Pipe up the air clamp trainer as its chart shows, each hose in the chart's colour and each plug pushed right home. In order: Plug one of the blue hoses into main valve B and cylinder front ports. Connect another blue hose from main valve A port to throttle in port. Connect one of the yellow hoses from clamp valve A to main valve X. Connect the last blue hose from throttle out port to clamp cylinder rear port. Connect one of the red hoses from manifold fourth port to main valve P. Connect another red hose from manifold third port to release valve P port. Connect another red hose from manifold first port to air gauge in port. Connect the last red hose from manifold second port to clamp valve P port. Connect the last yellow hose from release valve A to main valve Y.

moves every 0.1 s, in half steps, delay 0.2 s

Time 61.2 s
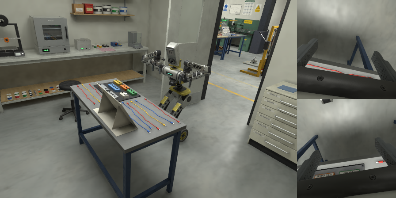C525 R535661778500600500562500421110e501639833 L602664698500600500562500421110e660635731

hold
R500498500 L500498500
R500490500e500490500 L500490500e500490500
R500478500e500476500 L500478500e500478500
R500466500e500466500 L500466500e500466500
R500458500e500460500 L500458500e500460500
R500450500e502454500 L500450500e498454502
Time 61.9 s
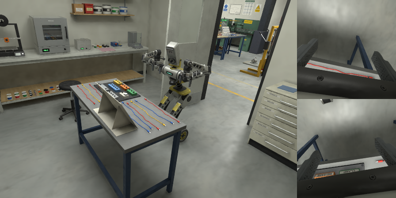C525 R535657778500600500562500421110e502634833 L602659697500600500562500421110e660631731

R500448500e504454500 L500448500e498452502
R500454500e502456500 L500454500e498456502
R500460500e500460500 L500460500e500460500
R500460500e500460500 L500460500e500460500
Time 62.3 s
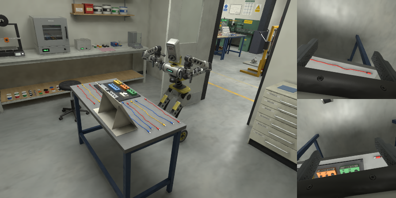C525 R535646778500600500562500421110e502624833 L602648698500600500562500421110e659621731

R500462500e500460500 L500460500e500460500
R500462500e498462500 L500462500e500460500
R500460500e500460500 L500462500e500460500
R500460500e500460500 L500462500e500460500
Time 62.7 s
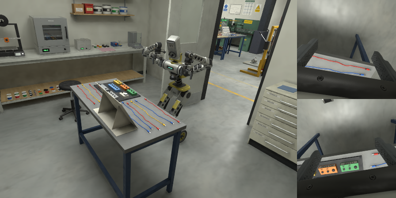C525 R535639778500600500562500421110e502616833 L602641698500600500562500421110e660612732

R500462500e498462500 L500462500e500462498
R500462500e498460500 L500460500e500460498
R500460500e500458500 L500458500e500458500
R500458500e500458500 L500458500e500458500
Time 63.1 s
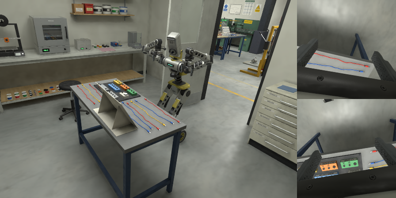C525 R535629778500600500562500421110e502607833 L602632697500600500562500421110e660604731

R500456500e500458500 L500456500e500458500
R500456500e500456500 L500456500e500456500
R500456500e500456500 L500456500e500456500
R500458500e500456500 L500460500e500458500
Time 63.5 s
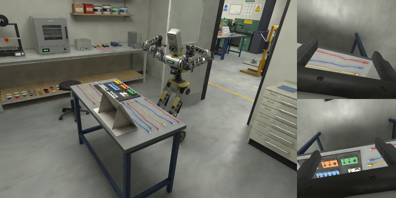C525 R535621778500600500562500421110e502598833 L602623698500600500562500421110e660594731

R500460500e500458500 L500460500e500458500
R500464500e498462500 L500464500e502462498
R500472500e494466500 L500472500e504466498
R500484500e496478502 L500484500e504480498
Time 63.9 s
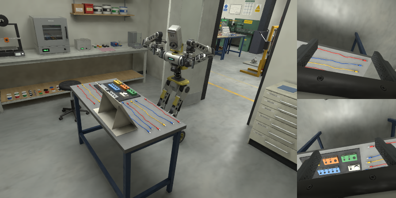C525 R535612778500600500562500421110e502589833 L602614697500600500562500421110e660585731

hold
hold
hold
hold
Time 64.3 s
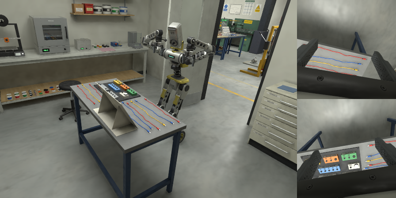C525 R535609778500600500562500421110e501587833 L602612698500600500562500421110e660583731

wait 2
L502502496
L506506492500496502500
L512514484502494506500
L518522478504492508500
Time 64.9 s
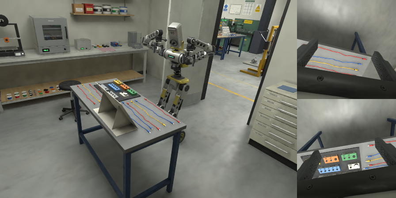C525 R535609778500600500562500421110e501586833 L602612697499600500563500422110e661584731

L521530470504490510500
L523538466504488510500e522540492
L523550462506488512500e522546490
L521560460508488514500e522560486
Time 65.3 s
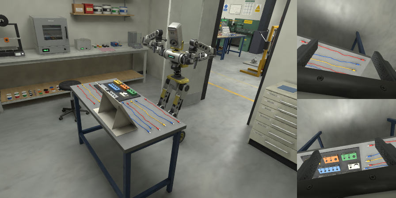C525 R535609778500600500562500421110e501587833 L606617692493600502567506426110e665591729

L517574460508488514500e518570482
L507586462508488512500e510578480
L493594468510490512500e502586478
L476602472512494512500e488588474
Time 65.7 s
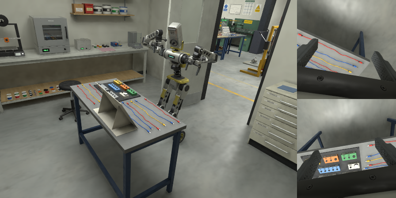C525 R535609778500600500562500421110e501586833 L610631684483598507572517433110e669606725

L456606477512500512500e478592474
L438612487510504510500e462592471
L418610497510508510500e450584473
L398604506510516508500e430578471
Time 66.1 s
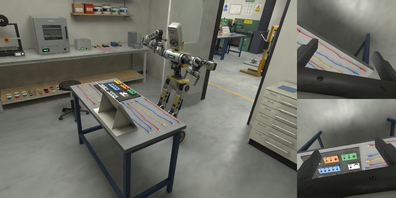C525 R535609778500600500562500421110e501586833 L602657678473595516571531437110e664626719

L384598516508522506500e417566471
L375590528506526504500e406554474
L377580538506528498500e398544480
L383568544504530492500e392530484
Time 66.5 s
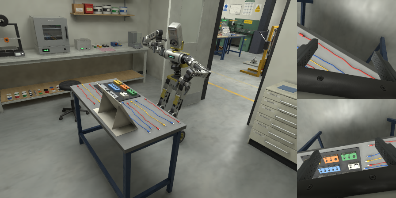C525 R535609778500600500562500421110e501586833 L581676680471592525561538431110e646640713

L391556548500532486500e390516490
L399542550494532482500e386502494
L407528546490530480500e388494502
L415514541484528480500e392486508
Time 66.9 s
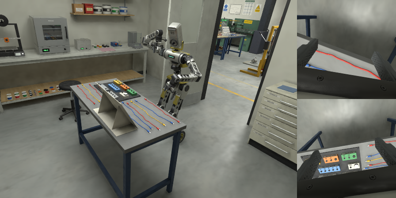C525 R535609778500600500562500421110e501586833 L556690690485593533547536419110e622644711

L425504533480528480500e402478514
L434492527476526480500e410470518
L440484519474524482500e416464521
L446476513474520484500e426464525
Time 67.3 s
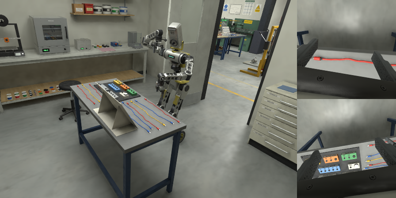C525 R535609778500600500562500421110e501586833 L539692698506597522532519407110e600640714

L456472507474518486500e438462523
L462472503476516490500
L468472501480512492500
L476474502482508492500
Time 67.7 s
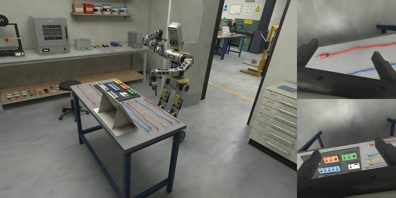C525 R535609778500600500562500421110e501587833 L527687700520598499517495402110e586632719

L482480500486506494500e476480516
L488488500490504496500e488480510
L494492498e494492506
hold
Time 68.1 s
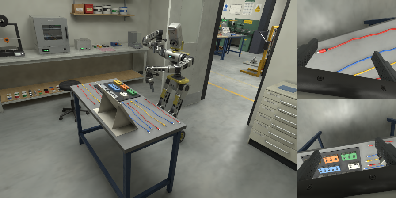C525 R535609778500600500562500421110e501586833 L523682701525596488512485402110e580628722

hold
hold
hold
hold
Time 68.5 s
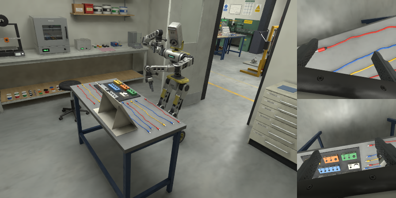C525 R535609778500600500562500421110e501586833 L523682700525596487512484402110e580628722

R504500500500500498500
R510502498500502494500
R518504498500502490500
R526506498500504486500e500500504
R534508501500504482500e500498506
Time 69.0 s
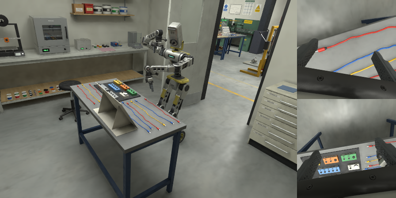C525 R536609778503600500561498421110e501587833 L523682700525596487512484402110e580628722

R542506501500506478500e498500506
R550504501502508474500e498502504
R558502501505512470500e496502504
R566500503507516464500e494502506
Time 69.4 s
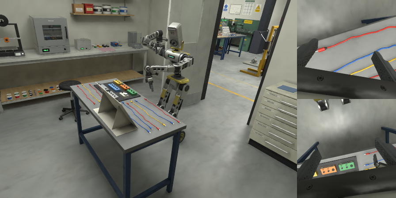C525 R544611778517599500557490419110e501587834 L523682700525596487512484402110e580629722

R572494505509518460500e494502508
R574488507513520456500e494504508
R578478507517524452500e494502508
R580470505523528448500e492504508
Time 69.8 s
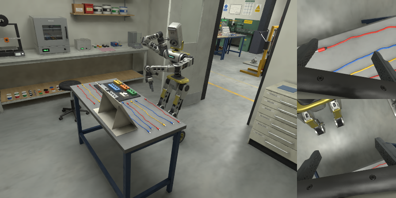C525 R561610779546589502541481411110e500587835 L523682700525596487512484402110e580629722

R578460501529532444500e492504508
R574452497535536443500e492504510
R566442491541540441500e492504510
R556434481549542439500e492506510
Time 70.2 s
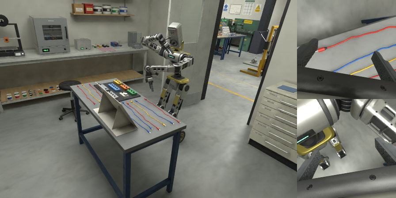C525 R577602779578563503512490401110e499587837 L523682700525596487512484402110e580629722

R543430469557544437500e490508510
R527430456563548437500e490506512
R509436444569550437500e490506514
R491448432577550435500e490506514
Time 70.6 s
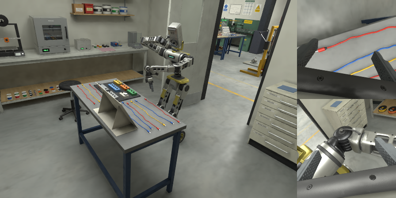C525 R587587773597523491484532407110e497588839 L523682700525596487512484402110e580629722

R473464420583550435500e490506512
R456484411587552436500e490506512
R440510407589554438500e490506514
R426532405585556441500e494502512
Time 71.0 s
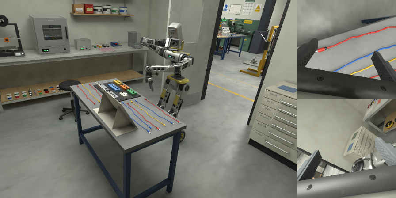C525 R582579757591493458485586452110e495589841 L523682700525596487512484402110e580629722

R414536406577560449500e498496510
R404532412571562453500
R395530424567564451500
R391538442565564449500e508484504
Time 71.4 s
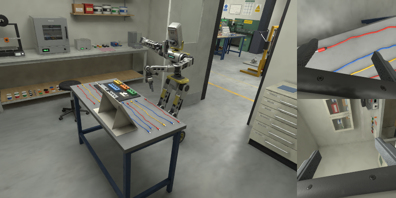C525 R564586737561498421516598509110e495588843 L523682700525596487512484402110e580629722

R393546460563564449500e510480504
R396552480561564449500
R406562500559564451500
R414566518557564453500
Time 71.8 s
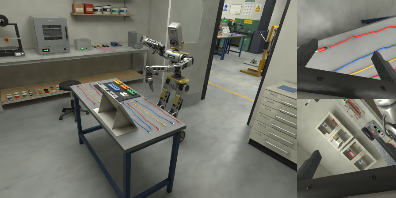C525 R541596728523524406561572533110e496586844 L523682700525596487512484402110e580629722

R425566535553562457500
R435564547551562459500e506490500
R445564559551560463500e504496498
R455570569551556467500
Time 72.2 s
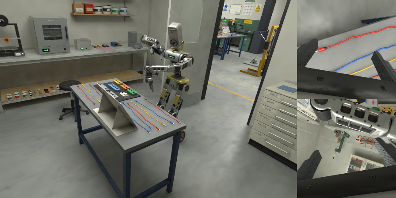C525 R525610735495558418592534518110e497583845 L523682700525596487512484402110e580629722

R459578579553552471500
R464582587554548473500
R472580594554542475500
R480572594554536479500
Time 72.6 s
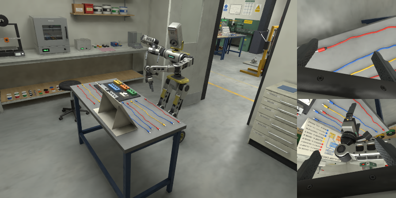C525 R517624749485583446599512491110e497583845 L523682700525596487512484402110e580629722

R488558590552532481500e490520496
R495544584548530485500e490520496
R497534578542524487500
R499524570538520489500
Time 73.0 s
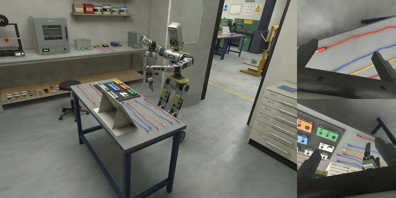C525 R513639771491599489594505465110e495587845 L523682700525596487512484402110e580629722

R501516562534516491500
R503512552530514495500
R503508542524512494500
R501504532518508496500
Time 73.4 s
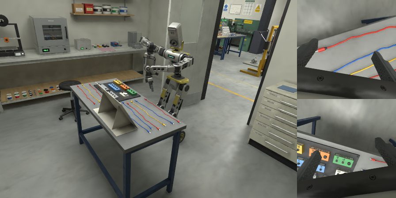C525 R513643784498599515589509455110e494589845 L523682700525596487512484402110e580629722

R500502522514506496500
R502500514
R502500506504500500500
R500500502502500500500
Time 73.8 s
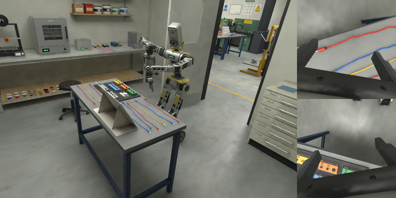C525 R513644789502597525587511452110e493589845 L523682700525596487512484402110e580629722

hold
hold
hold
B504500503
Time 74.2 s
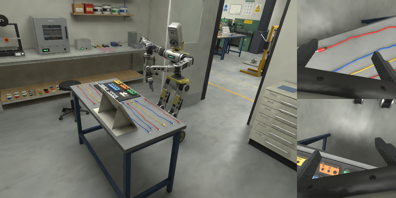C525 R513644790502596526587512452110e493589845 L523682700525596487512484402110e580629722

B512500511
B524500521
R498502496 B536501531
L500504496 B546502540
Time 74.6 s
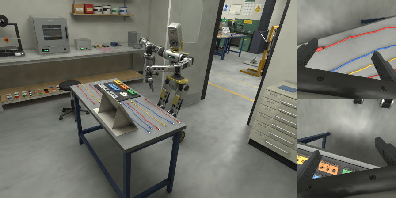C525 R510643782501597526589512455110e489589839 L523681693525596488516483403110e579629719

R500500496 B553503547
L502502498 B559503553
R500500498 B564503557
B567503559
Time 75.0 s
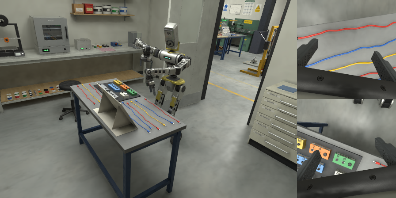C525 R503643758497596526594512467110e473589809 L526682671527596491528484405110e579629702

B567504559
B565504557
B561503554
B556502550
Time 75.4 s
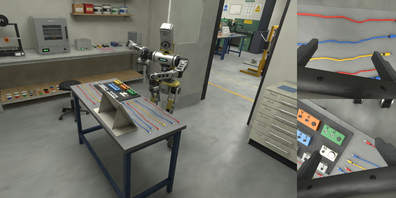C525 R496644718492596525598512486110e459589767 L536682638528596497546484413110e581629681

B548502543
B539502535
B529501526
B518500516
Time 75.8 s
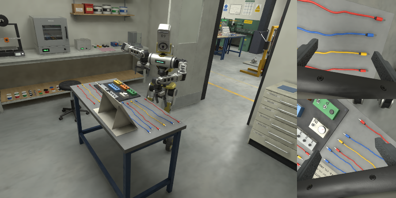C525 R496644693489596524599512498110e453589735 L546682619528596500556484419110e586629666

L496498502
hold
R500498504
hold
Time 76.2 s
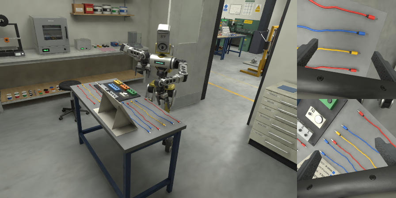C525 R496643690489596524599512499110e452589728 L547682616528596501558484420110e586629663

hold
hold
hold
R500506500502496500500 L502500500500506498500
R500514502506492502500 L502502500502512494500
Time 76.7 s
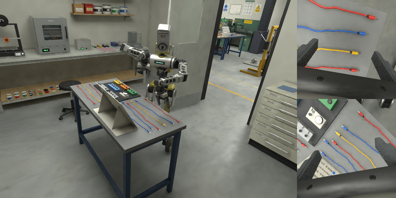C525 R496643690489596524599512499110e452589729 L547682616528596501558484420110e586629663

R500528502510486502500 L504504500504520488500
R500538504514480504460 L506506498504526486460
R498544504516476504460 L506508498504532484460
R500544502516474504460 L506508500504534482460
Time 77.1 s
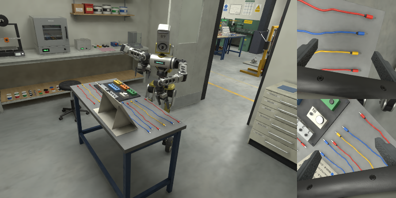C525 R496649691485594529599513510092e454593725 L548683616535594498545482412089e584629663

R498546504518474504461e524512478 L506510500504534482462
R498546504518474504500e530502481 L504510498504534482500
R498544502516476504500e528510478 L504508496506534482500
R500542502516476504500e524522476 L504506496506534482500
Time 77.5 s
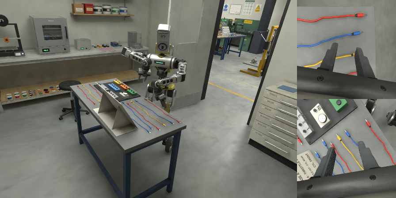C525 R496659691475589537594513531031e459596720 L549685616546589491519481404032e582630664

R498544502516474504500e528520476 L506508496504534482500
R498546502516474504500e534512479 L504508498504534482500
R500546502518474504500e534520479 L506508496504534482500
R498546500518476504500e530530479 L506508496504534482500
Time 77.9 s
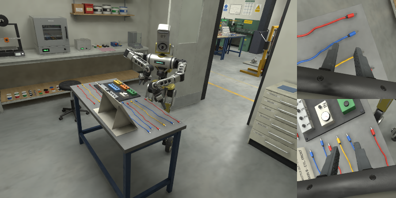C525 R495667692466584542587512547031e465600716 L550686615553583483495484401032e580630664

R498548500516476504500e528536478 L506512494504534482500
R498552500516474504500e528538480 L506514494506534482500
R496560504516474504500e528544480 L512520492506534482500
R494568506516476504500e526550482 L516524488504532482500
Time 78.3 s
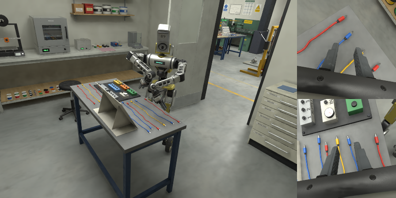C525 R495677692456577545577507564031e472607711 L551688614558576472468489406032e581631664

R492574508514478504500e524548486 L524534484504528486500
R488576508510482502500 L528542482504522488500
R488562506506490502500 L528540482502514492500
R490546506502496500500 L524532486
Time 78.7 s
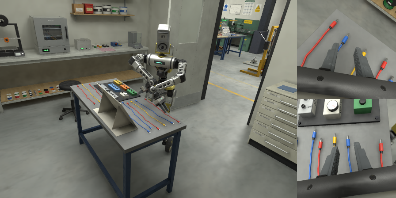C525 R493694693445570545564501577031e476617708 L556696611559570461446499416032e584633664

R496524504500498500500 L514516492
hold
L500500500
hold
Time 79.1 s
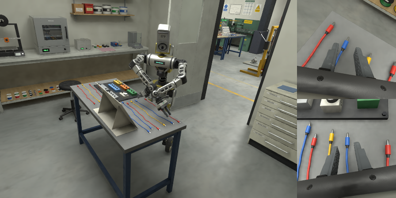C525 R492700694443569545562500579031e477622708 L560700609559569459443500417032e586635664

R500500500 L500502500
R496508504 L502508498500502500500
R492516508 L506518496
R484528512500502500500 L510530494500504500500
R480536516500504500500 L514538490500504500500
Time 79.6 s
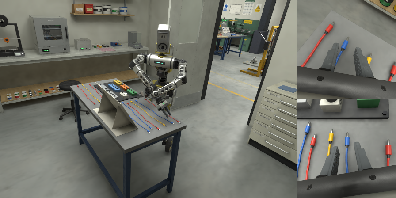C525 R491703695444569545562500578031e476623708 L560703608559569459443500418032e586636664

R478540518 L518540488
R480538516 L518538488500502500500
R482530514 L516532488
R488522512 L514524490500502500500
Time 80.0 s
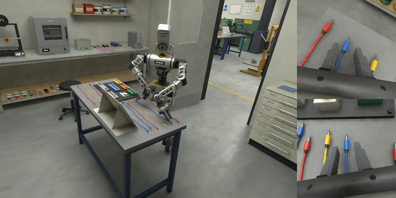C525 R486711699444569546563500577031e473627709 L564711606558569458441500419032e587641665

R490516508 L510514492
R494512504 L508510494
Re502496500
hold
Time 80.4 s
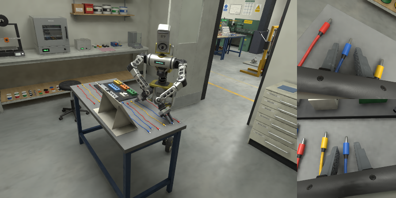C525 R484714700444569546563500577031e472629709 L566714604558569457440500420032e587643665

R500498500500502500500
hold
R500500500500500500469 L498500500500500500468
hold
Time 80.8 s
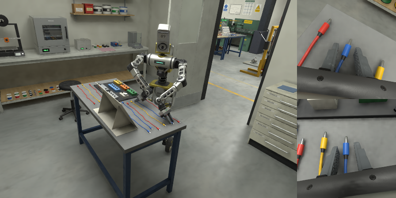C525 R484714700445569546564500577031e472629709 L566714604558569457440500420032e587643665

L500500500
hold
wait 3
R496492500498500498500 L496492504500498502500
R492484500498498494500 L490482512502496506500
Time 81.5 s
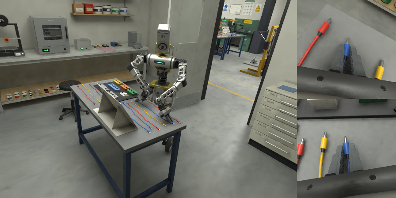C525 R484714700445570546564500577011e472629709 L566714604558570457440500420011e587643665

R478476502496494486500 L482474522502494514500
R468474507494492480500 L475472532504492520500e528470490
R458472511492490474500 L467472541506488526500
R452472511491488470500e403472556 L461476547507486532500
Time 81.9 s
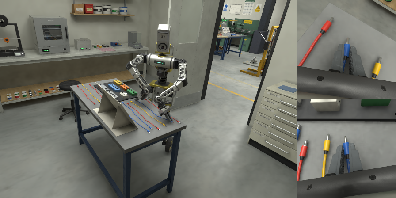C525 R480709701450576542561497579011e463622712 L562709609553575460444496417011e591639664

R452474509491488468500 L457476551507486534500
R452478509491488468500 L455474555507486532500
R454476505491488470500 L455474557507484532500
R456474501491488470500 L455476559507484534500
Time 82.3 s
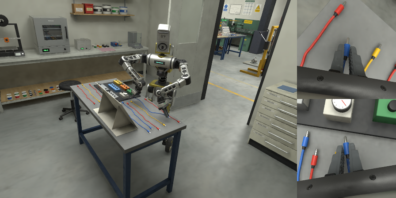C525 R470704703465588532552490585011e444616726 L553704620537588469455488412011e597635663

R458474497491488468500 L453478561507486534500
R458472495491488468500 L449478563507486534500
R460472493489488468500 L445476565507486532500e514496500
R464474491489488470500 L445476567507486532500
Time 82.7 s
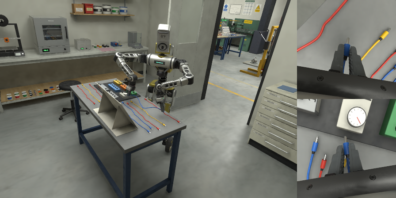C525 R462699703482595524542485590011e431613742 L545699631519595475467483407011e603635663

R466474489491488470500 L441474571507486534500
R468476487491488468500 L439476575507486534500
R472478484491488468500 L435478575507486532500
R474478482491488470500 L431480577507486532500
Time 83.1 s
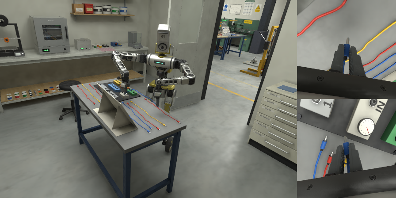C525 R453692700506599515529484595011e424614755 L531693648495598482483481403011e605636664

R478480480489488470500e494506518 L427482581507486534500
R482482478489488468500 L425482585505486534500
R488482478489488470500 L423482583505486532500
R494486480490488474500 L423486575506488528500e456520503
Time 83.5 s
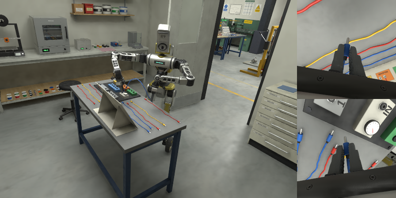C525 R449688696528596508517487598011e423616760 L515689665473595484498483401011e602641664

R498490486492492480500 L437490555506492522500
R500494492496494488500 L457496535504494514500
R500496496498498494500 L478498518
L494498506500500502500
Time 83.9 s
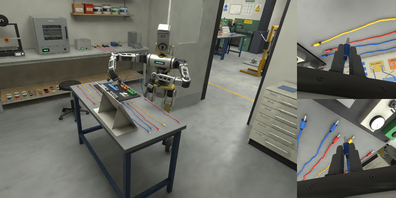C525 R448686693542591506508490599011e422619760 L502687678459590485508487401011e593644665

hold
hold
hold
B496500495
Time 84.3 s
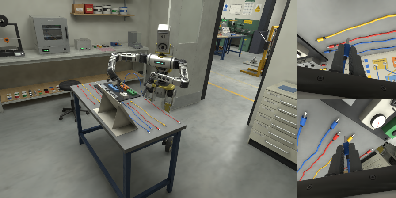C525 R448685693543590505508490599011e422619760 L501686678458589485508487401011e593645665

B489500485
B480501473
R500498504 L498498504 B472501461
R500500504 B464501451
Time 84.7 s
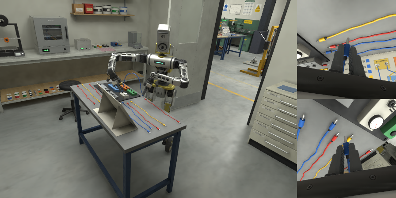C525 R446686700543590504512490599011e424619769 L499687684457590487504488401011e590645667

B457502441
R500500504 B451503433
B447504427
R500498502 L500500500 B445504424
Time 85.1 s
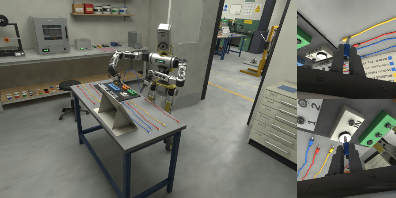C525 R444686730543590497526490596011e434619806 L494687706456590493490488401011e580645678

B444504422
B444504422
B445504424
B448504428
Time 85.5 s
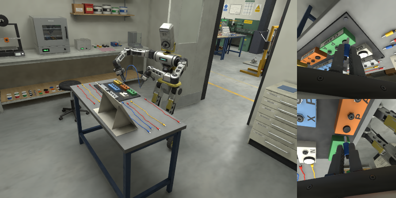C525 R451686782541590486550490586011e457619853 L493687746456590505465487407011e570645694

B452503434
B458502442
R500500498 B465501451
L500500498 B473501462
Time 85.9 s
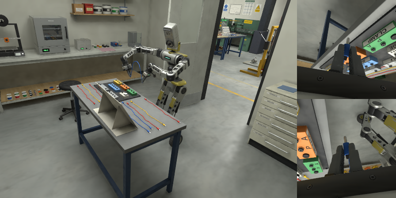C525 R466685819537590478566491574011e486619888 L500687776457590513447487416011e565645710

R498500496 B481501474
B490500486
R500502496 L500500496 B500500496
B510500502
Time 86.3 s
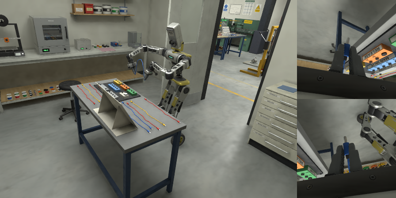C525 R474685834535590475572491569011e500619901 L504686788459589517440487421011e564645717

R498502498 L498502498 B520500505
B529500506
B539500508
B547500509
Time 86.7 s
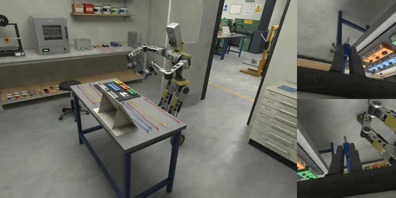C525 R467685829536590476571490569011e492619896 L498686783458589517441487420011e558645713

B554501511
B560501512
B565501513
B568501514
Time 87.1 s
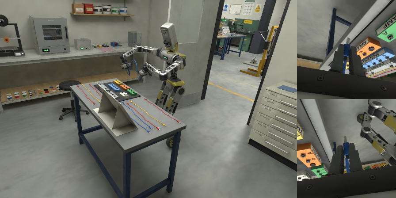C525 R450685817536590477570490571011e470619883 L482687772458589515443487419011e542645702

B569501514
B568501514
B567501514
B564501513
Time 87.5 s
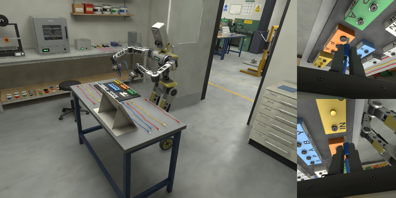C525 R424685798537590478567490574011e441619864 L458687754458589514446488416011e520645686

B559500512
B552500511
B545500510
B537500508
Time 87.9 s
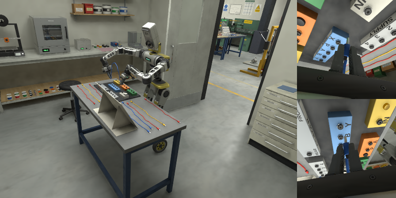C525 R399686777539590480563490577011e416619847 L434687735457590512450488414011e502645672

B528500505
B518500503
hold
R502498500
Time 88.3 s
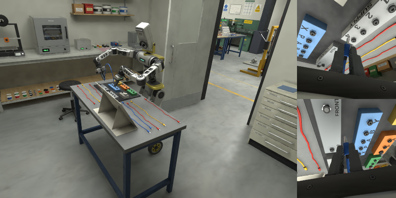C525 R388686768539590481562490578011e404619838 L424687727457590511452488413011e493645665

hold
hold
hold
hold
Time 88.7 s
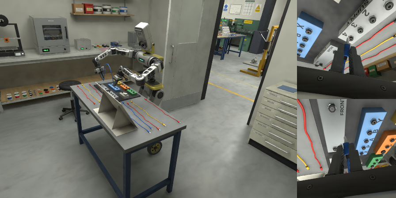C525 R388685768539590481562490578011e404619838 L424687727457589511452487413011e493645665

hold
R496498502498498498500 L498498516502498502500
R490494504494496496500 L495496538506496506500
R484490508488496492500 L491490568510494510500
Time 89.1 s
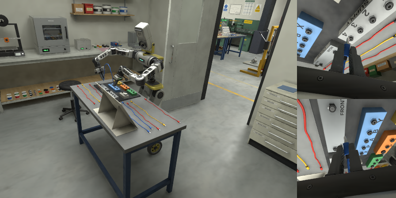C525 R388685768539590481562490578011e404619838 L424687727457589511452487413011e493645665

R480486510484494488500 L488486590514492514500
R476484514482492486500 L486484606516490516500
R474484514480490486500 L486484610518490518500
R476488514480490486500 L482488610518490518500
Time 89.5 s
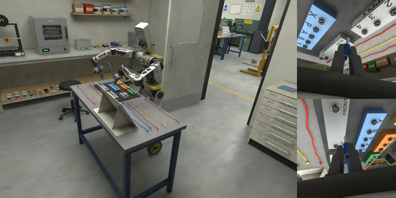C525 R384683770546585474558493581011e404622838 L422684742449584516457491410011e485650674

R478496514482490486500 L478496606518490518500e463528571
R484516512486492488500 L474512592514492514500
R490538508490494490500 L473530574512494510500
R498552504 L475544546508496506500
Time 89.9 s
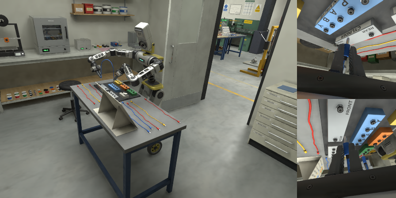C525 R379682773558575466551500586011e403626835 L417683768436574521466498406011e477656689

R502554502498500498500e498524488 L482550522
R502542502498500500500e500514492 L490542508500500502500
R500526500 L496526502
R500514500 L498512498
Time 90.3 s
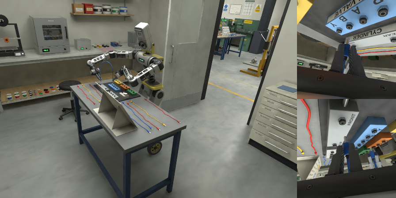C525 R379692774560572465550500587011e403631831 L413692774434571523468500405011e478661696

L500506498
hold
hold
R496504504498500500500 L496504502
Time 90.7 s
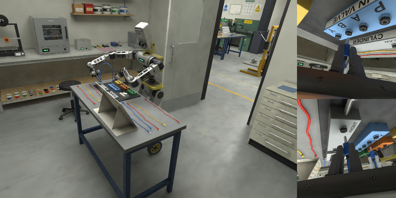C525 R379694774560572465550501587011e403632831 L413694774433571523468500405011e478662696

R494510506496500498500 L492508504
R496512504 L494512502
R498512502 L498512500
R500514500 L500514498
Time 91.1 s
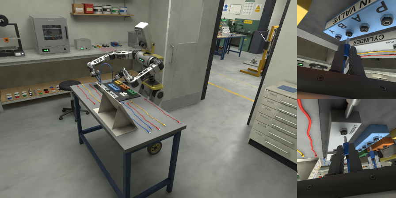C525 R378696775561571464550502587011e403633830 L412696775434571523468500405011e478662697

R500518500 L500518498
R500514502 L498514498
L500508498
hold
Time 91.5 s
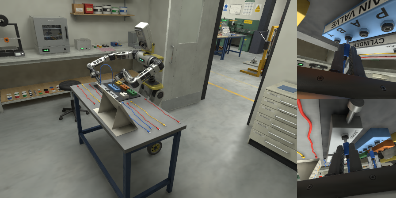C525 R378698775561571463550503587011e403635829 L412698775433571523467500405011e479664697

hold
R504514500 L500514498
R504524498 L498524500
R506528498 L498528500
R506532496 L496528500
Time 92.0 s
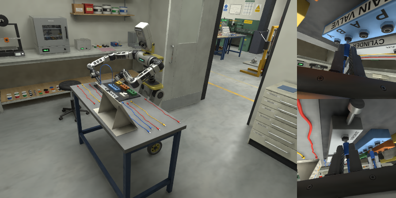C525 R378699775560571463550503587011e403636828 L412699775433571523467500405011e479665697

R506526496 L496528500
R506526496
hold
hold
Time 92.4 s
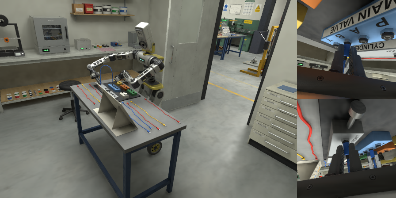C525 R378701775561570463550503587011e403637827 L412701775432570523468500405011e480665697

R504512498 L500506500
R502500500 L500494500e492490496
R500498500 L502492500
hold
hold
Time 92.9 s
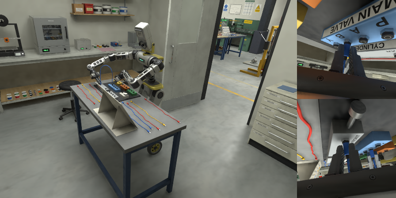C525 R378701775561570463550502587011e403637828 L411701775434571523467500405011e479665697

R502506500 L502500498
R502514500500500500515 L502508498500500500515
L502510498
R502514500
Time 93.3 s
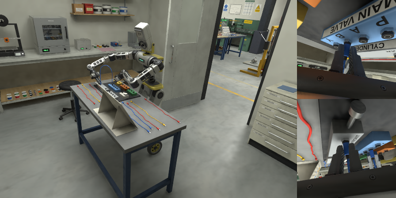C525 R378701775561570463550502587011e403637828 L412701775433571523468500405014e479665697

hold
R500498500 L502498500
R496486502e498486500 L508490498
R492472504 L516478494
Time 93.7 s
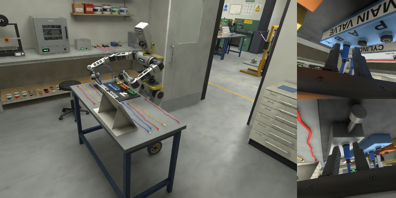C525 R378703775561570464550502587026e403638827 L412702775434571523468500405026e479665697

R488448508 L532460489
R486426512 L544448485498502500500
R482410512502502504500 L546446483496504498500
R482404510506502506500 L542450485494504496500
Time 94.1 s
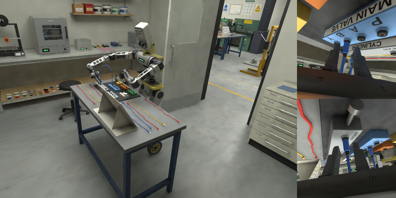C525 R375692776561571464550502587026e403632829 L418694772434571523467500406026e480663693

R486400510508502506500e502444516 L534460487490506494500e488472486
R488398508510502508500e504442516 L528470490486508492500e482466492
R492394508512504512500e506440516 L520482492484512490500
R494392506516506514500 L514492496482514488500
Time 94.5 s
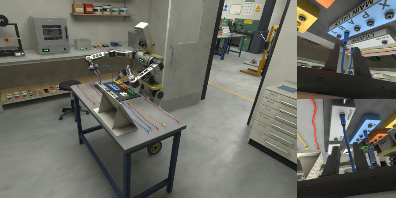C525 R372674778557575466551500586026e403621834 L425686770437575521464496407026e478657690

R496392504518506516500 L508500492478516486500
R498396498518506518500 L504502486476518484500
R504406490520506520500 L501504466474518482500
R510420482522506522500 L501504446472518482500
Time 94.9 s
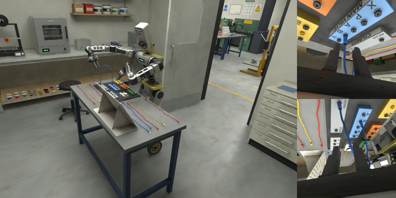C525 R371648779544586474555496583026e405609835 L428685768448584515451485414026e474651690

R518444472522506522500e510452486 L497504422472518484500
R525464464522508520500 L496504404474518484500
R529484458520508518500 L496504392476518484500
R531496457518506518500 L496504386476518484500
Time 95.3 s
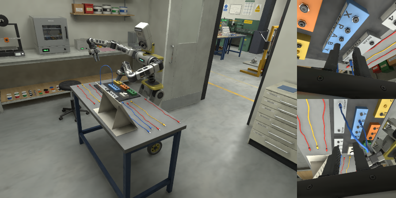C525 R375635774529595487561493579026e407599833 L428685752461592504438476426026e476644683

R529502458518506518500 L496506382476518486500
R527502458518506518500 L496508380476516486500
R529502456518506518500 L496506380476516486500e535466455
R529502456518506518500 L496502380476516486500
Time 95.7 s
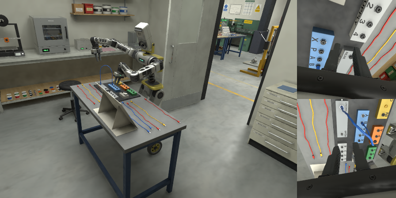C525 R380634766516599497565491575026e407595827 L427686730470595494427473437026e483638672

R529500458518506518500e509470454 L494500380476516486500
R529500458518506518500 L496502382476516484500
R529498460516506518500 L496502386478516486500
R529500464516506516500 L496502396480514488500
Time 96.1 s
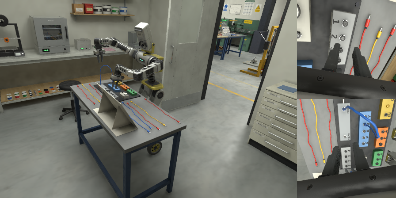C525 R387634756501599512570491571026e409589817 L426687701480596479416472453026e490632664

R520498472512504512500 L495500422484510492500
R512500482508502506500 L497498450488508494500
R506500492 L498500476
L500500492
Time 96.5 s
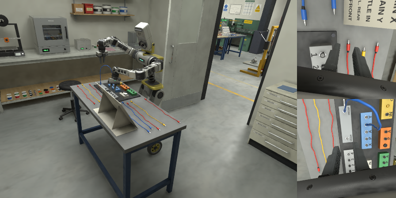C525 R392634749492597521573491568026e411586808 L425687684485594469410474464026e494630661

R500500500500500500500
hold
hold
hold
B497500499
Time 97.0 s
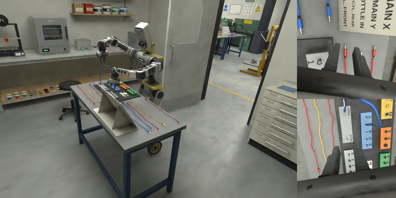C525 R392634749492597522573491567026e411586808 L425687683485594469410474465026e494630661

B489500498
B478500496
B467500494
B457500492
B449501490
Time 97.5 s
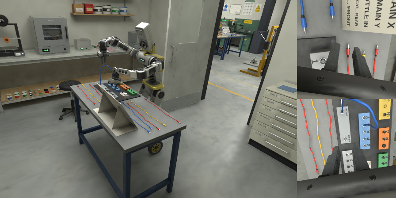C525 R398634755493597522574491566026e418586813 L431687688485594469410474466026e500630666

B442501488
B437501487
B434500487
B433501487
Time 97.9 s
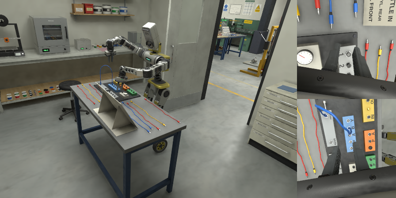C525 R415634769493597522576491564026e440586830 L446687702484594469409474468026e516630679

B434501487
B437501488
B442500489
B448500490
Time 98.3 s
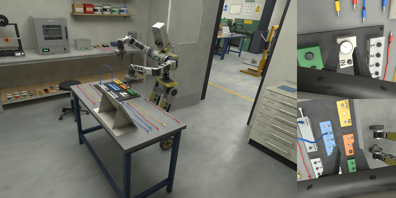C525 R443634791494597522579491561026e466586847 L470687722482594470408473472026e537630694

B456500491
B466501493
B477501495
R498502498 B489500498
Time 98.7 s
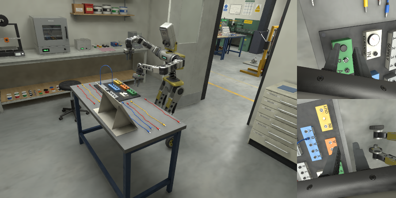C525 R460634803494597522580491559026e484586859 L485687734481594470407473475026e551630704

B501500503
B513500514
B526500528
R498502494 B537501542
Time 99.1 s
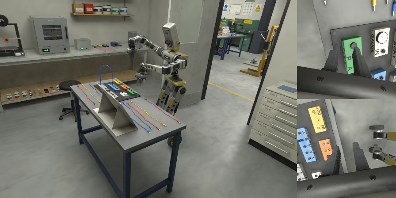C525 R461634802494597522580491560026e485586858 L487687733482594470407473474026e553630704

L498502496 B547502553
L500502496 B555503562
B561504569
B565505573
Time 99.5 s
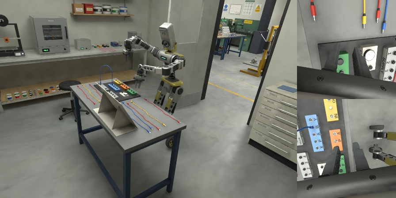C525 R449634778492597521572491569026e463586832 L484687713485594468411473462026e554630690

R500500498 B565505573
B562504570
L502500500 B557503565
B551503557
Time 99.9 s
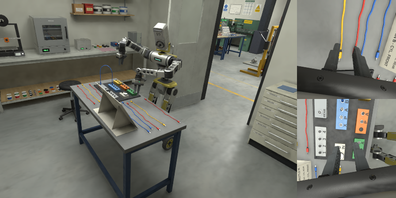C525 R437634728487597519553491584026e439586790 L486687674494594466423474442026e559630671

B542502547
L500498502 B530501535
B518501521
hold
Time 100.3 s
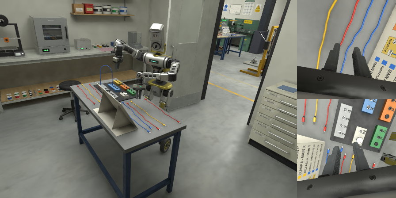C525 R435635698484597517540490591026e429586759 L493688651499594466432474431026e564630659

R500498506 L498498504
hold
hold
hold
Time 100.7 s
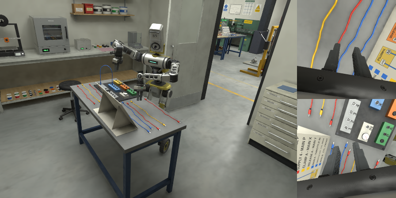C525 R436634696484597516539491592026e428586757 L493687650499594465433473431026e565630658

hold
R500500500 L500500500
hold
hold
hold
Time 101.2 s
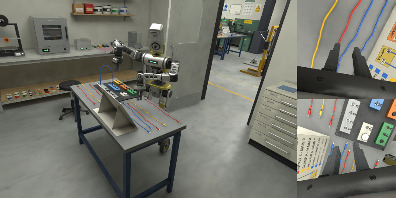C525 R435634696484597516539491592026e428586757 L493687649499594465433474431026e565630658

R506500498502500504500 L506500486498502496500
R516502492502502508504 L513500466496506494506
R528508484504504514500 L525502438492510488500
R536516481508506518500 L533506419488512482500
R538536479510506522500 L540506409486514478500
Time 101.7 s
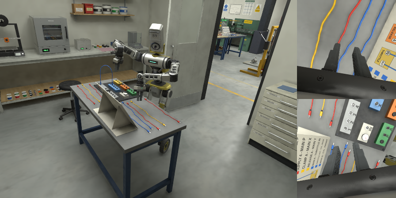C525 R439635694479596518541492591030e431586753 L496687642502593462429475434032e566629657

R538556479510506526500 L542504407484518478500
R536578481510506526500e543520441 L538504413482518478500
R532590483508506524500e543530441 L533504425484516476500
R530600487508506524500e543542441 L527504434484516478500
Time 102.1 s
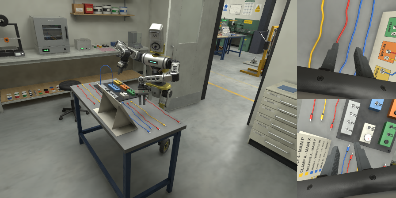C525 R447646690463589526546493588030e440588741 L504689623512587452418481446032e568628657

R528604488508506522500e545554441 L525502438486516480500
R524606488508506522500e547562443 L525502438486516480500
R520606488508506520500e549570447 L523506438486514480500
R518602488506504520500 L523514440486514482500
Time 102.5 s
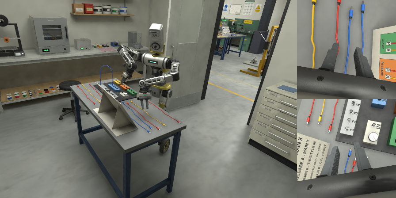C525 R453668687450580534551496586030e449599729 L510689609519579441410490458032e567627657

R518598488506504518500 L525522442488512484500
R516594488504502512500 L525532446492508488500
R512590492502502508500e530584483 L521542450494506492500
R506570496 L513538462496504496500
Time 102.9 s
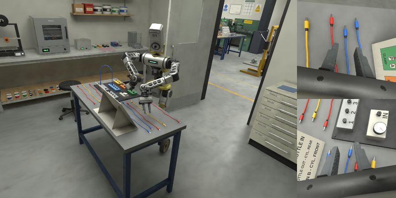C525 R457690684441571539554499584030e460616720 L515694596523571434406499466032e566630657

R502548498500500502500 L508528476498502498500
R500522500 L504514490
hold
L498500500
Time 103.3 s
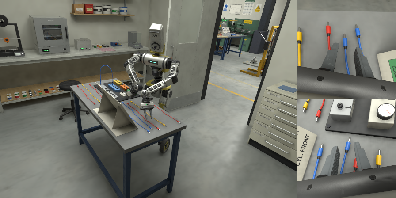C525 R457701684440569540555500583030e463627719 L518700591524569432405500467032e564634658

hold
R500502500500500500504 L500502498
R498506500 L502508494500502500500
R494514502500502500500e496516502 L504518490
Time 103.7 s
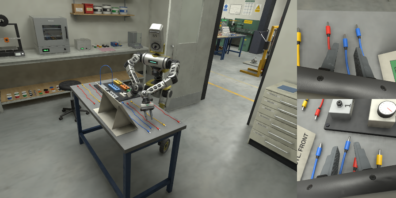C525 R457701684440569539555500584032e463627719 L517700591523569432405500467032e564634658

R490526502500504500500e492534506 L508530482500504500500
R488534504500504500500 L510538476500506500500
R488538506500504500500 L510538474
R486534508 L506536478500502500500
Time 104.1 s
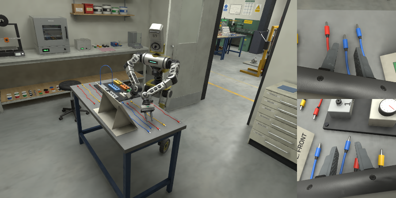C525 R456705684441570541557500582034e462632719 L519705588522569431405500470032e563638659

R486530510 L504528482500502500500
R488524510 L506522486
R492518508e490516506 L504514490
R494512506e490516506 L502508494
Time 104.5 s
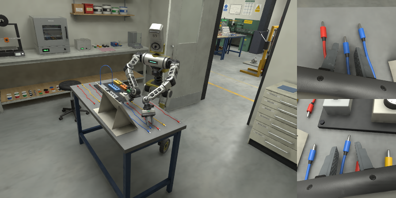C525 R453712686441569541558500582034e461636720 L520713583521569431404500471032e560643661

L500504496
R498502500500502500500
hold
hold
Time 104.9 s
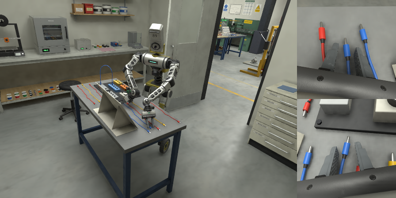C525 R452714687441569541558500582034e460639721 L521714582521569431404500471032e559644662

hold
R502500500500500500466 L500500500500500500467
hold
R500500500
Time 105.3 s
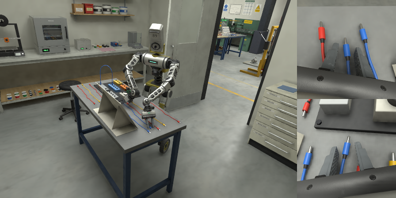C525 R452714687442569542558500581015e460639721 L521714582521569431404500472021e559644662

hold
hold
hold
R498492502498500498500 L498492504502500502500
R496482504496500496500 L494482510506500504500
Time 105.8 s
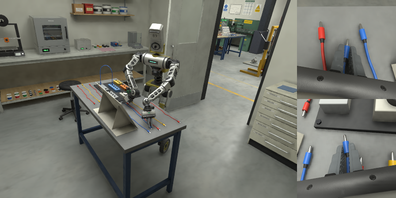C525 R452714687442570542558500581011e460639721 L520714582521569431404500472011e559644662

R492468506494500490500 L488468520510498506500
R490458510490500486500 L481460530516496508500e516460488
R484452514486500480500 L475452538522496510500
R480450520484500476500 L473448542526494512500
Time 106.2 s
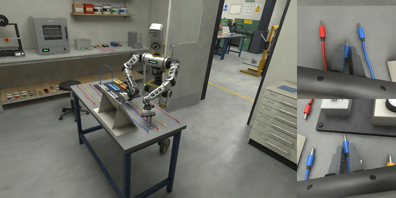C525 R450708688446575538558500581011e451631724 L518708586518575436405498470011e562638659

R478446524482500474500 L471446546528494512500
R480442524480502474500 L471444550530494515500
R484440522482502474500e433450565 L467442551530494515500
R486440520482500474500 L465440553530494515500
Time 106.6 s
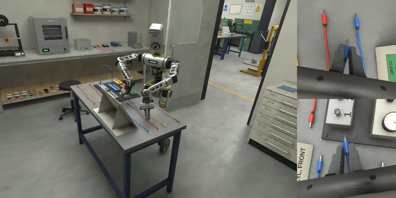C525 R446696693461588527558501581011e433620735 L512696596512587453406495466011e565631657

R488440514482500474500 L463440555530494515500
R490438512482500474500 L463438555530494515500
R490436508480500474500 L461436557530494515500
R490434506480500474500 L459436559530494517500
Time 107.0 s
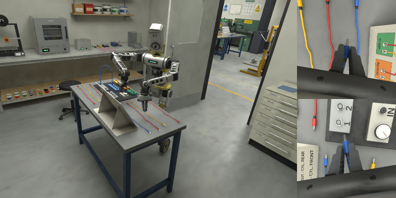C525 R444685696477596516558500581011e422612750 L505685606505596471408493461011e565625657

R492434502482500474500 L457434563530494515500
R496434498482500474500e479486556 L455434565530494515500
R498436496480502474500e483488552 L453434569530492515500e480474506
R498434496480502474500e485494548 L451434571530492515500
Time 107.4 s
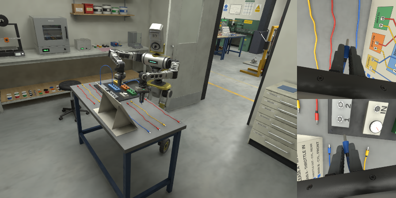C525 R442669697499600500558500581011e416609763 L495669621494600495411492455011e562621658

R498434494482500474500e487498542 L449432575530494515500
R498432490482500472500e491496532 L449432575530494515500
R502434488482500474500 L451434575530494515500
R502434492480500476500 L453436573528494514500
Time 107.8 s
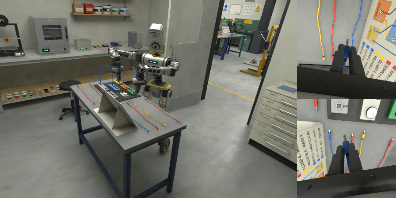C525 R442654695519597486559500581011e413608772 L484654637482597516415493448011e557616659

R502440494482500476500 L455440565526494514500
R498446496484500478500 L461444555524496512500
R498458498488500484500 L471456540520498510500
R498470500492500488500 L480470526514498508500
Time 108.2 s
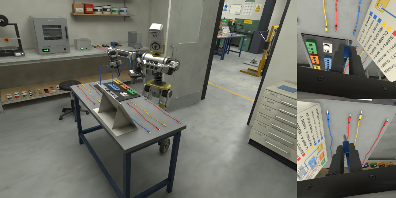C525 R442643694534591475559500581011e412609778 L476643649473591531417495444011e553614661

R500484500 L490486514
hold
R500500500 L500500500
hold
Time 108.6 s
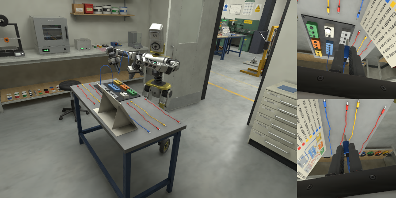C525 R442637694540587471559500581011e411609779 L472637654468587538418496443011e551613661

hold
B500500496
B499500488
B498500477
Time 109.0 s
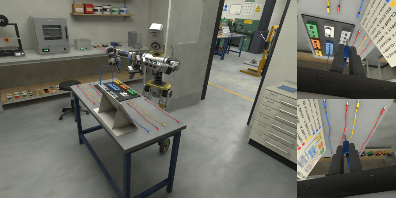C525 R441637694540587471559500581011e411609779 L472637654469587538418495443011e551613661

R498500502 B497500466
L498500502 B496500456
R498500502 B495500448
B494500441
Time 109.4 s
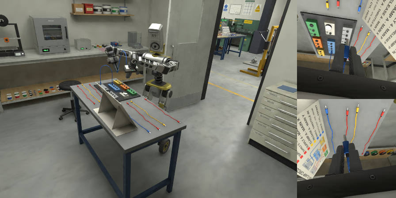C525 R435637705537587467566500575011e413609792 L462637662472587541413496451011e541613662

B494501434
R500500502 L500498502 B494501428
B493501423
L498500502 B493500420
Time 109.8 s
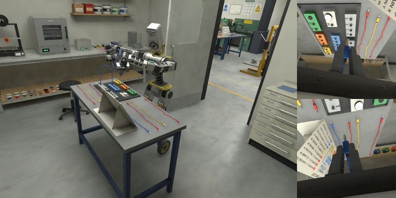C525 R425637731529587460581500558011e421609818 L441637684482587546404496471011e522613665

B493500419
B493500419
B493501420
B493501423
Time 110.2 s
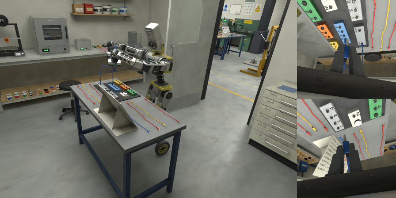C525 R420637762518587454593500537011e438609847 L425637712494587549400496495011e498613675

B493501427
B494500433
B495500440
L500500498 B496500447
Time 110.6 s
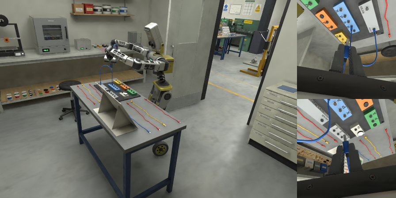C525 R423637787509587451598500519011e459609869 L417637737503587549401496514011e480613688

R500500498 B496500455
B497500465
R500500498 B498500476
L500500496 B499500486
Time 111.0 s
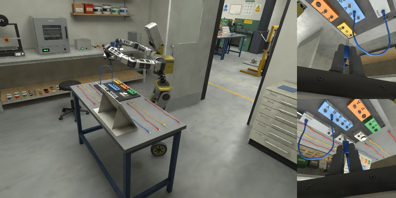C525 R427637804502587451600500505011e474609880 L415637755510587548404496528011e470613698

R498500496
hold
hold
hold
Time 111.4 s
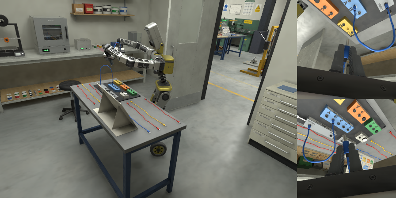C525 R427637806501587451600500503011e476609882 L414637758511587548405495530011e469613699

hold
R500512502496500500500 L502512508504500498500
R500528502492500500500 L506530516508498496500
R500556502484500500500 L506558520514496494500
R502578500480500500500 L506580520518496492500
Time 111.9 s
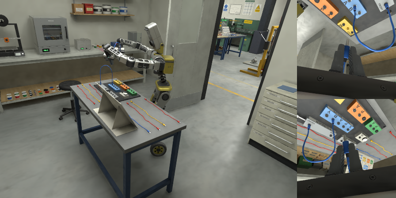C525 R427639806501586449600500503011e477611883 L415639759512586550405496530011e468616698

R500594498478500500500 L504598516520496490500
R498600494478500500500e516548518 L504606512518496490500e510570484
R498604488482500500500e510542510 L504612508516496492500e512568488
R500604484488502500500 L506612508512498494500e514566496
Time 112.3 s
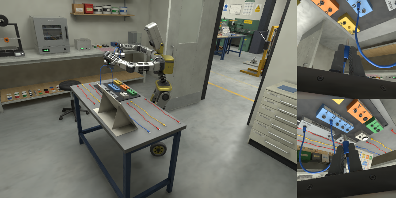C525 R427659806502576435600500503011e481622888 L416660763516577562404498526011e470631695

R500604480492502500500 L506610510508498496500e510560506
R500600478 L506604514e508552514
R502590482 L504592512e508542516
R502576488 L502574508e508532514
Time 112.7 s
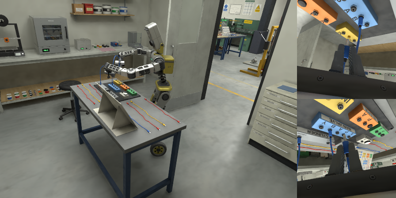C525 R427679802502572431600500502010e480631887 L417681765517572567403500525011e472644696

R502552494 L502550504e504520510
R500530498 L500528500
R500512500 L500512500
hold
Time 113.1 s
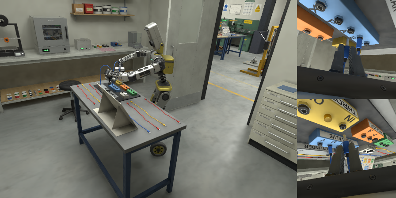C525 R428693800501572431600500502011e479635885 L418695766517572567403500525011e473649698

hold
hold
R500500500
hold
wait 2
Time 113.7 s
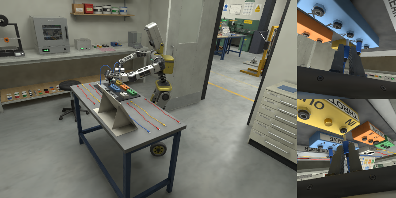C525 R428694800501572431600500502010e479636884 L418696766517572567403500525011e473649698

R500504498494500500500 L496502500510500498500
R500508498490500500500 L494504500518500498500
R500510498 L496508502514500498500
R498510498 L498510502506500500500
R500514498 L498514500
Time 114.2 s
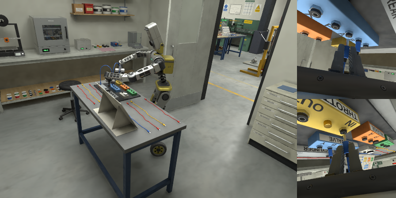C525 R428695799502569428600500502010e480638885 L417696766518566573403499525011e474651700

R500518500 L500518500
R500512500 L500512500
hold
hold
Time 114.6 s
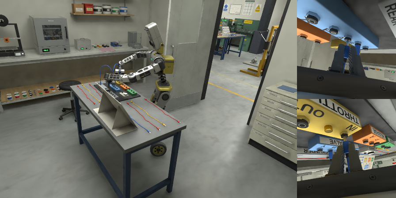C525 R428697799501569427600500502011e480639884 L417699767518565574403498525011e474652701

R500516498 L500514500
R500528496 L500524502
R500532496 L500528504
R500534498 L500528506
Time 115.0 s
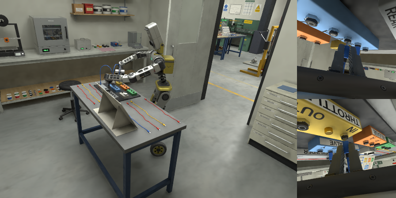C525 R428699799501568427600500502011e479640884 L417701767517565574403498525011e474653702

R500534496
R500528496 L500520506
hold
hold
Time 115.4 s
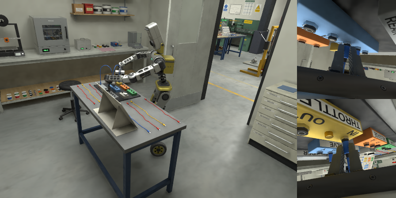C525 R428700799501567426600501502011e480641883 L417702767517565574403498525011e474653703

R500512500 L498506502
R500500502 L498496500
R500496502 L498494498
hold
R500496500
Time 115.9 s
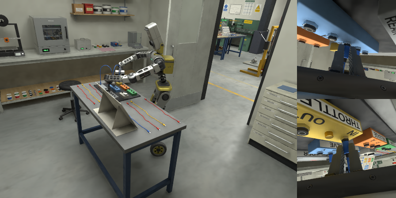C525 R428700799502569428600500502011e480640884 L417702767518565573403499525011e474654702

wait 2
R500504500 L500502500
R500512500498500500515 L500510500500500500515
R500514498 L500512500500500500500
R500512498500500500500
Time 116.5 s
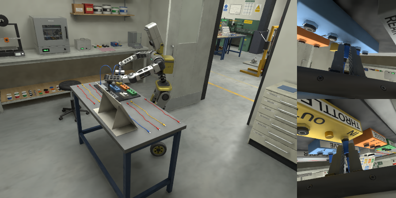C525 R428700799501569427600500502010e480641883 L417702767518565574403498525011e474653703

hold
R502498502 L500498498
R500488504 L498492490
R500474506 L494480480
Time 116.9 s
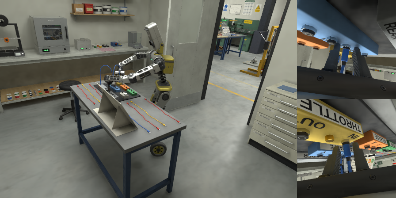C525 R428702799501569427600500502025e480641883 L417703767518566573403498525026e474654703

R500450510e506470514 L491464466
R502430516 L489452452
R500416518502500500500 L487444446
R500412520 L487440446498500500500
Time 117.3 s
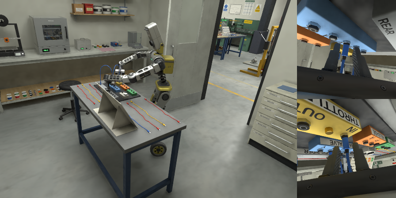C525 R428691801501569427600501502025e481636886 L415696760518566573403498525026e474651699

R500408518506500500500 L487432450494500502500e495456470
R502408514510500498500 L489428456490502504500
R500404510512500498500e496452502 L493424464488502504500
R498402512516500498500 L493422470484502504500
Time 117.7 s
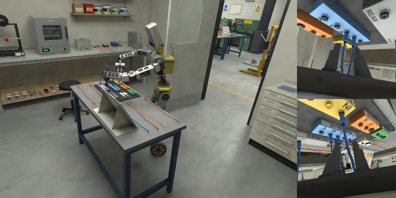C525 R428675805501571430600501502025e483628889 L413684750517568571403498525026e473642692

R498398510522502498500 L494416478478502506500
R498398508526502498500 L498412484474502510500
R502400500530502499500 L498414478472502510500e496430496
R508406490532502499500 L495418466470502509500
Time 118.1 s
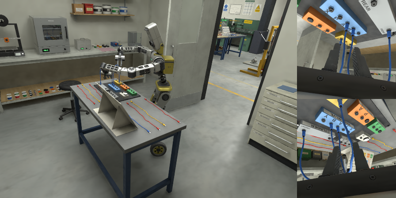C525 R427650808501582442600499500025e480617887 L411664744514579559404497527026e472631690

R514424476532502499500 L491432452470502509500
R519446466528502498500 L489454442472502510500
R517468466522500498500 L491474444478502508500
R512488474514500498500 L495488458486502506500
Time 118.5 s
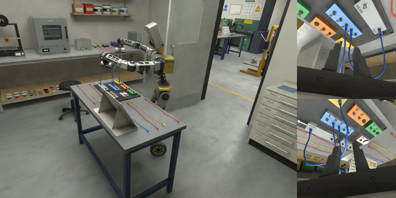C525 R430634803501592462600498498025e474604877 L410650734509591540404496529026e471618690

R508498486 L496496478
R502500496502500500500 L498500494498500500500
R500500500
hold
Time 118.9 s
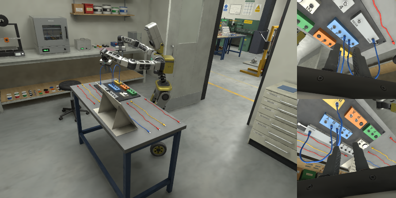C525 R432632800502595468600498498025e472601873 L409648728506594534405496530026e472616689

B500500501
B500500505
B501500513
B502500523
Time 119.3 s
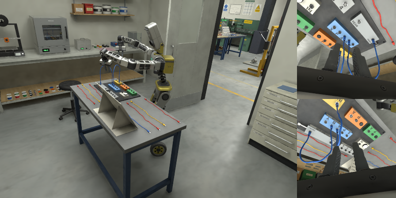C525 R432632799502595468600498499025e471601873 L409648728506594534404496529026e472616689

L500500498 B502500532
R500500498 B502500541
L502500498 B502500549
R500500498 B503500557
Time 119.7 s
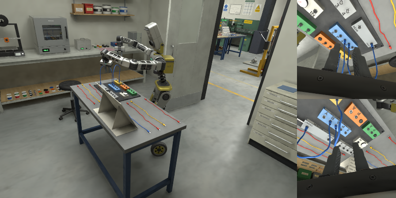C525 R430632791504595469600498506025e462601865 L412648718504594535403496522026e480616683

B504500563
L500500498 B504500569
B504501574
L502500498 B505501578
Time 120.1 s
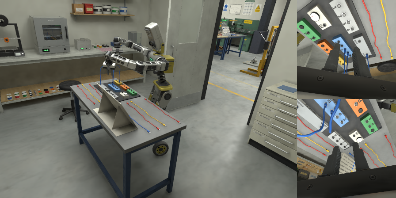C525 R428632766510595470597498526025e446601848 L426648691497594535400496502026e497616671

B505500580
R500500498 B505500582
B504500582
B504501582
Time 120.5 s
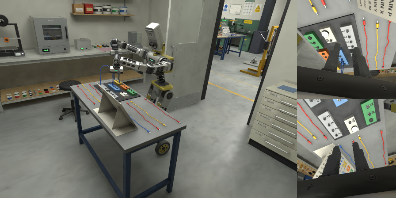C525 R432632738517595473588498548025e430601821 L447648664489594533402496478026e522616662

B504501580
B505500577
B504500572
B504500567
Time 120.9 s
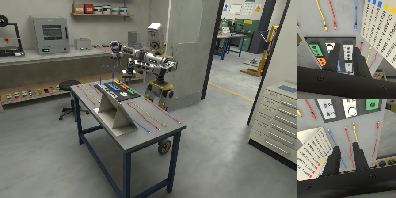C525 R443632711523595478574498568025e421601791 L476648643481594529410496456026e548616659

B504500562
B503500555
R498500502 L498500502 B502500547
B502500538
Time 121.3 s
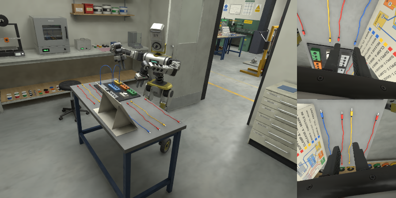C525 R454632694526595483561498579025e419601767 L497648633476594526419496441026e568616661

B502500530
L498500500 B502500521
R498500500 L498500500 B501500511
R498500502 L496500500
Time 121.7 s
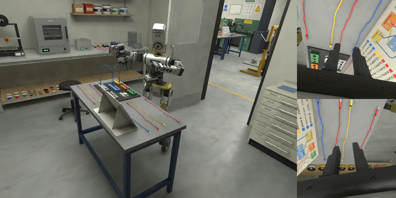C525 R462632685528595485552498585025e419601755 L512648629474594523426496433026e578616663

hold
hold
hold
R510502500504500504500 L512500490496500496500
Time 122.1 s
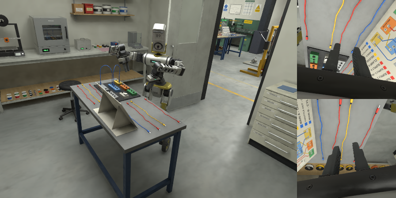C525 R463632684528595486552498586025e419601755 L513648628474594523427496432026e578616664

R520504500506502510506 L526502480490502492505
R534510499512502520500 L543508469482502486500
R544518499516502526500 L555514461476502480500
R544532501520502528500 L557522455472502478500
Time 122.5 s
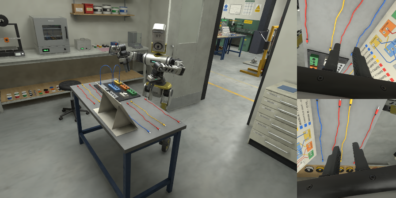C525 R467633684521597490553498585031e422599751 L518649625480597516426496433026e580615663

R538544501519502530500 L551532457472502476505
R530558501519504532500 L543544463470504473497
R524570502521504532500e549500445 L535554467470504473500
R520582506521502530500e549508447 L532560473470502473500
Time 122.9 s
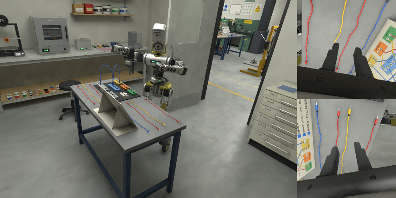C525 R475642684498600504555498584031e432596738 L529656616497600496424496436028e585616663

R516586508519502530500e549518447 L528560476470502475500
R512588508519504530500e551528447 L524560478470504475500
R510586506519504532500e559534445 L524560478470504475500
R510588506521502532500e565544445 L522562478470502473500e496516498
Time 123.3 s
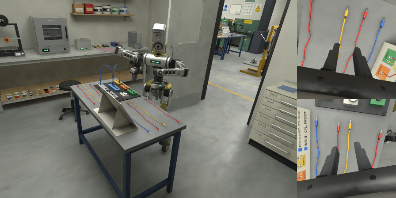C525 R478658686478596518557498582031e443600727 L535667611514596477422496438028e587620663

R512588504521502530500e569550449 L522564480470502473500
R512590504519502530500 L520566480470504475500
R510590504519502530500 L522570480472504476500
R504592508518502526500 L522574480476502480500
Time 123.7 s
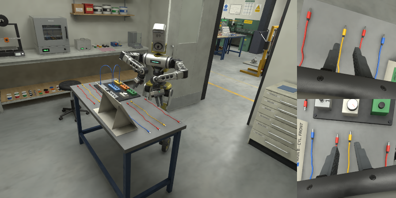C525 R481679687455582535559499580031e457610716 L540682606532583454419498441028e586624663

R498588512512502520500 L518574484480502484500
R494570512508502512500 L512560490486502490500
R494546510504500506500e516532496 L506542494492500494500
R496524504e508512498 L502522498
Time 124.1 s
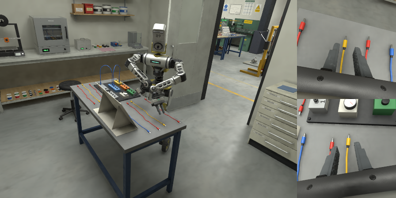C525 R481696689444571543561500579031e468625712 L544696603541571443418500442028e582633664

Re504502498
R500500500 L500500500
hold
hold
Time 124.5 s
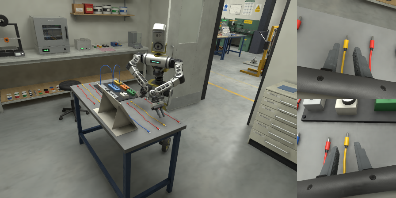C525 R481700689443569544561500579031e469627711 L544700602542569441419500442028e581635664

hold
R494508504500502502500 L502508496
R488518508 L504518488
R482530510500504500500 L506532482
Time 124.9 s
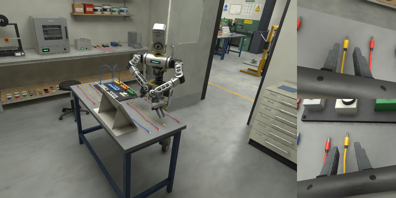C525 R480701690443569544561500579031e469627711 L545701601542569442419500442028e581635664

R478536512500506500500 L510538478
R478538514 L512540480
R480538516500502500500 L512536482
R484532514 L510530484
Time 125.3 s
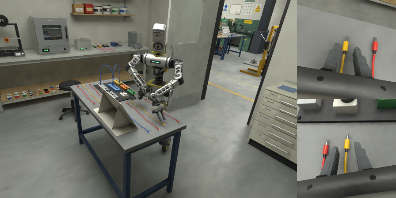C525 R476708692444569546564500577031e466631713 L547708597542569442419500442028e578639665

R488524512 L510522486
R492516508 L506514492
R494510506 L504508494
hold
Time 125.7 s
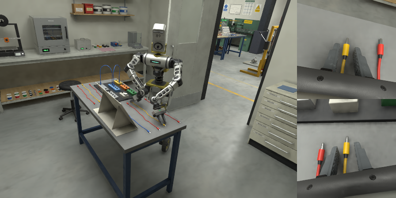C525 R473714695444569546564500577031e464634714 L549713595542569442419500442028e577643666

R500502500500502500500 L500502498
hold
R500500500500500500468 L500500500500500500472
hold
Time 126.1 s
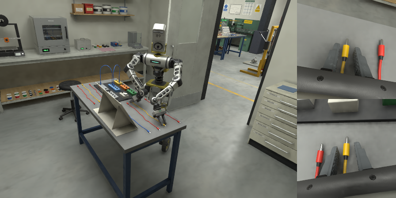C525 R473714695445569546564500576031e464635714 L549714594542569441419500442028e576643666

hold
hold
hold
hold
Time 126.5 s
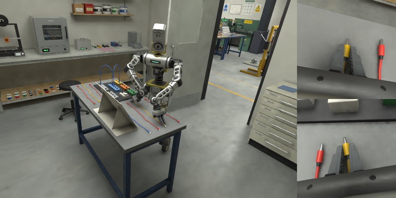C525 R472714695444569546564500577011e463635714 L549714594542569441419500442011e576643666

R498492500498502498500 L498492506502498504500
R496482500494504496500e480474504 L494482512504496508500
R486474506486506494500e460458509 L490472516506492514500e520474492
R474468512480510492500 L486470520508488520500e522472492
R468466513474514490500 L482470528510484526500e530474495
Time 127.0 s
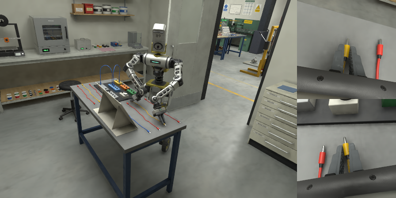C525 R470710696448574543567504574011e459630714 L547709597539574445421496438011e579640665

R468468513472516488500 L477470534511482530500
R470470509470516487500 L475470538513482530500
R472470504470516487500 L473470540513482530500
R472470500470514487500 L471470546513482532500
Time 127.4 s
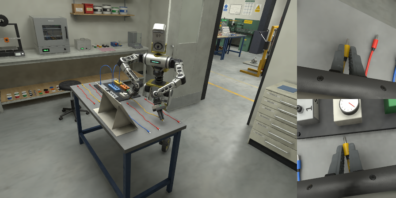C525 R464703698460586530575512564011e443619722 L542703604527586456432485428011e586635664

R474470500470514487500 L469470549511482532500
R478468498470516487500 L465470551511482530500
R478468496470516487500 L461472551513482530500
R480472492470514487500 L459472553513482532500
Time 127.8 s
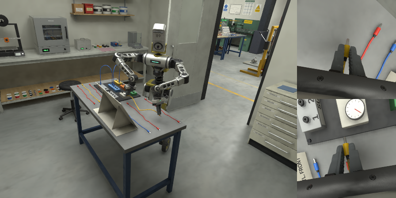C525 R458696698471595514584518552011e430612734 L535696615512594467447478418011e592633664

R484474488472514488500 L457472559513482532500e524494502
R488474486472514488500 L459474559511484530500
R488478484474512490500 L459476555512484526500
R490484486480510492500e483492532 L467484543510488520500
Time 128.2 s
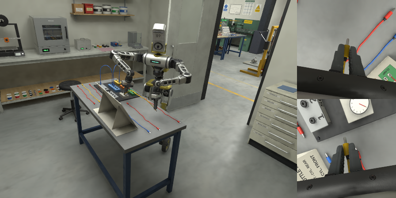C525 R455691695480598496590520539011e422610746 L526690627494597475464475410011e597633665

R496492490486506494500 L477490530506492514500
R498496496 L490496514
hold
L500500500
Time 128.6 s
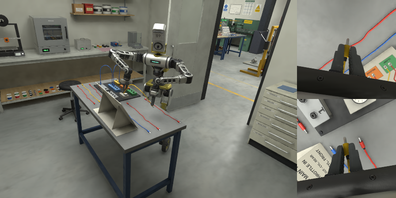C525 R454689694483598488592520534011e419609751 L522688632486597478471475408011e599633665

hold
hold
B496500493
B488500479
R500500502500502500500 L498498502 B478501462
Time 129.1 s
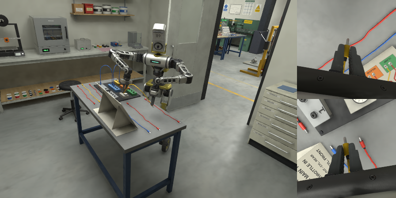C525 R454689694483598489592520533011e419609752 L522689633486597479470475408011e598633665

B469501448
R500498504 L498498502 B463502438
B460502432
B459503431
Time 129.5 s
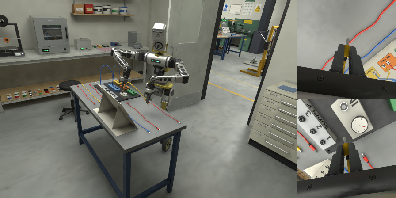C525 R449689723482598492597519517011e423609780 L505688650483597481455475414011e588634668

R500500500 L500500500 B461503435
B467502443
B475501456
L500502498 B484500471
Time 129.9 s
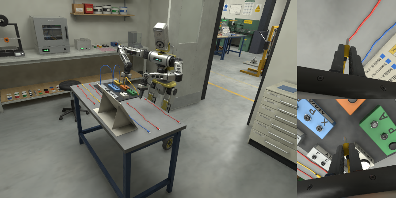C525 R449689754480598495598520499011e436609817 L491688673480597484440475424011e575634675

R500502496 B493500488
L502500496
R500500496
hold
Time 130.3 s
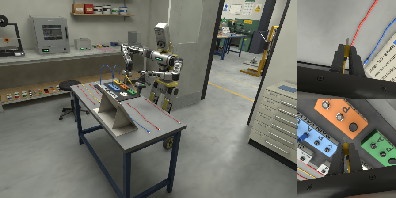C525 R450689760480598496598520495011e440609826 L489688677479597485437475426011e572634677

L500500502
hold
hold
hold
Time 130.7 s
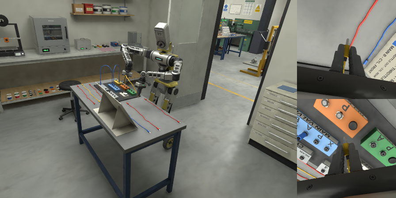C525 R450689759480598496598520495011e440609825 L489688676479597485437475426011e572634677

R500500500
hold
L500500502
R496498500496502500500 L496498516504498504500
R490496500490504500500 L489496536508494508500
R482494498480510500500 L483494566514490514500
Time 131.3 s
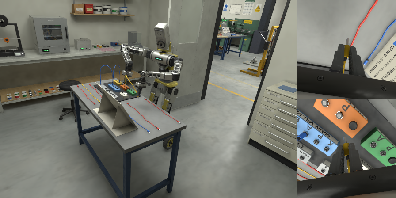C525 R450689759480598495598520494011e440609826 L489688678478597486438475426011e573634677

R476492496472512500500 L476492592518486518500
R472490494468514499500 L472490606522484522500
R470488491468516501500 L470488611524482524500
R472488492468516501500 L470490613526482524500
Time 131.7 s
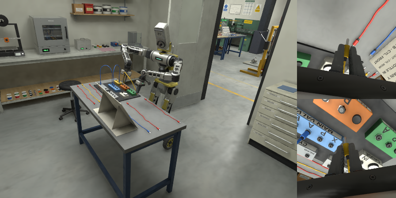C525 R444687758479595477597517481011e439611836 L484686698465594496451478416011e572637678

R472488492466514499500 L470490613526484524500e480526512
R470488493466514499500 L470488613524484524500e474528516
R468486495466516499500 L468486613524482524500e470534519
R468488493466516501500 L466488611524482524500
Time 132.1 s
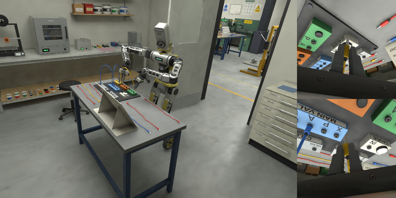C525 R438684756475587457594510467011e440615847 L477684723448585507465486407011e568643681

R468496491468516501500 L464496609524482524500
R468510487472512500500 L462512597522486522500
R470528483478510500500 L463528579518488516500
R478544484486506500500 L467544549510492510500
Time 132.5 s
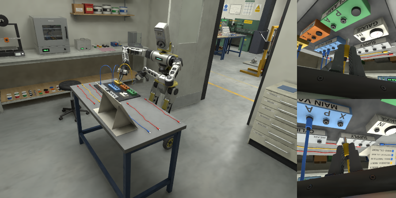C525 R432684755470576443590503457010e442620855 L470684743435575512477496403011e559654688

R486550486492504500500 L476552526504496506500
R494542492 L486544510
R498528498 L494528502
R500512500 L498514500
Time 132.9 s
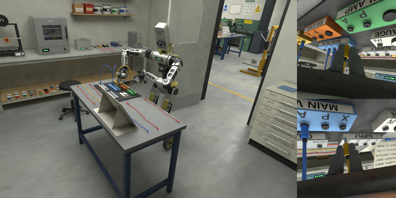C525 R428694752468572439588499453011e441626852 L465693750431571513481500402011e556662695

hold
R500500500
hold
hold
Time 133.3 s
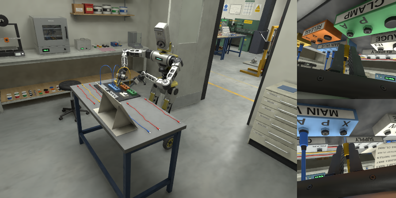C525 R428695752468572439588499453011e441626852 L464695750431571513481500402011e556663695

R500502502504500502500e498492494 L498502496
R500506502508500502500e496492488 L496504494
R500510500e496496488 L498508496
R500512500 L498512498
R500514500 L500514500
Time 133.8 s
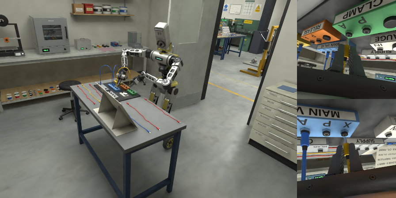C525 R428697752467574441588502453011e441626850 L464696749431571513481500402011e557663695

R502516500 L500518500e502500500
R502512500 L500512500
hold
hold
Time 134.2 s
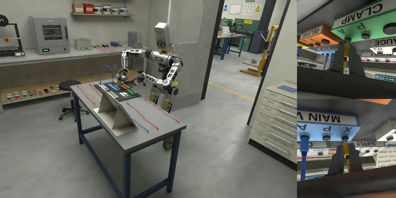C525 R428698752467574441588502453011e441627849 L464699749431571513481500402011e557663695

hold
R500516500 L498514500
R500526498 L496524500
R498530496 L496528500
R498532496 L494528500
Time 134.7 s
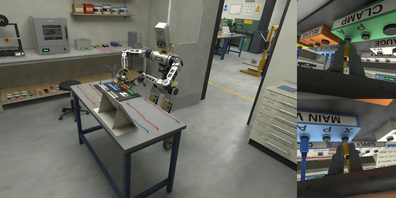C525 R428700752467573441588502453011e441628849 L464700749430571513481499402011e557664696

R498528496 L494528500
hold
hold
hold
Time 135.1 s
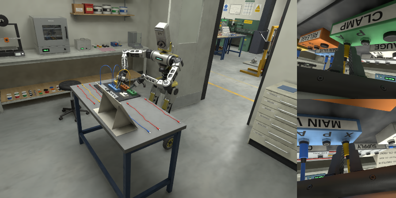C525 R428701752466573440588502453011e441629848 L464701749430570513481499402011e558665696

R500512500 L498508500
R500500502 L498496498
R502498502 L500494498
hold
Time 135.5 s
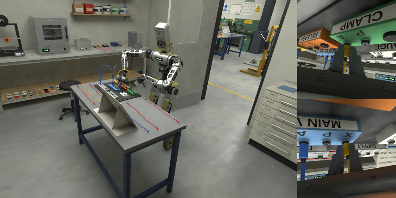C525 R428701752468574441589501454011e441628849 L464701749431571514481500402011e558665696

hold
hold
R502504502 L500504498
R502512504500500500515 L500512498500500500515
L500514498
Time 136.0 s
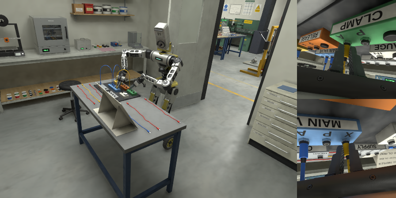C525 R428701752467574441588502453011e441628849 L464701749431571514481500402011e557665696

R498508500
hold
R502498500 L502498502
R504490506 L506492500
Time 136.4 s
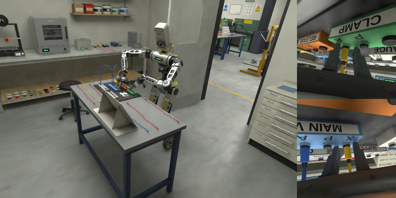C525 R428703752467574441588502453026e441629849 L464703749431571514481500402026e558665696

R506480514 L516480496
R512462526502500500500 L530464493
R517448536 L540454491
R523436542502498500500 L546448491498502498500
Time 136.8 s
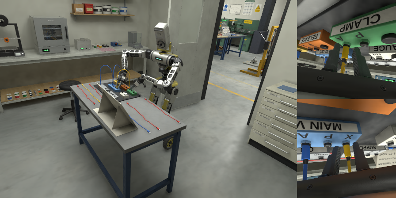C525 R430698755468574441588502453026e442627853 L467699748431571514481500402026e560664694

R523428542504496502500e521466556 L548444493496504496500e512484486
R519418536510492502500 L542446493492506494500e504458472
R515412530514490504500 L536450493490508492500
R510408524518488504500 L526456492486510488500
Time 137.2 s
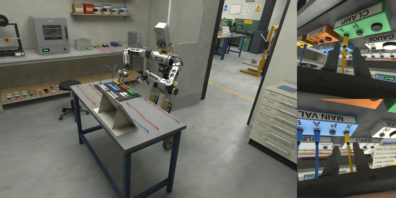C525 R434683764468576443590504456026e446620864 L477687747433573513478498402026e564658689

R508406518522486506500 L520464494484512484500
R506400510524482506500 L512472494482514482500
R504398506528480506500 L508478494480516480500
R502396504530478509500 L506480498478516478500
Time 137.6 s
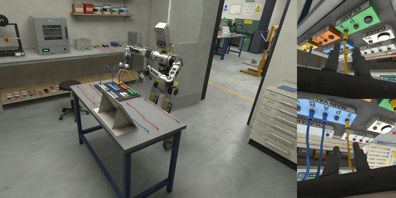C525 R436665768470581450593513465026e448614867 L481680746441580510471491405026e559648686

R500398502530478509500 L504482498478516480500
R500402502528480506500e497442460 L504482498480516480500
R500412504524482506500e501446462 L504484496482514482500
R498434502518486506500e502458472 L502486498486510488500
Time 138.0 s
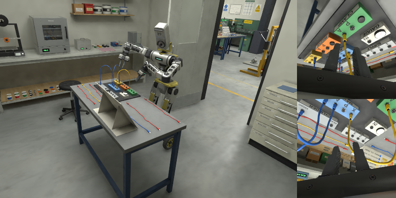C525 R437641769473589465596524486026e447603859 L483675745456590503456481412026e550639687

R498458500512492504500 L502492498490508492500
R498482500
hold
R500500500500500500500
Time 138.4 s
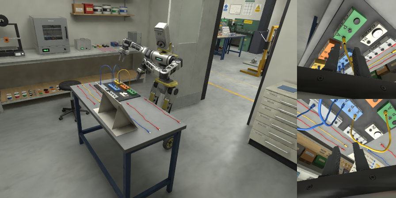C525 R437631769472592472596528496026e447597855 L483673744463593498449478417026e547635689

hold
B500500501
B502500508
B505500522
L500500498 B509500538
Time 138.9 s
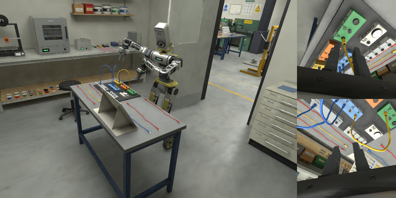C525 R437631768472592471596528497026e446597854 L484673744463593498450478416026e547635688

R500502496 B512501552
R500500496 L502500498 B515501562
R500500496 L502500498 B516501569
B516501572
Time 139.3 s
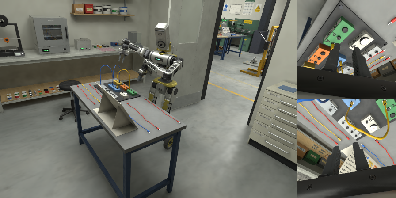C525 R440631744477592467595528513026e436597834 L490673727463593492465478409026e560635684

B516501571
B515501565
B513501556
B510500544
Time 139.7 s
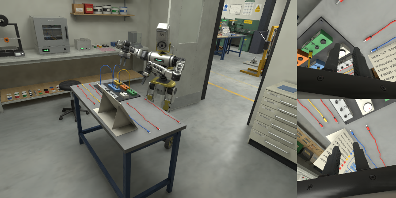C525 R449631715485592463591528532026e427597802 L502673709466593485484478404026e580635682

B507500530
R498500504 L498500502 B503500514
R498500504 B506500496
B515500476
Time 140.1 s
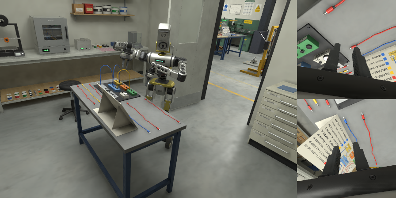C525 R454631705487592462588528539026e425597787 L507673704467593482491478403026e589635682

R496500500 L496500500 B527499458
B537498445
R496502500 B542498438
B542498437
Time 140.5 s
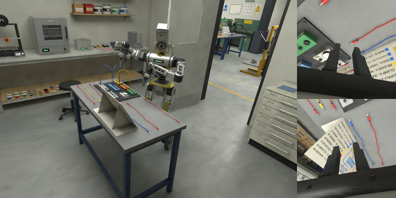C525 R441631708483592464592528529026e422597792 L494673700465593486481478404026e572635669

B538498443
B530498455
B519499472
R504498500 L502498502500500500500
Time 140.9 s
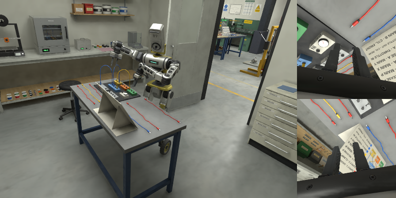C525 R421631713477592467595528512026e417597799 L471673696464593492464478409026e545635653

L504498502
hold
hold
R498502498
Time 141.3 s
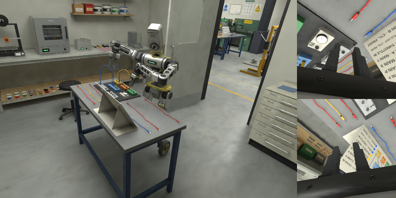C525 R421631714477592467595528511026e417597800 L471673696464593492463478410026e542635651

hold
hold
hold
R504500492504496502500 L506502484498502496500
R510500484510492504500 L515502464494506492500
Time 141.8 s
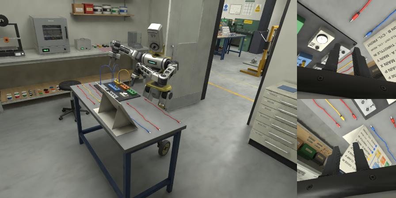C525 R421631713477592467595528511026e417597800 L471673696464593492463478410026e542635651

R520500472516488508500 L523502434488510486500
R529500464522484510510 L532504413484514480508
R533502459526480512500 L538502395482516478500
R533504457528478512500 L540502387482518476500
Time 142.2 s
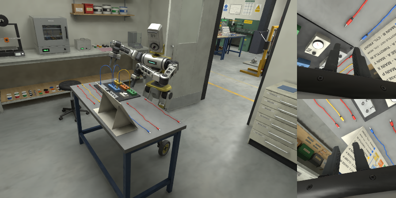C525 R424631708474594476592531522036e418592789 L475674684472595487455476414026e548633648

R533508457528478512500 L542502385482518476500
R533512457528478512500e531472415 L540504387480516476500
R533526457528478514500 L540506389480516476500
R533540457528478514500 L540508389480518474500
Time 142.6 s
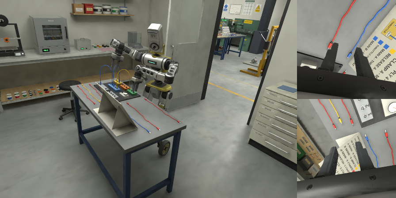C525 R431632699469594491584532544036e423586771 L484674659487597477440474424034e558628645

R531558457528478512500 L540514389480518474500
R529570458528478512500 L540518387480518476500e520486496
R529584458528478514500 L542522389480518476500
R533592455528478514500 L542524391480518476500
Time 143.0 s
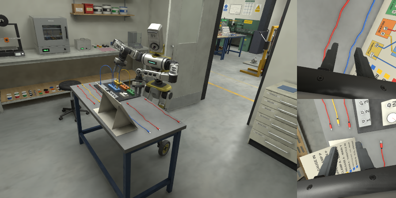C525 R437642691461592503574529561036e430588752 L491677638500594467428477435034e563625644

R533596455528478512500e554546411 L540526393480518476500
R531594457528478512500 L538526393480518476500
R531592457526478512500 L536526393480518476500
R529592454526478512500 L536528393480518476500
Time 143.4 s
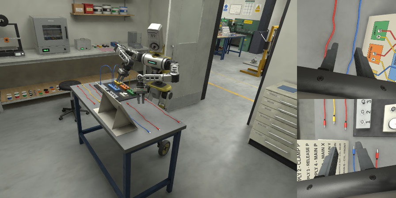C525 R445664680449584517558520579036e441598733 L501683612513587451415484450034e566626644

R525594456526478512500 L534530393480518478500
R519596460526478512500 L534534397480516478500e486514502
R507596466522480510500 L530544411484514480500e484518506
R492590474518484508500e550596479 L523552426486512484500e480528508
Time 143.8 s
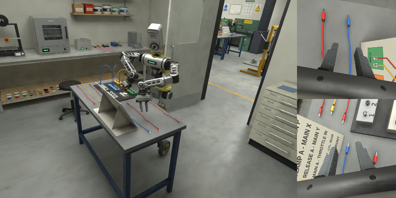C525 R450682672440576523545509589036e457615719 L508688591520578440408493461034e564628644

R484568486510490506500e526582494 L515552454490510490500e482528506
R484546498506494504500 L506542476
R488520502 L500520492498502500500
hold
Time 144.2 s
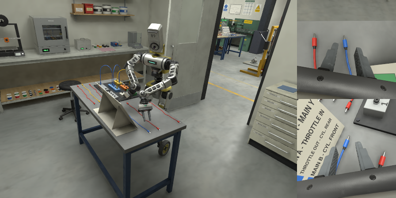C525 R449698667433570526536500593036e464631716 L513698578523570432405500468034e561634645

L498502502
hold
hold
hold
R496508500 L500508498500502500500
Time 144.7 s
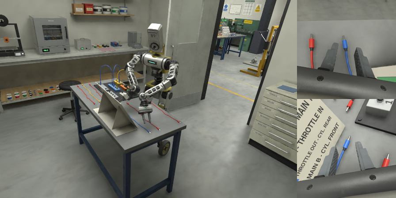C525 R448700668433569525535500594036e464632716 L513700577522570432405500469034e560634646

R490518502 L504518494500504500500
R486530504500498500500 L506532486500504500500
R480538506e490530510 L508538482500504500500
R478540506500498500500e490534512 L508540482500506500500
R478538506500498500500 L508536480
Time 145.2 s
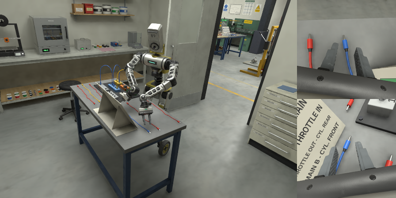C525 R445706668432569525534500594036e463636717 L515706575521570431404500471034e559638646

R484530506 L506530480
R486524506 L504522484500502500500
R490516504 L502514488
R494510502e496514506 L502510492
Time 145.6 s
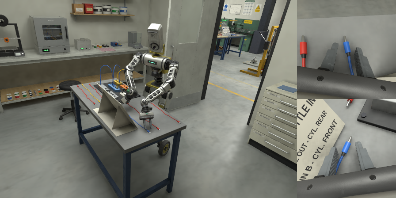C525 R441713670432569524533500594036e462641718 L516712571519570431404500474034e557642648

hold
hold
hold
R500500500500500500463 L500500500500500500466
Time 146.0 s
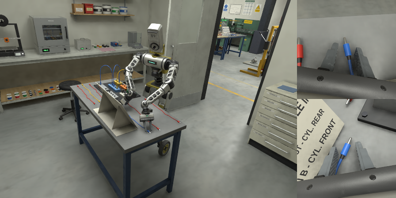C525 R440714670432569524533500594036e462643719 L516714570519570431403500474034e556643648

L500500500
hold
R498502502500500500500
hold
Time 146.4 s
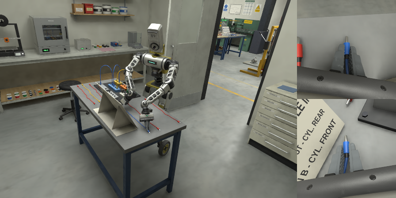C525 R440714670432570524533500594011e462643719 L515714570518570431403500474011e556643648

hold
hold
hold
hold
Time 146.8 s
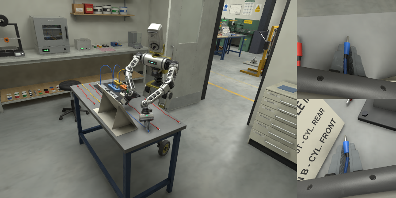C525 R441714670432570523533500594011e462643719 L516714570518570431403500474011e556643648

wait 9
R498488500500500498500 L502486500500498502500
R498472500498502496500 L498470506502498502500
R494446502494504492500 L496444510508496506500
R492424506490506486500 L492424512516492510500
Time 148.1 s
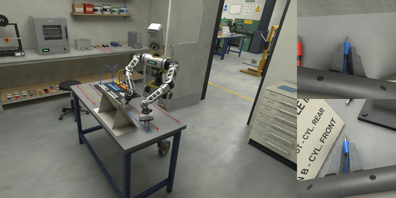C525 R441711669433571523533501594011e460641719 L515711571518571432404499474011e557641647

R490404510486506480500 L488406516522490514500
R488396512484508476500 L486396522524490518500e524440486
R488392510482510474500 L484392526526490518500e520438492
R488394508482510474500 L479394532526488518500
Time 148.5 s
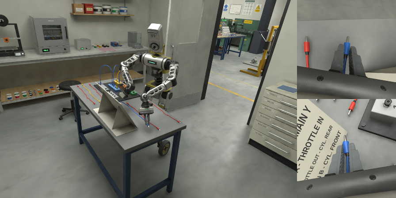C525 R439695671442579519537504593011e444627725 L513695574515579441405495468011e563630645

R482398510482510474500 L471398540526488518500
R478404514482508474500e451452551 L467402545526488518500
R474406516482508476500e455454557 L461404553528488518500
R472410518482510476500e461462555 L459408561528488520500
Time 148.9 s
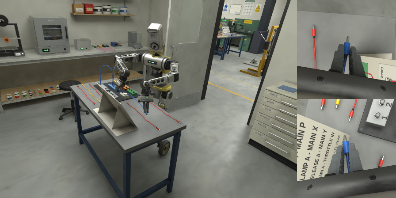C525 R435670673462592510545509589011e432614736 L507670582506591460410488458011e564620644

R468414517482510474500e465470553 L453414565526490520500
R466418515482508474500 L449418567526490518500
R464420517482508476500 L447418569526488518500
R466422519482508476500 L447420569526488516500
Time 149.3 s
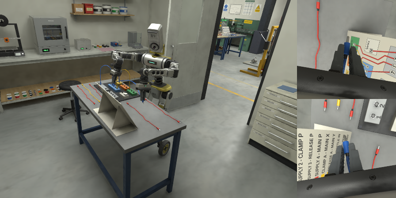C525 R429654676479598500552511585011e424608747 L499654594496597476415484449011e560613645

R468426521482508476500 L451422567524490516500
R468432519484508478500 L457430563522492516500e480468512
R476448514488506484500 L469446549518494512500
R486464508492504490500 L479464530512496508500
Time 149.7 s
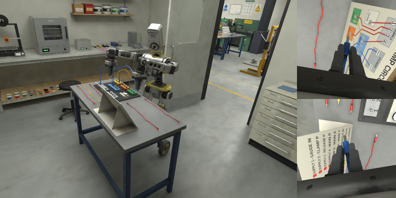C525 R421636681498599486560512579011e420605757 L487635611483599495423484439011e554606648

R494482502 L488484514506498504500
L496496504502498502500
R500500500 L500500500
hold
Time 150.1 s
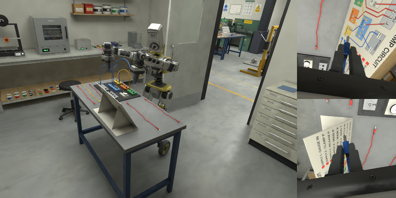C525 R419631682502599483562512578011e419604758 L484630615480598500424485436011e552604649

hold
B499500496
B499500489
B498500479
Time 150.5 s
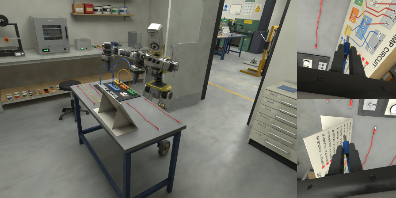C525 R419631682502599483562512578011e420603759 L484630615479598500425484436011e552604649

R498500502 B497500468
L496500502 B496500459
B495500450
R500500502 B494500443
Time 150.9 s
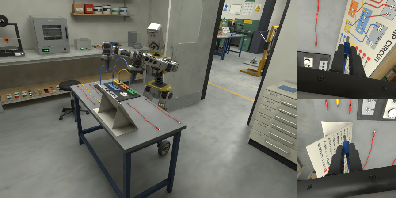C525 R413631694500599483569512572011e420604770 L471630621480598502419484443011e543604649

R500500502500502498500 B494501436
R500500502 B494501430
R500500500500500500500 B493500425
L498498502 B492500422
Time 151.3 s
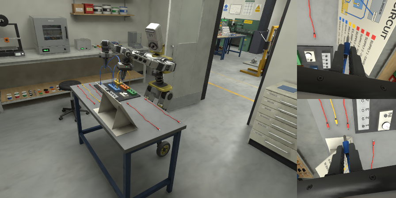C525 R405631717498599483580512559011e426604794 L451630635480598505411484457011e523604652

B492501420
R500500502 B492501419
R500500500 B492501418
B492500420
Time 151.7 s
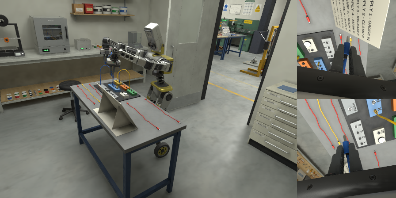C525 R401631751494598484591512539011e439604822 L426630662482598510404485479011e499604661

B493500422
B493500426
B494501431
L500500498 B494501438
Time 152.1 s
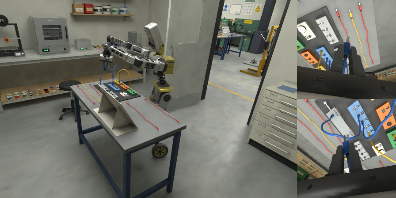C525 R405631790490598486598512514011e457604846 L406630697485598514401485505011e479604675

R500500498 B495500444
B495500452
R500500498 L500500498 B496500461
B497500470
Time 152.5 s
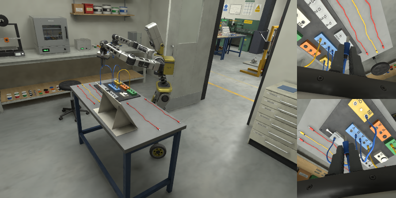C525 R413631814488598488599512497011e474604860 L398630722488598516404484521011e467604688

B498500479
R498500498 B499500489
L502500498
hold
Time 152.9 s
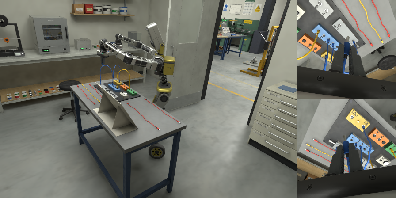C525 R418631822487599489599512490011e482604864 L396630731489598517405484528011e463604693

hold
L500500500
hold
hold
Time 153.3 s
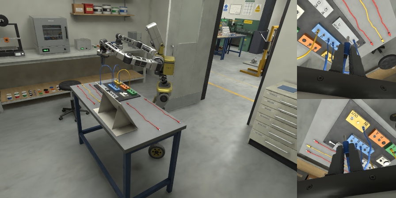C525 R417631822487599489599512490011e481604864 L397630731489598517405484528011e463604693

R500510502494502500500 L502510506506498498500
R498522504488504500500 L506522512512496496500
R498544504480506502500 L506546516520492492500
R498566502472508502500 L504568518526490490500
R498584498466508501500 L504586514532488489500
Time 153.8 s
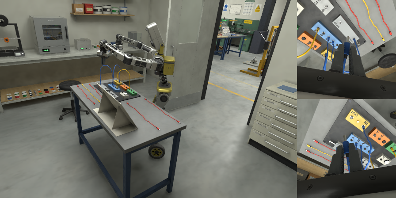C525 R417636823486597481598511487011e483608868 L397635733491596525404485523011e463608690

R500594494464508501500 L506594512534488487500
R500600490464510501500 L504602510534486487500
R500602488464510501500e535564535 L500606510534486487500e516572472
R500602490464510501500 L500606510534488489500e516568478
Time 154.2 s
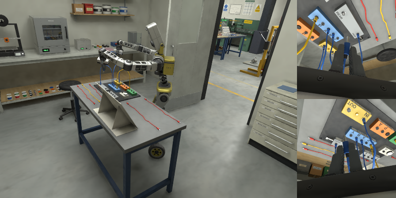C525 R417652822484591461597508479011e489623877 L398652736496590544401489513011e464624682

R500602490466510501500 L500606510532488489500
R498600486472508502500 L502600518526490490500
R496598482478506502500 L502594528520492492500
R496586480486504502500 L501580532512494496500
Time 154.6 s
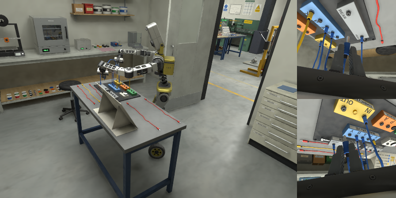C525 R417675820480578441596502471011e495637880 L398675738498577564400496502011e467639680

R498572484 L502566528506498498500
R498548490 L500544518
R498528498 L500528510500500500500
R500512500 L500512502
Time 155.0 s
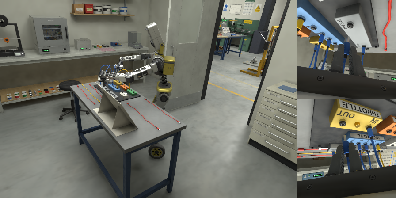C525 R416692816478572435595501468011e495645878 L399691744499571570400499499011e468647684

hold
hold
hold
hold
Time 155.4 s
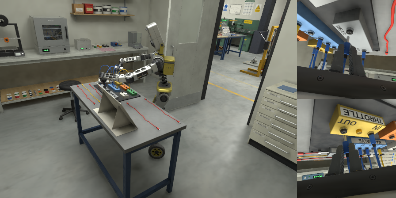C525 R416694816478573435595501468011e495646878 L399694745499572570400499499011e468647685

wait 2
R500502502 L500502502502500502500
R500504502 L498506502504500502500
R500508502 L500510502504500500500
R498510500 L500510502
R498514500 L500514502
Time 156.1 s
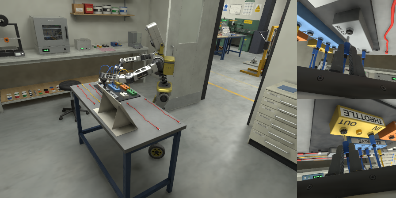C525 R416695816478573435595501468011e495646877 L398695745498570571400499499011e468648685

R500516500 L500516502
R500512500 L502512500
hold
hold
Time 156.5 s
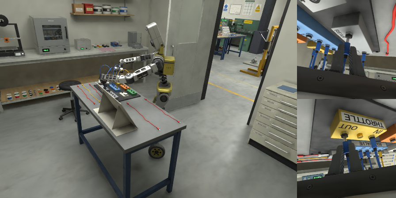C525 R416697816478572435595501468011e495647877 L398697746498570572400498498011e468650686

R500516500 L502496498
R500528498 L502488498
R500530498e498506496 L502482500e498486490
R500532498 L500482500
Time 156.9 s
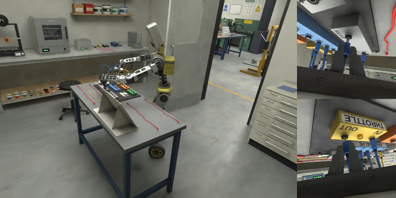C525 R416699816478572435595501468011e495648876 L399696745498570571400498498011e468649685

R500532498 L496490500
hold
hold
hold
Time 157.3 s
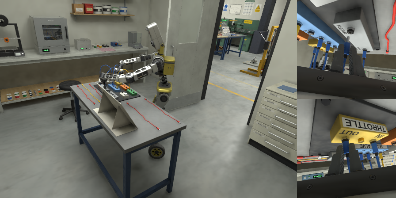C525 R416700816477571434595501468011e495648876 L399693745498570571400499499011e468647684

hold
hold
L496502502
L494502502
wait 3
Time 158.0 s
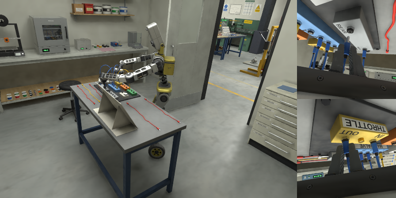C525 R416700816477571434595501468011e495648876 L399693746498570571400499499011e468647685

R500510500
R502496502
R502494502
hold
R500494502
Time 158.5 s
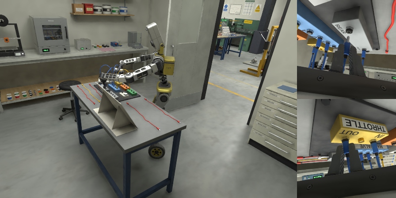C525 R416700816478573435595501468011e495648877 L398694746498570571400499499011e468647685

hold
hold
R500498502 L502506500
R500502502 L502510500
L502512502
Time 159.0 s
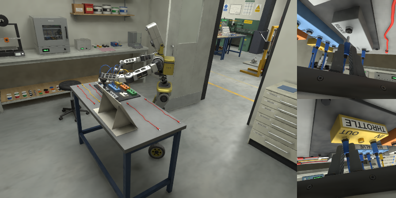C525 R416700816478573435595501468011e495648877 L398694746498570571400499499011e468647685

L500514502
L498518502
L498518500
L500512500
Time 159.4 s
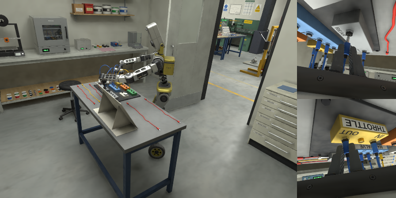C525 R416700816478572435595501468011e495648876 L398696746498570571400499499011e468649686

R500502502500500500500
hold
hold
L500518502
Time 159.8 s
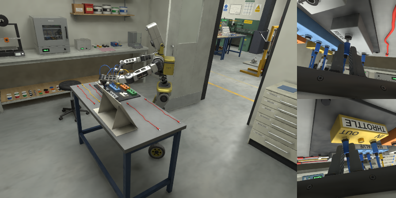C525 R416700816477572435595501468011e495648876 L398698746498570572400499499011e468649687

L502528504
L502532506
L500534506
L500530506
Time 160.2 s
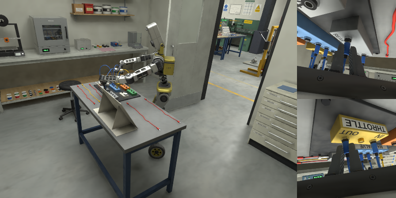C525 R416700816477572435595501468011e495648876 L398700746498569572400498498011e468650687

hold
hold
L500512502
L500498500
L500494500
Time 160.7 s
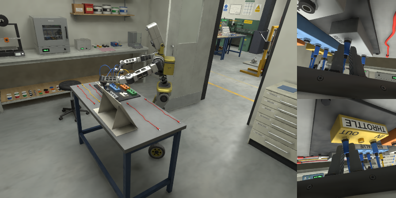C525 R416700816477572435595501468011e495648876 L398700746498569573400498499011e468651688

L500494500
hold
hold
R500506502 L500504500
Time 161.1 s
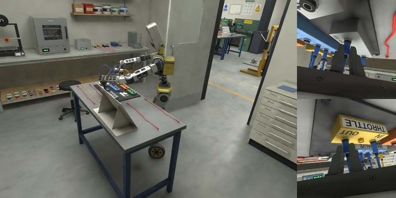C525 R416700816478572434595501468011e495648877 L398700746498570571400499499011e468650687

R500512502502500500514 L500510500500500500514
L502512500
hold
L500504498
R500496498 L500500496
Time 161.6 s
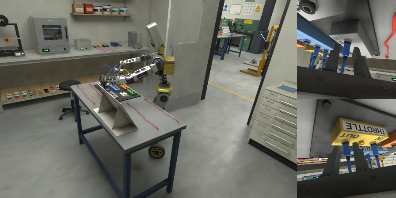C525 R416702816478572435595501468025e495649876 L398702746498570571400499499025e468651688

R500486500 L500490494
R502472504 L502476488
R504448508 L502456474
R504430510 L501440466
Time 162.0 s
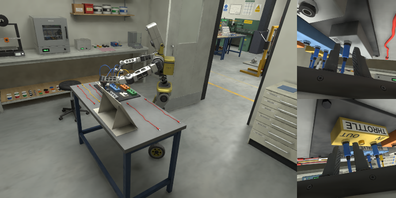C525 R416699816477572435595501468025e496647877 L398699745498570571400499499025e468650686

R504414512502500498500e504456518 L501430464498500502500e503464462
R504406512504502496500e500452516 L503430466496502502500
R504400508504502496500e498452512 L503434470494502502500
R504396506506502494500 L498440476492504502500
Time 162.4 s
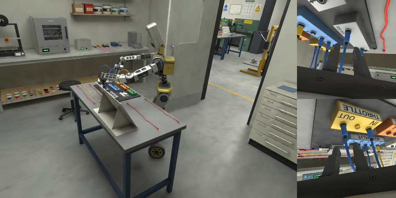C525 R417684819478573436595501468025e496639881 L399687738497571570400498498025e469643679

R504394506508502494500 L496446484488504502500
R504394504510504492500 L498450490486504504500
R504392500512504492500 L500450494486504504500
R504390496512504490500e474436482 L502450494486506504500e496482504
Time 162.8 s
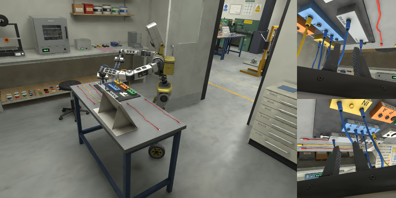C525 R418659820480578441594498465025e494629881 L398673733498577564400496502025e469636677

R512398490514504490500 L508452488484506506500e498462492
R522408482514504490500 L514458478482506506500e506462482
R539428469514504490500 L523466466482506506500e512470474
R547452459512504490500 L531480461484504504500
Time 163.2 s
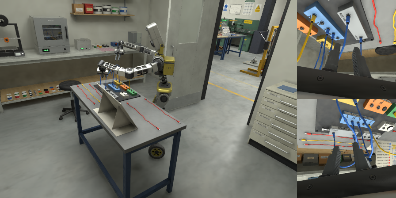C525 R421637818484585450592496462025e490615877 L400663731497584555401492506025e468629675

R543474461510504492500 L529488464488504502500
R531490471506502496500 L522494474494502502500
R516498484502500498500 L512500486
hold
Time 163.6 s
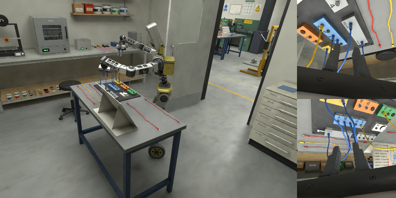C525 R429630811487589457591494459025e488610875 L405660724496588547401491510025e472627669

hold
hold
hold
hold
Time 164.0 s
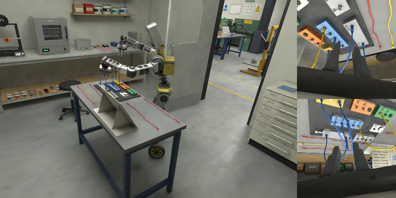C525 R430630810487589457591493459025e488610875 L406660723496588547401490510025e473627668

L502498500
hold
hold
hold
hold
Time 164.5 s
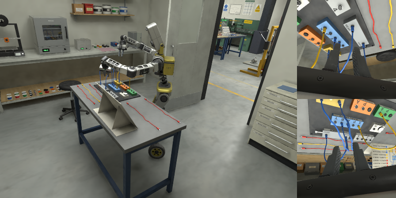C525 R430630810487589457591493459025e488610875 L407660723496588547401490510025e473627668

B500500505
B501500513
B501500522
R498500498 L500500498 B502500530
L500500498 B502500539
R500500498 L500500498 B502500547
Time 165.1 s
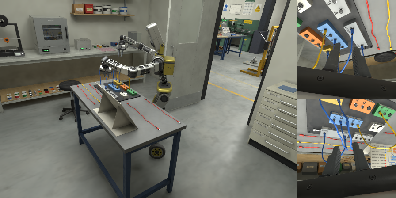C525 R428630804489589456593493463025e482610871 L408660716494588547401490505025e479627664

B502500554
L502500498 B503500561
R500500498 B504500567
B504500572
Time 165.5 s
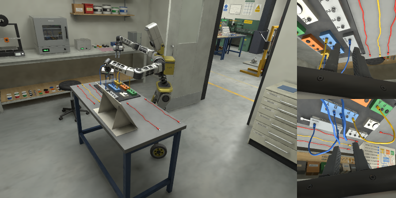C525 R423630786496589455597493477025e465610859 L417660696487588545401490491025e495627654

B504501576
B503501579
L500500498 B504500582
B504500583
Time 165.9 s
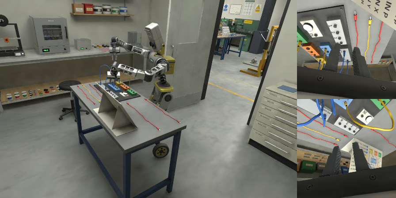C525 R420630754507589456600493502025e445610837 L437660665476588541406490466025e520627644

L500500500 B504500583
B504501582
B504500581
B504500578
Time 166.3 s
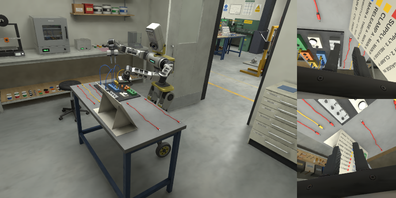C525 R426630723518589459596493527025e429610810 L464660640467588534418490444025e550627641

B503500574
B503501569
B503500563
B503500557
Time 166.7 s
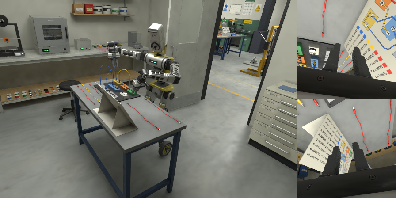C525 R438630696526589464588493547025e422610782 L493660625460588525432490427025e577627644

L498500502500500498500 B503500550
B502500543
L498500500 B502500534
R498500502 B501500526
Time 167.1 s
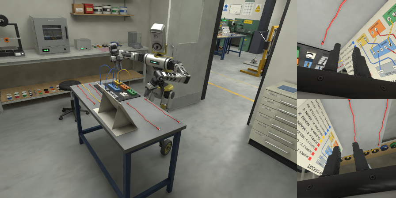C525 R448630681531589468580493559025e420610762 L512660618457588520443491419025e594627650

B501500517
R498500502 L498500500
R498500502
hold
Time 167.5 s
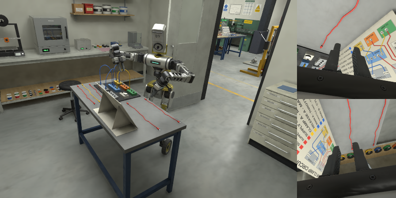C525 R453630675533589470576493565025e420610755 L522660616456588517449491415025e599627652

hold
L500500500
hold
hold
R514502506504502502500 L514500502496502496500
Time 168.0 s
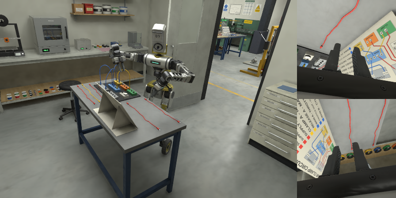C525 R453630675533589470576493564025e420610756 L521660616456588517448491415025e599627652

R532502513510504506500 L530502507492504492500
R558502521518504510500 L552500511486506486500
R579502531524506514509 L568500513482508480504
R591502540528508516500 L578502515478510476500
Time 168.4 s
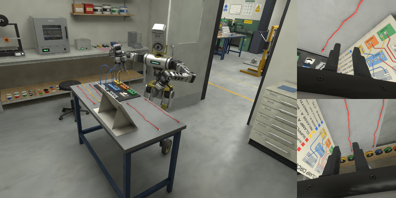C525 R462630678528593478578491562025e421608753 L529660618464593511445488417025e604626653

R597502544530510517500e537458453 L582504517476510476500
R599506546530510517500e545456449 L584504517476510474500
R597508544530510517500 L584506515476510474500
R589518540532510517500 L578512513476512472500
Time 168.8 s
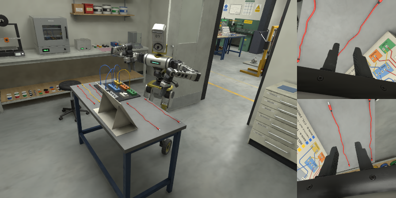C525 R482631688514599497584490554034e429600743 L547661621482598496437486424029e616624658

R579528535532510517500 L572518509476512472500
R565546531532510517500 L560526507476512474500
R552564527532510517500 L552536505476510474500
R540580523532508517500e549510455 L542544501476510474500
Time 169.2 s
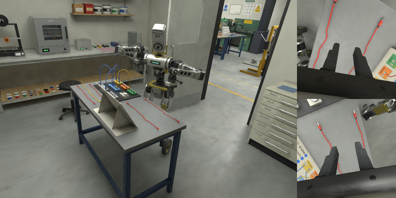C525 R497637694503599516588489546034e441596731 L560664623499598481428486432029e625624663

R530590519532508517500e549506461 L534550499476510472500
R524598516530510517500 L526554498476512474500
R520604516530510517500 L522556500476512474500
R518604514530510517500 L522556498476510474500
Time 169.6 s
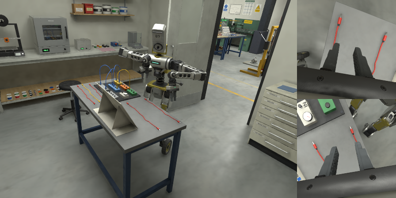C525 R505659699492590542593492536034e451600721 L568676623517591461420490441029e628626665

R516602514528510516500 L522554498476510476500
R516602512528508516500e549568469 L520556496476510476500
R514602510526508516500e557570471 L520558494478510478500
R512600506520506512500e550572479 L520558486482508482500e494514496
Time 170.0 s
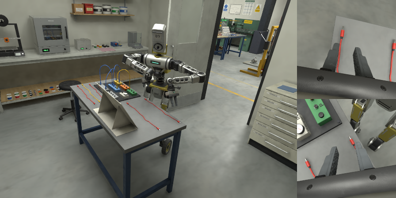C525 R508681702485577561596497528034e461615713 L573688622530578445414496448029e627631665

R510594504516504508500e544568489 L520556480486506486500
R506572502510504506500e530554497 L516544478492504490500
R504546500e516534500 L510532482496502496500
R502522500e506516500 L504516490
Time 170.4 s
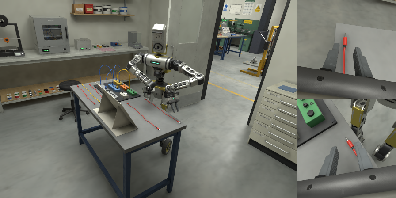C525 R510698703482569570597500524034e471630709 L577699618534570437412500452029e624634664

Re504502498 L502506498
hold
hold
R500508506500498500500 L502506496
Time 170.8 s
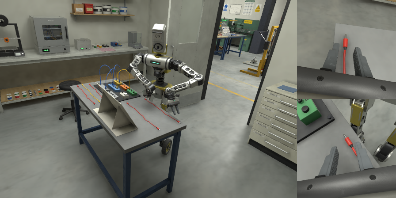C525 R510700703482570570597500524034e472631709 L577700618534570437412500452029e624635664

R500516512 L506516490
R498528520500498500500 L508530484500498498500
R496536524500496500500 L510538478
R496540524 L510538476500498500500
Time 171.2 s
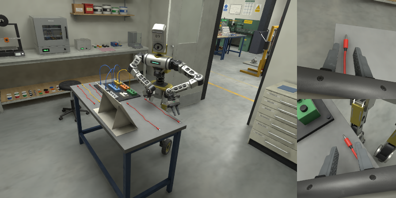C525 R510705706481570569597500526034e471633710 L578705615535569437413500451029e624636663

R496536522500496500500 L512534478
R494530520 L510530482
R494524518 L508524488
R498518512 L504516492
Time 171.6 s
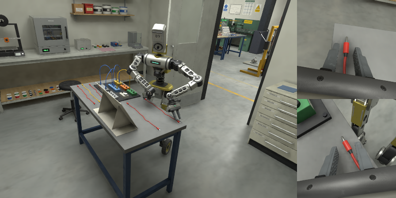C525 R508712711479569569596500528034e470638711 L581712611536569437413500451029e622639663

R500512506 L504510494
hold
hold
R500500500500500500465 L500500500500500500470
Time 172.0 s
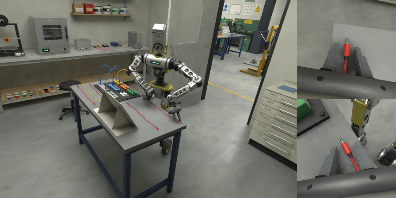C525 R508714712479570569596500528034e470639711 L581714610536569437413500451029e622639663

hold
hold
hold
hold
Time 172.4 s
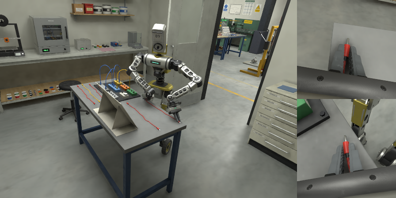C525 R508714712479569569596500528011e470639711 L581714610535569437413500451011e622639663

hold
R496492500498500500500 L492492500502500502500
R488484498494502500500 L482482502504498504500
R474474494488504500500 L464472503510498508500
R460468491482506498500e444448511 L444466505514496512500
R448464491476506498500e432436519 L430462505520496516500
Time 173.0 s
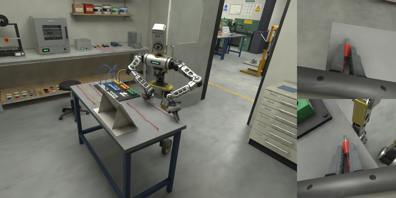C525 R505710711481574565596502527011e466635712 L576710610533574441414499450011e621638662

R440462491472506500500 L422462505522494518500
R436460487470508499500 L418460509524494520500
R436460485468508499500 L416460511524494520500
R440456483468508499500 L416456511526494520500
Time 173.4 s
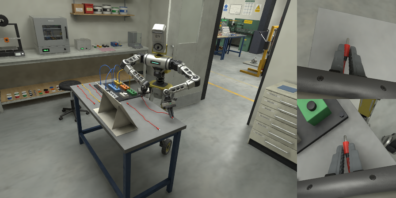C525 R492702709484586548598506521011e450622718 L559701612524586456416495446011e614637658

R444452483468508499500 L416450513526494522500
R448446479468508499500 L418442517526494522500
R452440477468508499500e455444559 L420436519524494522500e456476485
R456430475468508499500 L424430523524494520500
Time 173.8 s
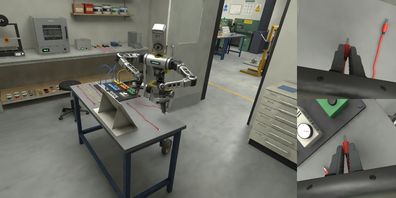C525 R480691704487596527599510513011e437610729 L541690615511596474420493441011e604634654

R460424473468508499500 L428424527524494520500
R467420469470508499500 L427420529526494520500
R473416466470508499500 L427416529526494522500
R475414464470508499500e487460552 L427416531524494522500
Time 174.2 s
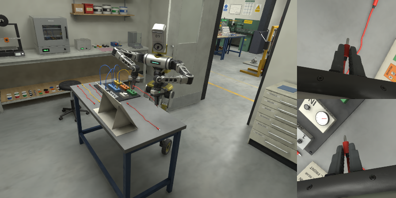C525 R473677699489599507599511505011e429600743 L527675620499599490423492436011e595629652

R477414464468508499500e491462550 L427416533524494520500
R481414462468508499500 L425414535524494520500
R481414460468508499500 L425414537524494520500
R479412462470508499500 L429416533524494520500
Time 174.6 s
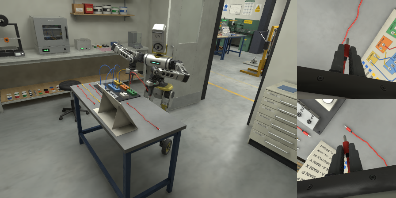C525 R468658691489598484599511497011e427592753 L512657627483598507428492432011e584624651

R477412466470508499500 L433416529524496520500
R474416472470508499500e495482540 L438418523522496520500e452464507
R474424478472506500500e495484538 L444422517520494518500
R480442486480504500500e496492528 L460440513516494514500
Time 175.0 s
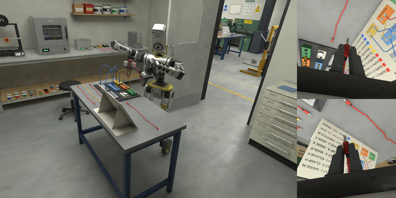C525 R462637683488591461599508488011e425588761 L496637633467591524432494427011e573618652

R486462490486504500500e498496518 L474462510510498508500
R494482494 L488484504504500504500
R498494498
hold
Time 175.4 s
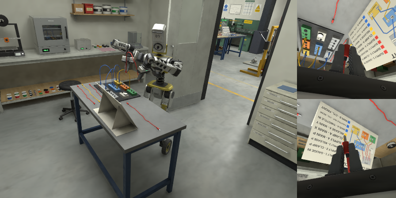C525 R460630682487588454599507485011e425587766 L491630635462587530433496426011e567613653

hold
R500500500
B500500499
B500500494
B500500483
L500498500 B500500471
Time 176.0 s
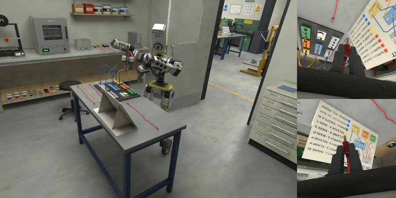C525 R459630682487588454599507485011e425587766 L490630635461587530433495426011e567613653

L498498502 B500500459
R498500502 L496498502 B500500449
R498500502 B500500439
B500500432
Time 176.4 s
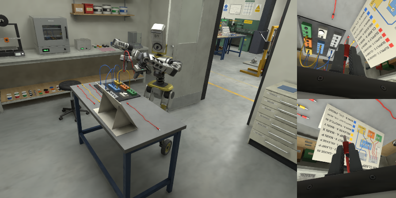C525 R452630690482588455597507475011e426587780 L478630641464587533426495433011e554613651

B500500427
L500500502 B501500424
B501500422
B500500422
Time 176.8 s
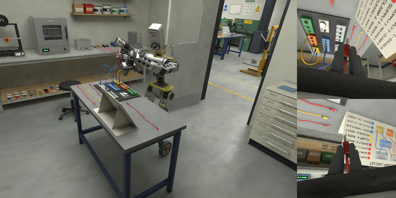C525 R437630714473588460588507454011e432587804 L451630659473587541412495452011e529613651

B500500425
R500498502 B500500429
B500500436
B500500444
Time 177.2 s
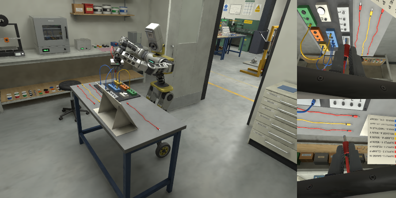C525 R429630736465588467577507437011e443587828 L432630680482587545405495471011e504613657

R502500498 B500500454
L500500498 B500500464
B500500476
R500500498 L500500498 B500500488
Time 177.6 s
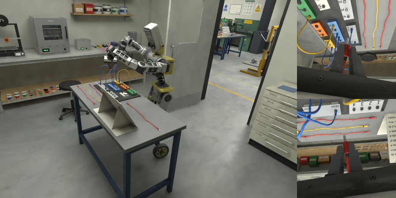C525 R426630755460588473566507425011e454587842 L419630700490587547401495487011e489613664

R500500496 L502500496
hold
hold
hold
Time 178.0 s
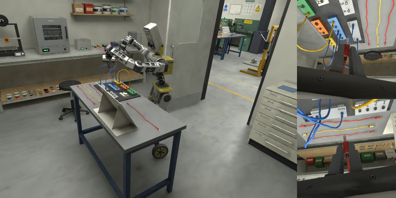C525 R426630757460588474564507423011e455587843 L418630702491587548401495489011e487613664

hold
R498512500498500502500 L498514504504500500500
R494526502494502504500 L494534508508498500500
R490548504490504508500 L492560512512498500500
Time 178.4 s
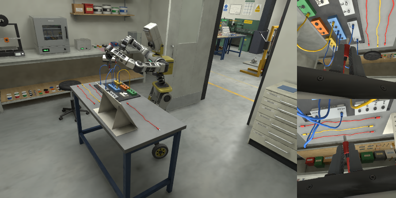C525 R426630757459588474564507423011e455587843 L418630702491587548401495489011e487614664

R490566502488506512500 L490580516516498500500
R492580504486506514500 L492598514520498498500
R496586506484506512500e494540520 L494606512520496498500
R498592504486504512500 L496610516518496500500
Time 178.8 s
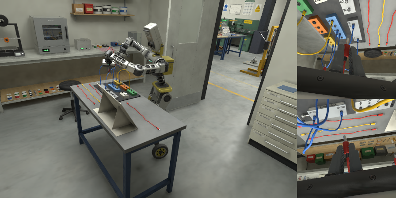C525 R423644758451581468560505420011e454594847 L416647705490581558401497487011e488627662

R500594502488504512500 L496610526516498500500e514566500
R498600502490504508500 L491608542514498500500e506558512
R496604502492502506500 L489600556510498500500
R498606506496502504500 L489590564
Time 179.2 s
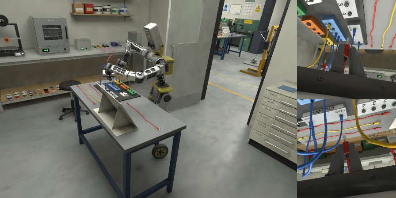C525 R423665758444574463557502418011e450605849 L415670711489573567401499485011e491641662

R500602506 L487582564502500500500
R500588506e488548486 L489570554
R500572504 L491558538
R500550502 L496540520
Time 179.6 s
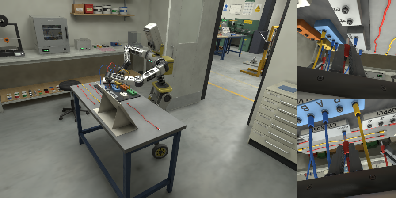C525 R423686760443573462556501417011e447618847 L412688724489571569401500485011e489650670

R500532500 L500528508
R500514500 L500512502
hold
hold
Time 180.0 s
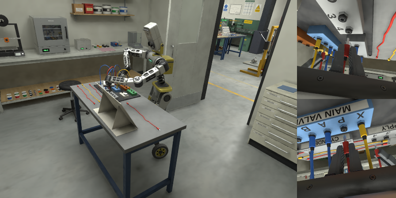C525 R423694760443573462557501418011e446623846 L412695727489571569401500485011e488652673

hold
R498502498 L502502498502500502500
R498504498 L504506496504500502500
R500508498 L504510496504500502500
R500510500 L500510498
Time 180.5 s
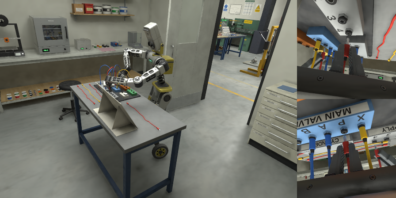C525 R423695760443573462557501418011e446624845 L412695726488570570401499485011e489653673

R500516500 L500514500
R502518500 L500516502
R502512500 L500512502
hold
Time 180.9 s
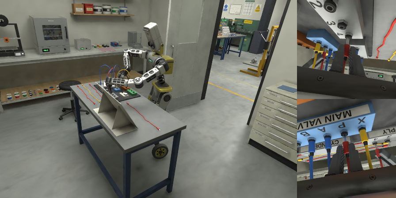C525 R423697759443573462557501418011e446626845 L412698726488570571401498484011e490654673

hold
R498516500 L502516502
R498526498 L500526502
R498528498 L500530504
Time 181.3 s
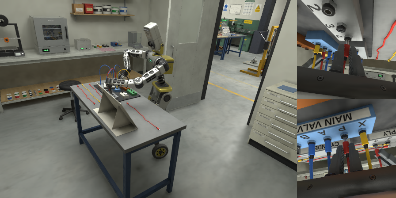C525 R423698759443572462557501418011e446626845 L412699726487569571401498484011e490655674

R498530498500500498500 L502530504
R498530498 L502530506
hold
hold
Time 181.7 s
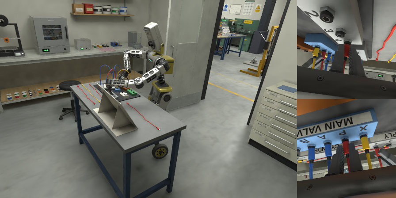C525 R423700759441571461556502417011e446629844 L412701726487569571401497484011e490656675

hold
R498508500 L502508502
R500496502e498482500 L502498498
R502494502 L502496498
R500494502
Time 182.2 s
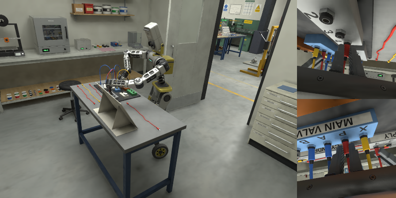C525 R423700759442571461557501418011e446628845 L412701726487569571401498484011e490656675

hold
hold
R500502502 L502504498
R502508502500502502515 L502512498500502500515
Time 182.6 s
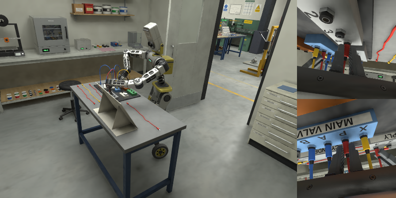C525 R423700759443573461557501418011e446627844 L412701726488570571401498484011e490656675

R502510502 L502514498
L502514498498500498500
hold
R502498500 L500496498
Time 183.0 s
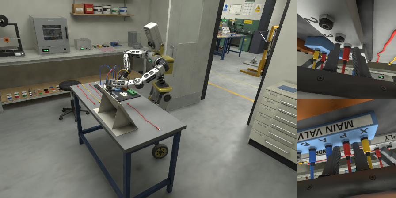C525 R423701760442572462556501417026e446628844 L412703726488570571401499485026e490656675

R502488500 L502488490
R504472502 L502478482
R512446506502498498500 L503460468498500500500
R518426506e508450518 L505444458496500500500e502488482
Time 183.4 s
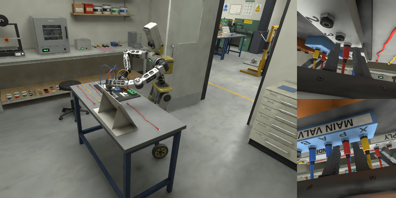C525 R424697760442572462556501417026e446627845 L413700723488570570401499485026e490655674

R518412508506496498500e510436518 L507432458494500500500e505464462
R514408510512494496500e514432520 L509432466490502500500
R510402510516492492500e518426514 L505428470484502500500
R506396508518490490500e520420508 L504424480480502498500
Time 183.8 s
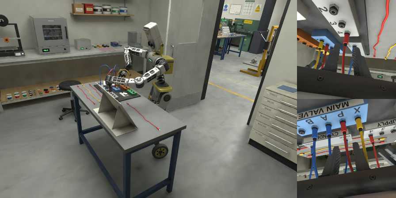C525 R427681762445575464559504419026e449614849 L414687716488573567401498485026e491649666

R502394506522486490500e520422498 L504422486476502498500
R500396504524486490500e520426494 L504426492474504498500
R502394502526484488500 L502426490474504500500
R502394500528484488500 L504426484472504500500
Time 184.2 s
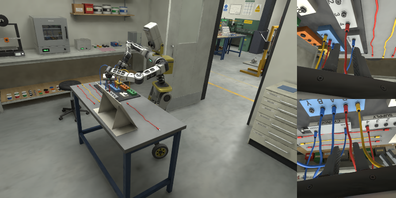C525 R428658763453584471566512426026e453598850 L415671712490584554401497487026e489637664

R504402494530484487500 L505432468470502497500
R504416488530484487500 L505440452468502497500
R502436480530482487500 L509456430468504499500
R502458474530482487500e495462430 L512470412468504499500
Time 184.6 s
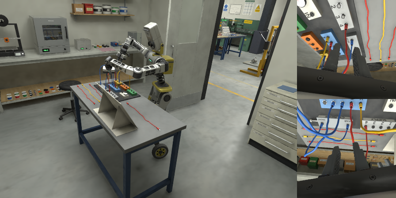C525 R428637763464592485576520438026e455586843 L416656706492594534401495490026e486625665

R503478468528484486500 L514484396470504497500
R503490466526484488500 L514494388472504498500
R501498466524484490500 L514500388472504500500e522482472
R501500470522486492500 L512502394474502500500e522480474
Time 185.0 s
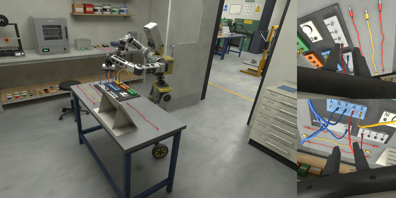C525 R429631756474597501585523453026e453580827 L418652685494599513400494495026e489619661

R502500476518490492500 L509502418482502500500
R500502484512494494500 L505502446488500498500
L502502474
L500500494496500500500
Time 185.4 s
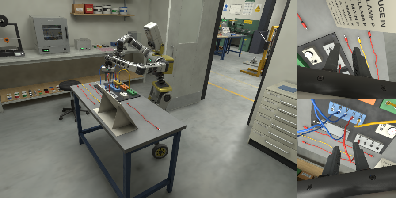C525 R429631751480597513590524464026e452579815 L420652666495600499400495497026e493616657

hold
hold
B499500501
L500500500 B493500510
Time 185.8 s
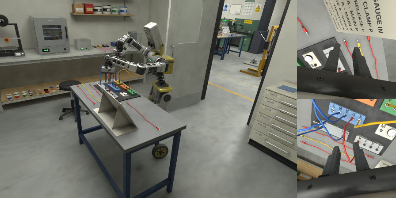C525 R429631751479597513590524464026e452579815 L421652666494600497400494497026e493616657

B481500526
R504498498 L504498498 B467499543
R508496496 L508496496 B456498556
B450497564
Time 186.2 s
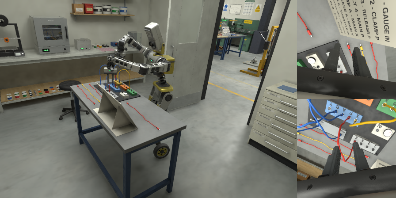C525 R440631744479597511593524472026e455579811 L439653658495600497401495488026e507616656

B450497565
L500500502 B454497561
B461498551
B473499536
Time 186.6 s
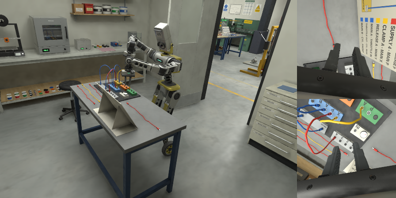C525 R462631734477597507596524488026e467579802 L476652650495600496404494471026e548616659

L496502502 B487499518
R494502500 B501500511
L492504500 B515500519
B527501536
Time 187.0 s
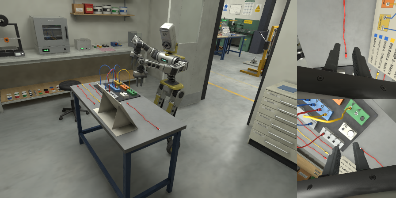C525 R472631731476597505597524495026e472579798 L491652648495600496407494464026e563616662

L500502494 B536502551
B541503562
L502500498 B544503566
R502500498 B543502565
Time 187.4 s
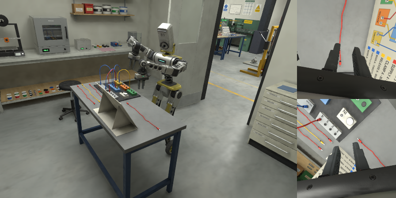C525 R468631703476597501597524511026e459579775 L501652625496600495414494450026e568616653

B539502558
B530501546
B520501530
R500498506 L500498504 B508501513
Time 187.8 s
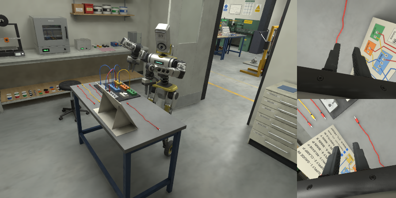C525 R470631677476597498594524526026e450579744 L515653605497600495423494437026e577616643

R498498506 L498498504
hold
hold
hold
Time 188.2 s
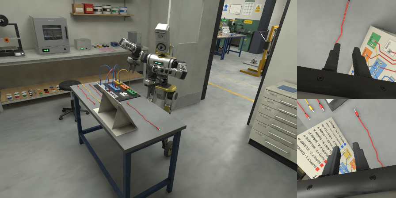C525 R471631676476597497593524527026e449579740 L517652604497600494424494436026e579616642

hold
hold
R502504498504498502500e508510492 L508502492496500498500
R504510496510494502505e512512484 L516508484492502494505
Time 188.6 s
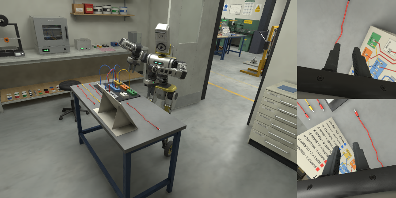C525 R471631676476597497593524527026e449579740 L517652604497600494424494436026e579616642

R506524496518490504500 L524518476488502488500
R504540496524488506500 L527524470482502484497
R504562498528484508500 L524540472478504482500
R502576498530482509500 L520550478476504480500
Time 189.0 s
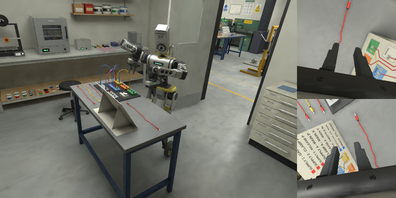C525 R472636675473596507591523536031e452583734 L521656599505599486422495437028e580617641

R502586502532482509500e523538450 L516556482476504480500
R502590504530482509500 L512560484476504480500
R500592506530482509500 L512562486476504480500
R496594506530484509500 L510564488474504480500
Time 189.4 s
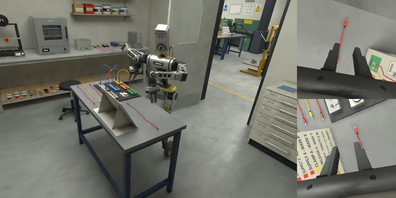C525 R472654675465590524583518552031e457591724 L525667595519593468420496440028e580622641

R496594504530484509500 L510562488474504480500
R498594504530482509500e539562455 L512562488476504480500
R498598504530482509500 L512564486478502480500
R496598504528484508500 L512568484480502482500
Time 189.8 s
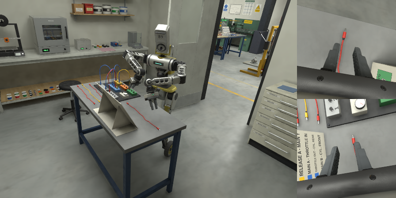C525 R471674677456580539575510565031e463605714 L527681592531582452418498443028e578628642

R496596506522488506500 L512570482482504486500
R498588508516492504500 L512568480486502490500e486530510
R500566506508494502500 L512552484492502494500
R498542502 L508534488
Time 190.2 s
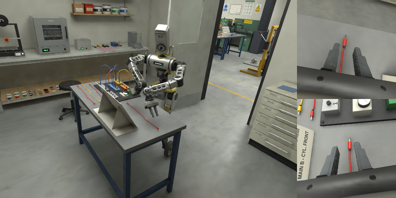C525 R471696678448570549568500573031e470621708 L530697588539570441417500445028e574635643

R498520500500498500500 L504516494
L500506498500500500500
hold
hold
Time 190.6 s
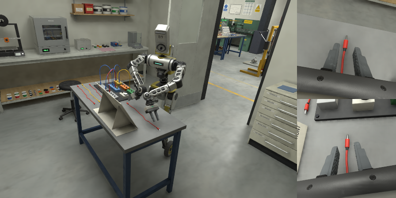C525 R471700678447570548567500574031e472626707 L531700587539570440416500445028e573638644

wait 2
R498508502500502500500 L502508496
R494518506 L506516492
R486530512500502500500e496510502 L508530486
R482536514500502500500 L510538482
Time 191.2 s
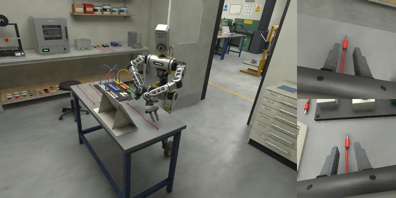C525 R470702679447570549568500574031e472627707 L532702586539570440416500445028e573639644

R482538516500504500500 L512540480
R482536514 L514536480
R484532512 L512530484
R488526512 L510524488
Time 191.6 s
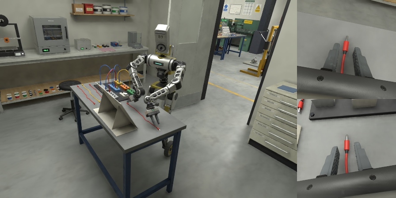C525 R467709681448570550569500572031e470630708 L534709583540570440416500445028e571643646

R492516510e488520506 L506516490
R496510506e488516508 L504508492
hold
hold
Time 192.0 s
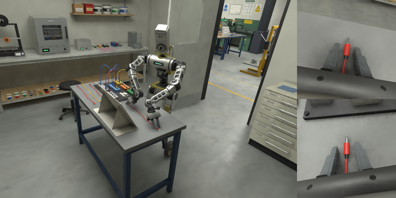C525 R464714683448570550569500572031e468634710 L536714580539570440416500445028e570645647

hold
R500500500500500500469 L500500500500500500472
hold
hold
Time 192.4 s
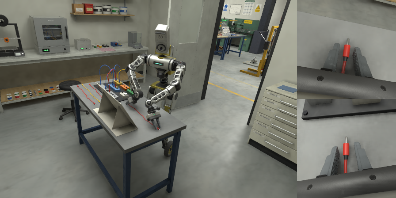C525 R464714684448570550569500572012e468634710 L536714580539570440416500445011e570645647

hold
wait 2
R500486500498500498500 L502488502502500502500
R502470498496500496500 L502472502504500504500
R502444498488502490500 L500446502512498508500
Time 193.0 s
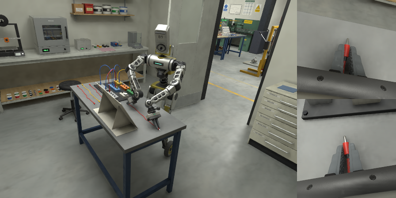C525 R464712683449571549569500572011e467633710 L536712580539571441416500445011e571645646

R506424498482502484500 L498426504520498512500
R506408496478502478500 L496408508526500518500
R510404496474502476500e439418547 L496404512530500521500e538440483
R514408498472504474500e443424555 L496408516534498523500
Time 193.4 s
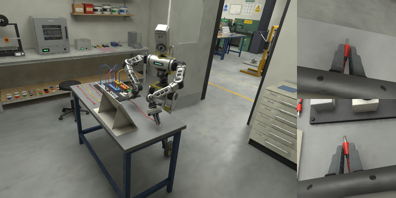C525 R465695683459583539570501572011e456620716 L535696581531582452416499445011e579636642

R520418502472504474500 L492416526534498523500
R528432506472504472500 L491430540534500523500
R540444509472502472500 L491442554534500523500
R552458515472502474500 L491458572534498523500
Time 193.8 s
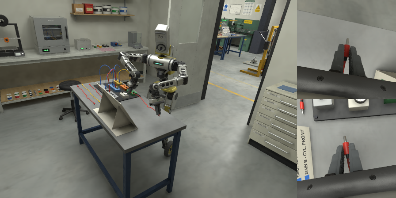C525 R471679684478595520572502569011e444607728 L534679588516595474417499444011e585626641

R562470521472504474500 L491472584532498521500
R568484527472504474500e471494546 L492484590532498521500
R567492531474502476500 L494492588530500519500
R554498525482500482500 L495498570524500514500
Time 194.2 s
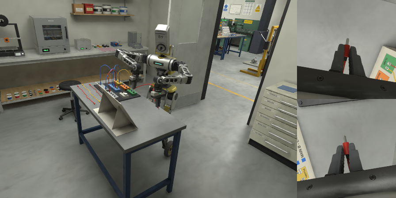C525 R484673689497600500574503568011e437604738 L532673606500600497418498443011e594626641

R536500515488500488500 L495500548516498510500
R518502506 L496502526
hold
R500500500500500498500 L500502500502500500500
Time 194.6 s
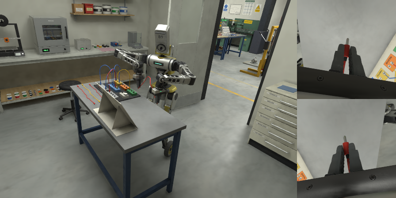C525 R491673691504600492574502567011e435605742 L531672615494600506418499443011e599628641

R500500500
hold
hold
L500500500 B494500495
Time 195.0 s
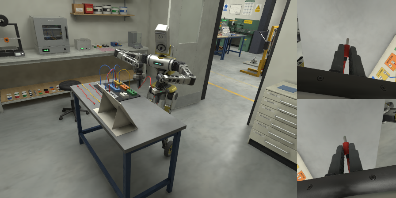C525 R491673691505600492574502567011e434605743 L531673615494600507418499443011e599628641

B483500484
B470501471
L500496506 B457502460
B447502451
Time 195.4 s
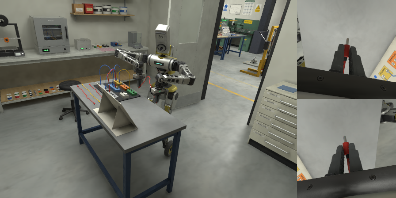C525 R492673702505600492578501563011e438605753 L528673623495600508415499448011e598628644

L500498502 B441503445
B438503441
R500500500500502502500 B437503441
B440503443
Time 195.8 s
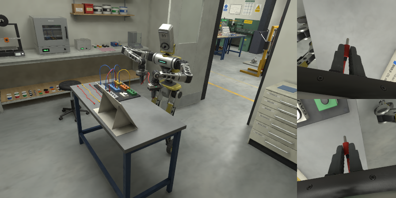C525 R498673729503600491586502551011e454605790 L522673646496600508408499460011e594628658

R500500500500500500500 B447503449
B456502458
B467501469
B480501481
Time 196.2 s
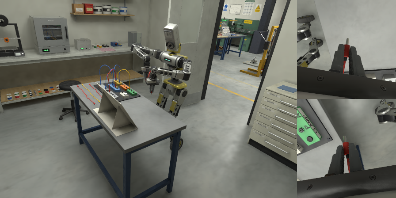C525 R511673758501600490593502536011e475605823 L520673672497600508403499476011e593628671

B495501491
R498502496 L500504496 B508500489
B521499477
L496500500 B532499462
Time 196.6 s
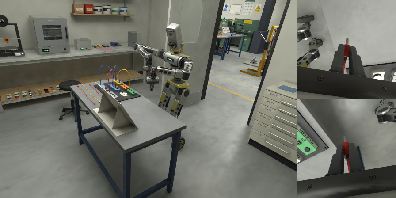C525 R510673761501600491595502532011e479605830 L517673675497600509402499480011e591628672

R496500502 L494500502 B542498449
B549497438
B555496431
L498500502 B558496427
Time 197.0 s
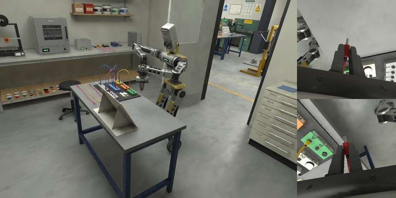C525 R492673765500600491598502519011e470605838 L487673678498600509400499493011e558628666

B558496426
B556496429
B551497436
B544498445
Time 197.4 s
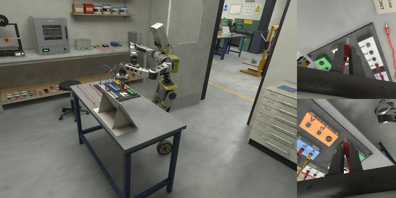C525 R465673776498600491600502497011e460605852 L441673693501600509401499515011e508628665

B534498457
B523499470
L504498498 B511500485
R504498498 L504498496500500502500
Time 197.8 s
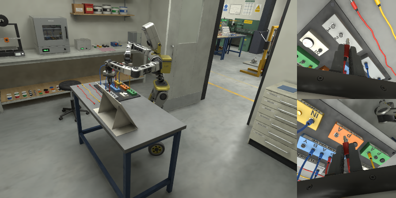C525 R450673786497600491599502484011e455605862 L414673707502600509404500528011e478628670

L504498496
hold
hold
hold
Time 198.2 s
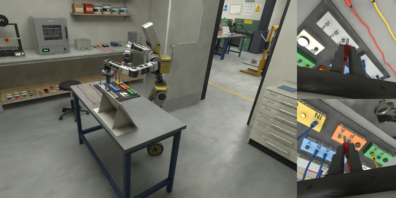C525 R450673786496600491599502483011e455605862 L414673707501600509404499529011e477628670

R500500498
hold
hold
hold
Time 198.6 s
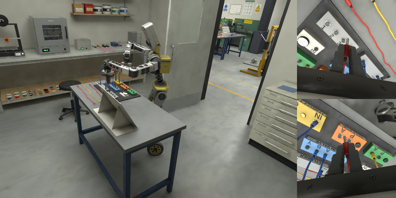C525 R450673786496600491598502483011e455605862 L414673707501600509404499529011e477628670

hold
R500502498494500500500 L502502502504500498500
R498504494488500502500 L502504504512500496500
R498508492480502504500 L502508508520500494500
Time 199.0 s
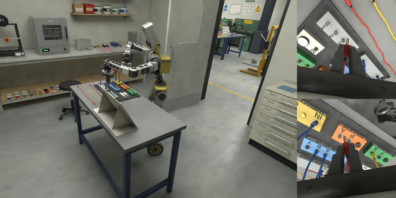C525 R449673786496599490598502483011e455606863 L414673707502599510404499529011e477628670

R498512490472502506500 L504512510526498492500
R498516490468502505500 L504516508532498491500
R496518490466502505500 L504518508536498491500
R498518488464502505500 L502520508536500491500
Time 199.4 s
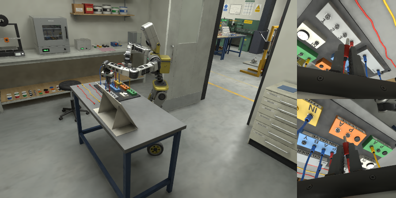C525 R449676784493596471598502481011e458611871 L415675709507596528404499528011e478632669

R500518490462502505500 L502522510534500491500
R498522488464502505500 L504524512534498489500
R496526484466502505500 L506526516534498491500
R494532476470500505500 L508534520530500493500
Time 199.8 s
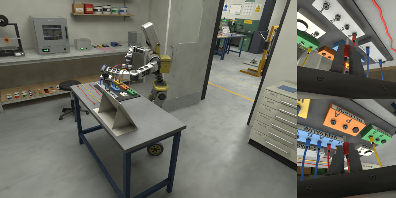C525 R448681781488582445598500479011e464621881 L416681712515582555404499527011e479638670

R495540470474500506500e504544500 L510544526524500492500
R493548470484500504500e492538488 L510550528516498494500
R494550476492500500500 L508552524
R498540484 L506538514502500500500
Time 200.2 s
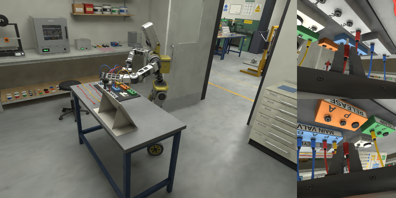C525 R447690775486572432598500479011e465630882 L417690717518572567403499526011e479645672

R500526492 L502524506
hold
R500502500 L500504500
hold
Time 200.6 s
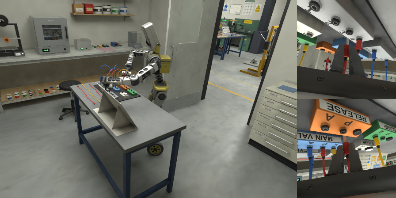C525 R447694773486572432598499479011e464634879 L418695718518572567404499526011e479648673

hold
R498504500494500502500 L500504500
R498508500490500504500 L500506502
R498510500492500502500 L500510502
R500510500 L500510500
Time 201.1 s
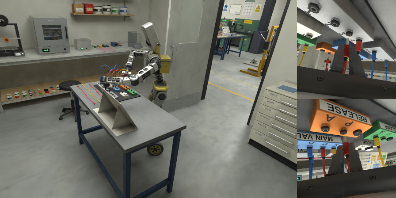C525 R447695773485569429598500479011e465636881 L418695718518572567403499526011e479648673

R500516498 L500514498
R500518498 L500516500
L500512500
hold
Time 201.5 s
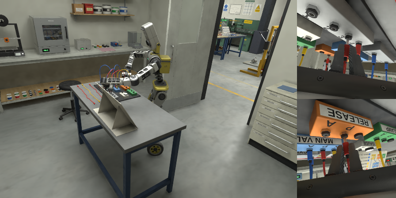C525 R447698773485568428598500479011e466638880 L418698718517572567403499526011e479649674

hold
hold
R500516498 L502514502e496500502
R500526496 L502524502e498502504
R500528496 L502530504
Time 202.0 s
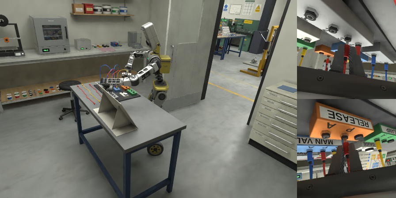C525 R447699773485568428598500479011e466639880 L418699718517572567403499526011e479649674

R500532498 L502530504
R500532498 L502528506
hold
hold
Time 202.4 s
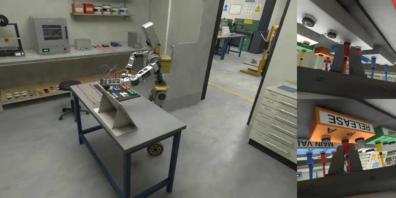C525 R447701773484566427598501479011e466641880 L418701718517571568403498526011e479650675

R500510500 L502508502
R502498502 L502496500
R502496502 L502494498
hold
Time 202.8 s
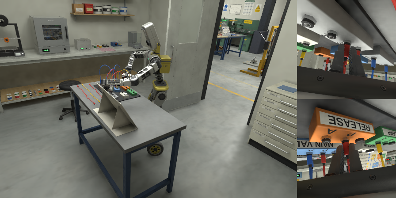C525 R447701773485568428598500479011e466640880 L418701718517572568403499526011e479650675

hold
R502504502 L502502498
R502512502500500500515 L502510500500500498515
R502514502 L502512500
hold
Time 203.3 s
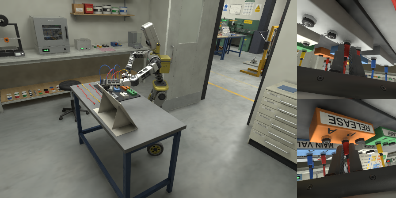C525 R447701773485568428598500479019e466640880 L418702718517572567403499526020e479650675

hold
R500498500 L500496500
R500488504 L498488498
R502474508 L498474494
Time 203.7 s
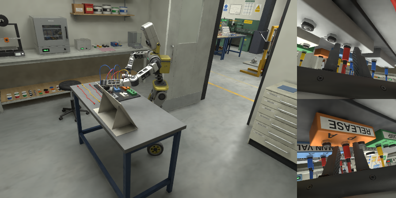C525 R447702773485568429598500479026e466641880 L418703718518572567403500526026e479650675

R504452512 L498450492500500502500
R504432516502500500500 L498432490
R504416518504498500500e506434520 L498420490498500502500
R504408516506498500500 L496416490494500502500e498460484
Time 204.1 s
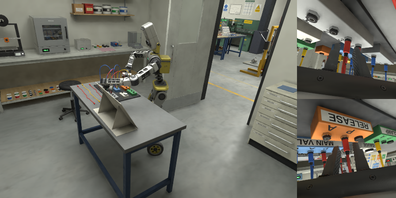C525 R447695775485569429598500479026e467634883 L418695717517572567403499526026e480647673

R504404514508498502500 L496412492492502502500e496456488
R502402512512496502500 L498412494490502502500e496454490
R500398508514496500500 L500414494486502504500
R498398508518494500500 L504416492484502506500
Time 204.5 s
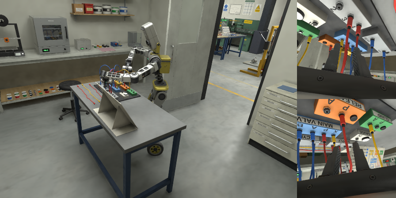C525 R448675779485572432598502480026e469620886 L417677715517575564404499527026e479638670

R496400516520494502500 L512418500484502508500
R494404526520494502500 L522422508482502508500
R491414548522494500500 L538430515480502506500
R485428568522494500500e528466516 L554440519480502506500
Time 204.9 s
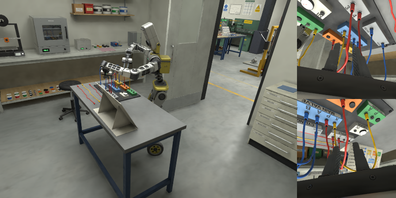C525 R448653782487580442599505485026e470608885 L419659714513583554404497528026e480629667

R479444586520494502500e538480527 L572452529482502508500
R474458598520494502500e539494531 L581460537482502508500
R474472600520494502500e536504529 L583468537484502506500
R476480590518496500500e530504525 L579474531486502504500
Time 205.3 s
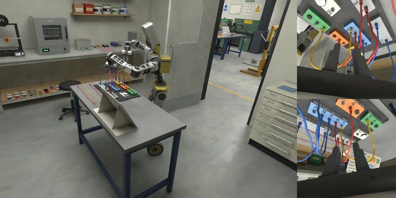C525 R444638797488588454599509491026e477603890 L431647720509591541404496529026e485624663

R483488570514498500500 L562484523490502502500
R487492548510498500500 L540490515494502500500
R490498524 L520496506
R496500508
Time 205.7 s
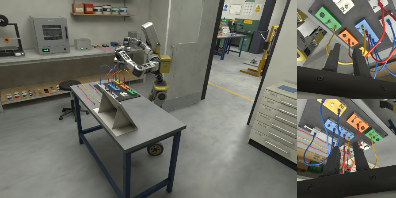C525 R440634815489593464599510495026e482604894 L447642726506595531405496531026e488621661

L500500500500500500500
hold
hold
B499500504
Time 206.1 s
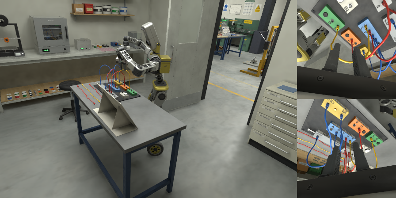C525 R440634816489593465599510495026e482604894 L448641726506595531405496531026e488621661

B497500510
B496500518
B494500525
R498500498 L500500498 B492500532
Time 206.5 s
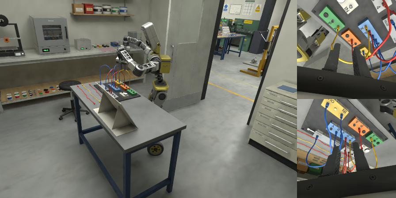C525 R440634814490593465599510498026e480604892 L450641724505595531404496528026e492621660

B491500538
B489499545
B488499552
B486499557
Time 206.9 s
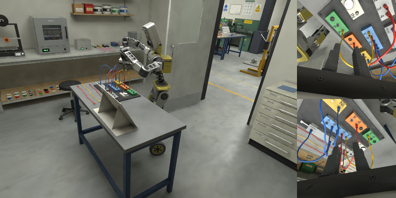C525 R440634804493593464599510507026e471604885 L459641716502595531402496519026e509621656

L502500500 B485499562
R500500498 B484499567
B483499572
B482499576
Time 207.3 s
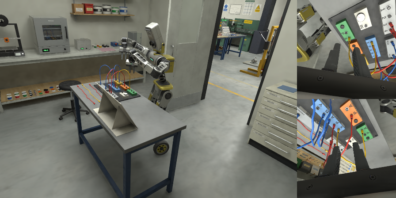C525 R444634785501593464596510527026e459604872 L480641703496595531400496499026e539621654

B481499579
L502500500 B481499581
B480498583
B480498584
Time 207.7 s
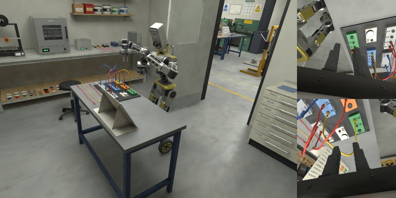C525 R451634767508593464588510546026e447604853 L504642694490595530402496479026e576621658

B480498585
B480499585
B480499585
B480498583
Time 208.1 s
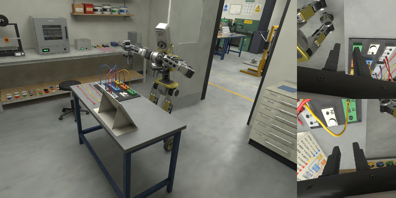C525 R467634745518593468572510569026e440604829 L539642689482595526412496452026e613621674

B480498581
B481499579
B482499576
L500500498 B483499572
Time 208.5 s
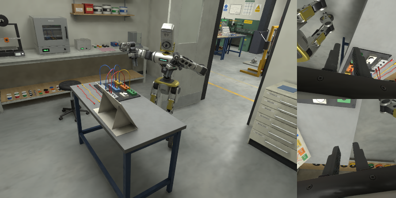C525 R486634731525593473553510584026e439604806 L569641694476595520427496432026e645621697

B484499568
B485499563
B486499558
B488499552
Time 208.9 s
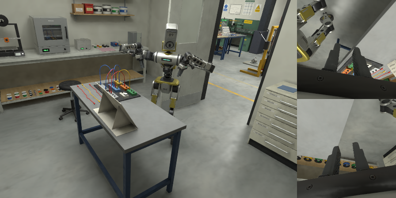C525 R502634723529593478537510592026e442604786 L590641702473595516440496420026e666621722

B489499546
B491500540
R498500502 L498500500 B492500533
B494500526
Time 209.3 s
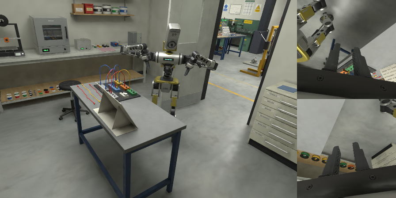C525 R517634719532593483521510597026e447604773 L607641712470595511454496411026e678621741

B495500519
B497500511
L498500498 B500500505
B505500506
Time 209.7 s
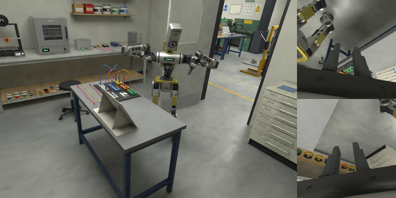C525 R522634718533593485515510598026e449604768 L613641717470595509459496409026e682621750

B512500513
R500502498 B520500524
L504502498 B528501534
B535502543
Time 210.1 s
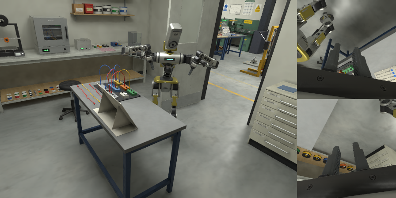C525 R525634714534593486513510599026e451604759 L615641715470595508462496408026e684621749

R502500498 B542502550
B548502558
R502500498 L500500500 B553503564
B558504570
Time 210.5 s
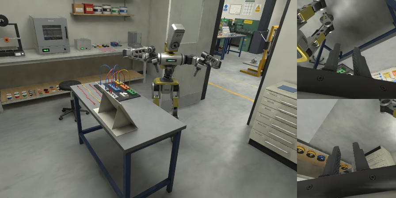C525 R542634689536593492497510599026e461604725 L631641705469595504477496403026e693621750

B562504575
B565505578
B567505581
R502500500 B568505582
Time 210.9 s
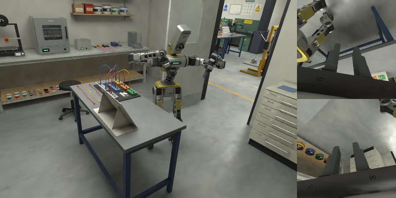C525 R567634663537593499478510597026e485604677 L652641696469595498496496400026e705621752

B568505583
B567505581
L502500502 B566505579
B563505576
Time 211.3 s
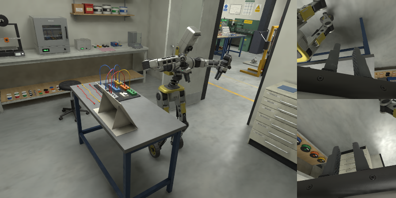C525 R606634638536593508455510589026e523604631 L680641690470595490520496402026e719621758

B559504572
B555503566
L498500500 B550503560
B544503553
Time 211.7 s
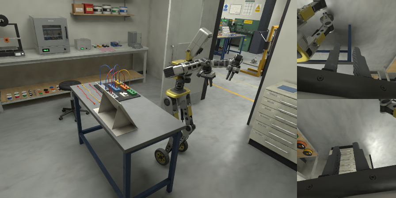C525 R646634624533593515436510577026e565604600 L707641691473595484542496409026e729621766

B537502545
B529501536
B522500527
R496500500 L498498500 B515500518
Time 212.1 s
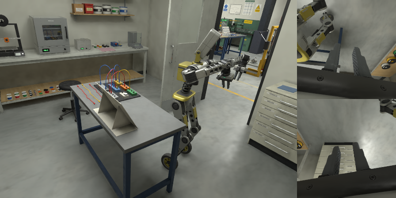C525 R677634620530593521425510565026e596604585 L726642696476595480556496417026e735621772

R496500500 L498498498 B507500508
B503500499
R496498500 B506500492
L500500500 B513500486
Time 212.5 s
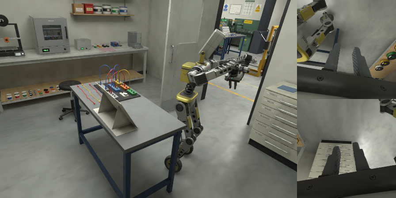C525 R683634619529593521423510563026e603604582 L730641696477595479558496419026e736621772

B519499479
B525499472
L498500498 B530499466
B535499460
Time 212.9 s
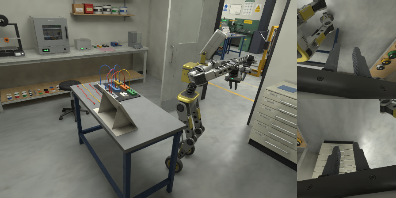C525 R683634613531593520426510567026e601604579 L734641688476595480554496416026e746621762

B540498454
B545498449
R498500498 L500500496 B550498443
B554497438
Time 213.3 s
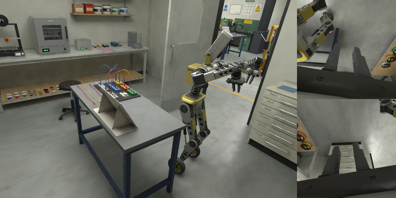C525 R684634598533593516435510575026e598604574 L743641666473595483543496410026e766621735

B558496434
B561496430
B564496426
B567495423
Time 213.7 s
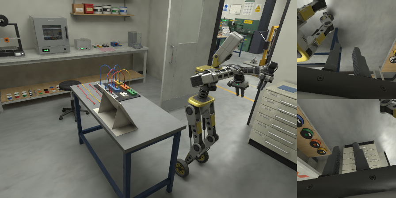C525 R680634571536593508453510587026e591604567 L753641624470595489523496403026e788621692

B569495420
R498502498 B571495418
B573494416
B574494415
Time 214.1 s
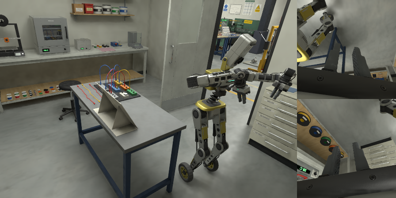C525 R669634543537593500475510596026e582604560 L753641578469595497499496400026e803621636

B575494414
B575494414
B574494414
B573494415
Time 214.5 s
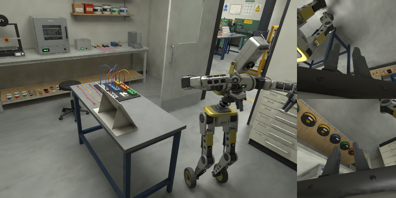C525 R651634517535593491500510599026e571604556 L740641529469595505474496404026e803621572

B572495417
B571495419
B569495421
B567495423
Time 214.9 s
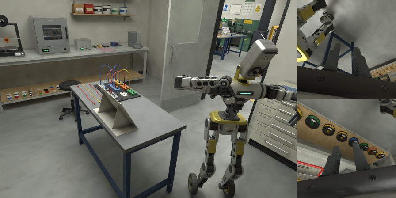C525 R630634499532593483522510597026e559604554 L720641492471595512453496412026e788621513

B564496427
B560496431
B556497435
B552497439
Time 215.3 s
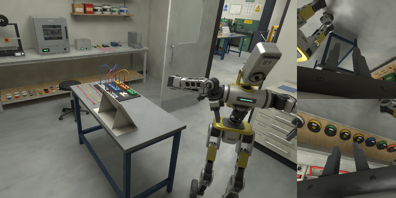C525 R605634486528593476543510590026e549604555 L691641458474595518435496424026e763621465

B548498444
B544498450
B539498456
B533499462
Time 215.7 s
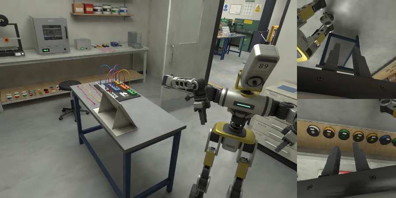C525 R584634480523593472558510581026e541604558 L664641437478595522422496437026e737621432

R500500500 L502500502 B528499468
B523500474
L502500500 B517500480
R502500500 B511500487
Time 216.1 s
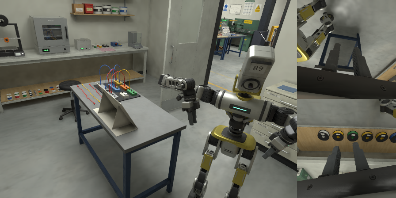C525 R570634478520593469567510574026e537604560 L645642427480595524416496446026e719621415

B505500494
R502498500 B503500497
B507500496
B514500492
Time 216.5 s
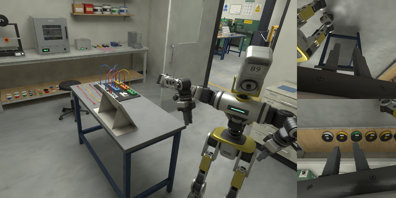C525 R566634477519593469569510572026e536604560 L639641424481595525414496449026e715621411

B522500488
B529499483
L500500498 B535499479
B540499476
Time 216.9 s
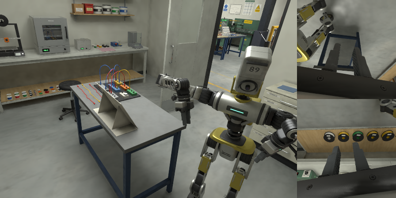C525 R560634474518593468571510569026e532604558 L631641418482595526413496452026e706621403

B546499473
B551499470
R498502500 B556499468
L498500500 B560498465
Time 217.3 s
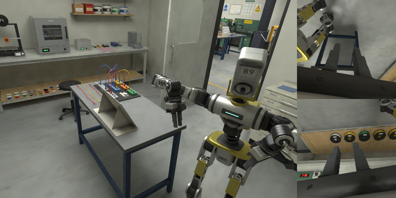C525 R546634468515593467576510564026e522604553 L614641408483595527409496458026e684621384

B564497462
B567497460
B570498459
R500500500 B571498458
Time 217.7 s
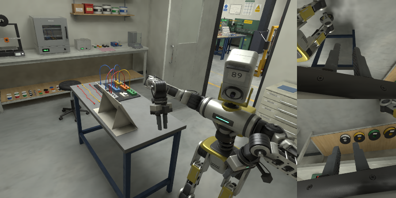C525 R520634460511593465583510554026e509604547 L579641391487595529405496469026e650621362

B573497457
L498500502 B574497457
B574497457
B573497457
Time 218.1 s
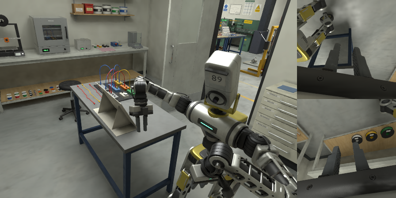C525 R492634454507593464590510543026e492604542 L542641379491595530402496482026e609621341

B571497458
B569497459
B567498460
B565498462
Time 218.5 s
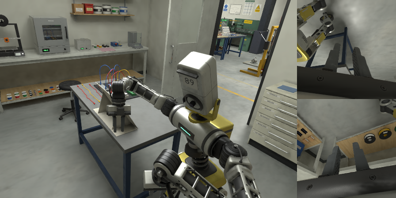C525 R468634452503593464594510533026e476604540 L509641372494595531400496493026e565621325

B561498464
L502500500 B556498467
B551499470
B546499473
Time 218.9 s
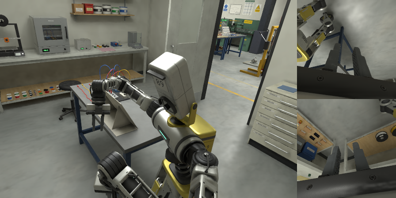C525 R440634453499593464597510521026e461604539 L471642369498595531400496505026e527621316

B541499476
B535499479
B529500483
B522500487
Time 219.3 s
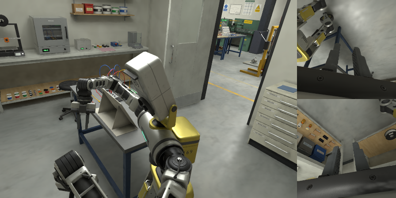C525 R424634456496593464599510514026e451604540 L449642369500595531401496512026e501621312

B515500491
B508500495
hold
hold
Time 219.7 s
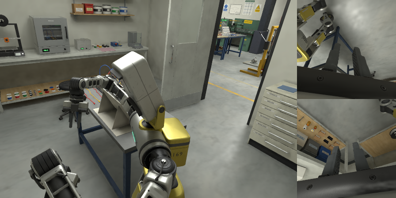C525 R418634457495593464599510511026e447604540 L440642369501595531401496515026e490621311

hold
hold
hold
hold
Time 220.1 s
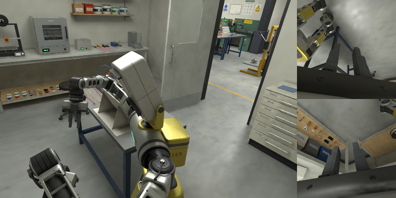C525 R418634457495593464599510511026e448604540 L441641369501595531401496515026e490621311

B503500498
B507500495
B511500492
B515500489
B518500487
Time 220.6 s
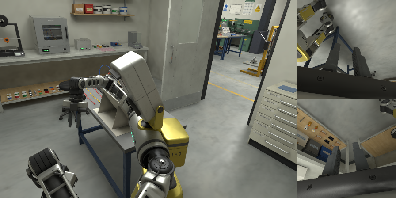C525 R416634458494593464599510510026e446604541 L437641370502595531401496516026e486621311

B522500484
B526499482
B529499479
B533499476
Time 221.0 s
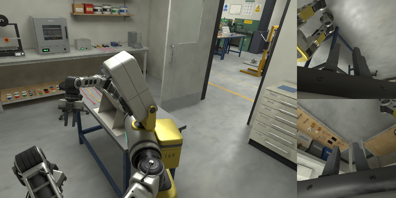C525 R410634460493593464599510506026e442604542 L427641371503595531402496520026e472621311

B536499473
B540499471
L498500502 B543499469
R500500502 B546499467
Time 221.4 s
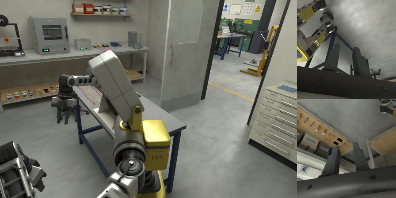C525 R396634466490593465599510498026e436604545 L406641376505595531404496529026e447621312

B548499465
B552498463
B555498461
B557498458
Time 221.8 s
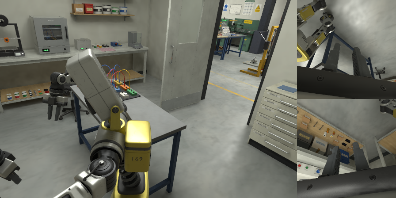C525 R379634476486593466599510487026e428604550 L380641385509595530408496538026e414621317

B559498456
B562497455
B565497454
B567497452
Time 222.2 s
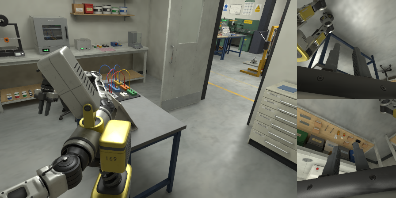C525 R363634487482593468597510476026e418604556 L353641397512595529413496548026e374621327

B568497450
B570497449
B571497448
B573496447
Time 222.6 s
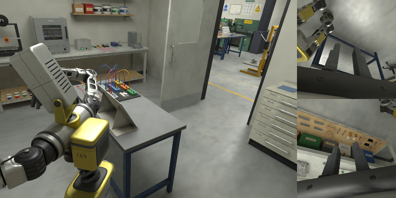C525 R341634508477593471591510461026e408604566 L317641420517595527422496562026e331621346

B574496447
B575496446
B576496445
B577496444
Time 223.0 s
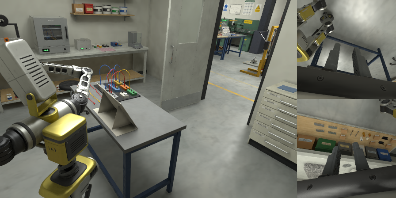C525 R323634531473593475584510447026e399604577 L286641448521595524433496574026e288621372

L500500502 B577496444
B577496444
B577496444
B577496444
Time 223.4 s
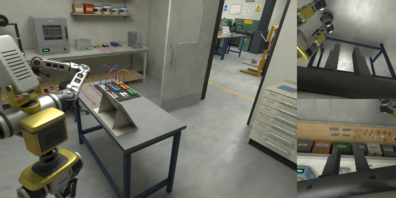C525 R311634554470593479575510435026e391604591 L261641478524595520444496583026e248621407

B577496444
B576497445
B576497445
B575496446
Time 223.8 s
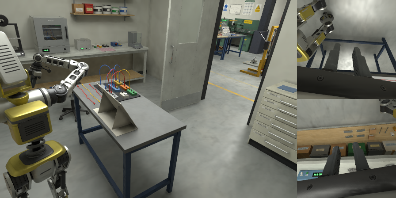C525 R300634586466593485562510422026e386604605 L237641521527595515461496592026e214621448

B574496447
B572496448
B571497448
B569497449
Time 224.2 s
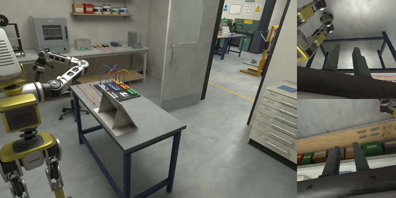C525 R295634611465593490550510414026e384604620 L224641556529595511474496597026e188621492

B567497451
B565497453
B564498454
B562498455
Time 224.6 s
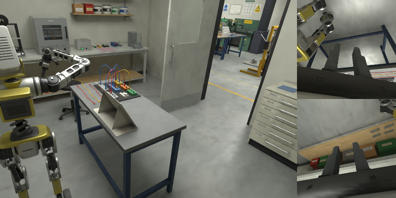C525 R295634638464593496537510407026e383604633 L216641594531595507489496599026e172621536

B559498457
B556498459
B553498462
B551498464
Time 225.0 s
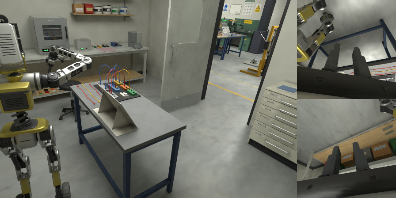C525 R298634664463593501523510403026e385604645 L214641632531595502504496600026e162621576

B548498465
B545499467
L500500498 B542499470
B538499472
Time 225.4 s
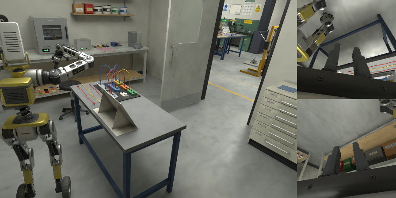C525 R303634683464593505512510401026e387604654 L216641660531595499514496599026e158621609

B535499475
B531499477
B528500480
B524500482
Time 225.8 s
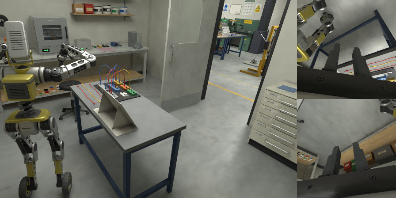C525 R307634695464593507506510401026e389604661 L219641677531595497521496598026e158621633

R498500500 B521500485
B517500488
B513500491
B509500493
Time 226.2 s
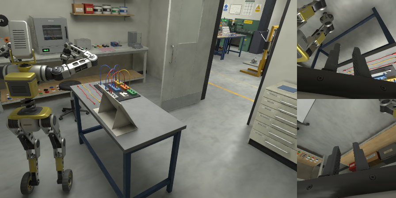C525 R311634704465593509500510400026e391604665 L222641691531595495526496596026e158621648

B505500496
B502500497
B501500494
B502500485
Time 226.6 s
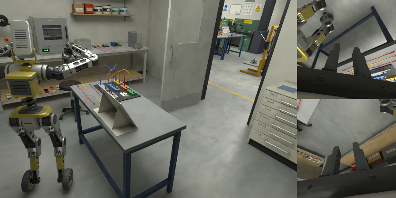C525 R312634706465593510499510401026e391604666 L222641695531595495527496596026e159621653

L500500500 B503500474
R502500500 B504500463
L502500500 B505499454
B506499446
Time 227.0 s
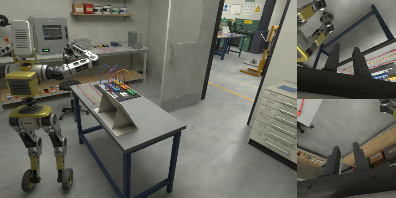C525 R319634704466593512492510401026e395604659 L229641699531595493534496594026e162621662

R502500500 L502500502 B507500439
B507500433
B507500428
B508499423
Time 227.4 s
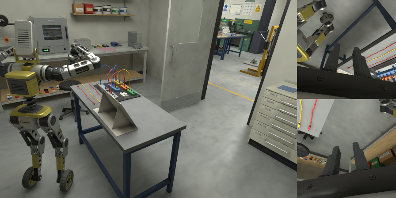C525 R336634698468593518474510404026e403604640 L246641710529595487550496586026e174621685

B509499420
L502500500 B509499419
B508500419
R500500498 B508500420
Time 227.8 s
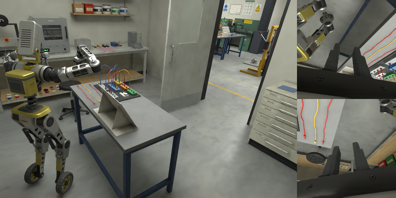C525 R356634686473593525452510413026e407605613 L272641718525595481569496572026e195621710

B508499422
B508499426
L500500500 B508499431
B507500437
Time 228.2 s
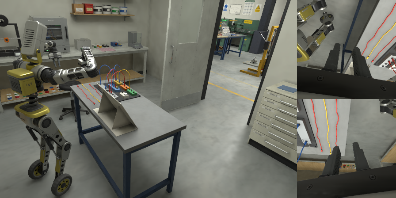C525 R371634671479593530435510424026e405605587 L295641720521595476583496556026e222621730

B506500444
B505500452
R500500502 L498500500 B504500461
B503500470
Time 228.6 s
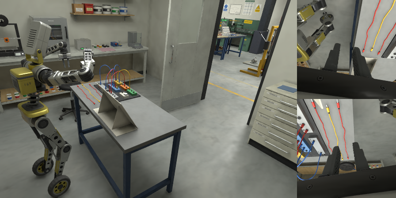C525 R381634656485593533423510437026e400605568 L315641718516595473591496540026e244621741

R498500502 B502500480
B501500490
L498500502
hold
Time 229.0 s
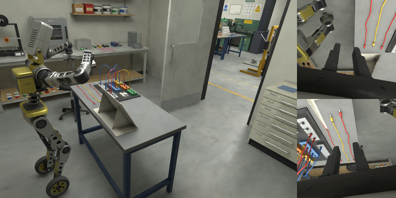C525 R384634649488593534418510444026e397605561 L323641716514595472594496533026e252621744

hold
hold
R504504512496498496500 L504504514504500502500
R508508526492496492500 L507508534510502504500
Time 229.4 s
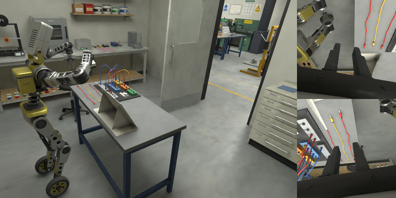C525 R384634649488593534418510444026e397604561 L323641716514595472594496533026e252621744

R511516546484494486500 L519516560520502506500
R517522562478494482508 L529522583526502506508e524478498
R521524572476492478500e504466610 L530526599530504509500e524472498
R523522574474490476500e496466614 L528526605532504509500e528472498
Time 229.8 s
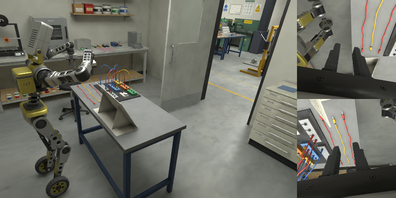C525 R387637658495597524421511439034e400600575 L327645728509598484595496531034e256619744

R523526574474490476500e488472616 L528528601534504511500e530478497
R521536572474492476500e480486616 L528532595536504511500e534490495
R521542566474490474500e474494608 L528536587536504509500
R519550556474490474500e470504599 L527542578536504509500
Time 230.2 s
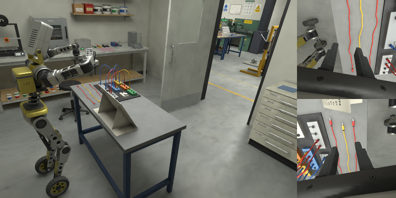C525 R391643674512599505428512432034e397595600 L333651749501600507596497527034e263615743

R519562546474490476500e468512591 L523552570536504509500
R517574540474490476500e468526587 L521560562534504509500
R515582534474490476500e469536581 L517568554534504509500
R513588530474490476500e465544579 L515572548534504509500
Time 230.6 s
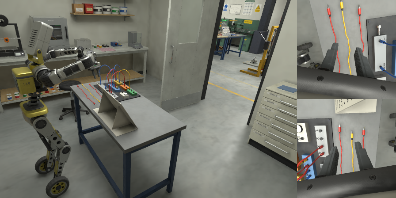C525 R395654683527596489434510425034e391598620 L337659763496596529597497524034e269617742

R514590528474490476500e459552577 L515576542536504509500
R516594526474490476500e453562575 L513578542534504509500
R518596522474490476500 L513582542532504509500
R518596518476490478500 L511584540532504509500
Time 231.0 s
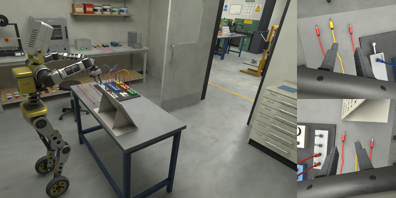C525 R398672690545585474441506419034e382609637 L341675773491585551598498521034e275624741

R522594512480492482500 L509584536526502506500
R524586508486494486500 L507580532520502504500
R522566500492496492500 L504562522512502502500
R518544496496498496500 L502542512506502500500
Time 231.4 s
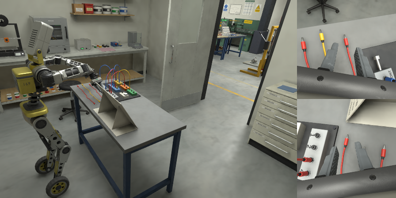C525 R402692693559572463447501415034e371626648 L343692782487572568598500519034e282633738

R512520496 L500522504
hold
hold
L500500500
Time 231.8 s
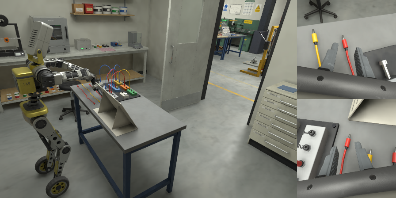C525 R405700693561570462448500415034e369632648 L343700784487569571598500518034e283636737

R500502498
R504510496e506512492 L500508504500498500500
R508518494500498500500e508520492 L498518510
R512530490500496500500e510524490 L498532518500496500500
R516536488e508522488 L496538524500494500500
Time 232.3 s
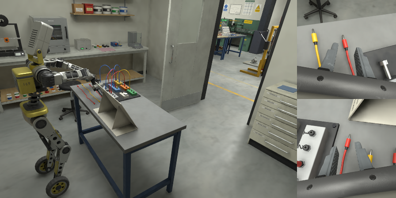C525 R406702692561570463448500415034e370634647 L343702785487569571598500519034e284637737

R518540486500496500500e506524492 L496540524500494500500
R520536488e504522490 L494534524500496500500
R518530488 L494530520
R514522490 L494522516500498500500
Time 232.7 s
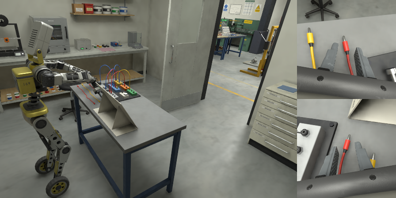C525 R409709690562569464450500413034e372639645 L342709790484569570597500523034e287642734

R510516494 L496516510
R506510498 L498510506
R502506500
hold
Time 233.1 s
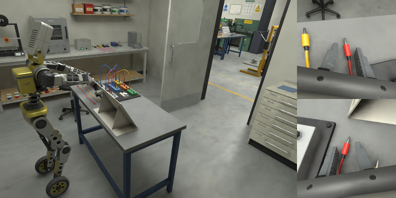C525 R412714688562570464450500413034e372641645 L341714793483569570597500524034e289645733

hold
R500500500500500500466 L500500500500500500466
hold
hold
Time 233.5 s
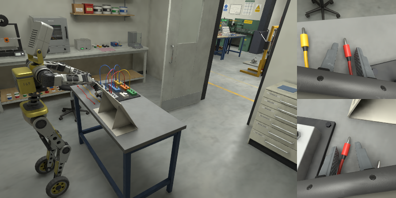C525 R412714688562570464450500413022e372642645 L341714793483569570597500524022e289645732

hold
hold
hold
R502488498502500500500 L500490498
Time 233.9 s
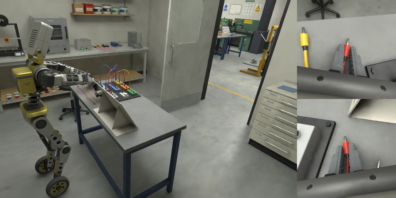C525 R412714689562570464450500413011e371642645 L341714793483570570597500524011e289645732

R502472496502500502500 L504474492498498498500
R506448492506502506500 L510450482494494494500
R510430490510506508500 L514430472492492490500
R514416486514508510500 L521416462488490486500
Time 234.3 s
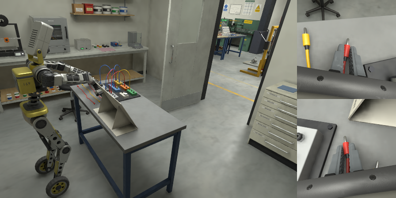C525 R413706688560573466450502414011e377636642 L342707790483572567596498526011e287642734

R514410482514508512500 L523408458486488484500
R520404476516508514500 L521406458486486484500
R524404472516508514500 L519406460486486484500
R525406468516508512500 L519406460484486484500e496452506
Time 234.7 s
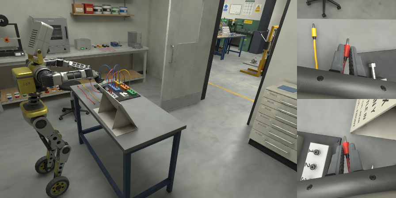C525 R416689684553580471445506417011e388622632 L346689782486579560594490534011e284632738

R521406470516508512500 L519406460484488484500
R520404474516508514500 L521406458486488484500
R522402478516508514500e515452450 L521406458486486484500
R522406478516508514500e511454454 L523404456486486484500
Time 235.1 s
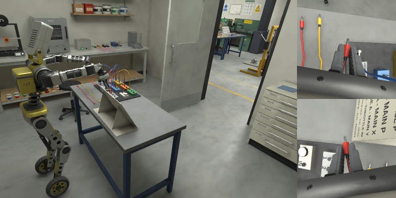C525 R421666677542589480439511421011e396611618 L351667773492587549587482545011e283623739

R522408476516508512500e509462456 L525406456486486482500
R524414474518508514500e507468456 L529414450484486482500
R526422474518508514500 L533424441484486482500
R530436473518508514500 L535436431484486482500
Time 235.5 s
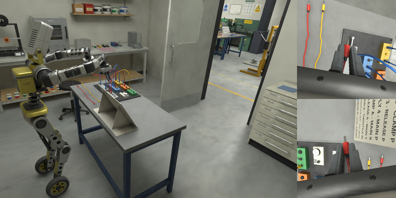C525 R425649673533594488434513426011e398602608 L355649764498591540580477555011e286615737

R535452469518508514500 L535448423484486482500
R539468465518508514500 L537466417484486482500e522472484
R541482465518508514500 L542480411486486482500e520476484
R541490465516508512500 L546492407486486484500e526492482
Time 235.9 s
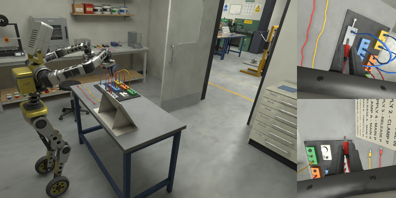C525 R434637665520598501428515433011e399600600 L364637745509595529569473567011e291609734

R543496467516508512500 L548500405484488484500
R543500471516508512500 L550504401484488484500
R540502473516508512500 L552500399486488482500
R536500477516508512500 L550498401486488484500
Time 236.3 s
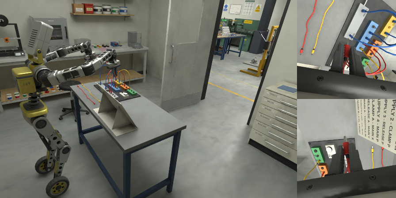C525 R443637659511599511422516439011e401602593 L375637724518596520559473576011e298609729

R532500479514506512500 L544498409486488486500
R524502486510504508500 L533498431490492488500
R516502492508504504500 L521500456494494492500e514496486
R508500496 L510500480
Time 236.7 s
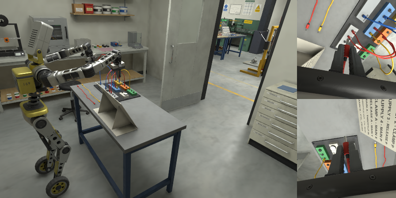C525 R449637655504598520419515444011e402604591 L383637707526595514550474582011e305611724

hold
hold
hold
R500500500500500502500
hold
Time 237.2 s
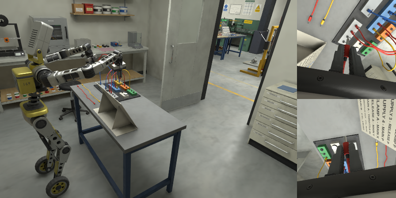C525 R449637654504598521418516445011e402605591 L384637706527595514549474583011e306610723

B500500494
B500500484
L500500498 B500500471
R500500496 L502500496 B500500460
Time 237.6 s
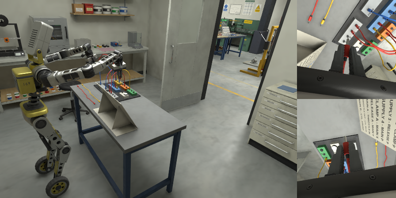C525 R450637651504598521417515446011e401605589 L385637704527595513551474582011e308610722

B500500450
B500500441
R500500498 L500500498 B500500433
B500500428
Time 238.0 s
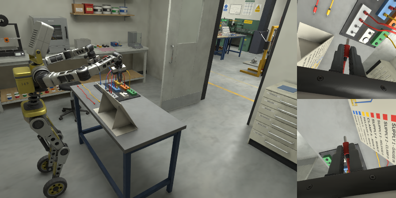C525 R453637622508598520409515461011e395605572 L398637685529595508564474572011e323610717

R500500498 B500500424
B500500422
L500498500 B500500421
B500500423
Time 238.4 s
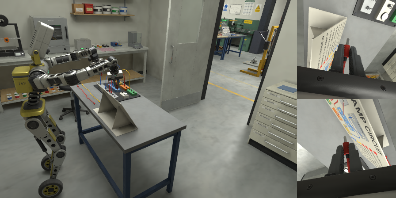C525 R449637583512598518403515483011e382605548 L410637657530595502579474556011e344610706

B500500427
B500500432
B500500439
B500500448
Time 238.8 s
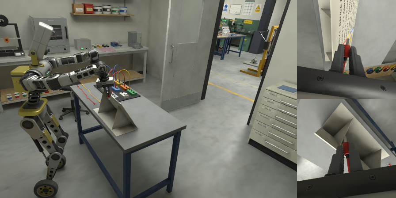C525 R438637549516598515401515504011e364605528 L415637629530595495589474538011e361610690

L500500502 B500500458
B500500469
R502500502 B500500480
R502500504 L500500502
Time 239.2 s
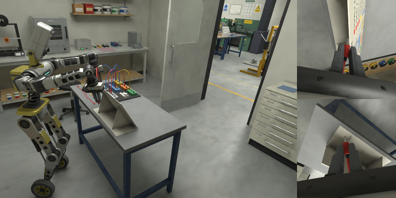C525 R429637532517598514402515514011e351605518 L416637615529595492592474528011e370610680

R502500504 L500500504498500500500 B509500499
B524500501
B540500500
B550500500
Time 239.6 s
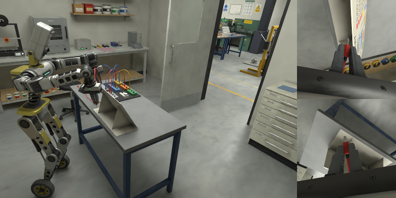C525 R434636531518598513403516516011e354605517 L421636613530595491593474527011e375610679

B554500500
B550500500
B541500500
B527500500
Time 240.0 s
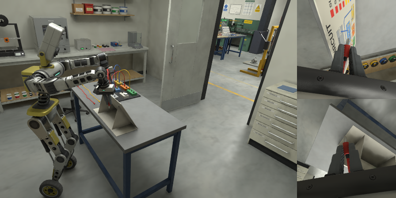C525 R457637530517598513402515516011e376605517 L444637613529595491593475527011e397610678

hold
B500500505
B498500513
B499500522
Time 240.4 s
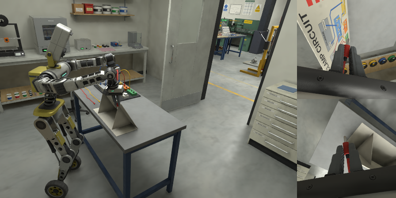C525 R462637530517598513402515515011e384605517 L449637613529595491593474527011e404610679

R504502504 B500500531
L502502502 B500500539
R500498502 B501500547
L500500502 B501500554
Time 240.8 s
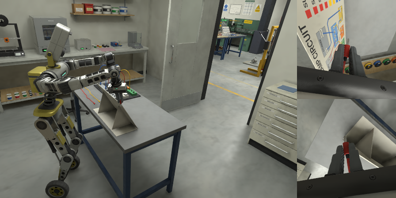C525 R468637544516598515401515507011e392605523 L448637624530595494590474535011e398610686

R502500502 B500500561
R500500502 L500500502 B500500567
B500500572
R500500502 B500500575
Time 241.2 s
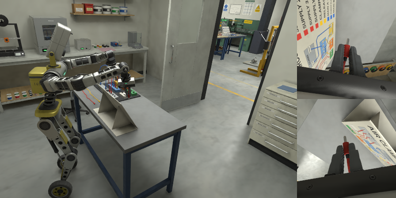C525 R480637577513598518402515486011e408605539 L444637652530595500581474553011e384610700

L500500500 B500500579
B500500581
B500500583
B500500583
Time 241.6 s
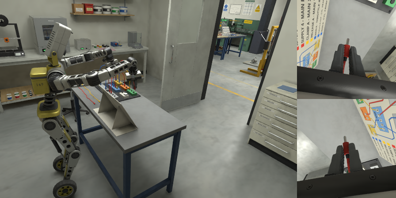C525 R486637612509598520407515467011e424605562 L435637677530595506568474568011e364610713

B500500583
B500500581
B500500578
B500500575
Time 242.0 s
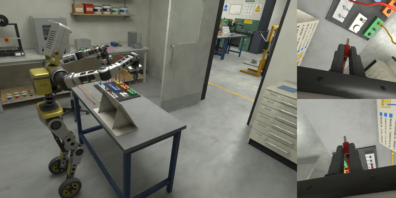C525 R481637658503598521420515442011e434605590 L414637708527595514547474584011e339610722

B500500571
B500500566
B500500559
B500500553
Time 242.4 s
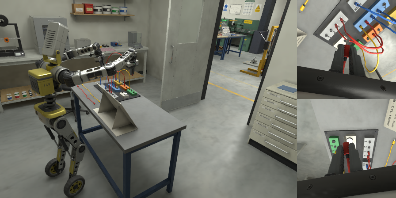C525 R471637688499598522432515429011e438605616 L396637724524595519531474592011e316610725

R502500498 B500500546
B500500538
L502500498 B500500529
R502500498 B500500520
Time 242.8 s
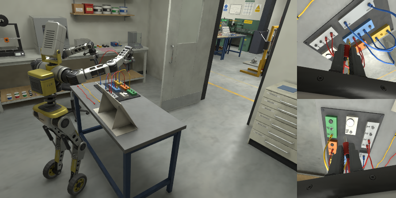C525 R459637711496598521443515419011e437605633 L379637735521595522516474595011e301610724

B500500512
R502500496
hold
hold
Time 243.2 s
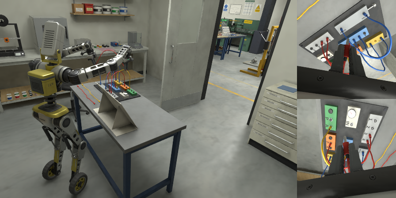C525 R456637714495598521446515417011e436605638 L375637737520595523513474596011e297610723

hold
L500500500
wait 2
R502500498502502502500 L512500490500498498500
R504498498504502506500 L526500480498496494500
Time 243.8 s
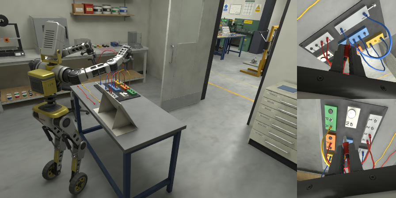C525 R456637714495598521446515418011e436605638 L376637736520595523513474596011e297610723

R508498496506504510500 L545498469496492488500
R512500494508506514500 L557498461494490484500
R512500494510508516500 L569498453494488480500
R512498494510508518500 L577498447494488478500
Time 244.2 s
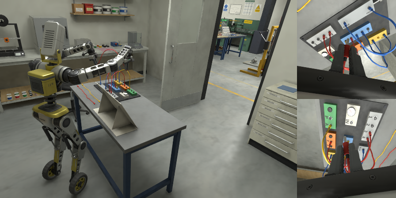C525 R458637713488596526441514420011e437606636 L386636729528594521505476597011e303611721

R510498496510508520500 L583500443494488478500
R504500496510508520500 L587500442494488478500
R500504498512508518500 L591502440494486478500e557500461
R498506498512508518500 L593506442492486476500e555502459
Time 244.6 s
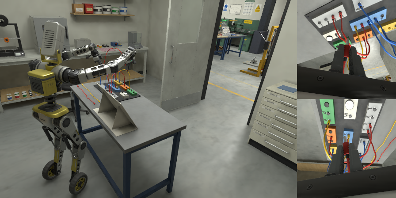C525 R459637713476591534435511425011e439609634 L404637717540589520492481598011e313612715

R496516498512510522500 L589514448492486474500e547512463
R496528498512510522500 L579528453492486474500
R494546500512508522500 L563544463492486474500
R494562500512508520500 L546558473494486476500
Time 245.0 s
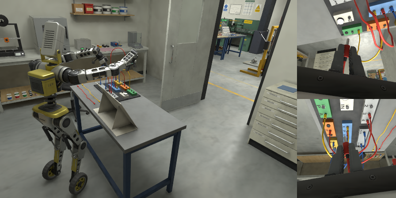C525 R459641712466583544428507431011e441614629 L422641706553582521479489597011e324615707

R494578504510508518500e511544468 L530572483494488480500
R494588506510506516500e506540476 L520582488494490482500
R492596508508504512500e502544484 L512588496496492486500
R490600512504504508500 L506592500496494490500
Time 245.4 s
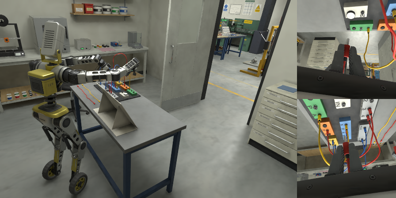C525 R457658713458574552424502435011e444623623 L428657702563574523469497595011e325626706

R488598516502504504500 L504594500
R486596520502502502500 L502594500500498496500
R484586522 L502590498500500498500
R480576524 L500586498
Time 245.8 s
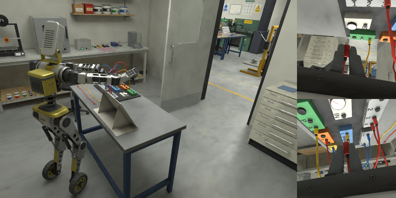C525 R455679717456572554423501436011e443633624 L429677702566572523467499594011e323638705

R478562528500502500500 L502572500e500530488
R475550530 L502556500e502520490
R478534528 L502540500
R478522526 L500528498
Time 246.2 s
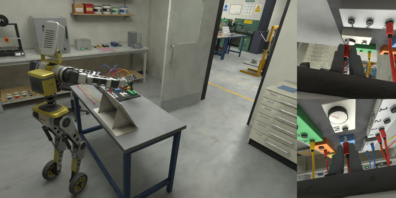C525 R450691722456572554423501437011e440640630 L430690702566572523467499595011e323645703

R484512522 L498518498
R488508516 L498510500
L500506500
R498500502 L500502500
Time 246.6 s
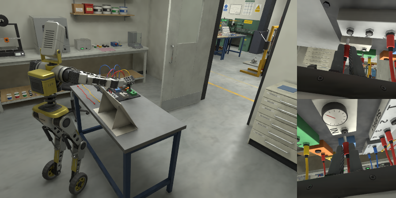C525 R446695727456572554423501437011e438642634 L430695702566572523467499595011e323648702

hold
hold
hold
hold
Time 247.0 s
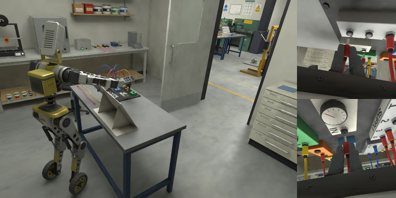C525 R446694727456572554423501437011e438642634 L430695702566572523467499595011e323648702

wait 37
R500504498498500498500 L498504500500500498500
R500508496496500498500 L496508500502500496500
R500510498 L496512500
R500510498e500496504 L498512500
R500514498 L500514502
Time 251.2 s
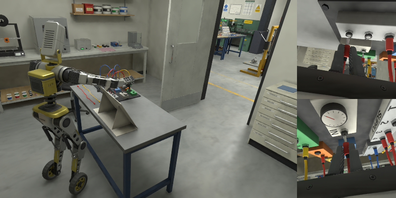C525 R446696726457573553423500437011e438642634 L429696702567571524467499595011e322649702

R500516498 L500516500
R498514500 L500512500
hold
hold
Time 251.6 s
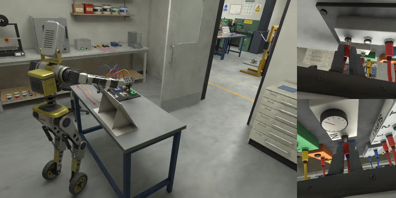C525 R446698726457573554422501437011e437642634 L429699702567570524467499595011e322650701

hold
R498516500 L502516502
R498526500 L504526502
R498530502 L504528502
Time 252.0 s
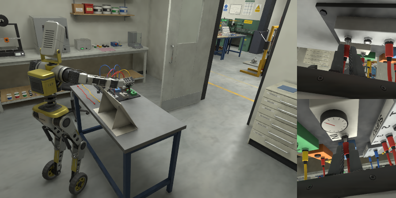C525 R446699726457573554422501437011e437642635 L429700702567570524467499595011e322651701

R496532502 L506530502
R496532502 L506530502
L504522502
L504522502498500502500
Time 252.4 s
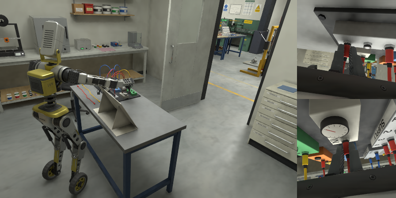C525 R446701726457572554422501437011e436644636 L429701702568569524467499594011e322652700

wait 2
R500510500 L502510502
R500498498 L498500500
R500496498 L498496500
R500496498498500498500
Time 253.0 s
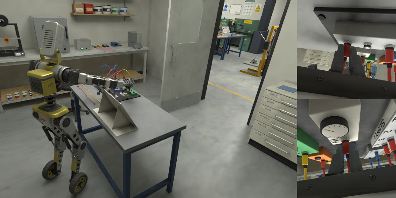C525 R446701726457573553423500437011e436644635 L429701702568570524467499595011e322652701

hold
hold
hold
R502504498 L498504500
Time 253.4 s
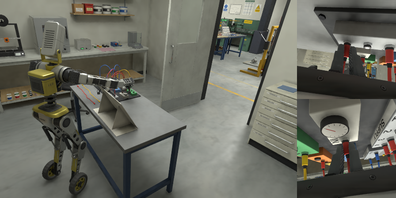C525 R446701726457573553423501437011e437643635 L429701702567570523467500595011e322652701

R502510498500500500514 L498512500500500500514
L498514500
hold
R500502500
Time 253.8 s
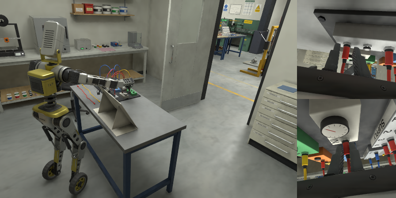C525 R446702726457573553423500437025e436644635 L429703702567570523467500595025e322653700

R500498498 L498496498
R504488494 L490490498
R510476488 L480480496e484490524
R516456478 L466462489e473484536
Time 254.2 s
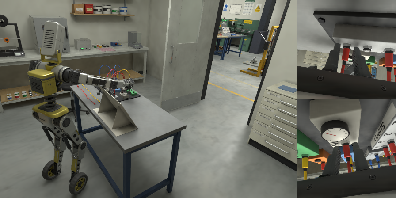C525 R447700725457573553422501437025e437644635 L428702702567570524467500594025e321653701

R525442468 L452448483e465484541
R531430463 L444438481e461480543
R533426463 L440434479
R533424461 L440432479500502502500
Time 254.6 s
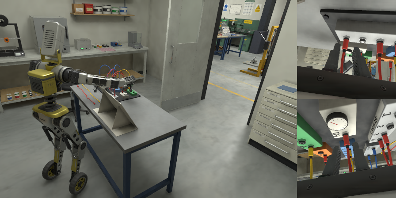C525 R453687718458574553422501437025e441638628 L417690698567570524467499595025e314649709

R533422459498500500500e515460468 L442432479500502504500
R529416460494500498500e512452476 L448430479502504506500
R525412464492500494500 L454430481504506510500
R520406472488500492500 L462430487506510516500
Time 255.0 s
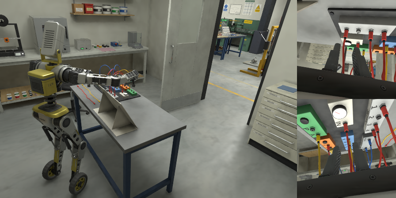C525 R459672711458575552422500437025e444630621 L407677694566571523469498595025e307643716

R516400478484502490500 L472430492508514520500
R506402486480502486500 L478432500510516526500
R496408488476502484500 L480438508509518530500
R482422490474502484500 L474446516509520530500
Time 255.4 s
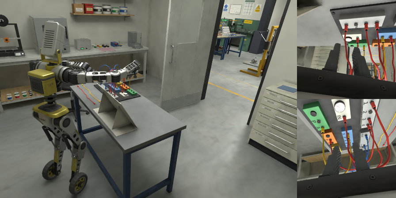C525 R462652706465583544422500438025e444620621 L400663693558579522479489597025e308631719

R468438489474502484500 L464458527511520530500
R452456487474502484500e492460508 L447470543511520532500e476454510
R440470487474502484500 L435480553511520532500e464464517
R428484483474502484500 L425490565511520532500e452472521
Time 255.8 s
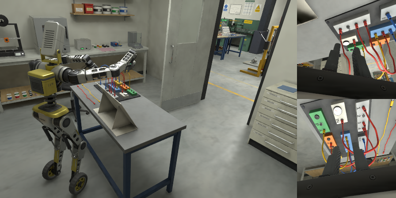C525 R454637703478594525420498440025e442610625 L390653700539590521500477597025e307620720

R418492479474502484500 L419498573511520532500
R414498477476502484500 L417502577511520532500
R412500478476502484505 L417504577511520532503
R414508479474502484500e488480522 L417506577511520530500
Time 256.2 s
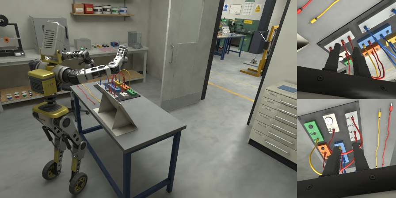C525 R437635698491599508419498442025e441606626 L373652715521595524521472594027e296615724

R416514479474502484500e482464526 L419510575511520530500
R420524481474502484497e475456530 L421518573511522532500
R424536483474502484500e469456535 L423526571513522532500
R430552485474502484500e469472543 L429538567513520532500
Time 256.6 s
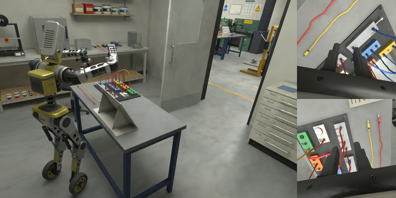C525 R419639694505599489417498444027e437599631 L355655731503595530542471586028e285614727

R434564483474502484500e471492550 L433546561511520532500
R438576481474502486500e473510556 L437554557511520532500
R440584481474502486500e471520562 L439558553511520530500
R442586483476502484500 L441560553511520530500
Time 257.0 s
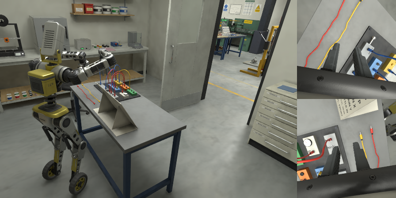C525 R407651691515595473416498445027e431596641 L343664743488592538558475577028e277616728

R444588483476502484500 L443560553513520532500
R444588483476504484500 L445558553513520532500
R444588483476504484500 L445558553511520530500
R444588483476502484500e441556567 L445562553511520530500
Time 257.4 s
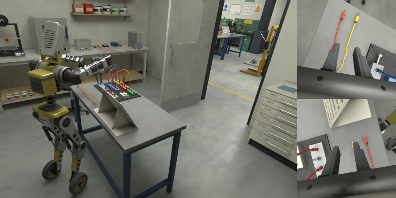C525 R394670687526586456415498447027e423604656 L330677754474583549574484566028e273620728

R448588483476502484500e437562561 L447566551512520528500
R456588485480502488500e441564549 L455570545510516524500
R466586487486502492500e453562533 L465570537508512518500
R480568490492500494500e468548521 L478558526504508512500
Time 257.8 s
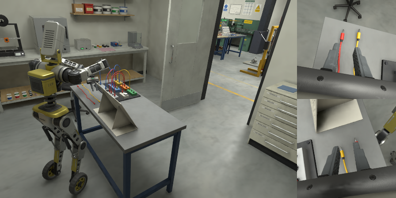C525 R383692683535572440414500449027e410617669 L318693766465572560585498553028e271625728

R492548492496500496500 L488540516502504506500
R498524496 L496522506502502502500
R500508500
L500500500
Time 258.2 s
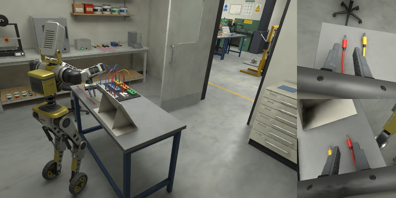C525 R381700682537569438414500450027e405625672 L316700769463569562586500550028e272630728

hold
R500500500
R500508496 L498506502
R502516490 L496516508e506500500
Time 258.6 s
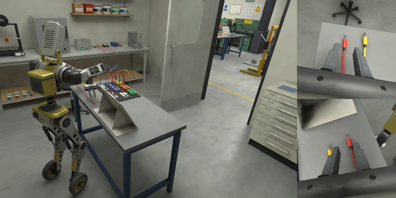C525 R381700682536570438414500450027e405625672 L316700769464569562586500550028e272630728

R506528484500498500500 L490530516e502510498
R510536480 L488538522500498500500e504516498
R510540478500498500500 L486542522e500522496
R508538476 L488538520e504520498
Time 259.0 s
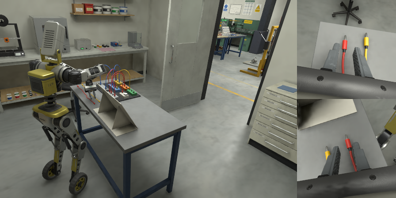C525 R382706679537570439414500449027e406628671 L314706772463569562586500551028e272632728

R506530480 L488530518e502516498
R506524484 L490522514
R506514492 L494514510
R504508494 L496510504
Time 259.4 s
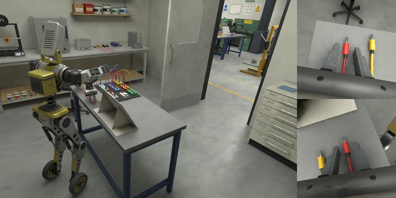C525 R384713674537570439414500448027e407631670 L312713776463569562586500551028e273636727

R502504498 L500504502
hold
hold
R500500500500500500472 L500500500500500500471
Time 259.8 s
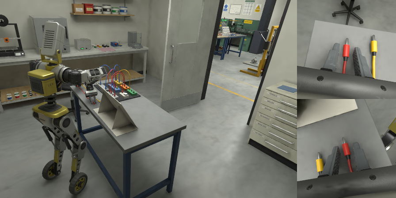C525 R384714674537570439414500448027e408632670 L311714777463569562586500551028e273636727

hold
hold
hold
hold
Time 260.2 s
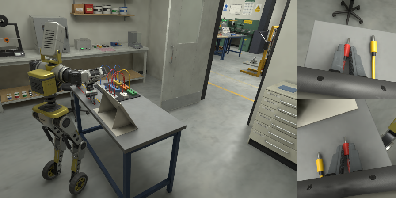C525 R384714674537570439414500448011e408632670 L311714777463569562586500551011e273636727

hold
R504488500502500502500 L502490496498498498500
R508474502504500502500 L506474494498496494500
R518452502510502502500 L512450490496492488500
R528434500516506504500 L518434484492488484500
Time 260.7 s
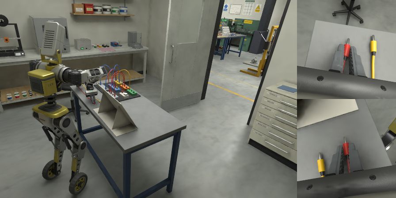C525 R385711674537571440414500448011e409630669 L312711776464570561585499552011e272635728

R540420503522508506500e563422453 L524420478490486478500
R546414505526508508500e563418441 L528414472488484474500
R546412509528508508500 L529410468486482472500
R546410513528508508500 L531408465486480472500
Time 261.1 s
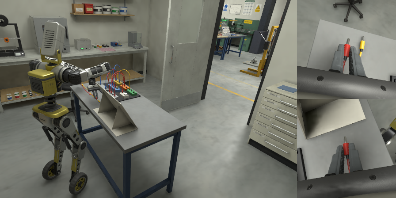C525 R393695675531581450412504453011e422615659 L316695772470579553579489561011e267627728

R544408515528508506500 L535408463486480472500
R540406517528508506500 L537408463488480472500e492460498
R536408521528508506500 L539406461488480472500e498462498
R534410525528508508500 L543406457486482472500e498462496
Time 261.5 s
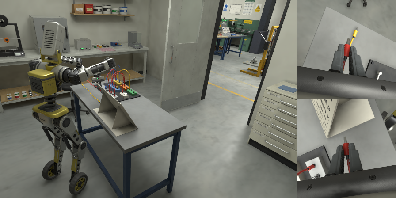C525 R403673678522593470409509460011e433602643 L325673763483590540564479574011e263619728

R536412529528508508500 L547412455487482470500
R540414529528508508500e515476440 L549416451487482470500
R544420529528508506500 L553424447486482472500
R547428531530508507500 L557432445488480472500
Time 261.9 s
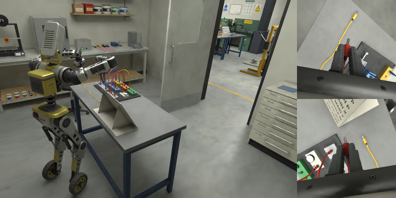C525 R411654684515598489406510468011e437596628 L335654752499595530548474584011e264612727

R557442531530508509500 L563442441488480472500
R566454529530508509500 L569450437487482470500
R576466527530510507500 L573462433487482470500
R583474529530510507500 L573476429487482470500
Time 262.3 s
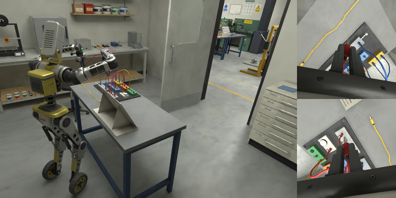C525 R424642690509599510403511476011e440597618 L349642739516596522529474592011e269608727

R587484530528508508500 L575488427489482470500e532498499
R589490530528508508500 L577496427489482470500
R591496530530508507500e508522474 L579498427487482470500
R591502530530508507500e506520474 L579500427487480470500
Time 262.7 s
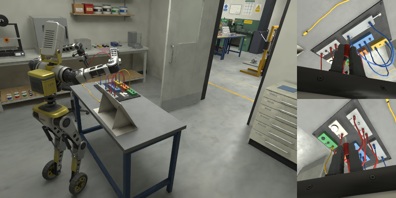C525 R440639696504596527402509484011e443602611 L363639726532593518513477596011e277608727

R588508528530508507500 L577506429486480472500
R582512527530508507500 L571510433489482470500
R570522527530508507500 L563522441489482470500
R558534525530510509500 L557536453486482472500
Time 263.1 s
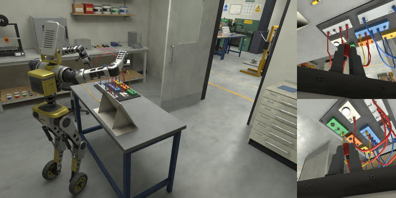C525 R461641703501587550401506492011e444607607 L381641709551585515493487599011e286611726

R542554527526508508500 L551554467488484474500
R525572530524506506500 L544568481490486476500
R511582540518506504500 L544580495492488480500
R503584548514504502500e502522528 L548584507494492486500e520556492
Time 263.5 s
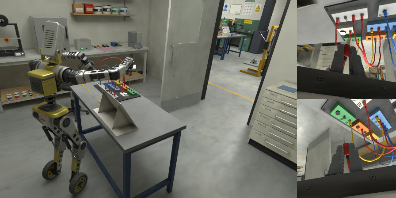C525 R469651708500577564400502498011e445614605 L390651703563576515481496598011e292621726

R501584560508502502500 L558584515496496492500
R501584568 L566584517498498496500
R497584572502500500500 L570580517
R495582574 L570576519
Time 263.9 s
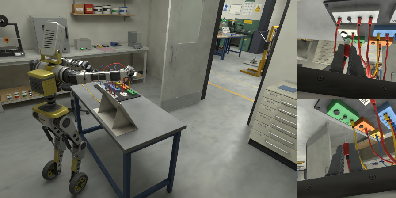C525 R470669720500573568400500500011e445620615 L403669705567572515477501597011e298633723

R497578570 L568572519
R499572566 L562572517
R497564554 L550564515e543524467
R495554542 L538554513
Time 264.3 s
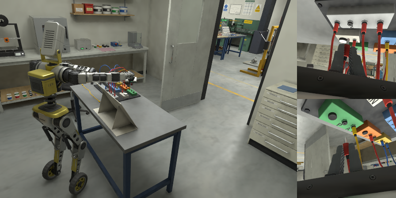C525 R470687736500572569400500500011e441630633 L418687709567572515477501597011e310641715

R496538528 L524536508
R498524514 L512522504
R500510504 L504510502
R498502502
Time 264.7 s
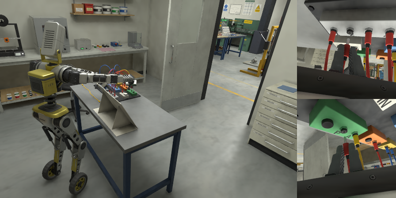C525 R469695741500572569400501500011e435636642 L423694710568572516477501597011e315644711

hold
hold
R500504500 L502504502
R500506500 L502508504
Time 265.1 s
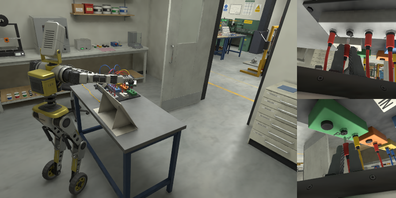C525 R469695741500572569400501500011e435637642 L423695710567572516477501597011e315645710

R500510500 L502512502
R500512500 L500514502
R500516502 L500516500
R500516502 L500518500
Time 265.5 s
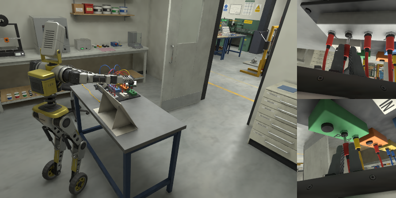C525 R469697741500572569400501500011e434638643 L423697710567572516477501597011e315646710

R500512500 L500512502
hold
hold
hold
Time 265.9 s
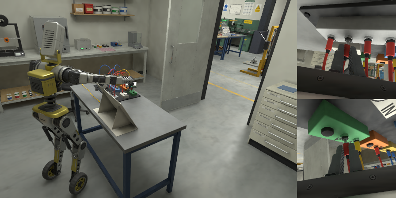C525 R469698741500572569400501500011e433639644 L423699710568572515477501597011e315647709

R502516502 L502516502
R502526504 L504526502
R502530506 L504530502
R500532506 L504530502
R500532506 L504530502
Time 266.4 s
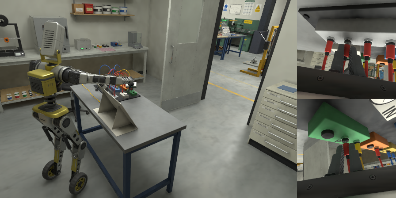C525 R469700741500572570400501500011e431641646 L423700710568571516477501597011e316648708

hold
hold
R500510504 L502510502
R500498502 L500498502
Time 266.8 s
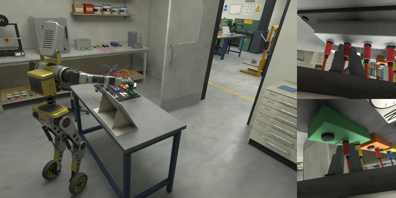C525 R469701741500571570400501500011e431642647 L423701710569571516477500597011e316649708

R500496500 L500496502
hold
R500496502500502500500
Re500490508
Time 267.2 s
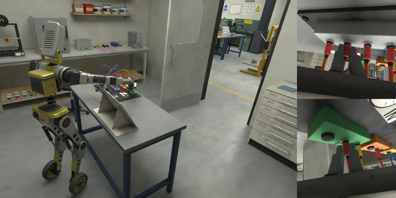C525 R469701741500572569400500500011e432641645 L423701710567572515477501597011e316648708

hold
hold
R500496500
hold
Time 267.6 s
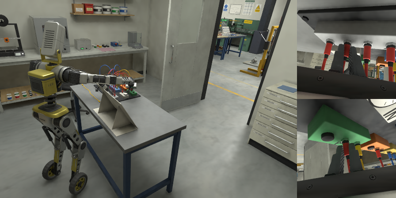C525 R469701741500572569400500500011e432640645 L423701710567573515477501597011e316648708

hold
R500504500 L500502502
R500512500500500500515 L500508502502500498514
R500514500 L500510502
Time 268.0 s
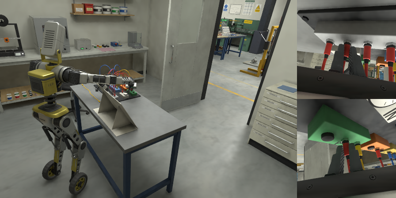C525 R469701741500572569400500500011e432640645 L423701710567573515477501597011e316648708

hold
hold
R498498496 L498500496
R498490492 L490492496
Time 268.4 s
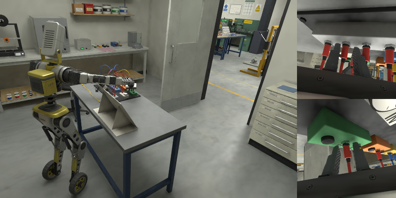C525 R469703742500572569400500500026e431641646 L424702711568572516477501597025e316649708

R500478482 L480480496e484486520
R501456468 L466462493
R501440456 L452448489
R501430450 L444438487
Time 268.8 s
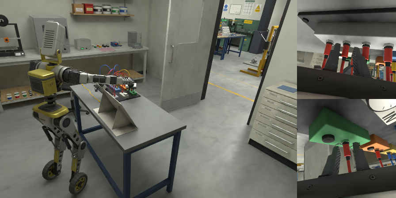C525 R469699739500572569400500500026e437636639 L421699710568572516477500597025e312647712

R499426448 L442430489
R499424448498498500500 L446428489500500502500e459458533
R499420452496498500500 L450426489500502504500
R499412460494496498500e509452456 L454426491502504506500
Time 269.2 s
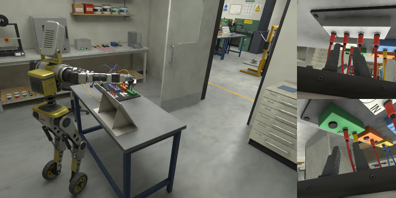C525 R469684728501572569400500501026e444626623 L409686708568572516477500597025e301640720

R499406468492496496500e505452470 L460424493504506510500
R498402478490494496500e498452484 L470420491504508512500
R500400484486494496500 L478418492506510516500
R500394490482492494500 L484416500508512518500
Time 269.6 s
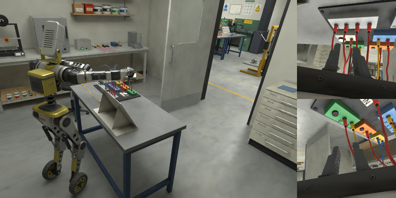C525 R469662719501576565400503497026e445616616 L399667705564575515481497598025e297629724

R494394492480490492500 L486418508510514520500
R484402494478490490500 L480424522512516522500
R472412496476490490500 L469434537512518524500
R460434497476490490500e477452536 L459452555510518524500
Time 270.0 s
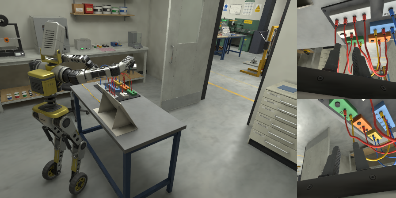C525 R468643717501583556401507491026e442606621 L396652706555582515490489599025e298616723

R454458499480490490500e480458526 L453470565510516520500
R462480497484492492500 L461486557508512514500
R474494498490496496500 L473494542506506510500
R486500500 L488500522
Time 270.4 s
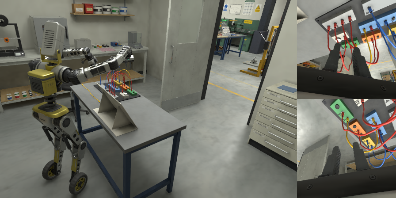C525 R459630717505591541403513482026e438597626 L386643719543589515506481598025e294610724

hold
hold
hold
hold
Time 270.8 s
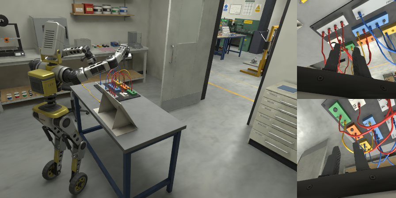C525 R457630717505592540403513481026e438597627 L384643722541590516507479598025e293610724

hold
L502500498
hold
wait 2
B500500498
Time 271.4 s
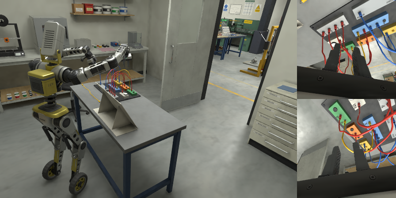C525 R457630717505592540403513481026e438597627 L385643722541590516507479598025e293610724

B500500491
B500500482
B499500472
R502500498 B499500462
R502500496 L502500498500502500500 B499500453
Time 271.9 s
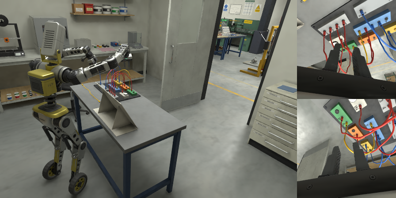C525 R462630710507592539402513486026e438597621 L390643718542590514512479597025e298610725

B500500445
B499500439
B499500433
R500500498 B499500427
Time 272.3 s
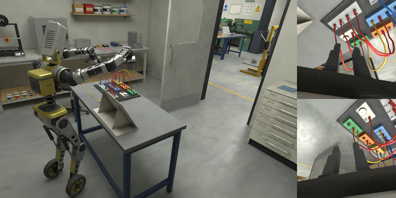C525 R474630685513592538401513502026e437597601 L405643705544590507528480594025e315610726

B499500423
L502500498 B499500420
B499500419
B498500418
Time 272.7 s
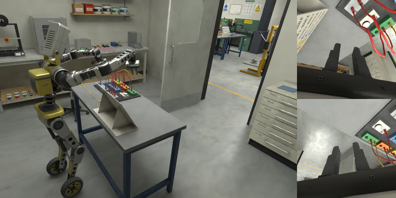C525 R485630647521592534404513524026e430597573 L422643682544590497548480585025e339610723

B498500419
B499500420
B499500424
L500500502 B499500428
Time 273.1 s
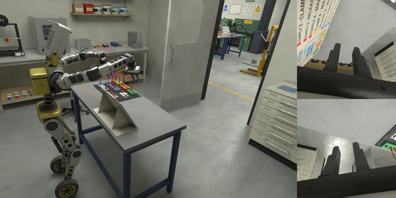C525 R486630604529592528412513546026e415597547 L433642654542590486567479571025e364610714

B499500433
B499501440
B499500447
L500500502 B499500455
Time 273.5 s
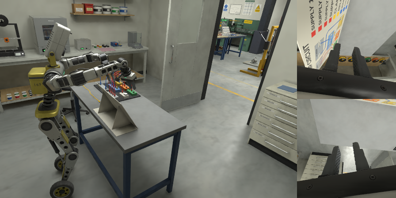C525 R481630573533592522422513561026e398597528 L438642632539590479579479558025e382610702

R500500502 L500500502 B500500464
B500500473
B500500483
R502500504 L500500502 B499500492
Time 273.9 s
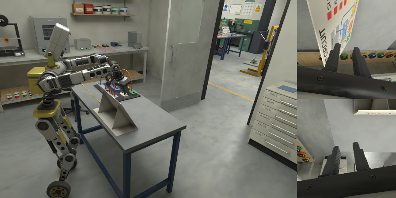C525 R473630552536592518431513571026e387597519 L438642615536590474586479547025e391610694

L500500502 B493500498
B482500499
B469500498
B457500497
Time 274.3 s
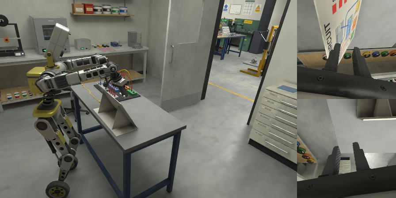C525 R471630550536592517432513572026e383597518 L437643614535590473587480545025e388610693

B447500497
B440500496
B437500495
B438501495
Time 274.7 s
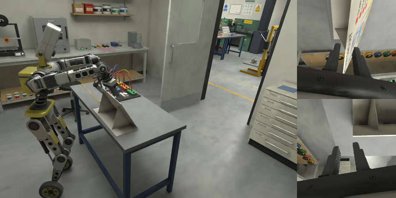C525 R451630546536592517433513573026e361597515 L418643611535590473587480545025e368610690

B442501496
B448500497
B458500497
B470500498
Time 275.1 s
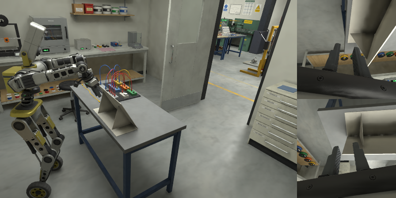C525 R424630542537592516434514574026e334597512 L391642607535590473588479544025e344610687

B483500499
B495500502
B502500508
B504500519
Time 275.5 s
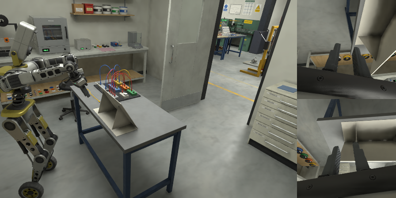C525 R412630540537592516434514574026e325597511 L379642605535590472588479543025e335610686

B504500530
R500498504 L498500502500498500500 B504500540
L500500502 B505500549
B506500558
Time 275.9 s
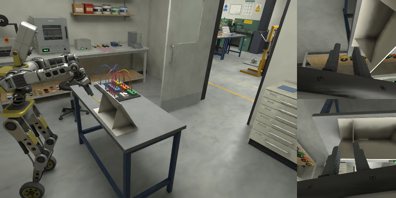C525 R418630551536592518429513570026e335597517 L382642613536590475585479549025e331610692

R500500502 L500500502 B508501565
R500500502498498500500 B508501571
L500500504 B509501576
R500500502500500500500 B509501579
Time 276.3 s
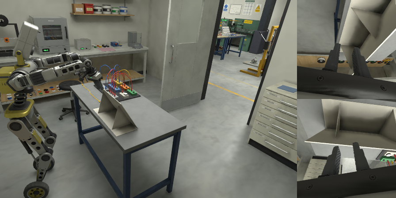C525 R431630586531592525416514553026e355597535 L382643640541590483572479566025e317610705

B510501580
B510500580
B509500579
B509501577
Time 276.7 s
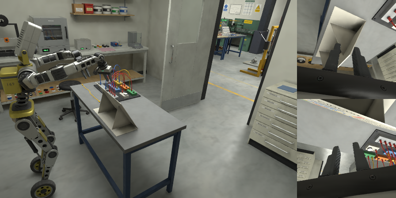C525 R436630630524592531406513532026e374597562 L376643670544590493555479581025e297610718

B508501572
L500500500 B508501566
R500500498 B507500559
B506500552
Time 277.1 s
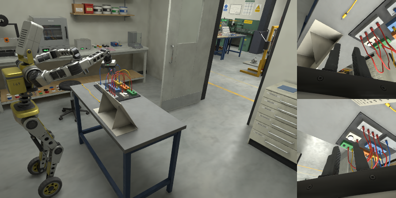C525 R431630669516592536401513511026e386597589 L364643695544590503536480591025e277610725

B505500543
R500498498 L500500498 B504500532
R502500496 B503500522
B501500511
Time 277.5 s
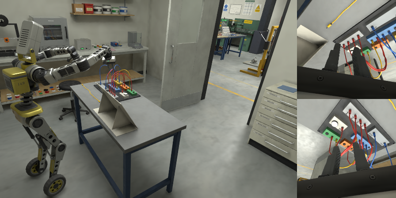C525 R425630690512592538401514499026e390597606 L355643708543590508525480595025e264610727

R502500496 L502500498
hold
hold
hold
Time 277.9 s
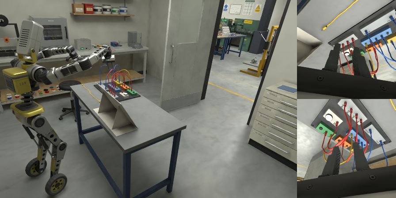C525 R424630694511592538401514496026e391597608 L353643710543590509522479595025e262610727

L500500500
hold
hold
R498500500 L498500502
R492500500496498498500 L494500514502504504500
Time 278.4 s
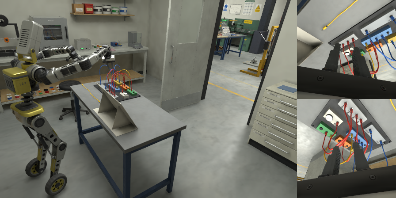C525 R424630694511592538401514496026e391597608 L353643710543590510522479595025e262610727

R482500502490496498500 L485500530506506508500
R468502503484494496500 L475500554510510514500
R456502503478492494505 L467502575514516520509
R446502503474488492500 L460502589518520522500
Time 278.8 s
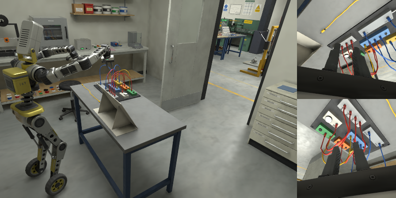C525 R419630694512594531402516491026e390596610 L349643719537592512529476593028e261609727

R442504503470486491500 L458502595520520524500
R442504503470488491500 L458500597520520526500
R442504503470488493500 L458500595518520526500
R444508503470488493500e473480542 L458506591518520524500e494488500
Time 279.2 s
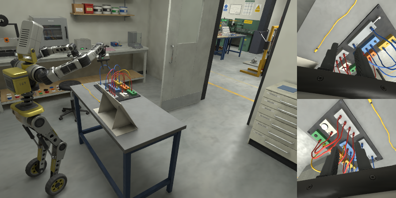C525 R408631695516598514404518480031e386592618 L341643736523595519545472585034e258608728

R448514503470488491500 L460516587520520524500e496490500
R456526501472488492500 L467524579520522526500
R462540499472488494500 L473532568520522526500
R470556499470488493500 L479546554520520526500
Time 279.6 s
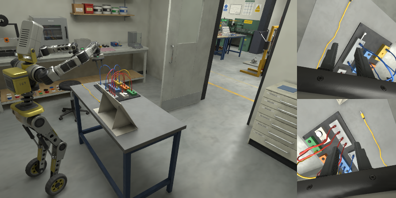C525 R396635695522597492408518466031e381589627 L332647757507595531565472571034e258606728

R476568500470488491500 L481556544520520524500
R484578498470488491500 L483566536520522524500
R488586498472488492500e485532546 L485574530520520524500
R490594496472488494500e483538546 L490578524520520524500
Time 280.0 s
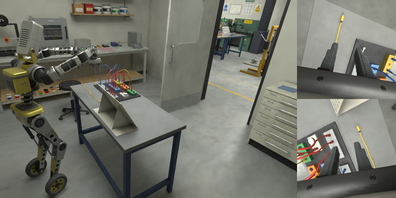C525 R391648695528593476412515456031e378594637 L328658765497591542578476557034e259611728

R492598494472486494500e483546546 L492580522520520524500
R494600494470488491500e477556552 L492580520518522526500
R494598496472488492500 L490578520518520526500
R492598498472488492500 L490580522518520524500
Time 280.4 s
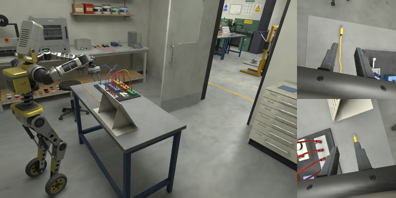C525 R390671694537582457418508444031e374604647 L326677771487581557591487540034e263618728

R492598498474488494500 L492582524518520522500
R496596494478490494500 L492578528516516518500
R502588490484492496500 L493570530512512514500e520536484
R504568490490496498500 L494552526506508508500e518526488
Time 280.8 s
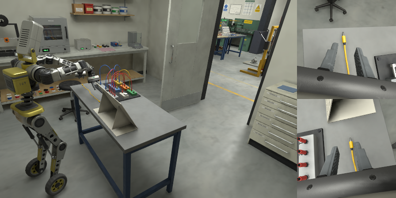C525 R389692693545571446423501437031e367620656 L324694776483572568596498527034e267628726

R504544494496498498500 L496532520504504504500e508522492
R502522496 L498516510
hold
hold
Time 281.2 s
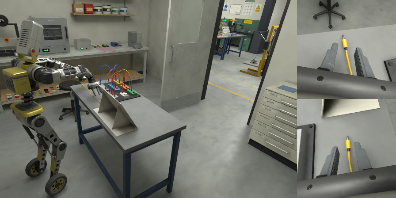C525 R389700692547569445424500436031e364628658 L323700780483569570597500524034e269633724

hold
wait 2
L498500502
hold
hold
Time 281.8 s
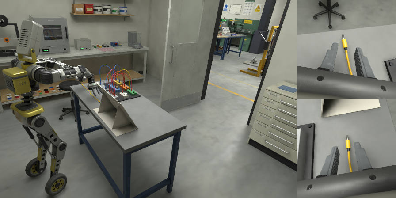C525 R389700692546569445424500436031e364628658 L323700780483569570597500524034e269633724

hold
R502508498500500500497 L498508504500502500500
R504518496500502500507 L496518510500506500500
R508530492 L494532520500508500500
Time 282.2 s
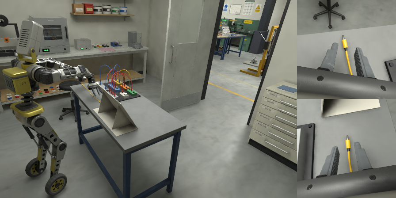C525 R389701691546569445423500436028e364628658 L323701781484569570597500523034e269633724

R510538490500502500500 L494540524500508500500
R512538486 L494540524500508500500
R512534486500502500500 L496536522500506500500
R512528486 L496530520500504500500
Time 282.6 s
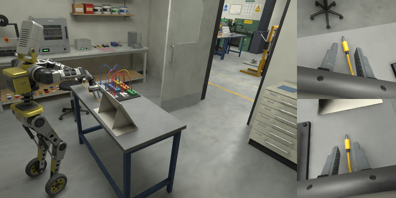C525 R392709689545569444422500437028e364633658 L321709786488569571598500517034e268638723

R510524486 L498524514
R508518490 L498514510500502500500
R506510494e506514494 L500508506
R504504498 L500504504
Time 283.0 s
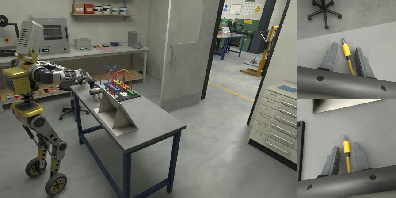C525 R394713687545569444422500437028e365637656 L321713788489570571599500516034e269642721

hold
hold
R498500502500500500471 L498500500500500500466
hold
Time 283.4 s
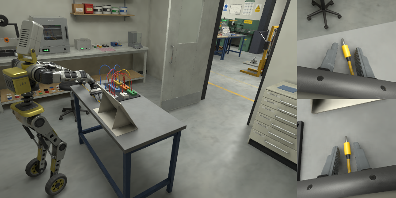C525 R394714686545569444422500437028e366638656 L321714789489570571599500516034e269643721

R500500500
hold
hold
hold
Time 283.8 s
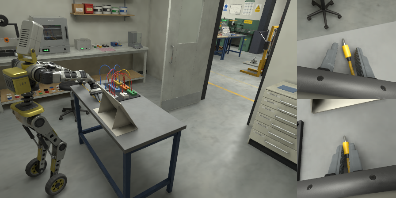C525 R394714687545570444422500437011e365638656 L321714789489570571599500515011e269643721

hold
hold
hold
hold
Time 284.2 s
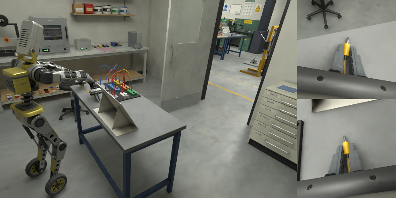C525 R394714687545570444422500437011e365638656 L321714789489570571599500516011e269643721

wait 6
R500486500500500502500 L500488502500498498500
R500470500502498504500 L502472500498494494500
R500446500506496508500 L502446500496490488500
R502428500508494514500 L502426500492484482500
R502416502512492520500 L500414500490478478500e476440524
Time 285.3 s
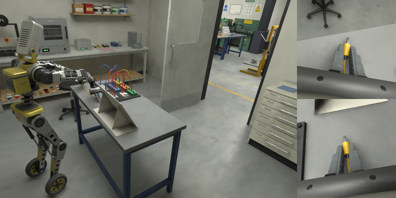C525 R394708687544572446423499436011e370632654 L321708788489571569598496520011e267639724

R498414500512492522500 L500412498488476474500
R494414500512492522500 L498412492488476474500
R490416500512492522500e529442458 L494416486488474474500
R486420500514490524500e525444456 L492420478488474472500
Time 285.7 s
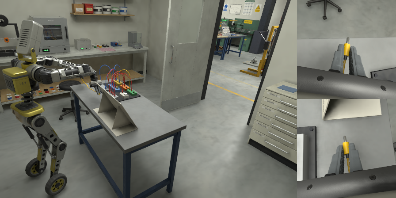C525 R393689687535582456428493431011e379618644 L321689788492578562591480536011e261627729

R480426496514490524500 L491424470488474472500
R476432490514492522500 L487432462488476472500
R474438486512492522500 L483438454486476474500
R472442482512490524500 L479444446486474474500e446468509
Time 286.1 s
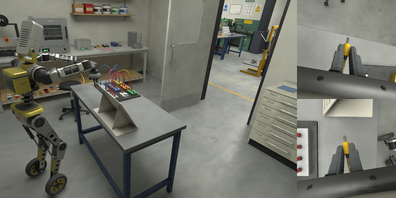C525 R389673686523591467435489425011e385608634 L319673782498584554577466554011e251618732

R468446481512490524500 L477446438488474472500e442468507
R466450481514492524500 L475448432488474472500
R462452481514492522500 L473448430486474474500
R460452483514490522500 L477452426486474474500
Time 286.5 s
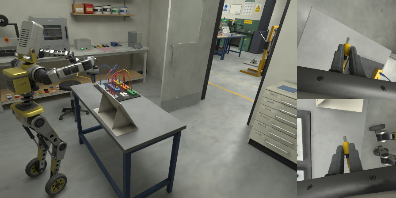C525 R382660682507597478443486419011e389604624 L313659767508588547554457572011e239612734

R458452485512490522500e509488464 L479454424486476474500
R458452485512492524500e507486466 L479454422486476472500
R456452485512492524500 L479452420486474472500
R454452489514490524500 L483452418488474474500
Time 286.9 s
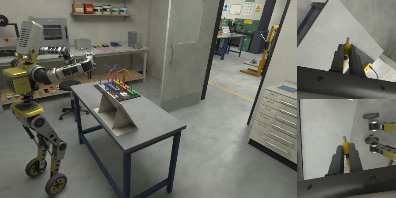C525 R374651679493599487451485414011e391601615 L309650752517589541534455583011e228609734

R452450491514490522500 L485450416488474474500
R452450493512492522500 L488450414486474472500
R452450493512492524500 L490450414486476472500
R452452495514490522500 L493452416488476474500e494472492
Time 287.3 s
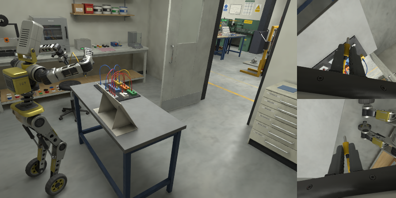C525 R364640677478597495459486410011e392600610 L306639734528588538508458591011e223606733

R452456495512490520500 L495458422488478478500
R462466497508494516500e498492494 L497468438490484482500
R476476500506496512500 L499478458492490488500
R490490500 L500490480496494494500
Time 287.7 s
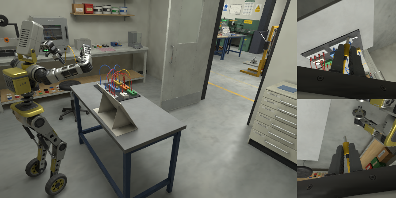C525 R354631676464593501467488406011e392600608 L304630719537585537487466593011e222601731

R498498500 L502496494
hold
hold
hold
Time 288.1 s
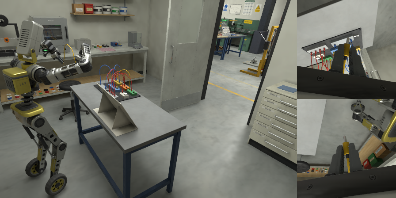C525 R353630676461592502468489406011e392600607 L304629716538585536483468593011e223600731

R500500500 B500500497
B500500491
B500500482
B500500474
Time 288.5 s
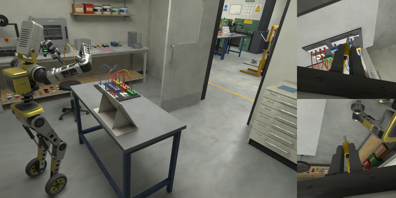C525 R354630674461592503466489407011e392600606 L306629715539585536485468593011e224600732

L502500498 B500500466
B500500459
B499500452
R500500498 B499500445
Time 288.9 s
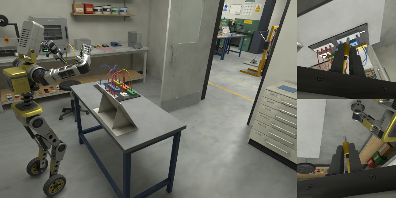C525 R358630666462592506458489410011e390600594 L314629711542585532493468594011e235600735

B500500439
B500500434
R502500500 L502500500500502500500 B500500430
B499500425
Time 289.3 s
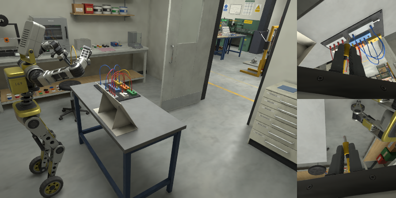C525 R365630649464592513443489419011e383600573 L330629702547585524510468594011e257600739

B499500421
B499500419
B500500417
B500500416
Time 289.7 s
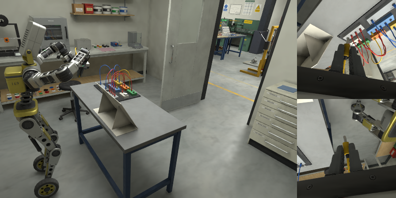C525 R370630623468592522423489437011e369600547 L349629682551585511535468588011e285600739

B500500416
B499500416
B499500417
B499500420
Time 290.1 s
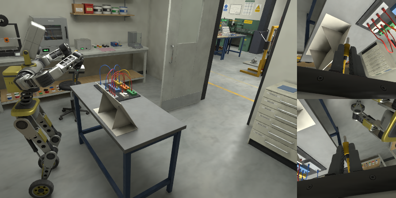C525 R368630597475592529410489458011e348600524 L363629660552585498556468576011e314600731

L500500500 B500500423
B500500426
B500500430
B499500435
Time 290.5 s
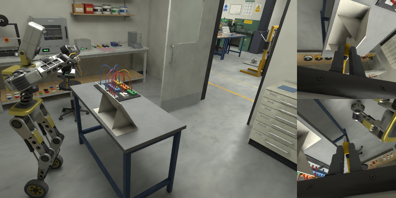C525 R361630578481592534403489477011e324600508 L369629640551585487570468563011e339600717

B499500441
B500500447
B500500454
B500500461
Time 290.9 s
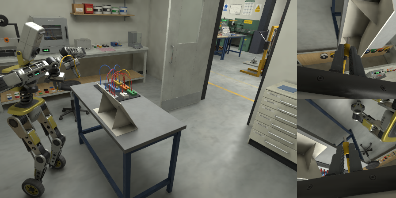C525 R352630561488592537401489495011e303600500 L371629622548585478580467550011e355600703

R500500502 L500500502 B500500469
B500500476
B500500484
R502500502 L500500502500498500500 B500500492
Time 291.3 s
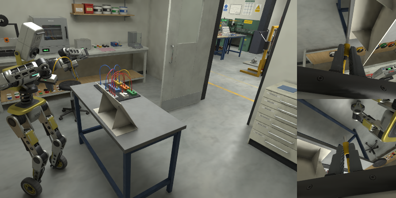C525 R346630554491592538401489504011e292600497 L371629612545585474585467541011e363600694

B503500495
B509500490
B519500480
R502500496 B529500469
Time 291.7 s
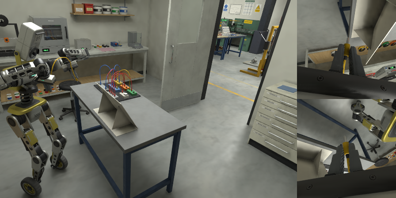C525 R346630552492592538401489507011e290600496 L372629609545585473586467540011e366600691

B537499460
L502502496 B544498452
R498502498 B551497444
B558497437
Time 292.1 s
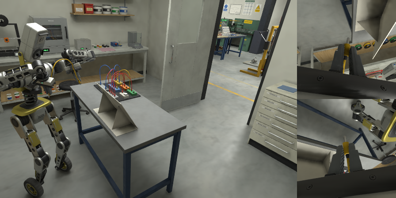C525 R352629535497592538403489520011e290600489 L386629588541585467590467528011e388600674

B563496432
R502500498 L500500498500502500500 B566496428
B568495425
B570495423
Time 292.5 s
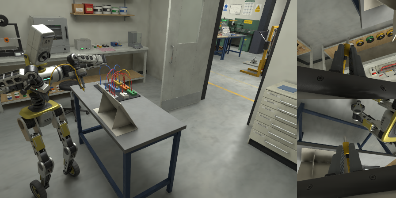C525 R358630511504592538408489537011e288600476 L401629558534585460594468511011e420600638

B571495423
B570495424
R498500500 B568495426
B564495430
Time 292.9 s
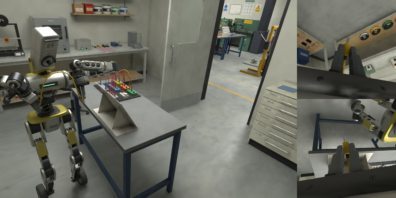C525 R358630480513592536419489557011e282600462 L411629516524585453594468489011e448600589

B559496435
B554497441
L500498502 B548498447
B541499455
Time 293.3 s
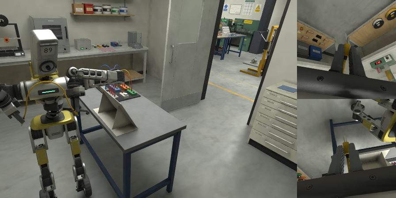C525 R352630454520592533432489572011e274600452 L411629479514585449590468471011e462600544

R500500502 B532499464
B524499474
L500500504 B515500484
R502498502 L502500504
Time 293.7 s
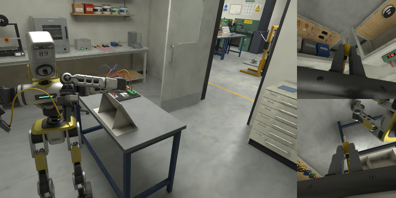C525 R347630439524592531441489580011e269600446 L408629457508585448586467460011e466600517

B502500501
L500498504 B504500505
L498500500500498500500 B509500508
B514500511
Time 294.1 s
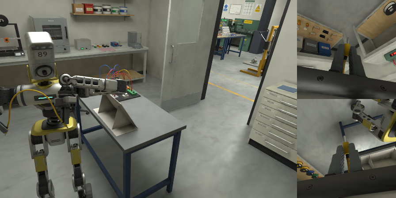C525 R348629438523592531440489579011e270600445 L409629456508585448586467461011e467600514

L502500498 B518500514
B521500517
B524501521
B527501524
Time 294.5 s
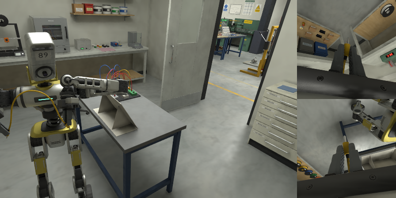C525 R354630432522592532437489577011e276600435 L414629452511585448588467465011e471600512

B530501527
B534501530
B538501533
L502502500 B541501536
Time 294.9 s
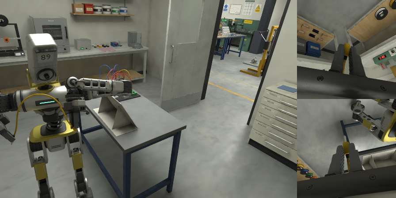C525 R368630421520592533431489572011e290600418 L426629446515585449590467472011e477600511

B543501539
R502500500 B546502542
B550502544
B553502546
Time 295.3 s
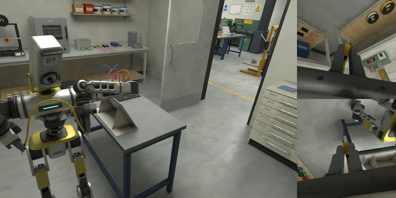C525 R389630407516592535424489563011e312600395 L444629438521585451593467482011e487600509

B555502549
B558503552
B560503554
B563503555
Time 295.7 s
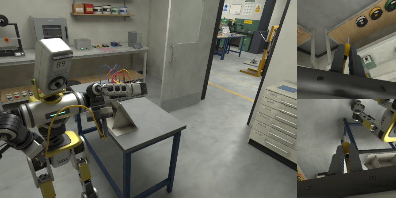C525 R418630393510592537415489552011e343600370 L468629432527585455594467496011e500600508

B565504557
B567504559
L502500502 B568504561
B570504562
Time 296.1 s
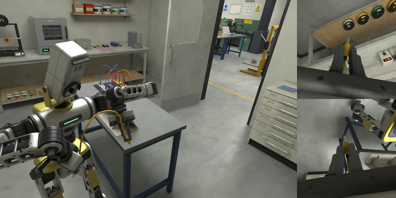C525 R454630382504592539408489537011e384600346 L496629429535585460594467512011e516600509

B571504564
B573504565
B574504566
B575505566
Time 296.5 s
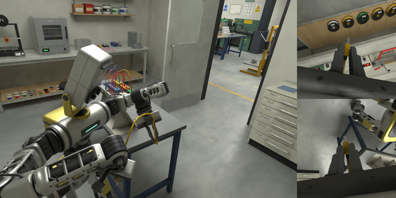C525 R501630377496592538402489516011e434600329 L532629432542585469589467532011e532600514

B576505567
B576505568
B577505569
R500500502 B577505569
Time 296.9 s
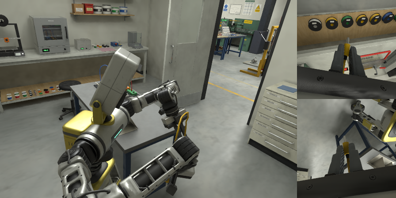C525 R540630381489592537401489498011e489600321 L561629441547585477582467547011e548600522

B577505568
B577505568
B577504568
B577504568
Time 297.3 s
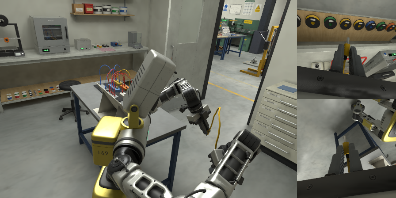C525 R583630394481592534403489478011e545600325 L591629457551585487571467563011e562600534

B576505568
B575505567
B574505566
B573504565
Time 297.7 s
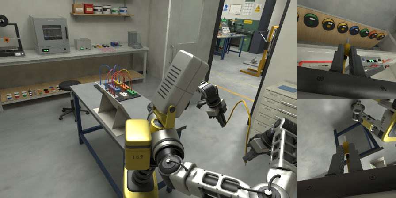C525 R622630415475592530410489459011e599600340 L618629478553585497556468576011e573600548

B571504564
B570504562
B568504560
B567503559
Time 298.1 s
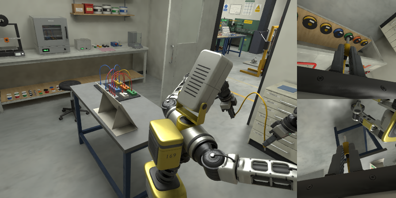C525 R655630442470592524419489442011e646600364 L638629503552585507541467585011e581600563

B565503558
B563503556
B560503553
B557503551
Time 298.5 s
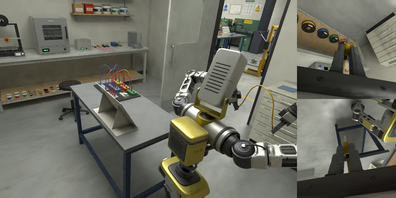C525 R682630475466592518432489428011e685600393 L654629531550585517524468592011e586600578

B555503549
B553502547
B550502544
B547502542
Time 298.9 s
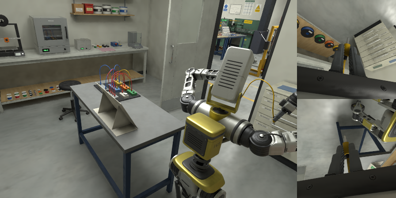C525 R697630502463592513443489419011e713600423 L662629555547585524510468594011e588600591

B544502539
L500500500 B541501536
R500500498 B537501533
B534501530
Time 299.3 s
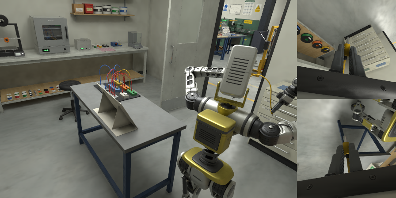C525 R706630523462592509451489413011e732600449 L665629572544585529501468595011e588600601

B531501527
B527500525
B523500522
B520500518
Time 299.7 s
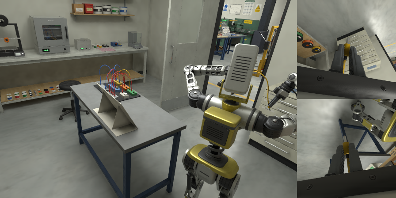C525 R712630542462592505459489409011e743600469 L667629587541585533492468594011e588600609

R500498498 L500498498 B517500514
B513500511
B509500508
B505500505
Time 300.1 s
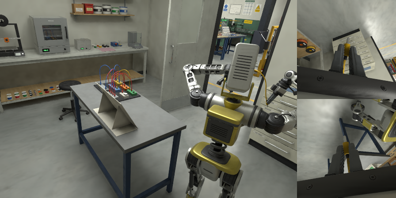C525 R714630551461592504463489408011e749600480 L668629593540585534488468594011e587600613

hold
hold
hold
hold
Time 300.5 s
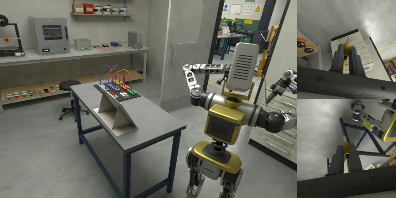C525 R714630552462592504464489408011e750600482 L667629594540585535488468594011e587600613

hold
hold
hold
hold
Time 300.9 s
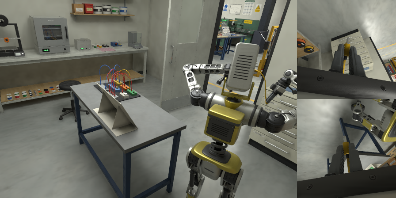C525 R714630552462592504464489408011e750600482 L667629594540585535488467594011e587600613

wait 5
B504500502
B513500506
B525500512
B537501517
B547501521
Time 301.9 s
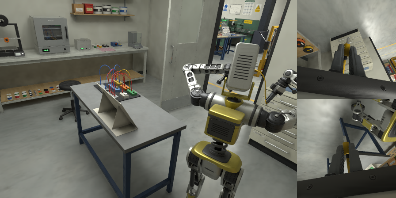C525 R715629555462592504465489407011e753600488 L668628597539585535486467593011e588600617

B555501525
B561501528
B564502530
B566502530
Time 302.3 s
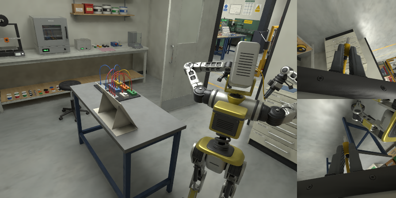C525 R724629578461592501471489405011e767600516 L674629617537585538480467592011e593600632

R498500502 B565502530
L498500500 B562502529
B557502527
B550501523
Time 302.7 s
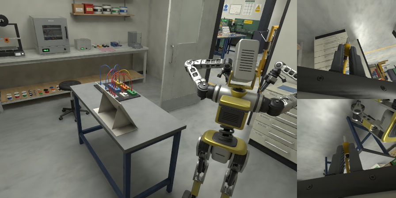C525 R732630610461592497480489403011e781600551 L679629644533585541472468590011e597600651

B542500519
R500498496 B531500514
R500498496 L502498498 B519500509
L500498496 B508500504
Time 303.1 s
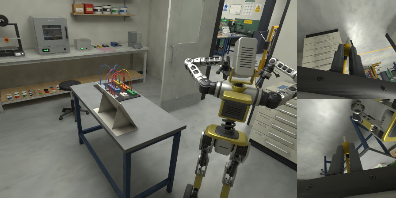C525 R737630635462592494487488402011e788600576 L681629665530585543466468588011e599600664

B503500503
B505500504
B510500507
B516500511
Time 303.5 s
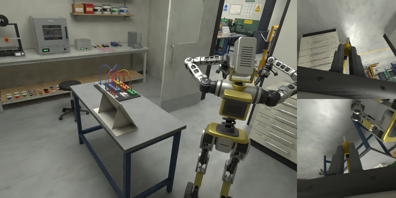C525 R737629637462592494488489401011e789600580 L681629667530585544465467588011e599600666

B520501514
B524501517
B528500520
L500500502 B532500523
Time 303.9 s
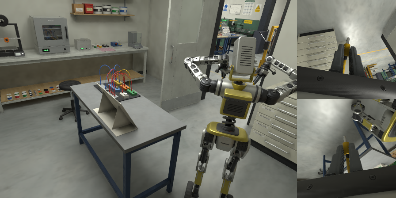C525 R737629648462592493492489401011e791600592 L680629675528585545461467586011e598600671

B536501526
B540501529
B543501531
B546502534
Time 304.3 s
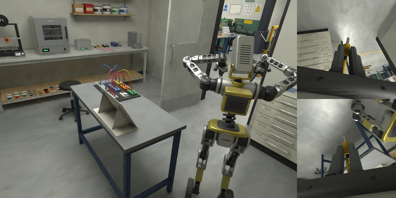C525 R736629664463592490498489401011e794600615 L678629688525585546456467584011e595600679

L500500500 B550502536
R498500502 B554502539
B557502541
B559502543
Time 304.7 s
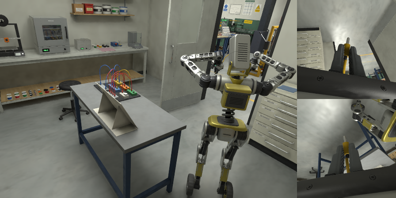C525 R733629690464592486508489401011e795600649 L672629708520585549447467578011e590600691

B561502545
L498500500 B564503547
B567503549
B569503550
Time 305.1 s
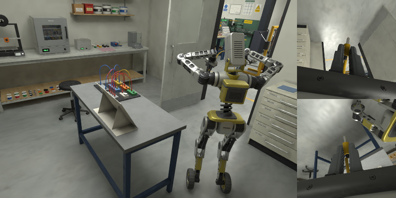C525 R723629727466592481523489403011e792600690 L660629734513585551436467570011e583600704

B571503551
B572504552
B574504554
R498500500 B575504555
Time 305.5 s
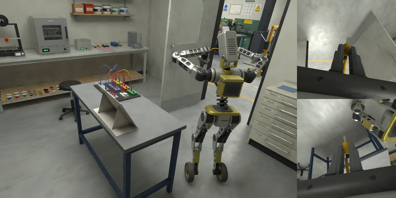C525 R710630758469592477536489407011e781600737 L646629757506585552427467561011e572600719

B575504555
B576504555
B576504555
B577504556
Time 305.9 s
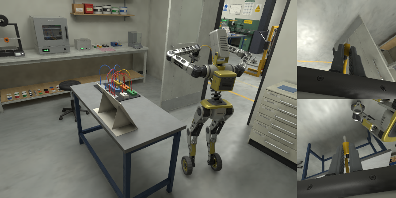C525 R687630793473592472550489414011e761600784 L625629782497585553419467548011e559600732

B577504556
B576503556
B575503555
B574504554
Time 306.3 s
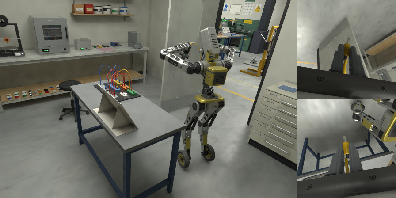C525 R659630825478592468564489424011e734600828 L600629803488585551412468534011e543600743

B574504553
B572504552
B571503551
B569503550
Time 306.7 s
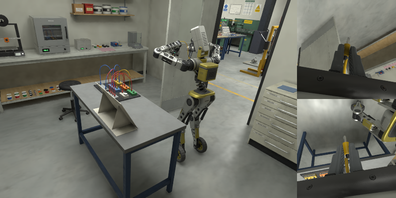C525 R628630850484592465575489435011e701600865 L572629820480585549407468519011e526600751

B567503549
B564503547
B561502545
B559502543
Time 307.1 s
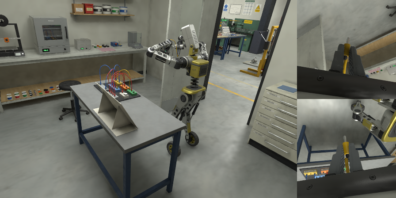C525 R595630869489592463584489447011e666600895 L545629831473585545406468505011e510600756

B556502541
B553502539
B550502536
B547501533
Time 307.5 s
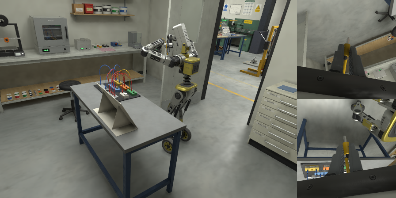C525 R566630881494592462590489458011e633600915 L521629837468585542406468493011e496600758

B543501531
B539501529
B535501526
B531501523
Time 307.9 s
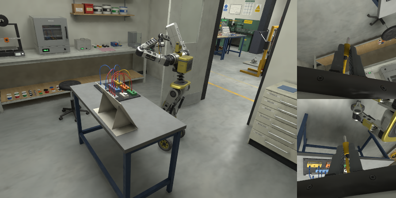C525 R542630888498592461594489467011e607600928 L501629840464585538407468484011e484600758

R502500500 B527501520
L502500500 B523500517
L502500502 B519500513
L502500502 B515500510
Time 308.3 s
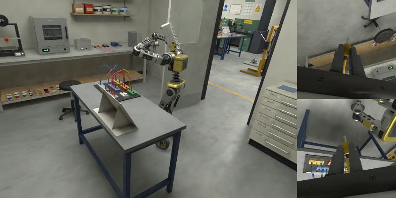C525 R524630891501592461596489474011e589600935 L487629840461585536408468477011e477600758

B510500507
B506500505
B502500503
B503500507
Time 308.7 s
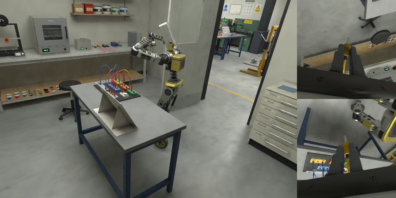C525 R518630892502592461597489477011e582600937 L482629840460585535409468475011e474600758

B506500517
B510500528
B514500538
L498500498 B518501546
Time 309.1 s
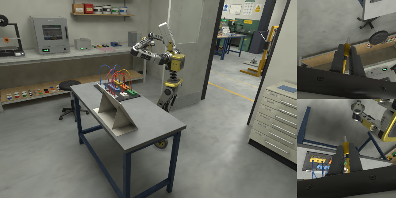C525 R514630891502592461597489480011e574600938 L480629838459585533410467472011e475600754

B521501555
B523501562
R498500498 L500500498 B525502569
B527502574
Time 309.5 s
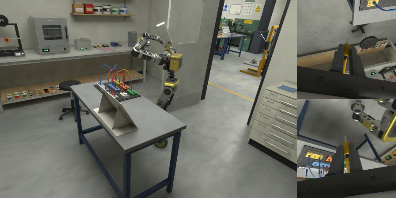C525 R496630884508592462599489494011e547600939 L471629826455585527415467459011e478600741

B528502577
B529502580
B529502581
B530502581
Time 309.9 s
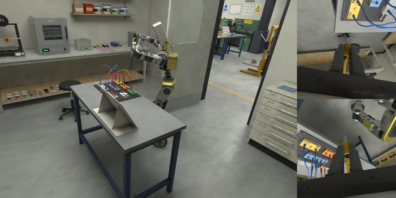C525 R472630867517592465598489516011e508600932 L460629805450585516426468441011e487600724

B529502580
B528502577
B526502573
B525502567
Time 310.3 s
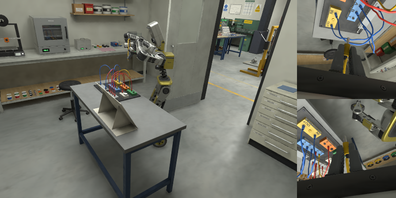C525 R449630841525592471590488542011e471600916 L454629778447585502444468424011e499600709

B522502561
B520501553
B516500545
L500500502 B513500536
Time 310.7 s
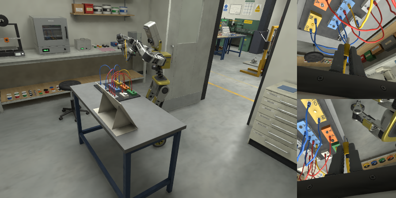C525 R438630822530592475582488556011e445600898 L454629761448585493458468415011e511600699

B509500526
R500498502 B506500516
R500500504 L500500502
hold
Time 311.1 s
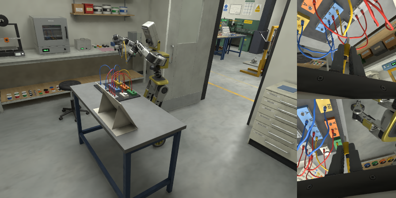C525 R434630810532592479576488564011e435600888 L455629751449585488466468412011e517600696

hold
hold
hold
R488506496496498498500 L496506510504496502500
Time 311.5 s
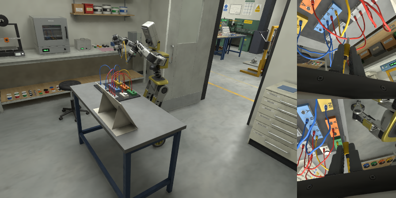C525 R433630810532592478576489564011e435600888 L455629751449585488467467411011e517600696

R474512490492496496500 L492512524508492506500
R452522481488494494500 L485522544512486510500
R434528473484494492500 L481528558518480512500
R423536469480492490500 L477530568522478516500
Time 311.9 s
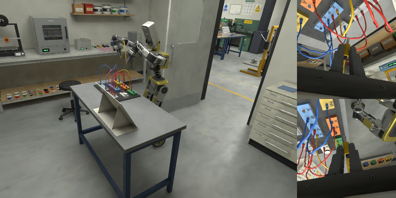C525 R430631809535591476574490566011e433603887 L454631754447584489472470409011e513600698

R419540465478490488500e479530454 L475532570524476516500
R423546463478490488500 L475538570524476516500
R427552461478492490500 L475548570522476516500
R437566461480492492500 L477560564520478516500
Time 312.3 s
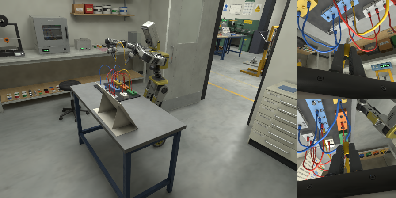C525 R411640801546582465568494573011e428610877 L448639770438578492493485401011e501602705

R451578461482492492500 L479574552518480514500
R473590462488494494500 L483588534514486510500e461548529
R491598462492496498500 L488598518510490506500e474554520
R505600466496498500500 L494606506e484562510
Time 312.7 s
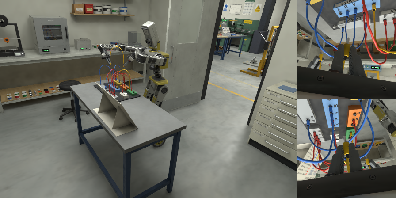C525 R401654794553574458564498577011e426621863 L444652781432573492508496400011e489610714

R514602472e500544482 L498610502502498502500e486568508
R516600474500500500500e504542482 L500606500e492564508
R518596476e504544476 L500600498e494562508
R514584482e506542480 L498588496500498500500e498554506
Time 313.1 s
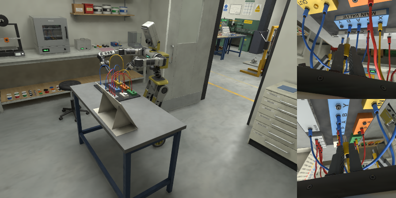C525 R403678786554572457562500578011e426631858 L442677782431571492511500401011e486624716

R510568486e506534480 L498570494e500542504
R504544492 L498546496e502526504
R502526496500498500500 L498528498
R500512500 L500512502
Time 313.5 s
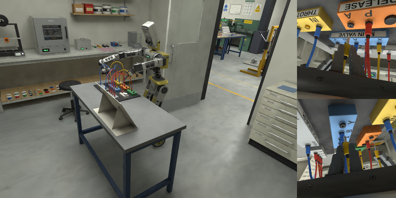C525 R405692783555572457562499578011e427638854 L442692781431571491512500401011e486633717

hold
L500500500
hold
hold
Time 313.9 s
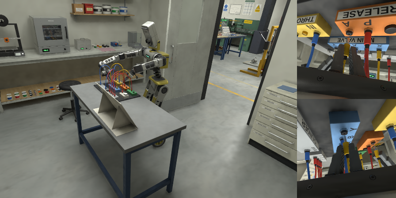C525 R405695783555572458562500579011e428639853 L442694781431571491512500401011e486634717

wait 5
R502502500 L500504500498500502500
R504504500 L500508500496500504500
R502508500 L500510500
R500510500 L500510500
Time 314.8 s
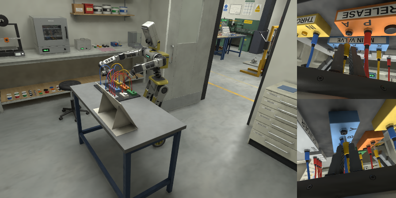C525 R406695783555572458562500579011e428639853 L442695781429570490512498401011e486635718

R502514500 L500514500
R502516500 L500518500
R502512500 L500512500
hold
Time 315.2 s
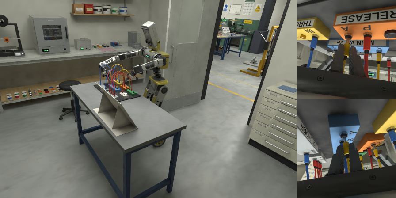C525 R406697783555572457562500579011e428640853 L441698781429570490512498401011e486637718

hold
R504516500 L500514500
R504526500 L498526500
R506530500 L498530500
R506532500 L496530500e498508506
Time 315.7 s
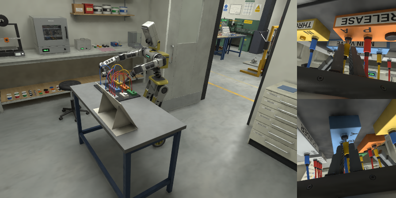C525 R406699783554572457562500579011e429641852 L441699781429569490512498401011e486639719

R506532500 L496528500
L498522500
hold
hold
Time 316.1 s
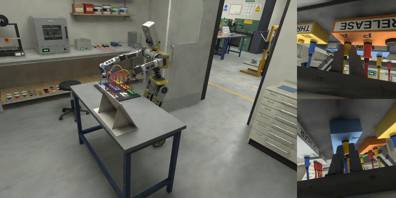C525 R406700783555571456562501578011e429643851 L441701781427568489513498401011e486639719

R504510500 L500510500
R502498502 L504500500
R502494502 L504498500
hold
hold
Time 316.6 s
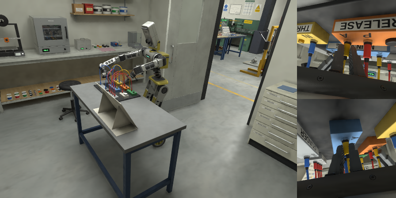C525 R406700783555572457562500579011e429642852 L441701781429570490512498401011e486639719

R502502502 L504506500
R502510502500500500515 L506512500500500498515
R502512502 L506514500500500498500
hold
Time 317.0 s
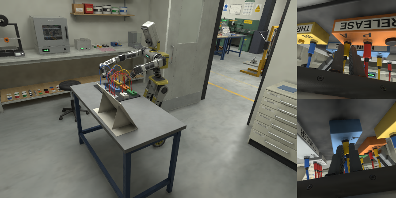C525 R406701783554572457562500579016e429643852 L441701781429569490512498401014e486639719

hold
R500498500 L500498500
R496488504 L502486500
R490474508 L504470500
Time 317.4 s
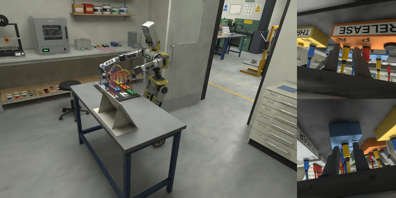C525 R406702783554572457562500579026e429643852 L442703781429570490512498401026e487640719

R482452514e492470508 L512450502e496468494
R474434520e490460510 L518430504e496458494
R472422528 L518416504e496452494
R475420532 L516412504e498452492
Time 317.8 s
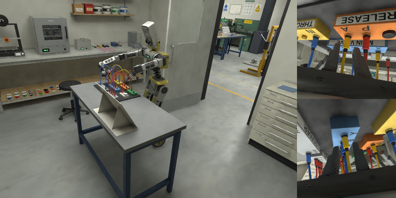C525 R402692786554572457562500579026e427637854 L444692782429570490512498401026e486634718

R481416538 L512410502e500448492
R487416546 L510412502
R497416556 L504416500
R509418562 L496420498
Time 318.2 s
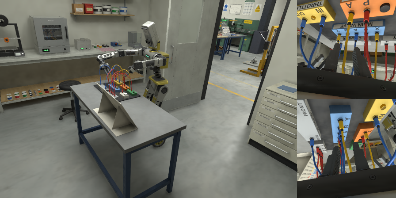C525 R398672795554572457562500578026e426629861 L447671782429570490512498401026e486623716

R519420570 L490424494500500502500e510454494
R525424576500500498540 L486430492500500502540e512454492
R531428579500500498540 L484432490500500500540e514460492
R531430579500500498539 L482434490500500500526e516462488
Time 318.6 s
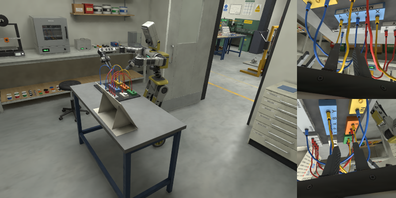C525 R402655811554572457562500578047e427622878 L445655781429570490512498401059e488613715

R531432575 L482436490e514468492
R527436568 L484440492e512470496
R519452550 L488454494
R511468534 L492470496
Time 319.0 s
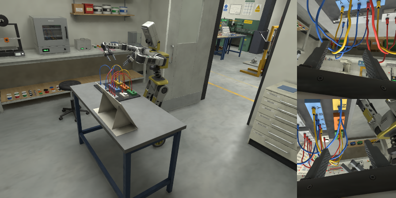C525 R408643825554572457562500578070e433617893 L442643779429570490512498401070e491606713

R506486516 L494486498
hold
L500500500
hold
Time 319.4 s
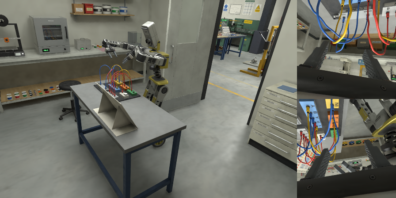C525 R410639829555572457562500578070e435616896 L441639779429570490512498401070e492604713

hold
hold
hold
hold
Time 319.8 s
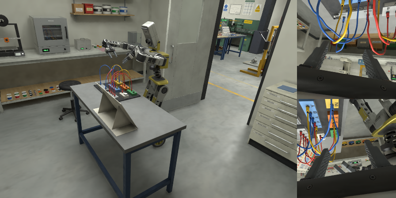C525 R409639829555572457562500578070e434616896 L441639779429570490512498401070e492604713

hold
hold
hold
hold
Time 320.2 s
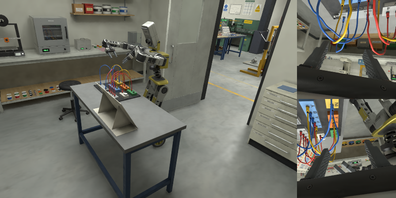C525 R409639829555572457562499578070e434616896 L441639779429570490512498401070e492604713

done
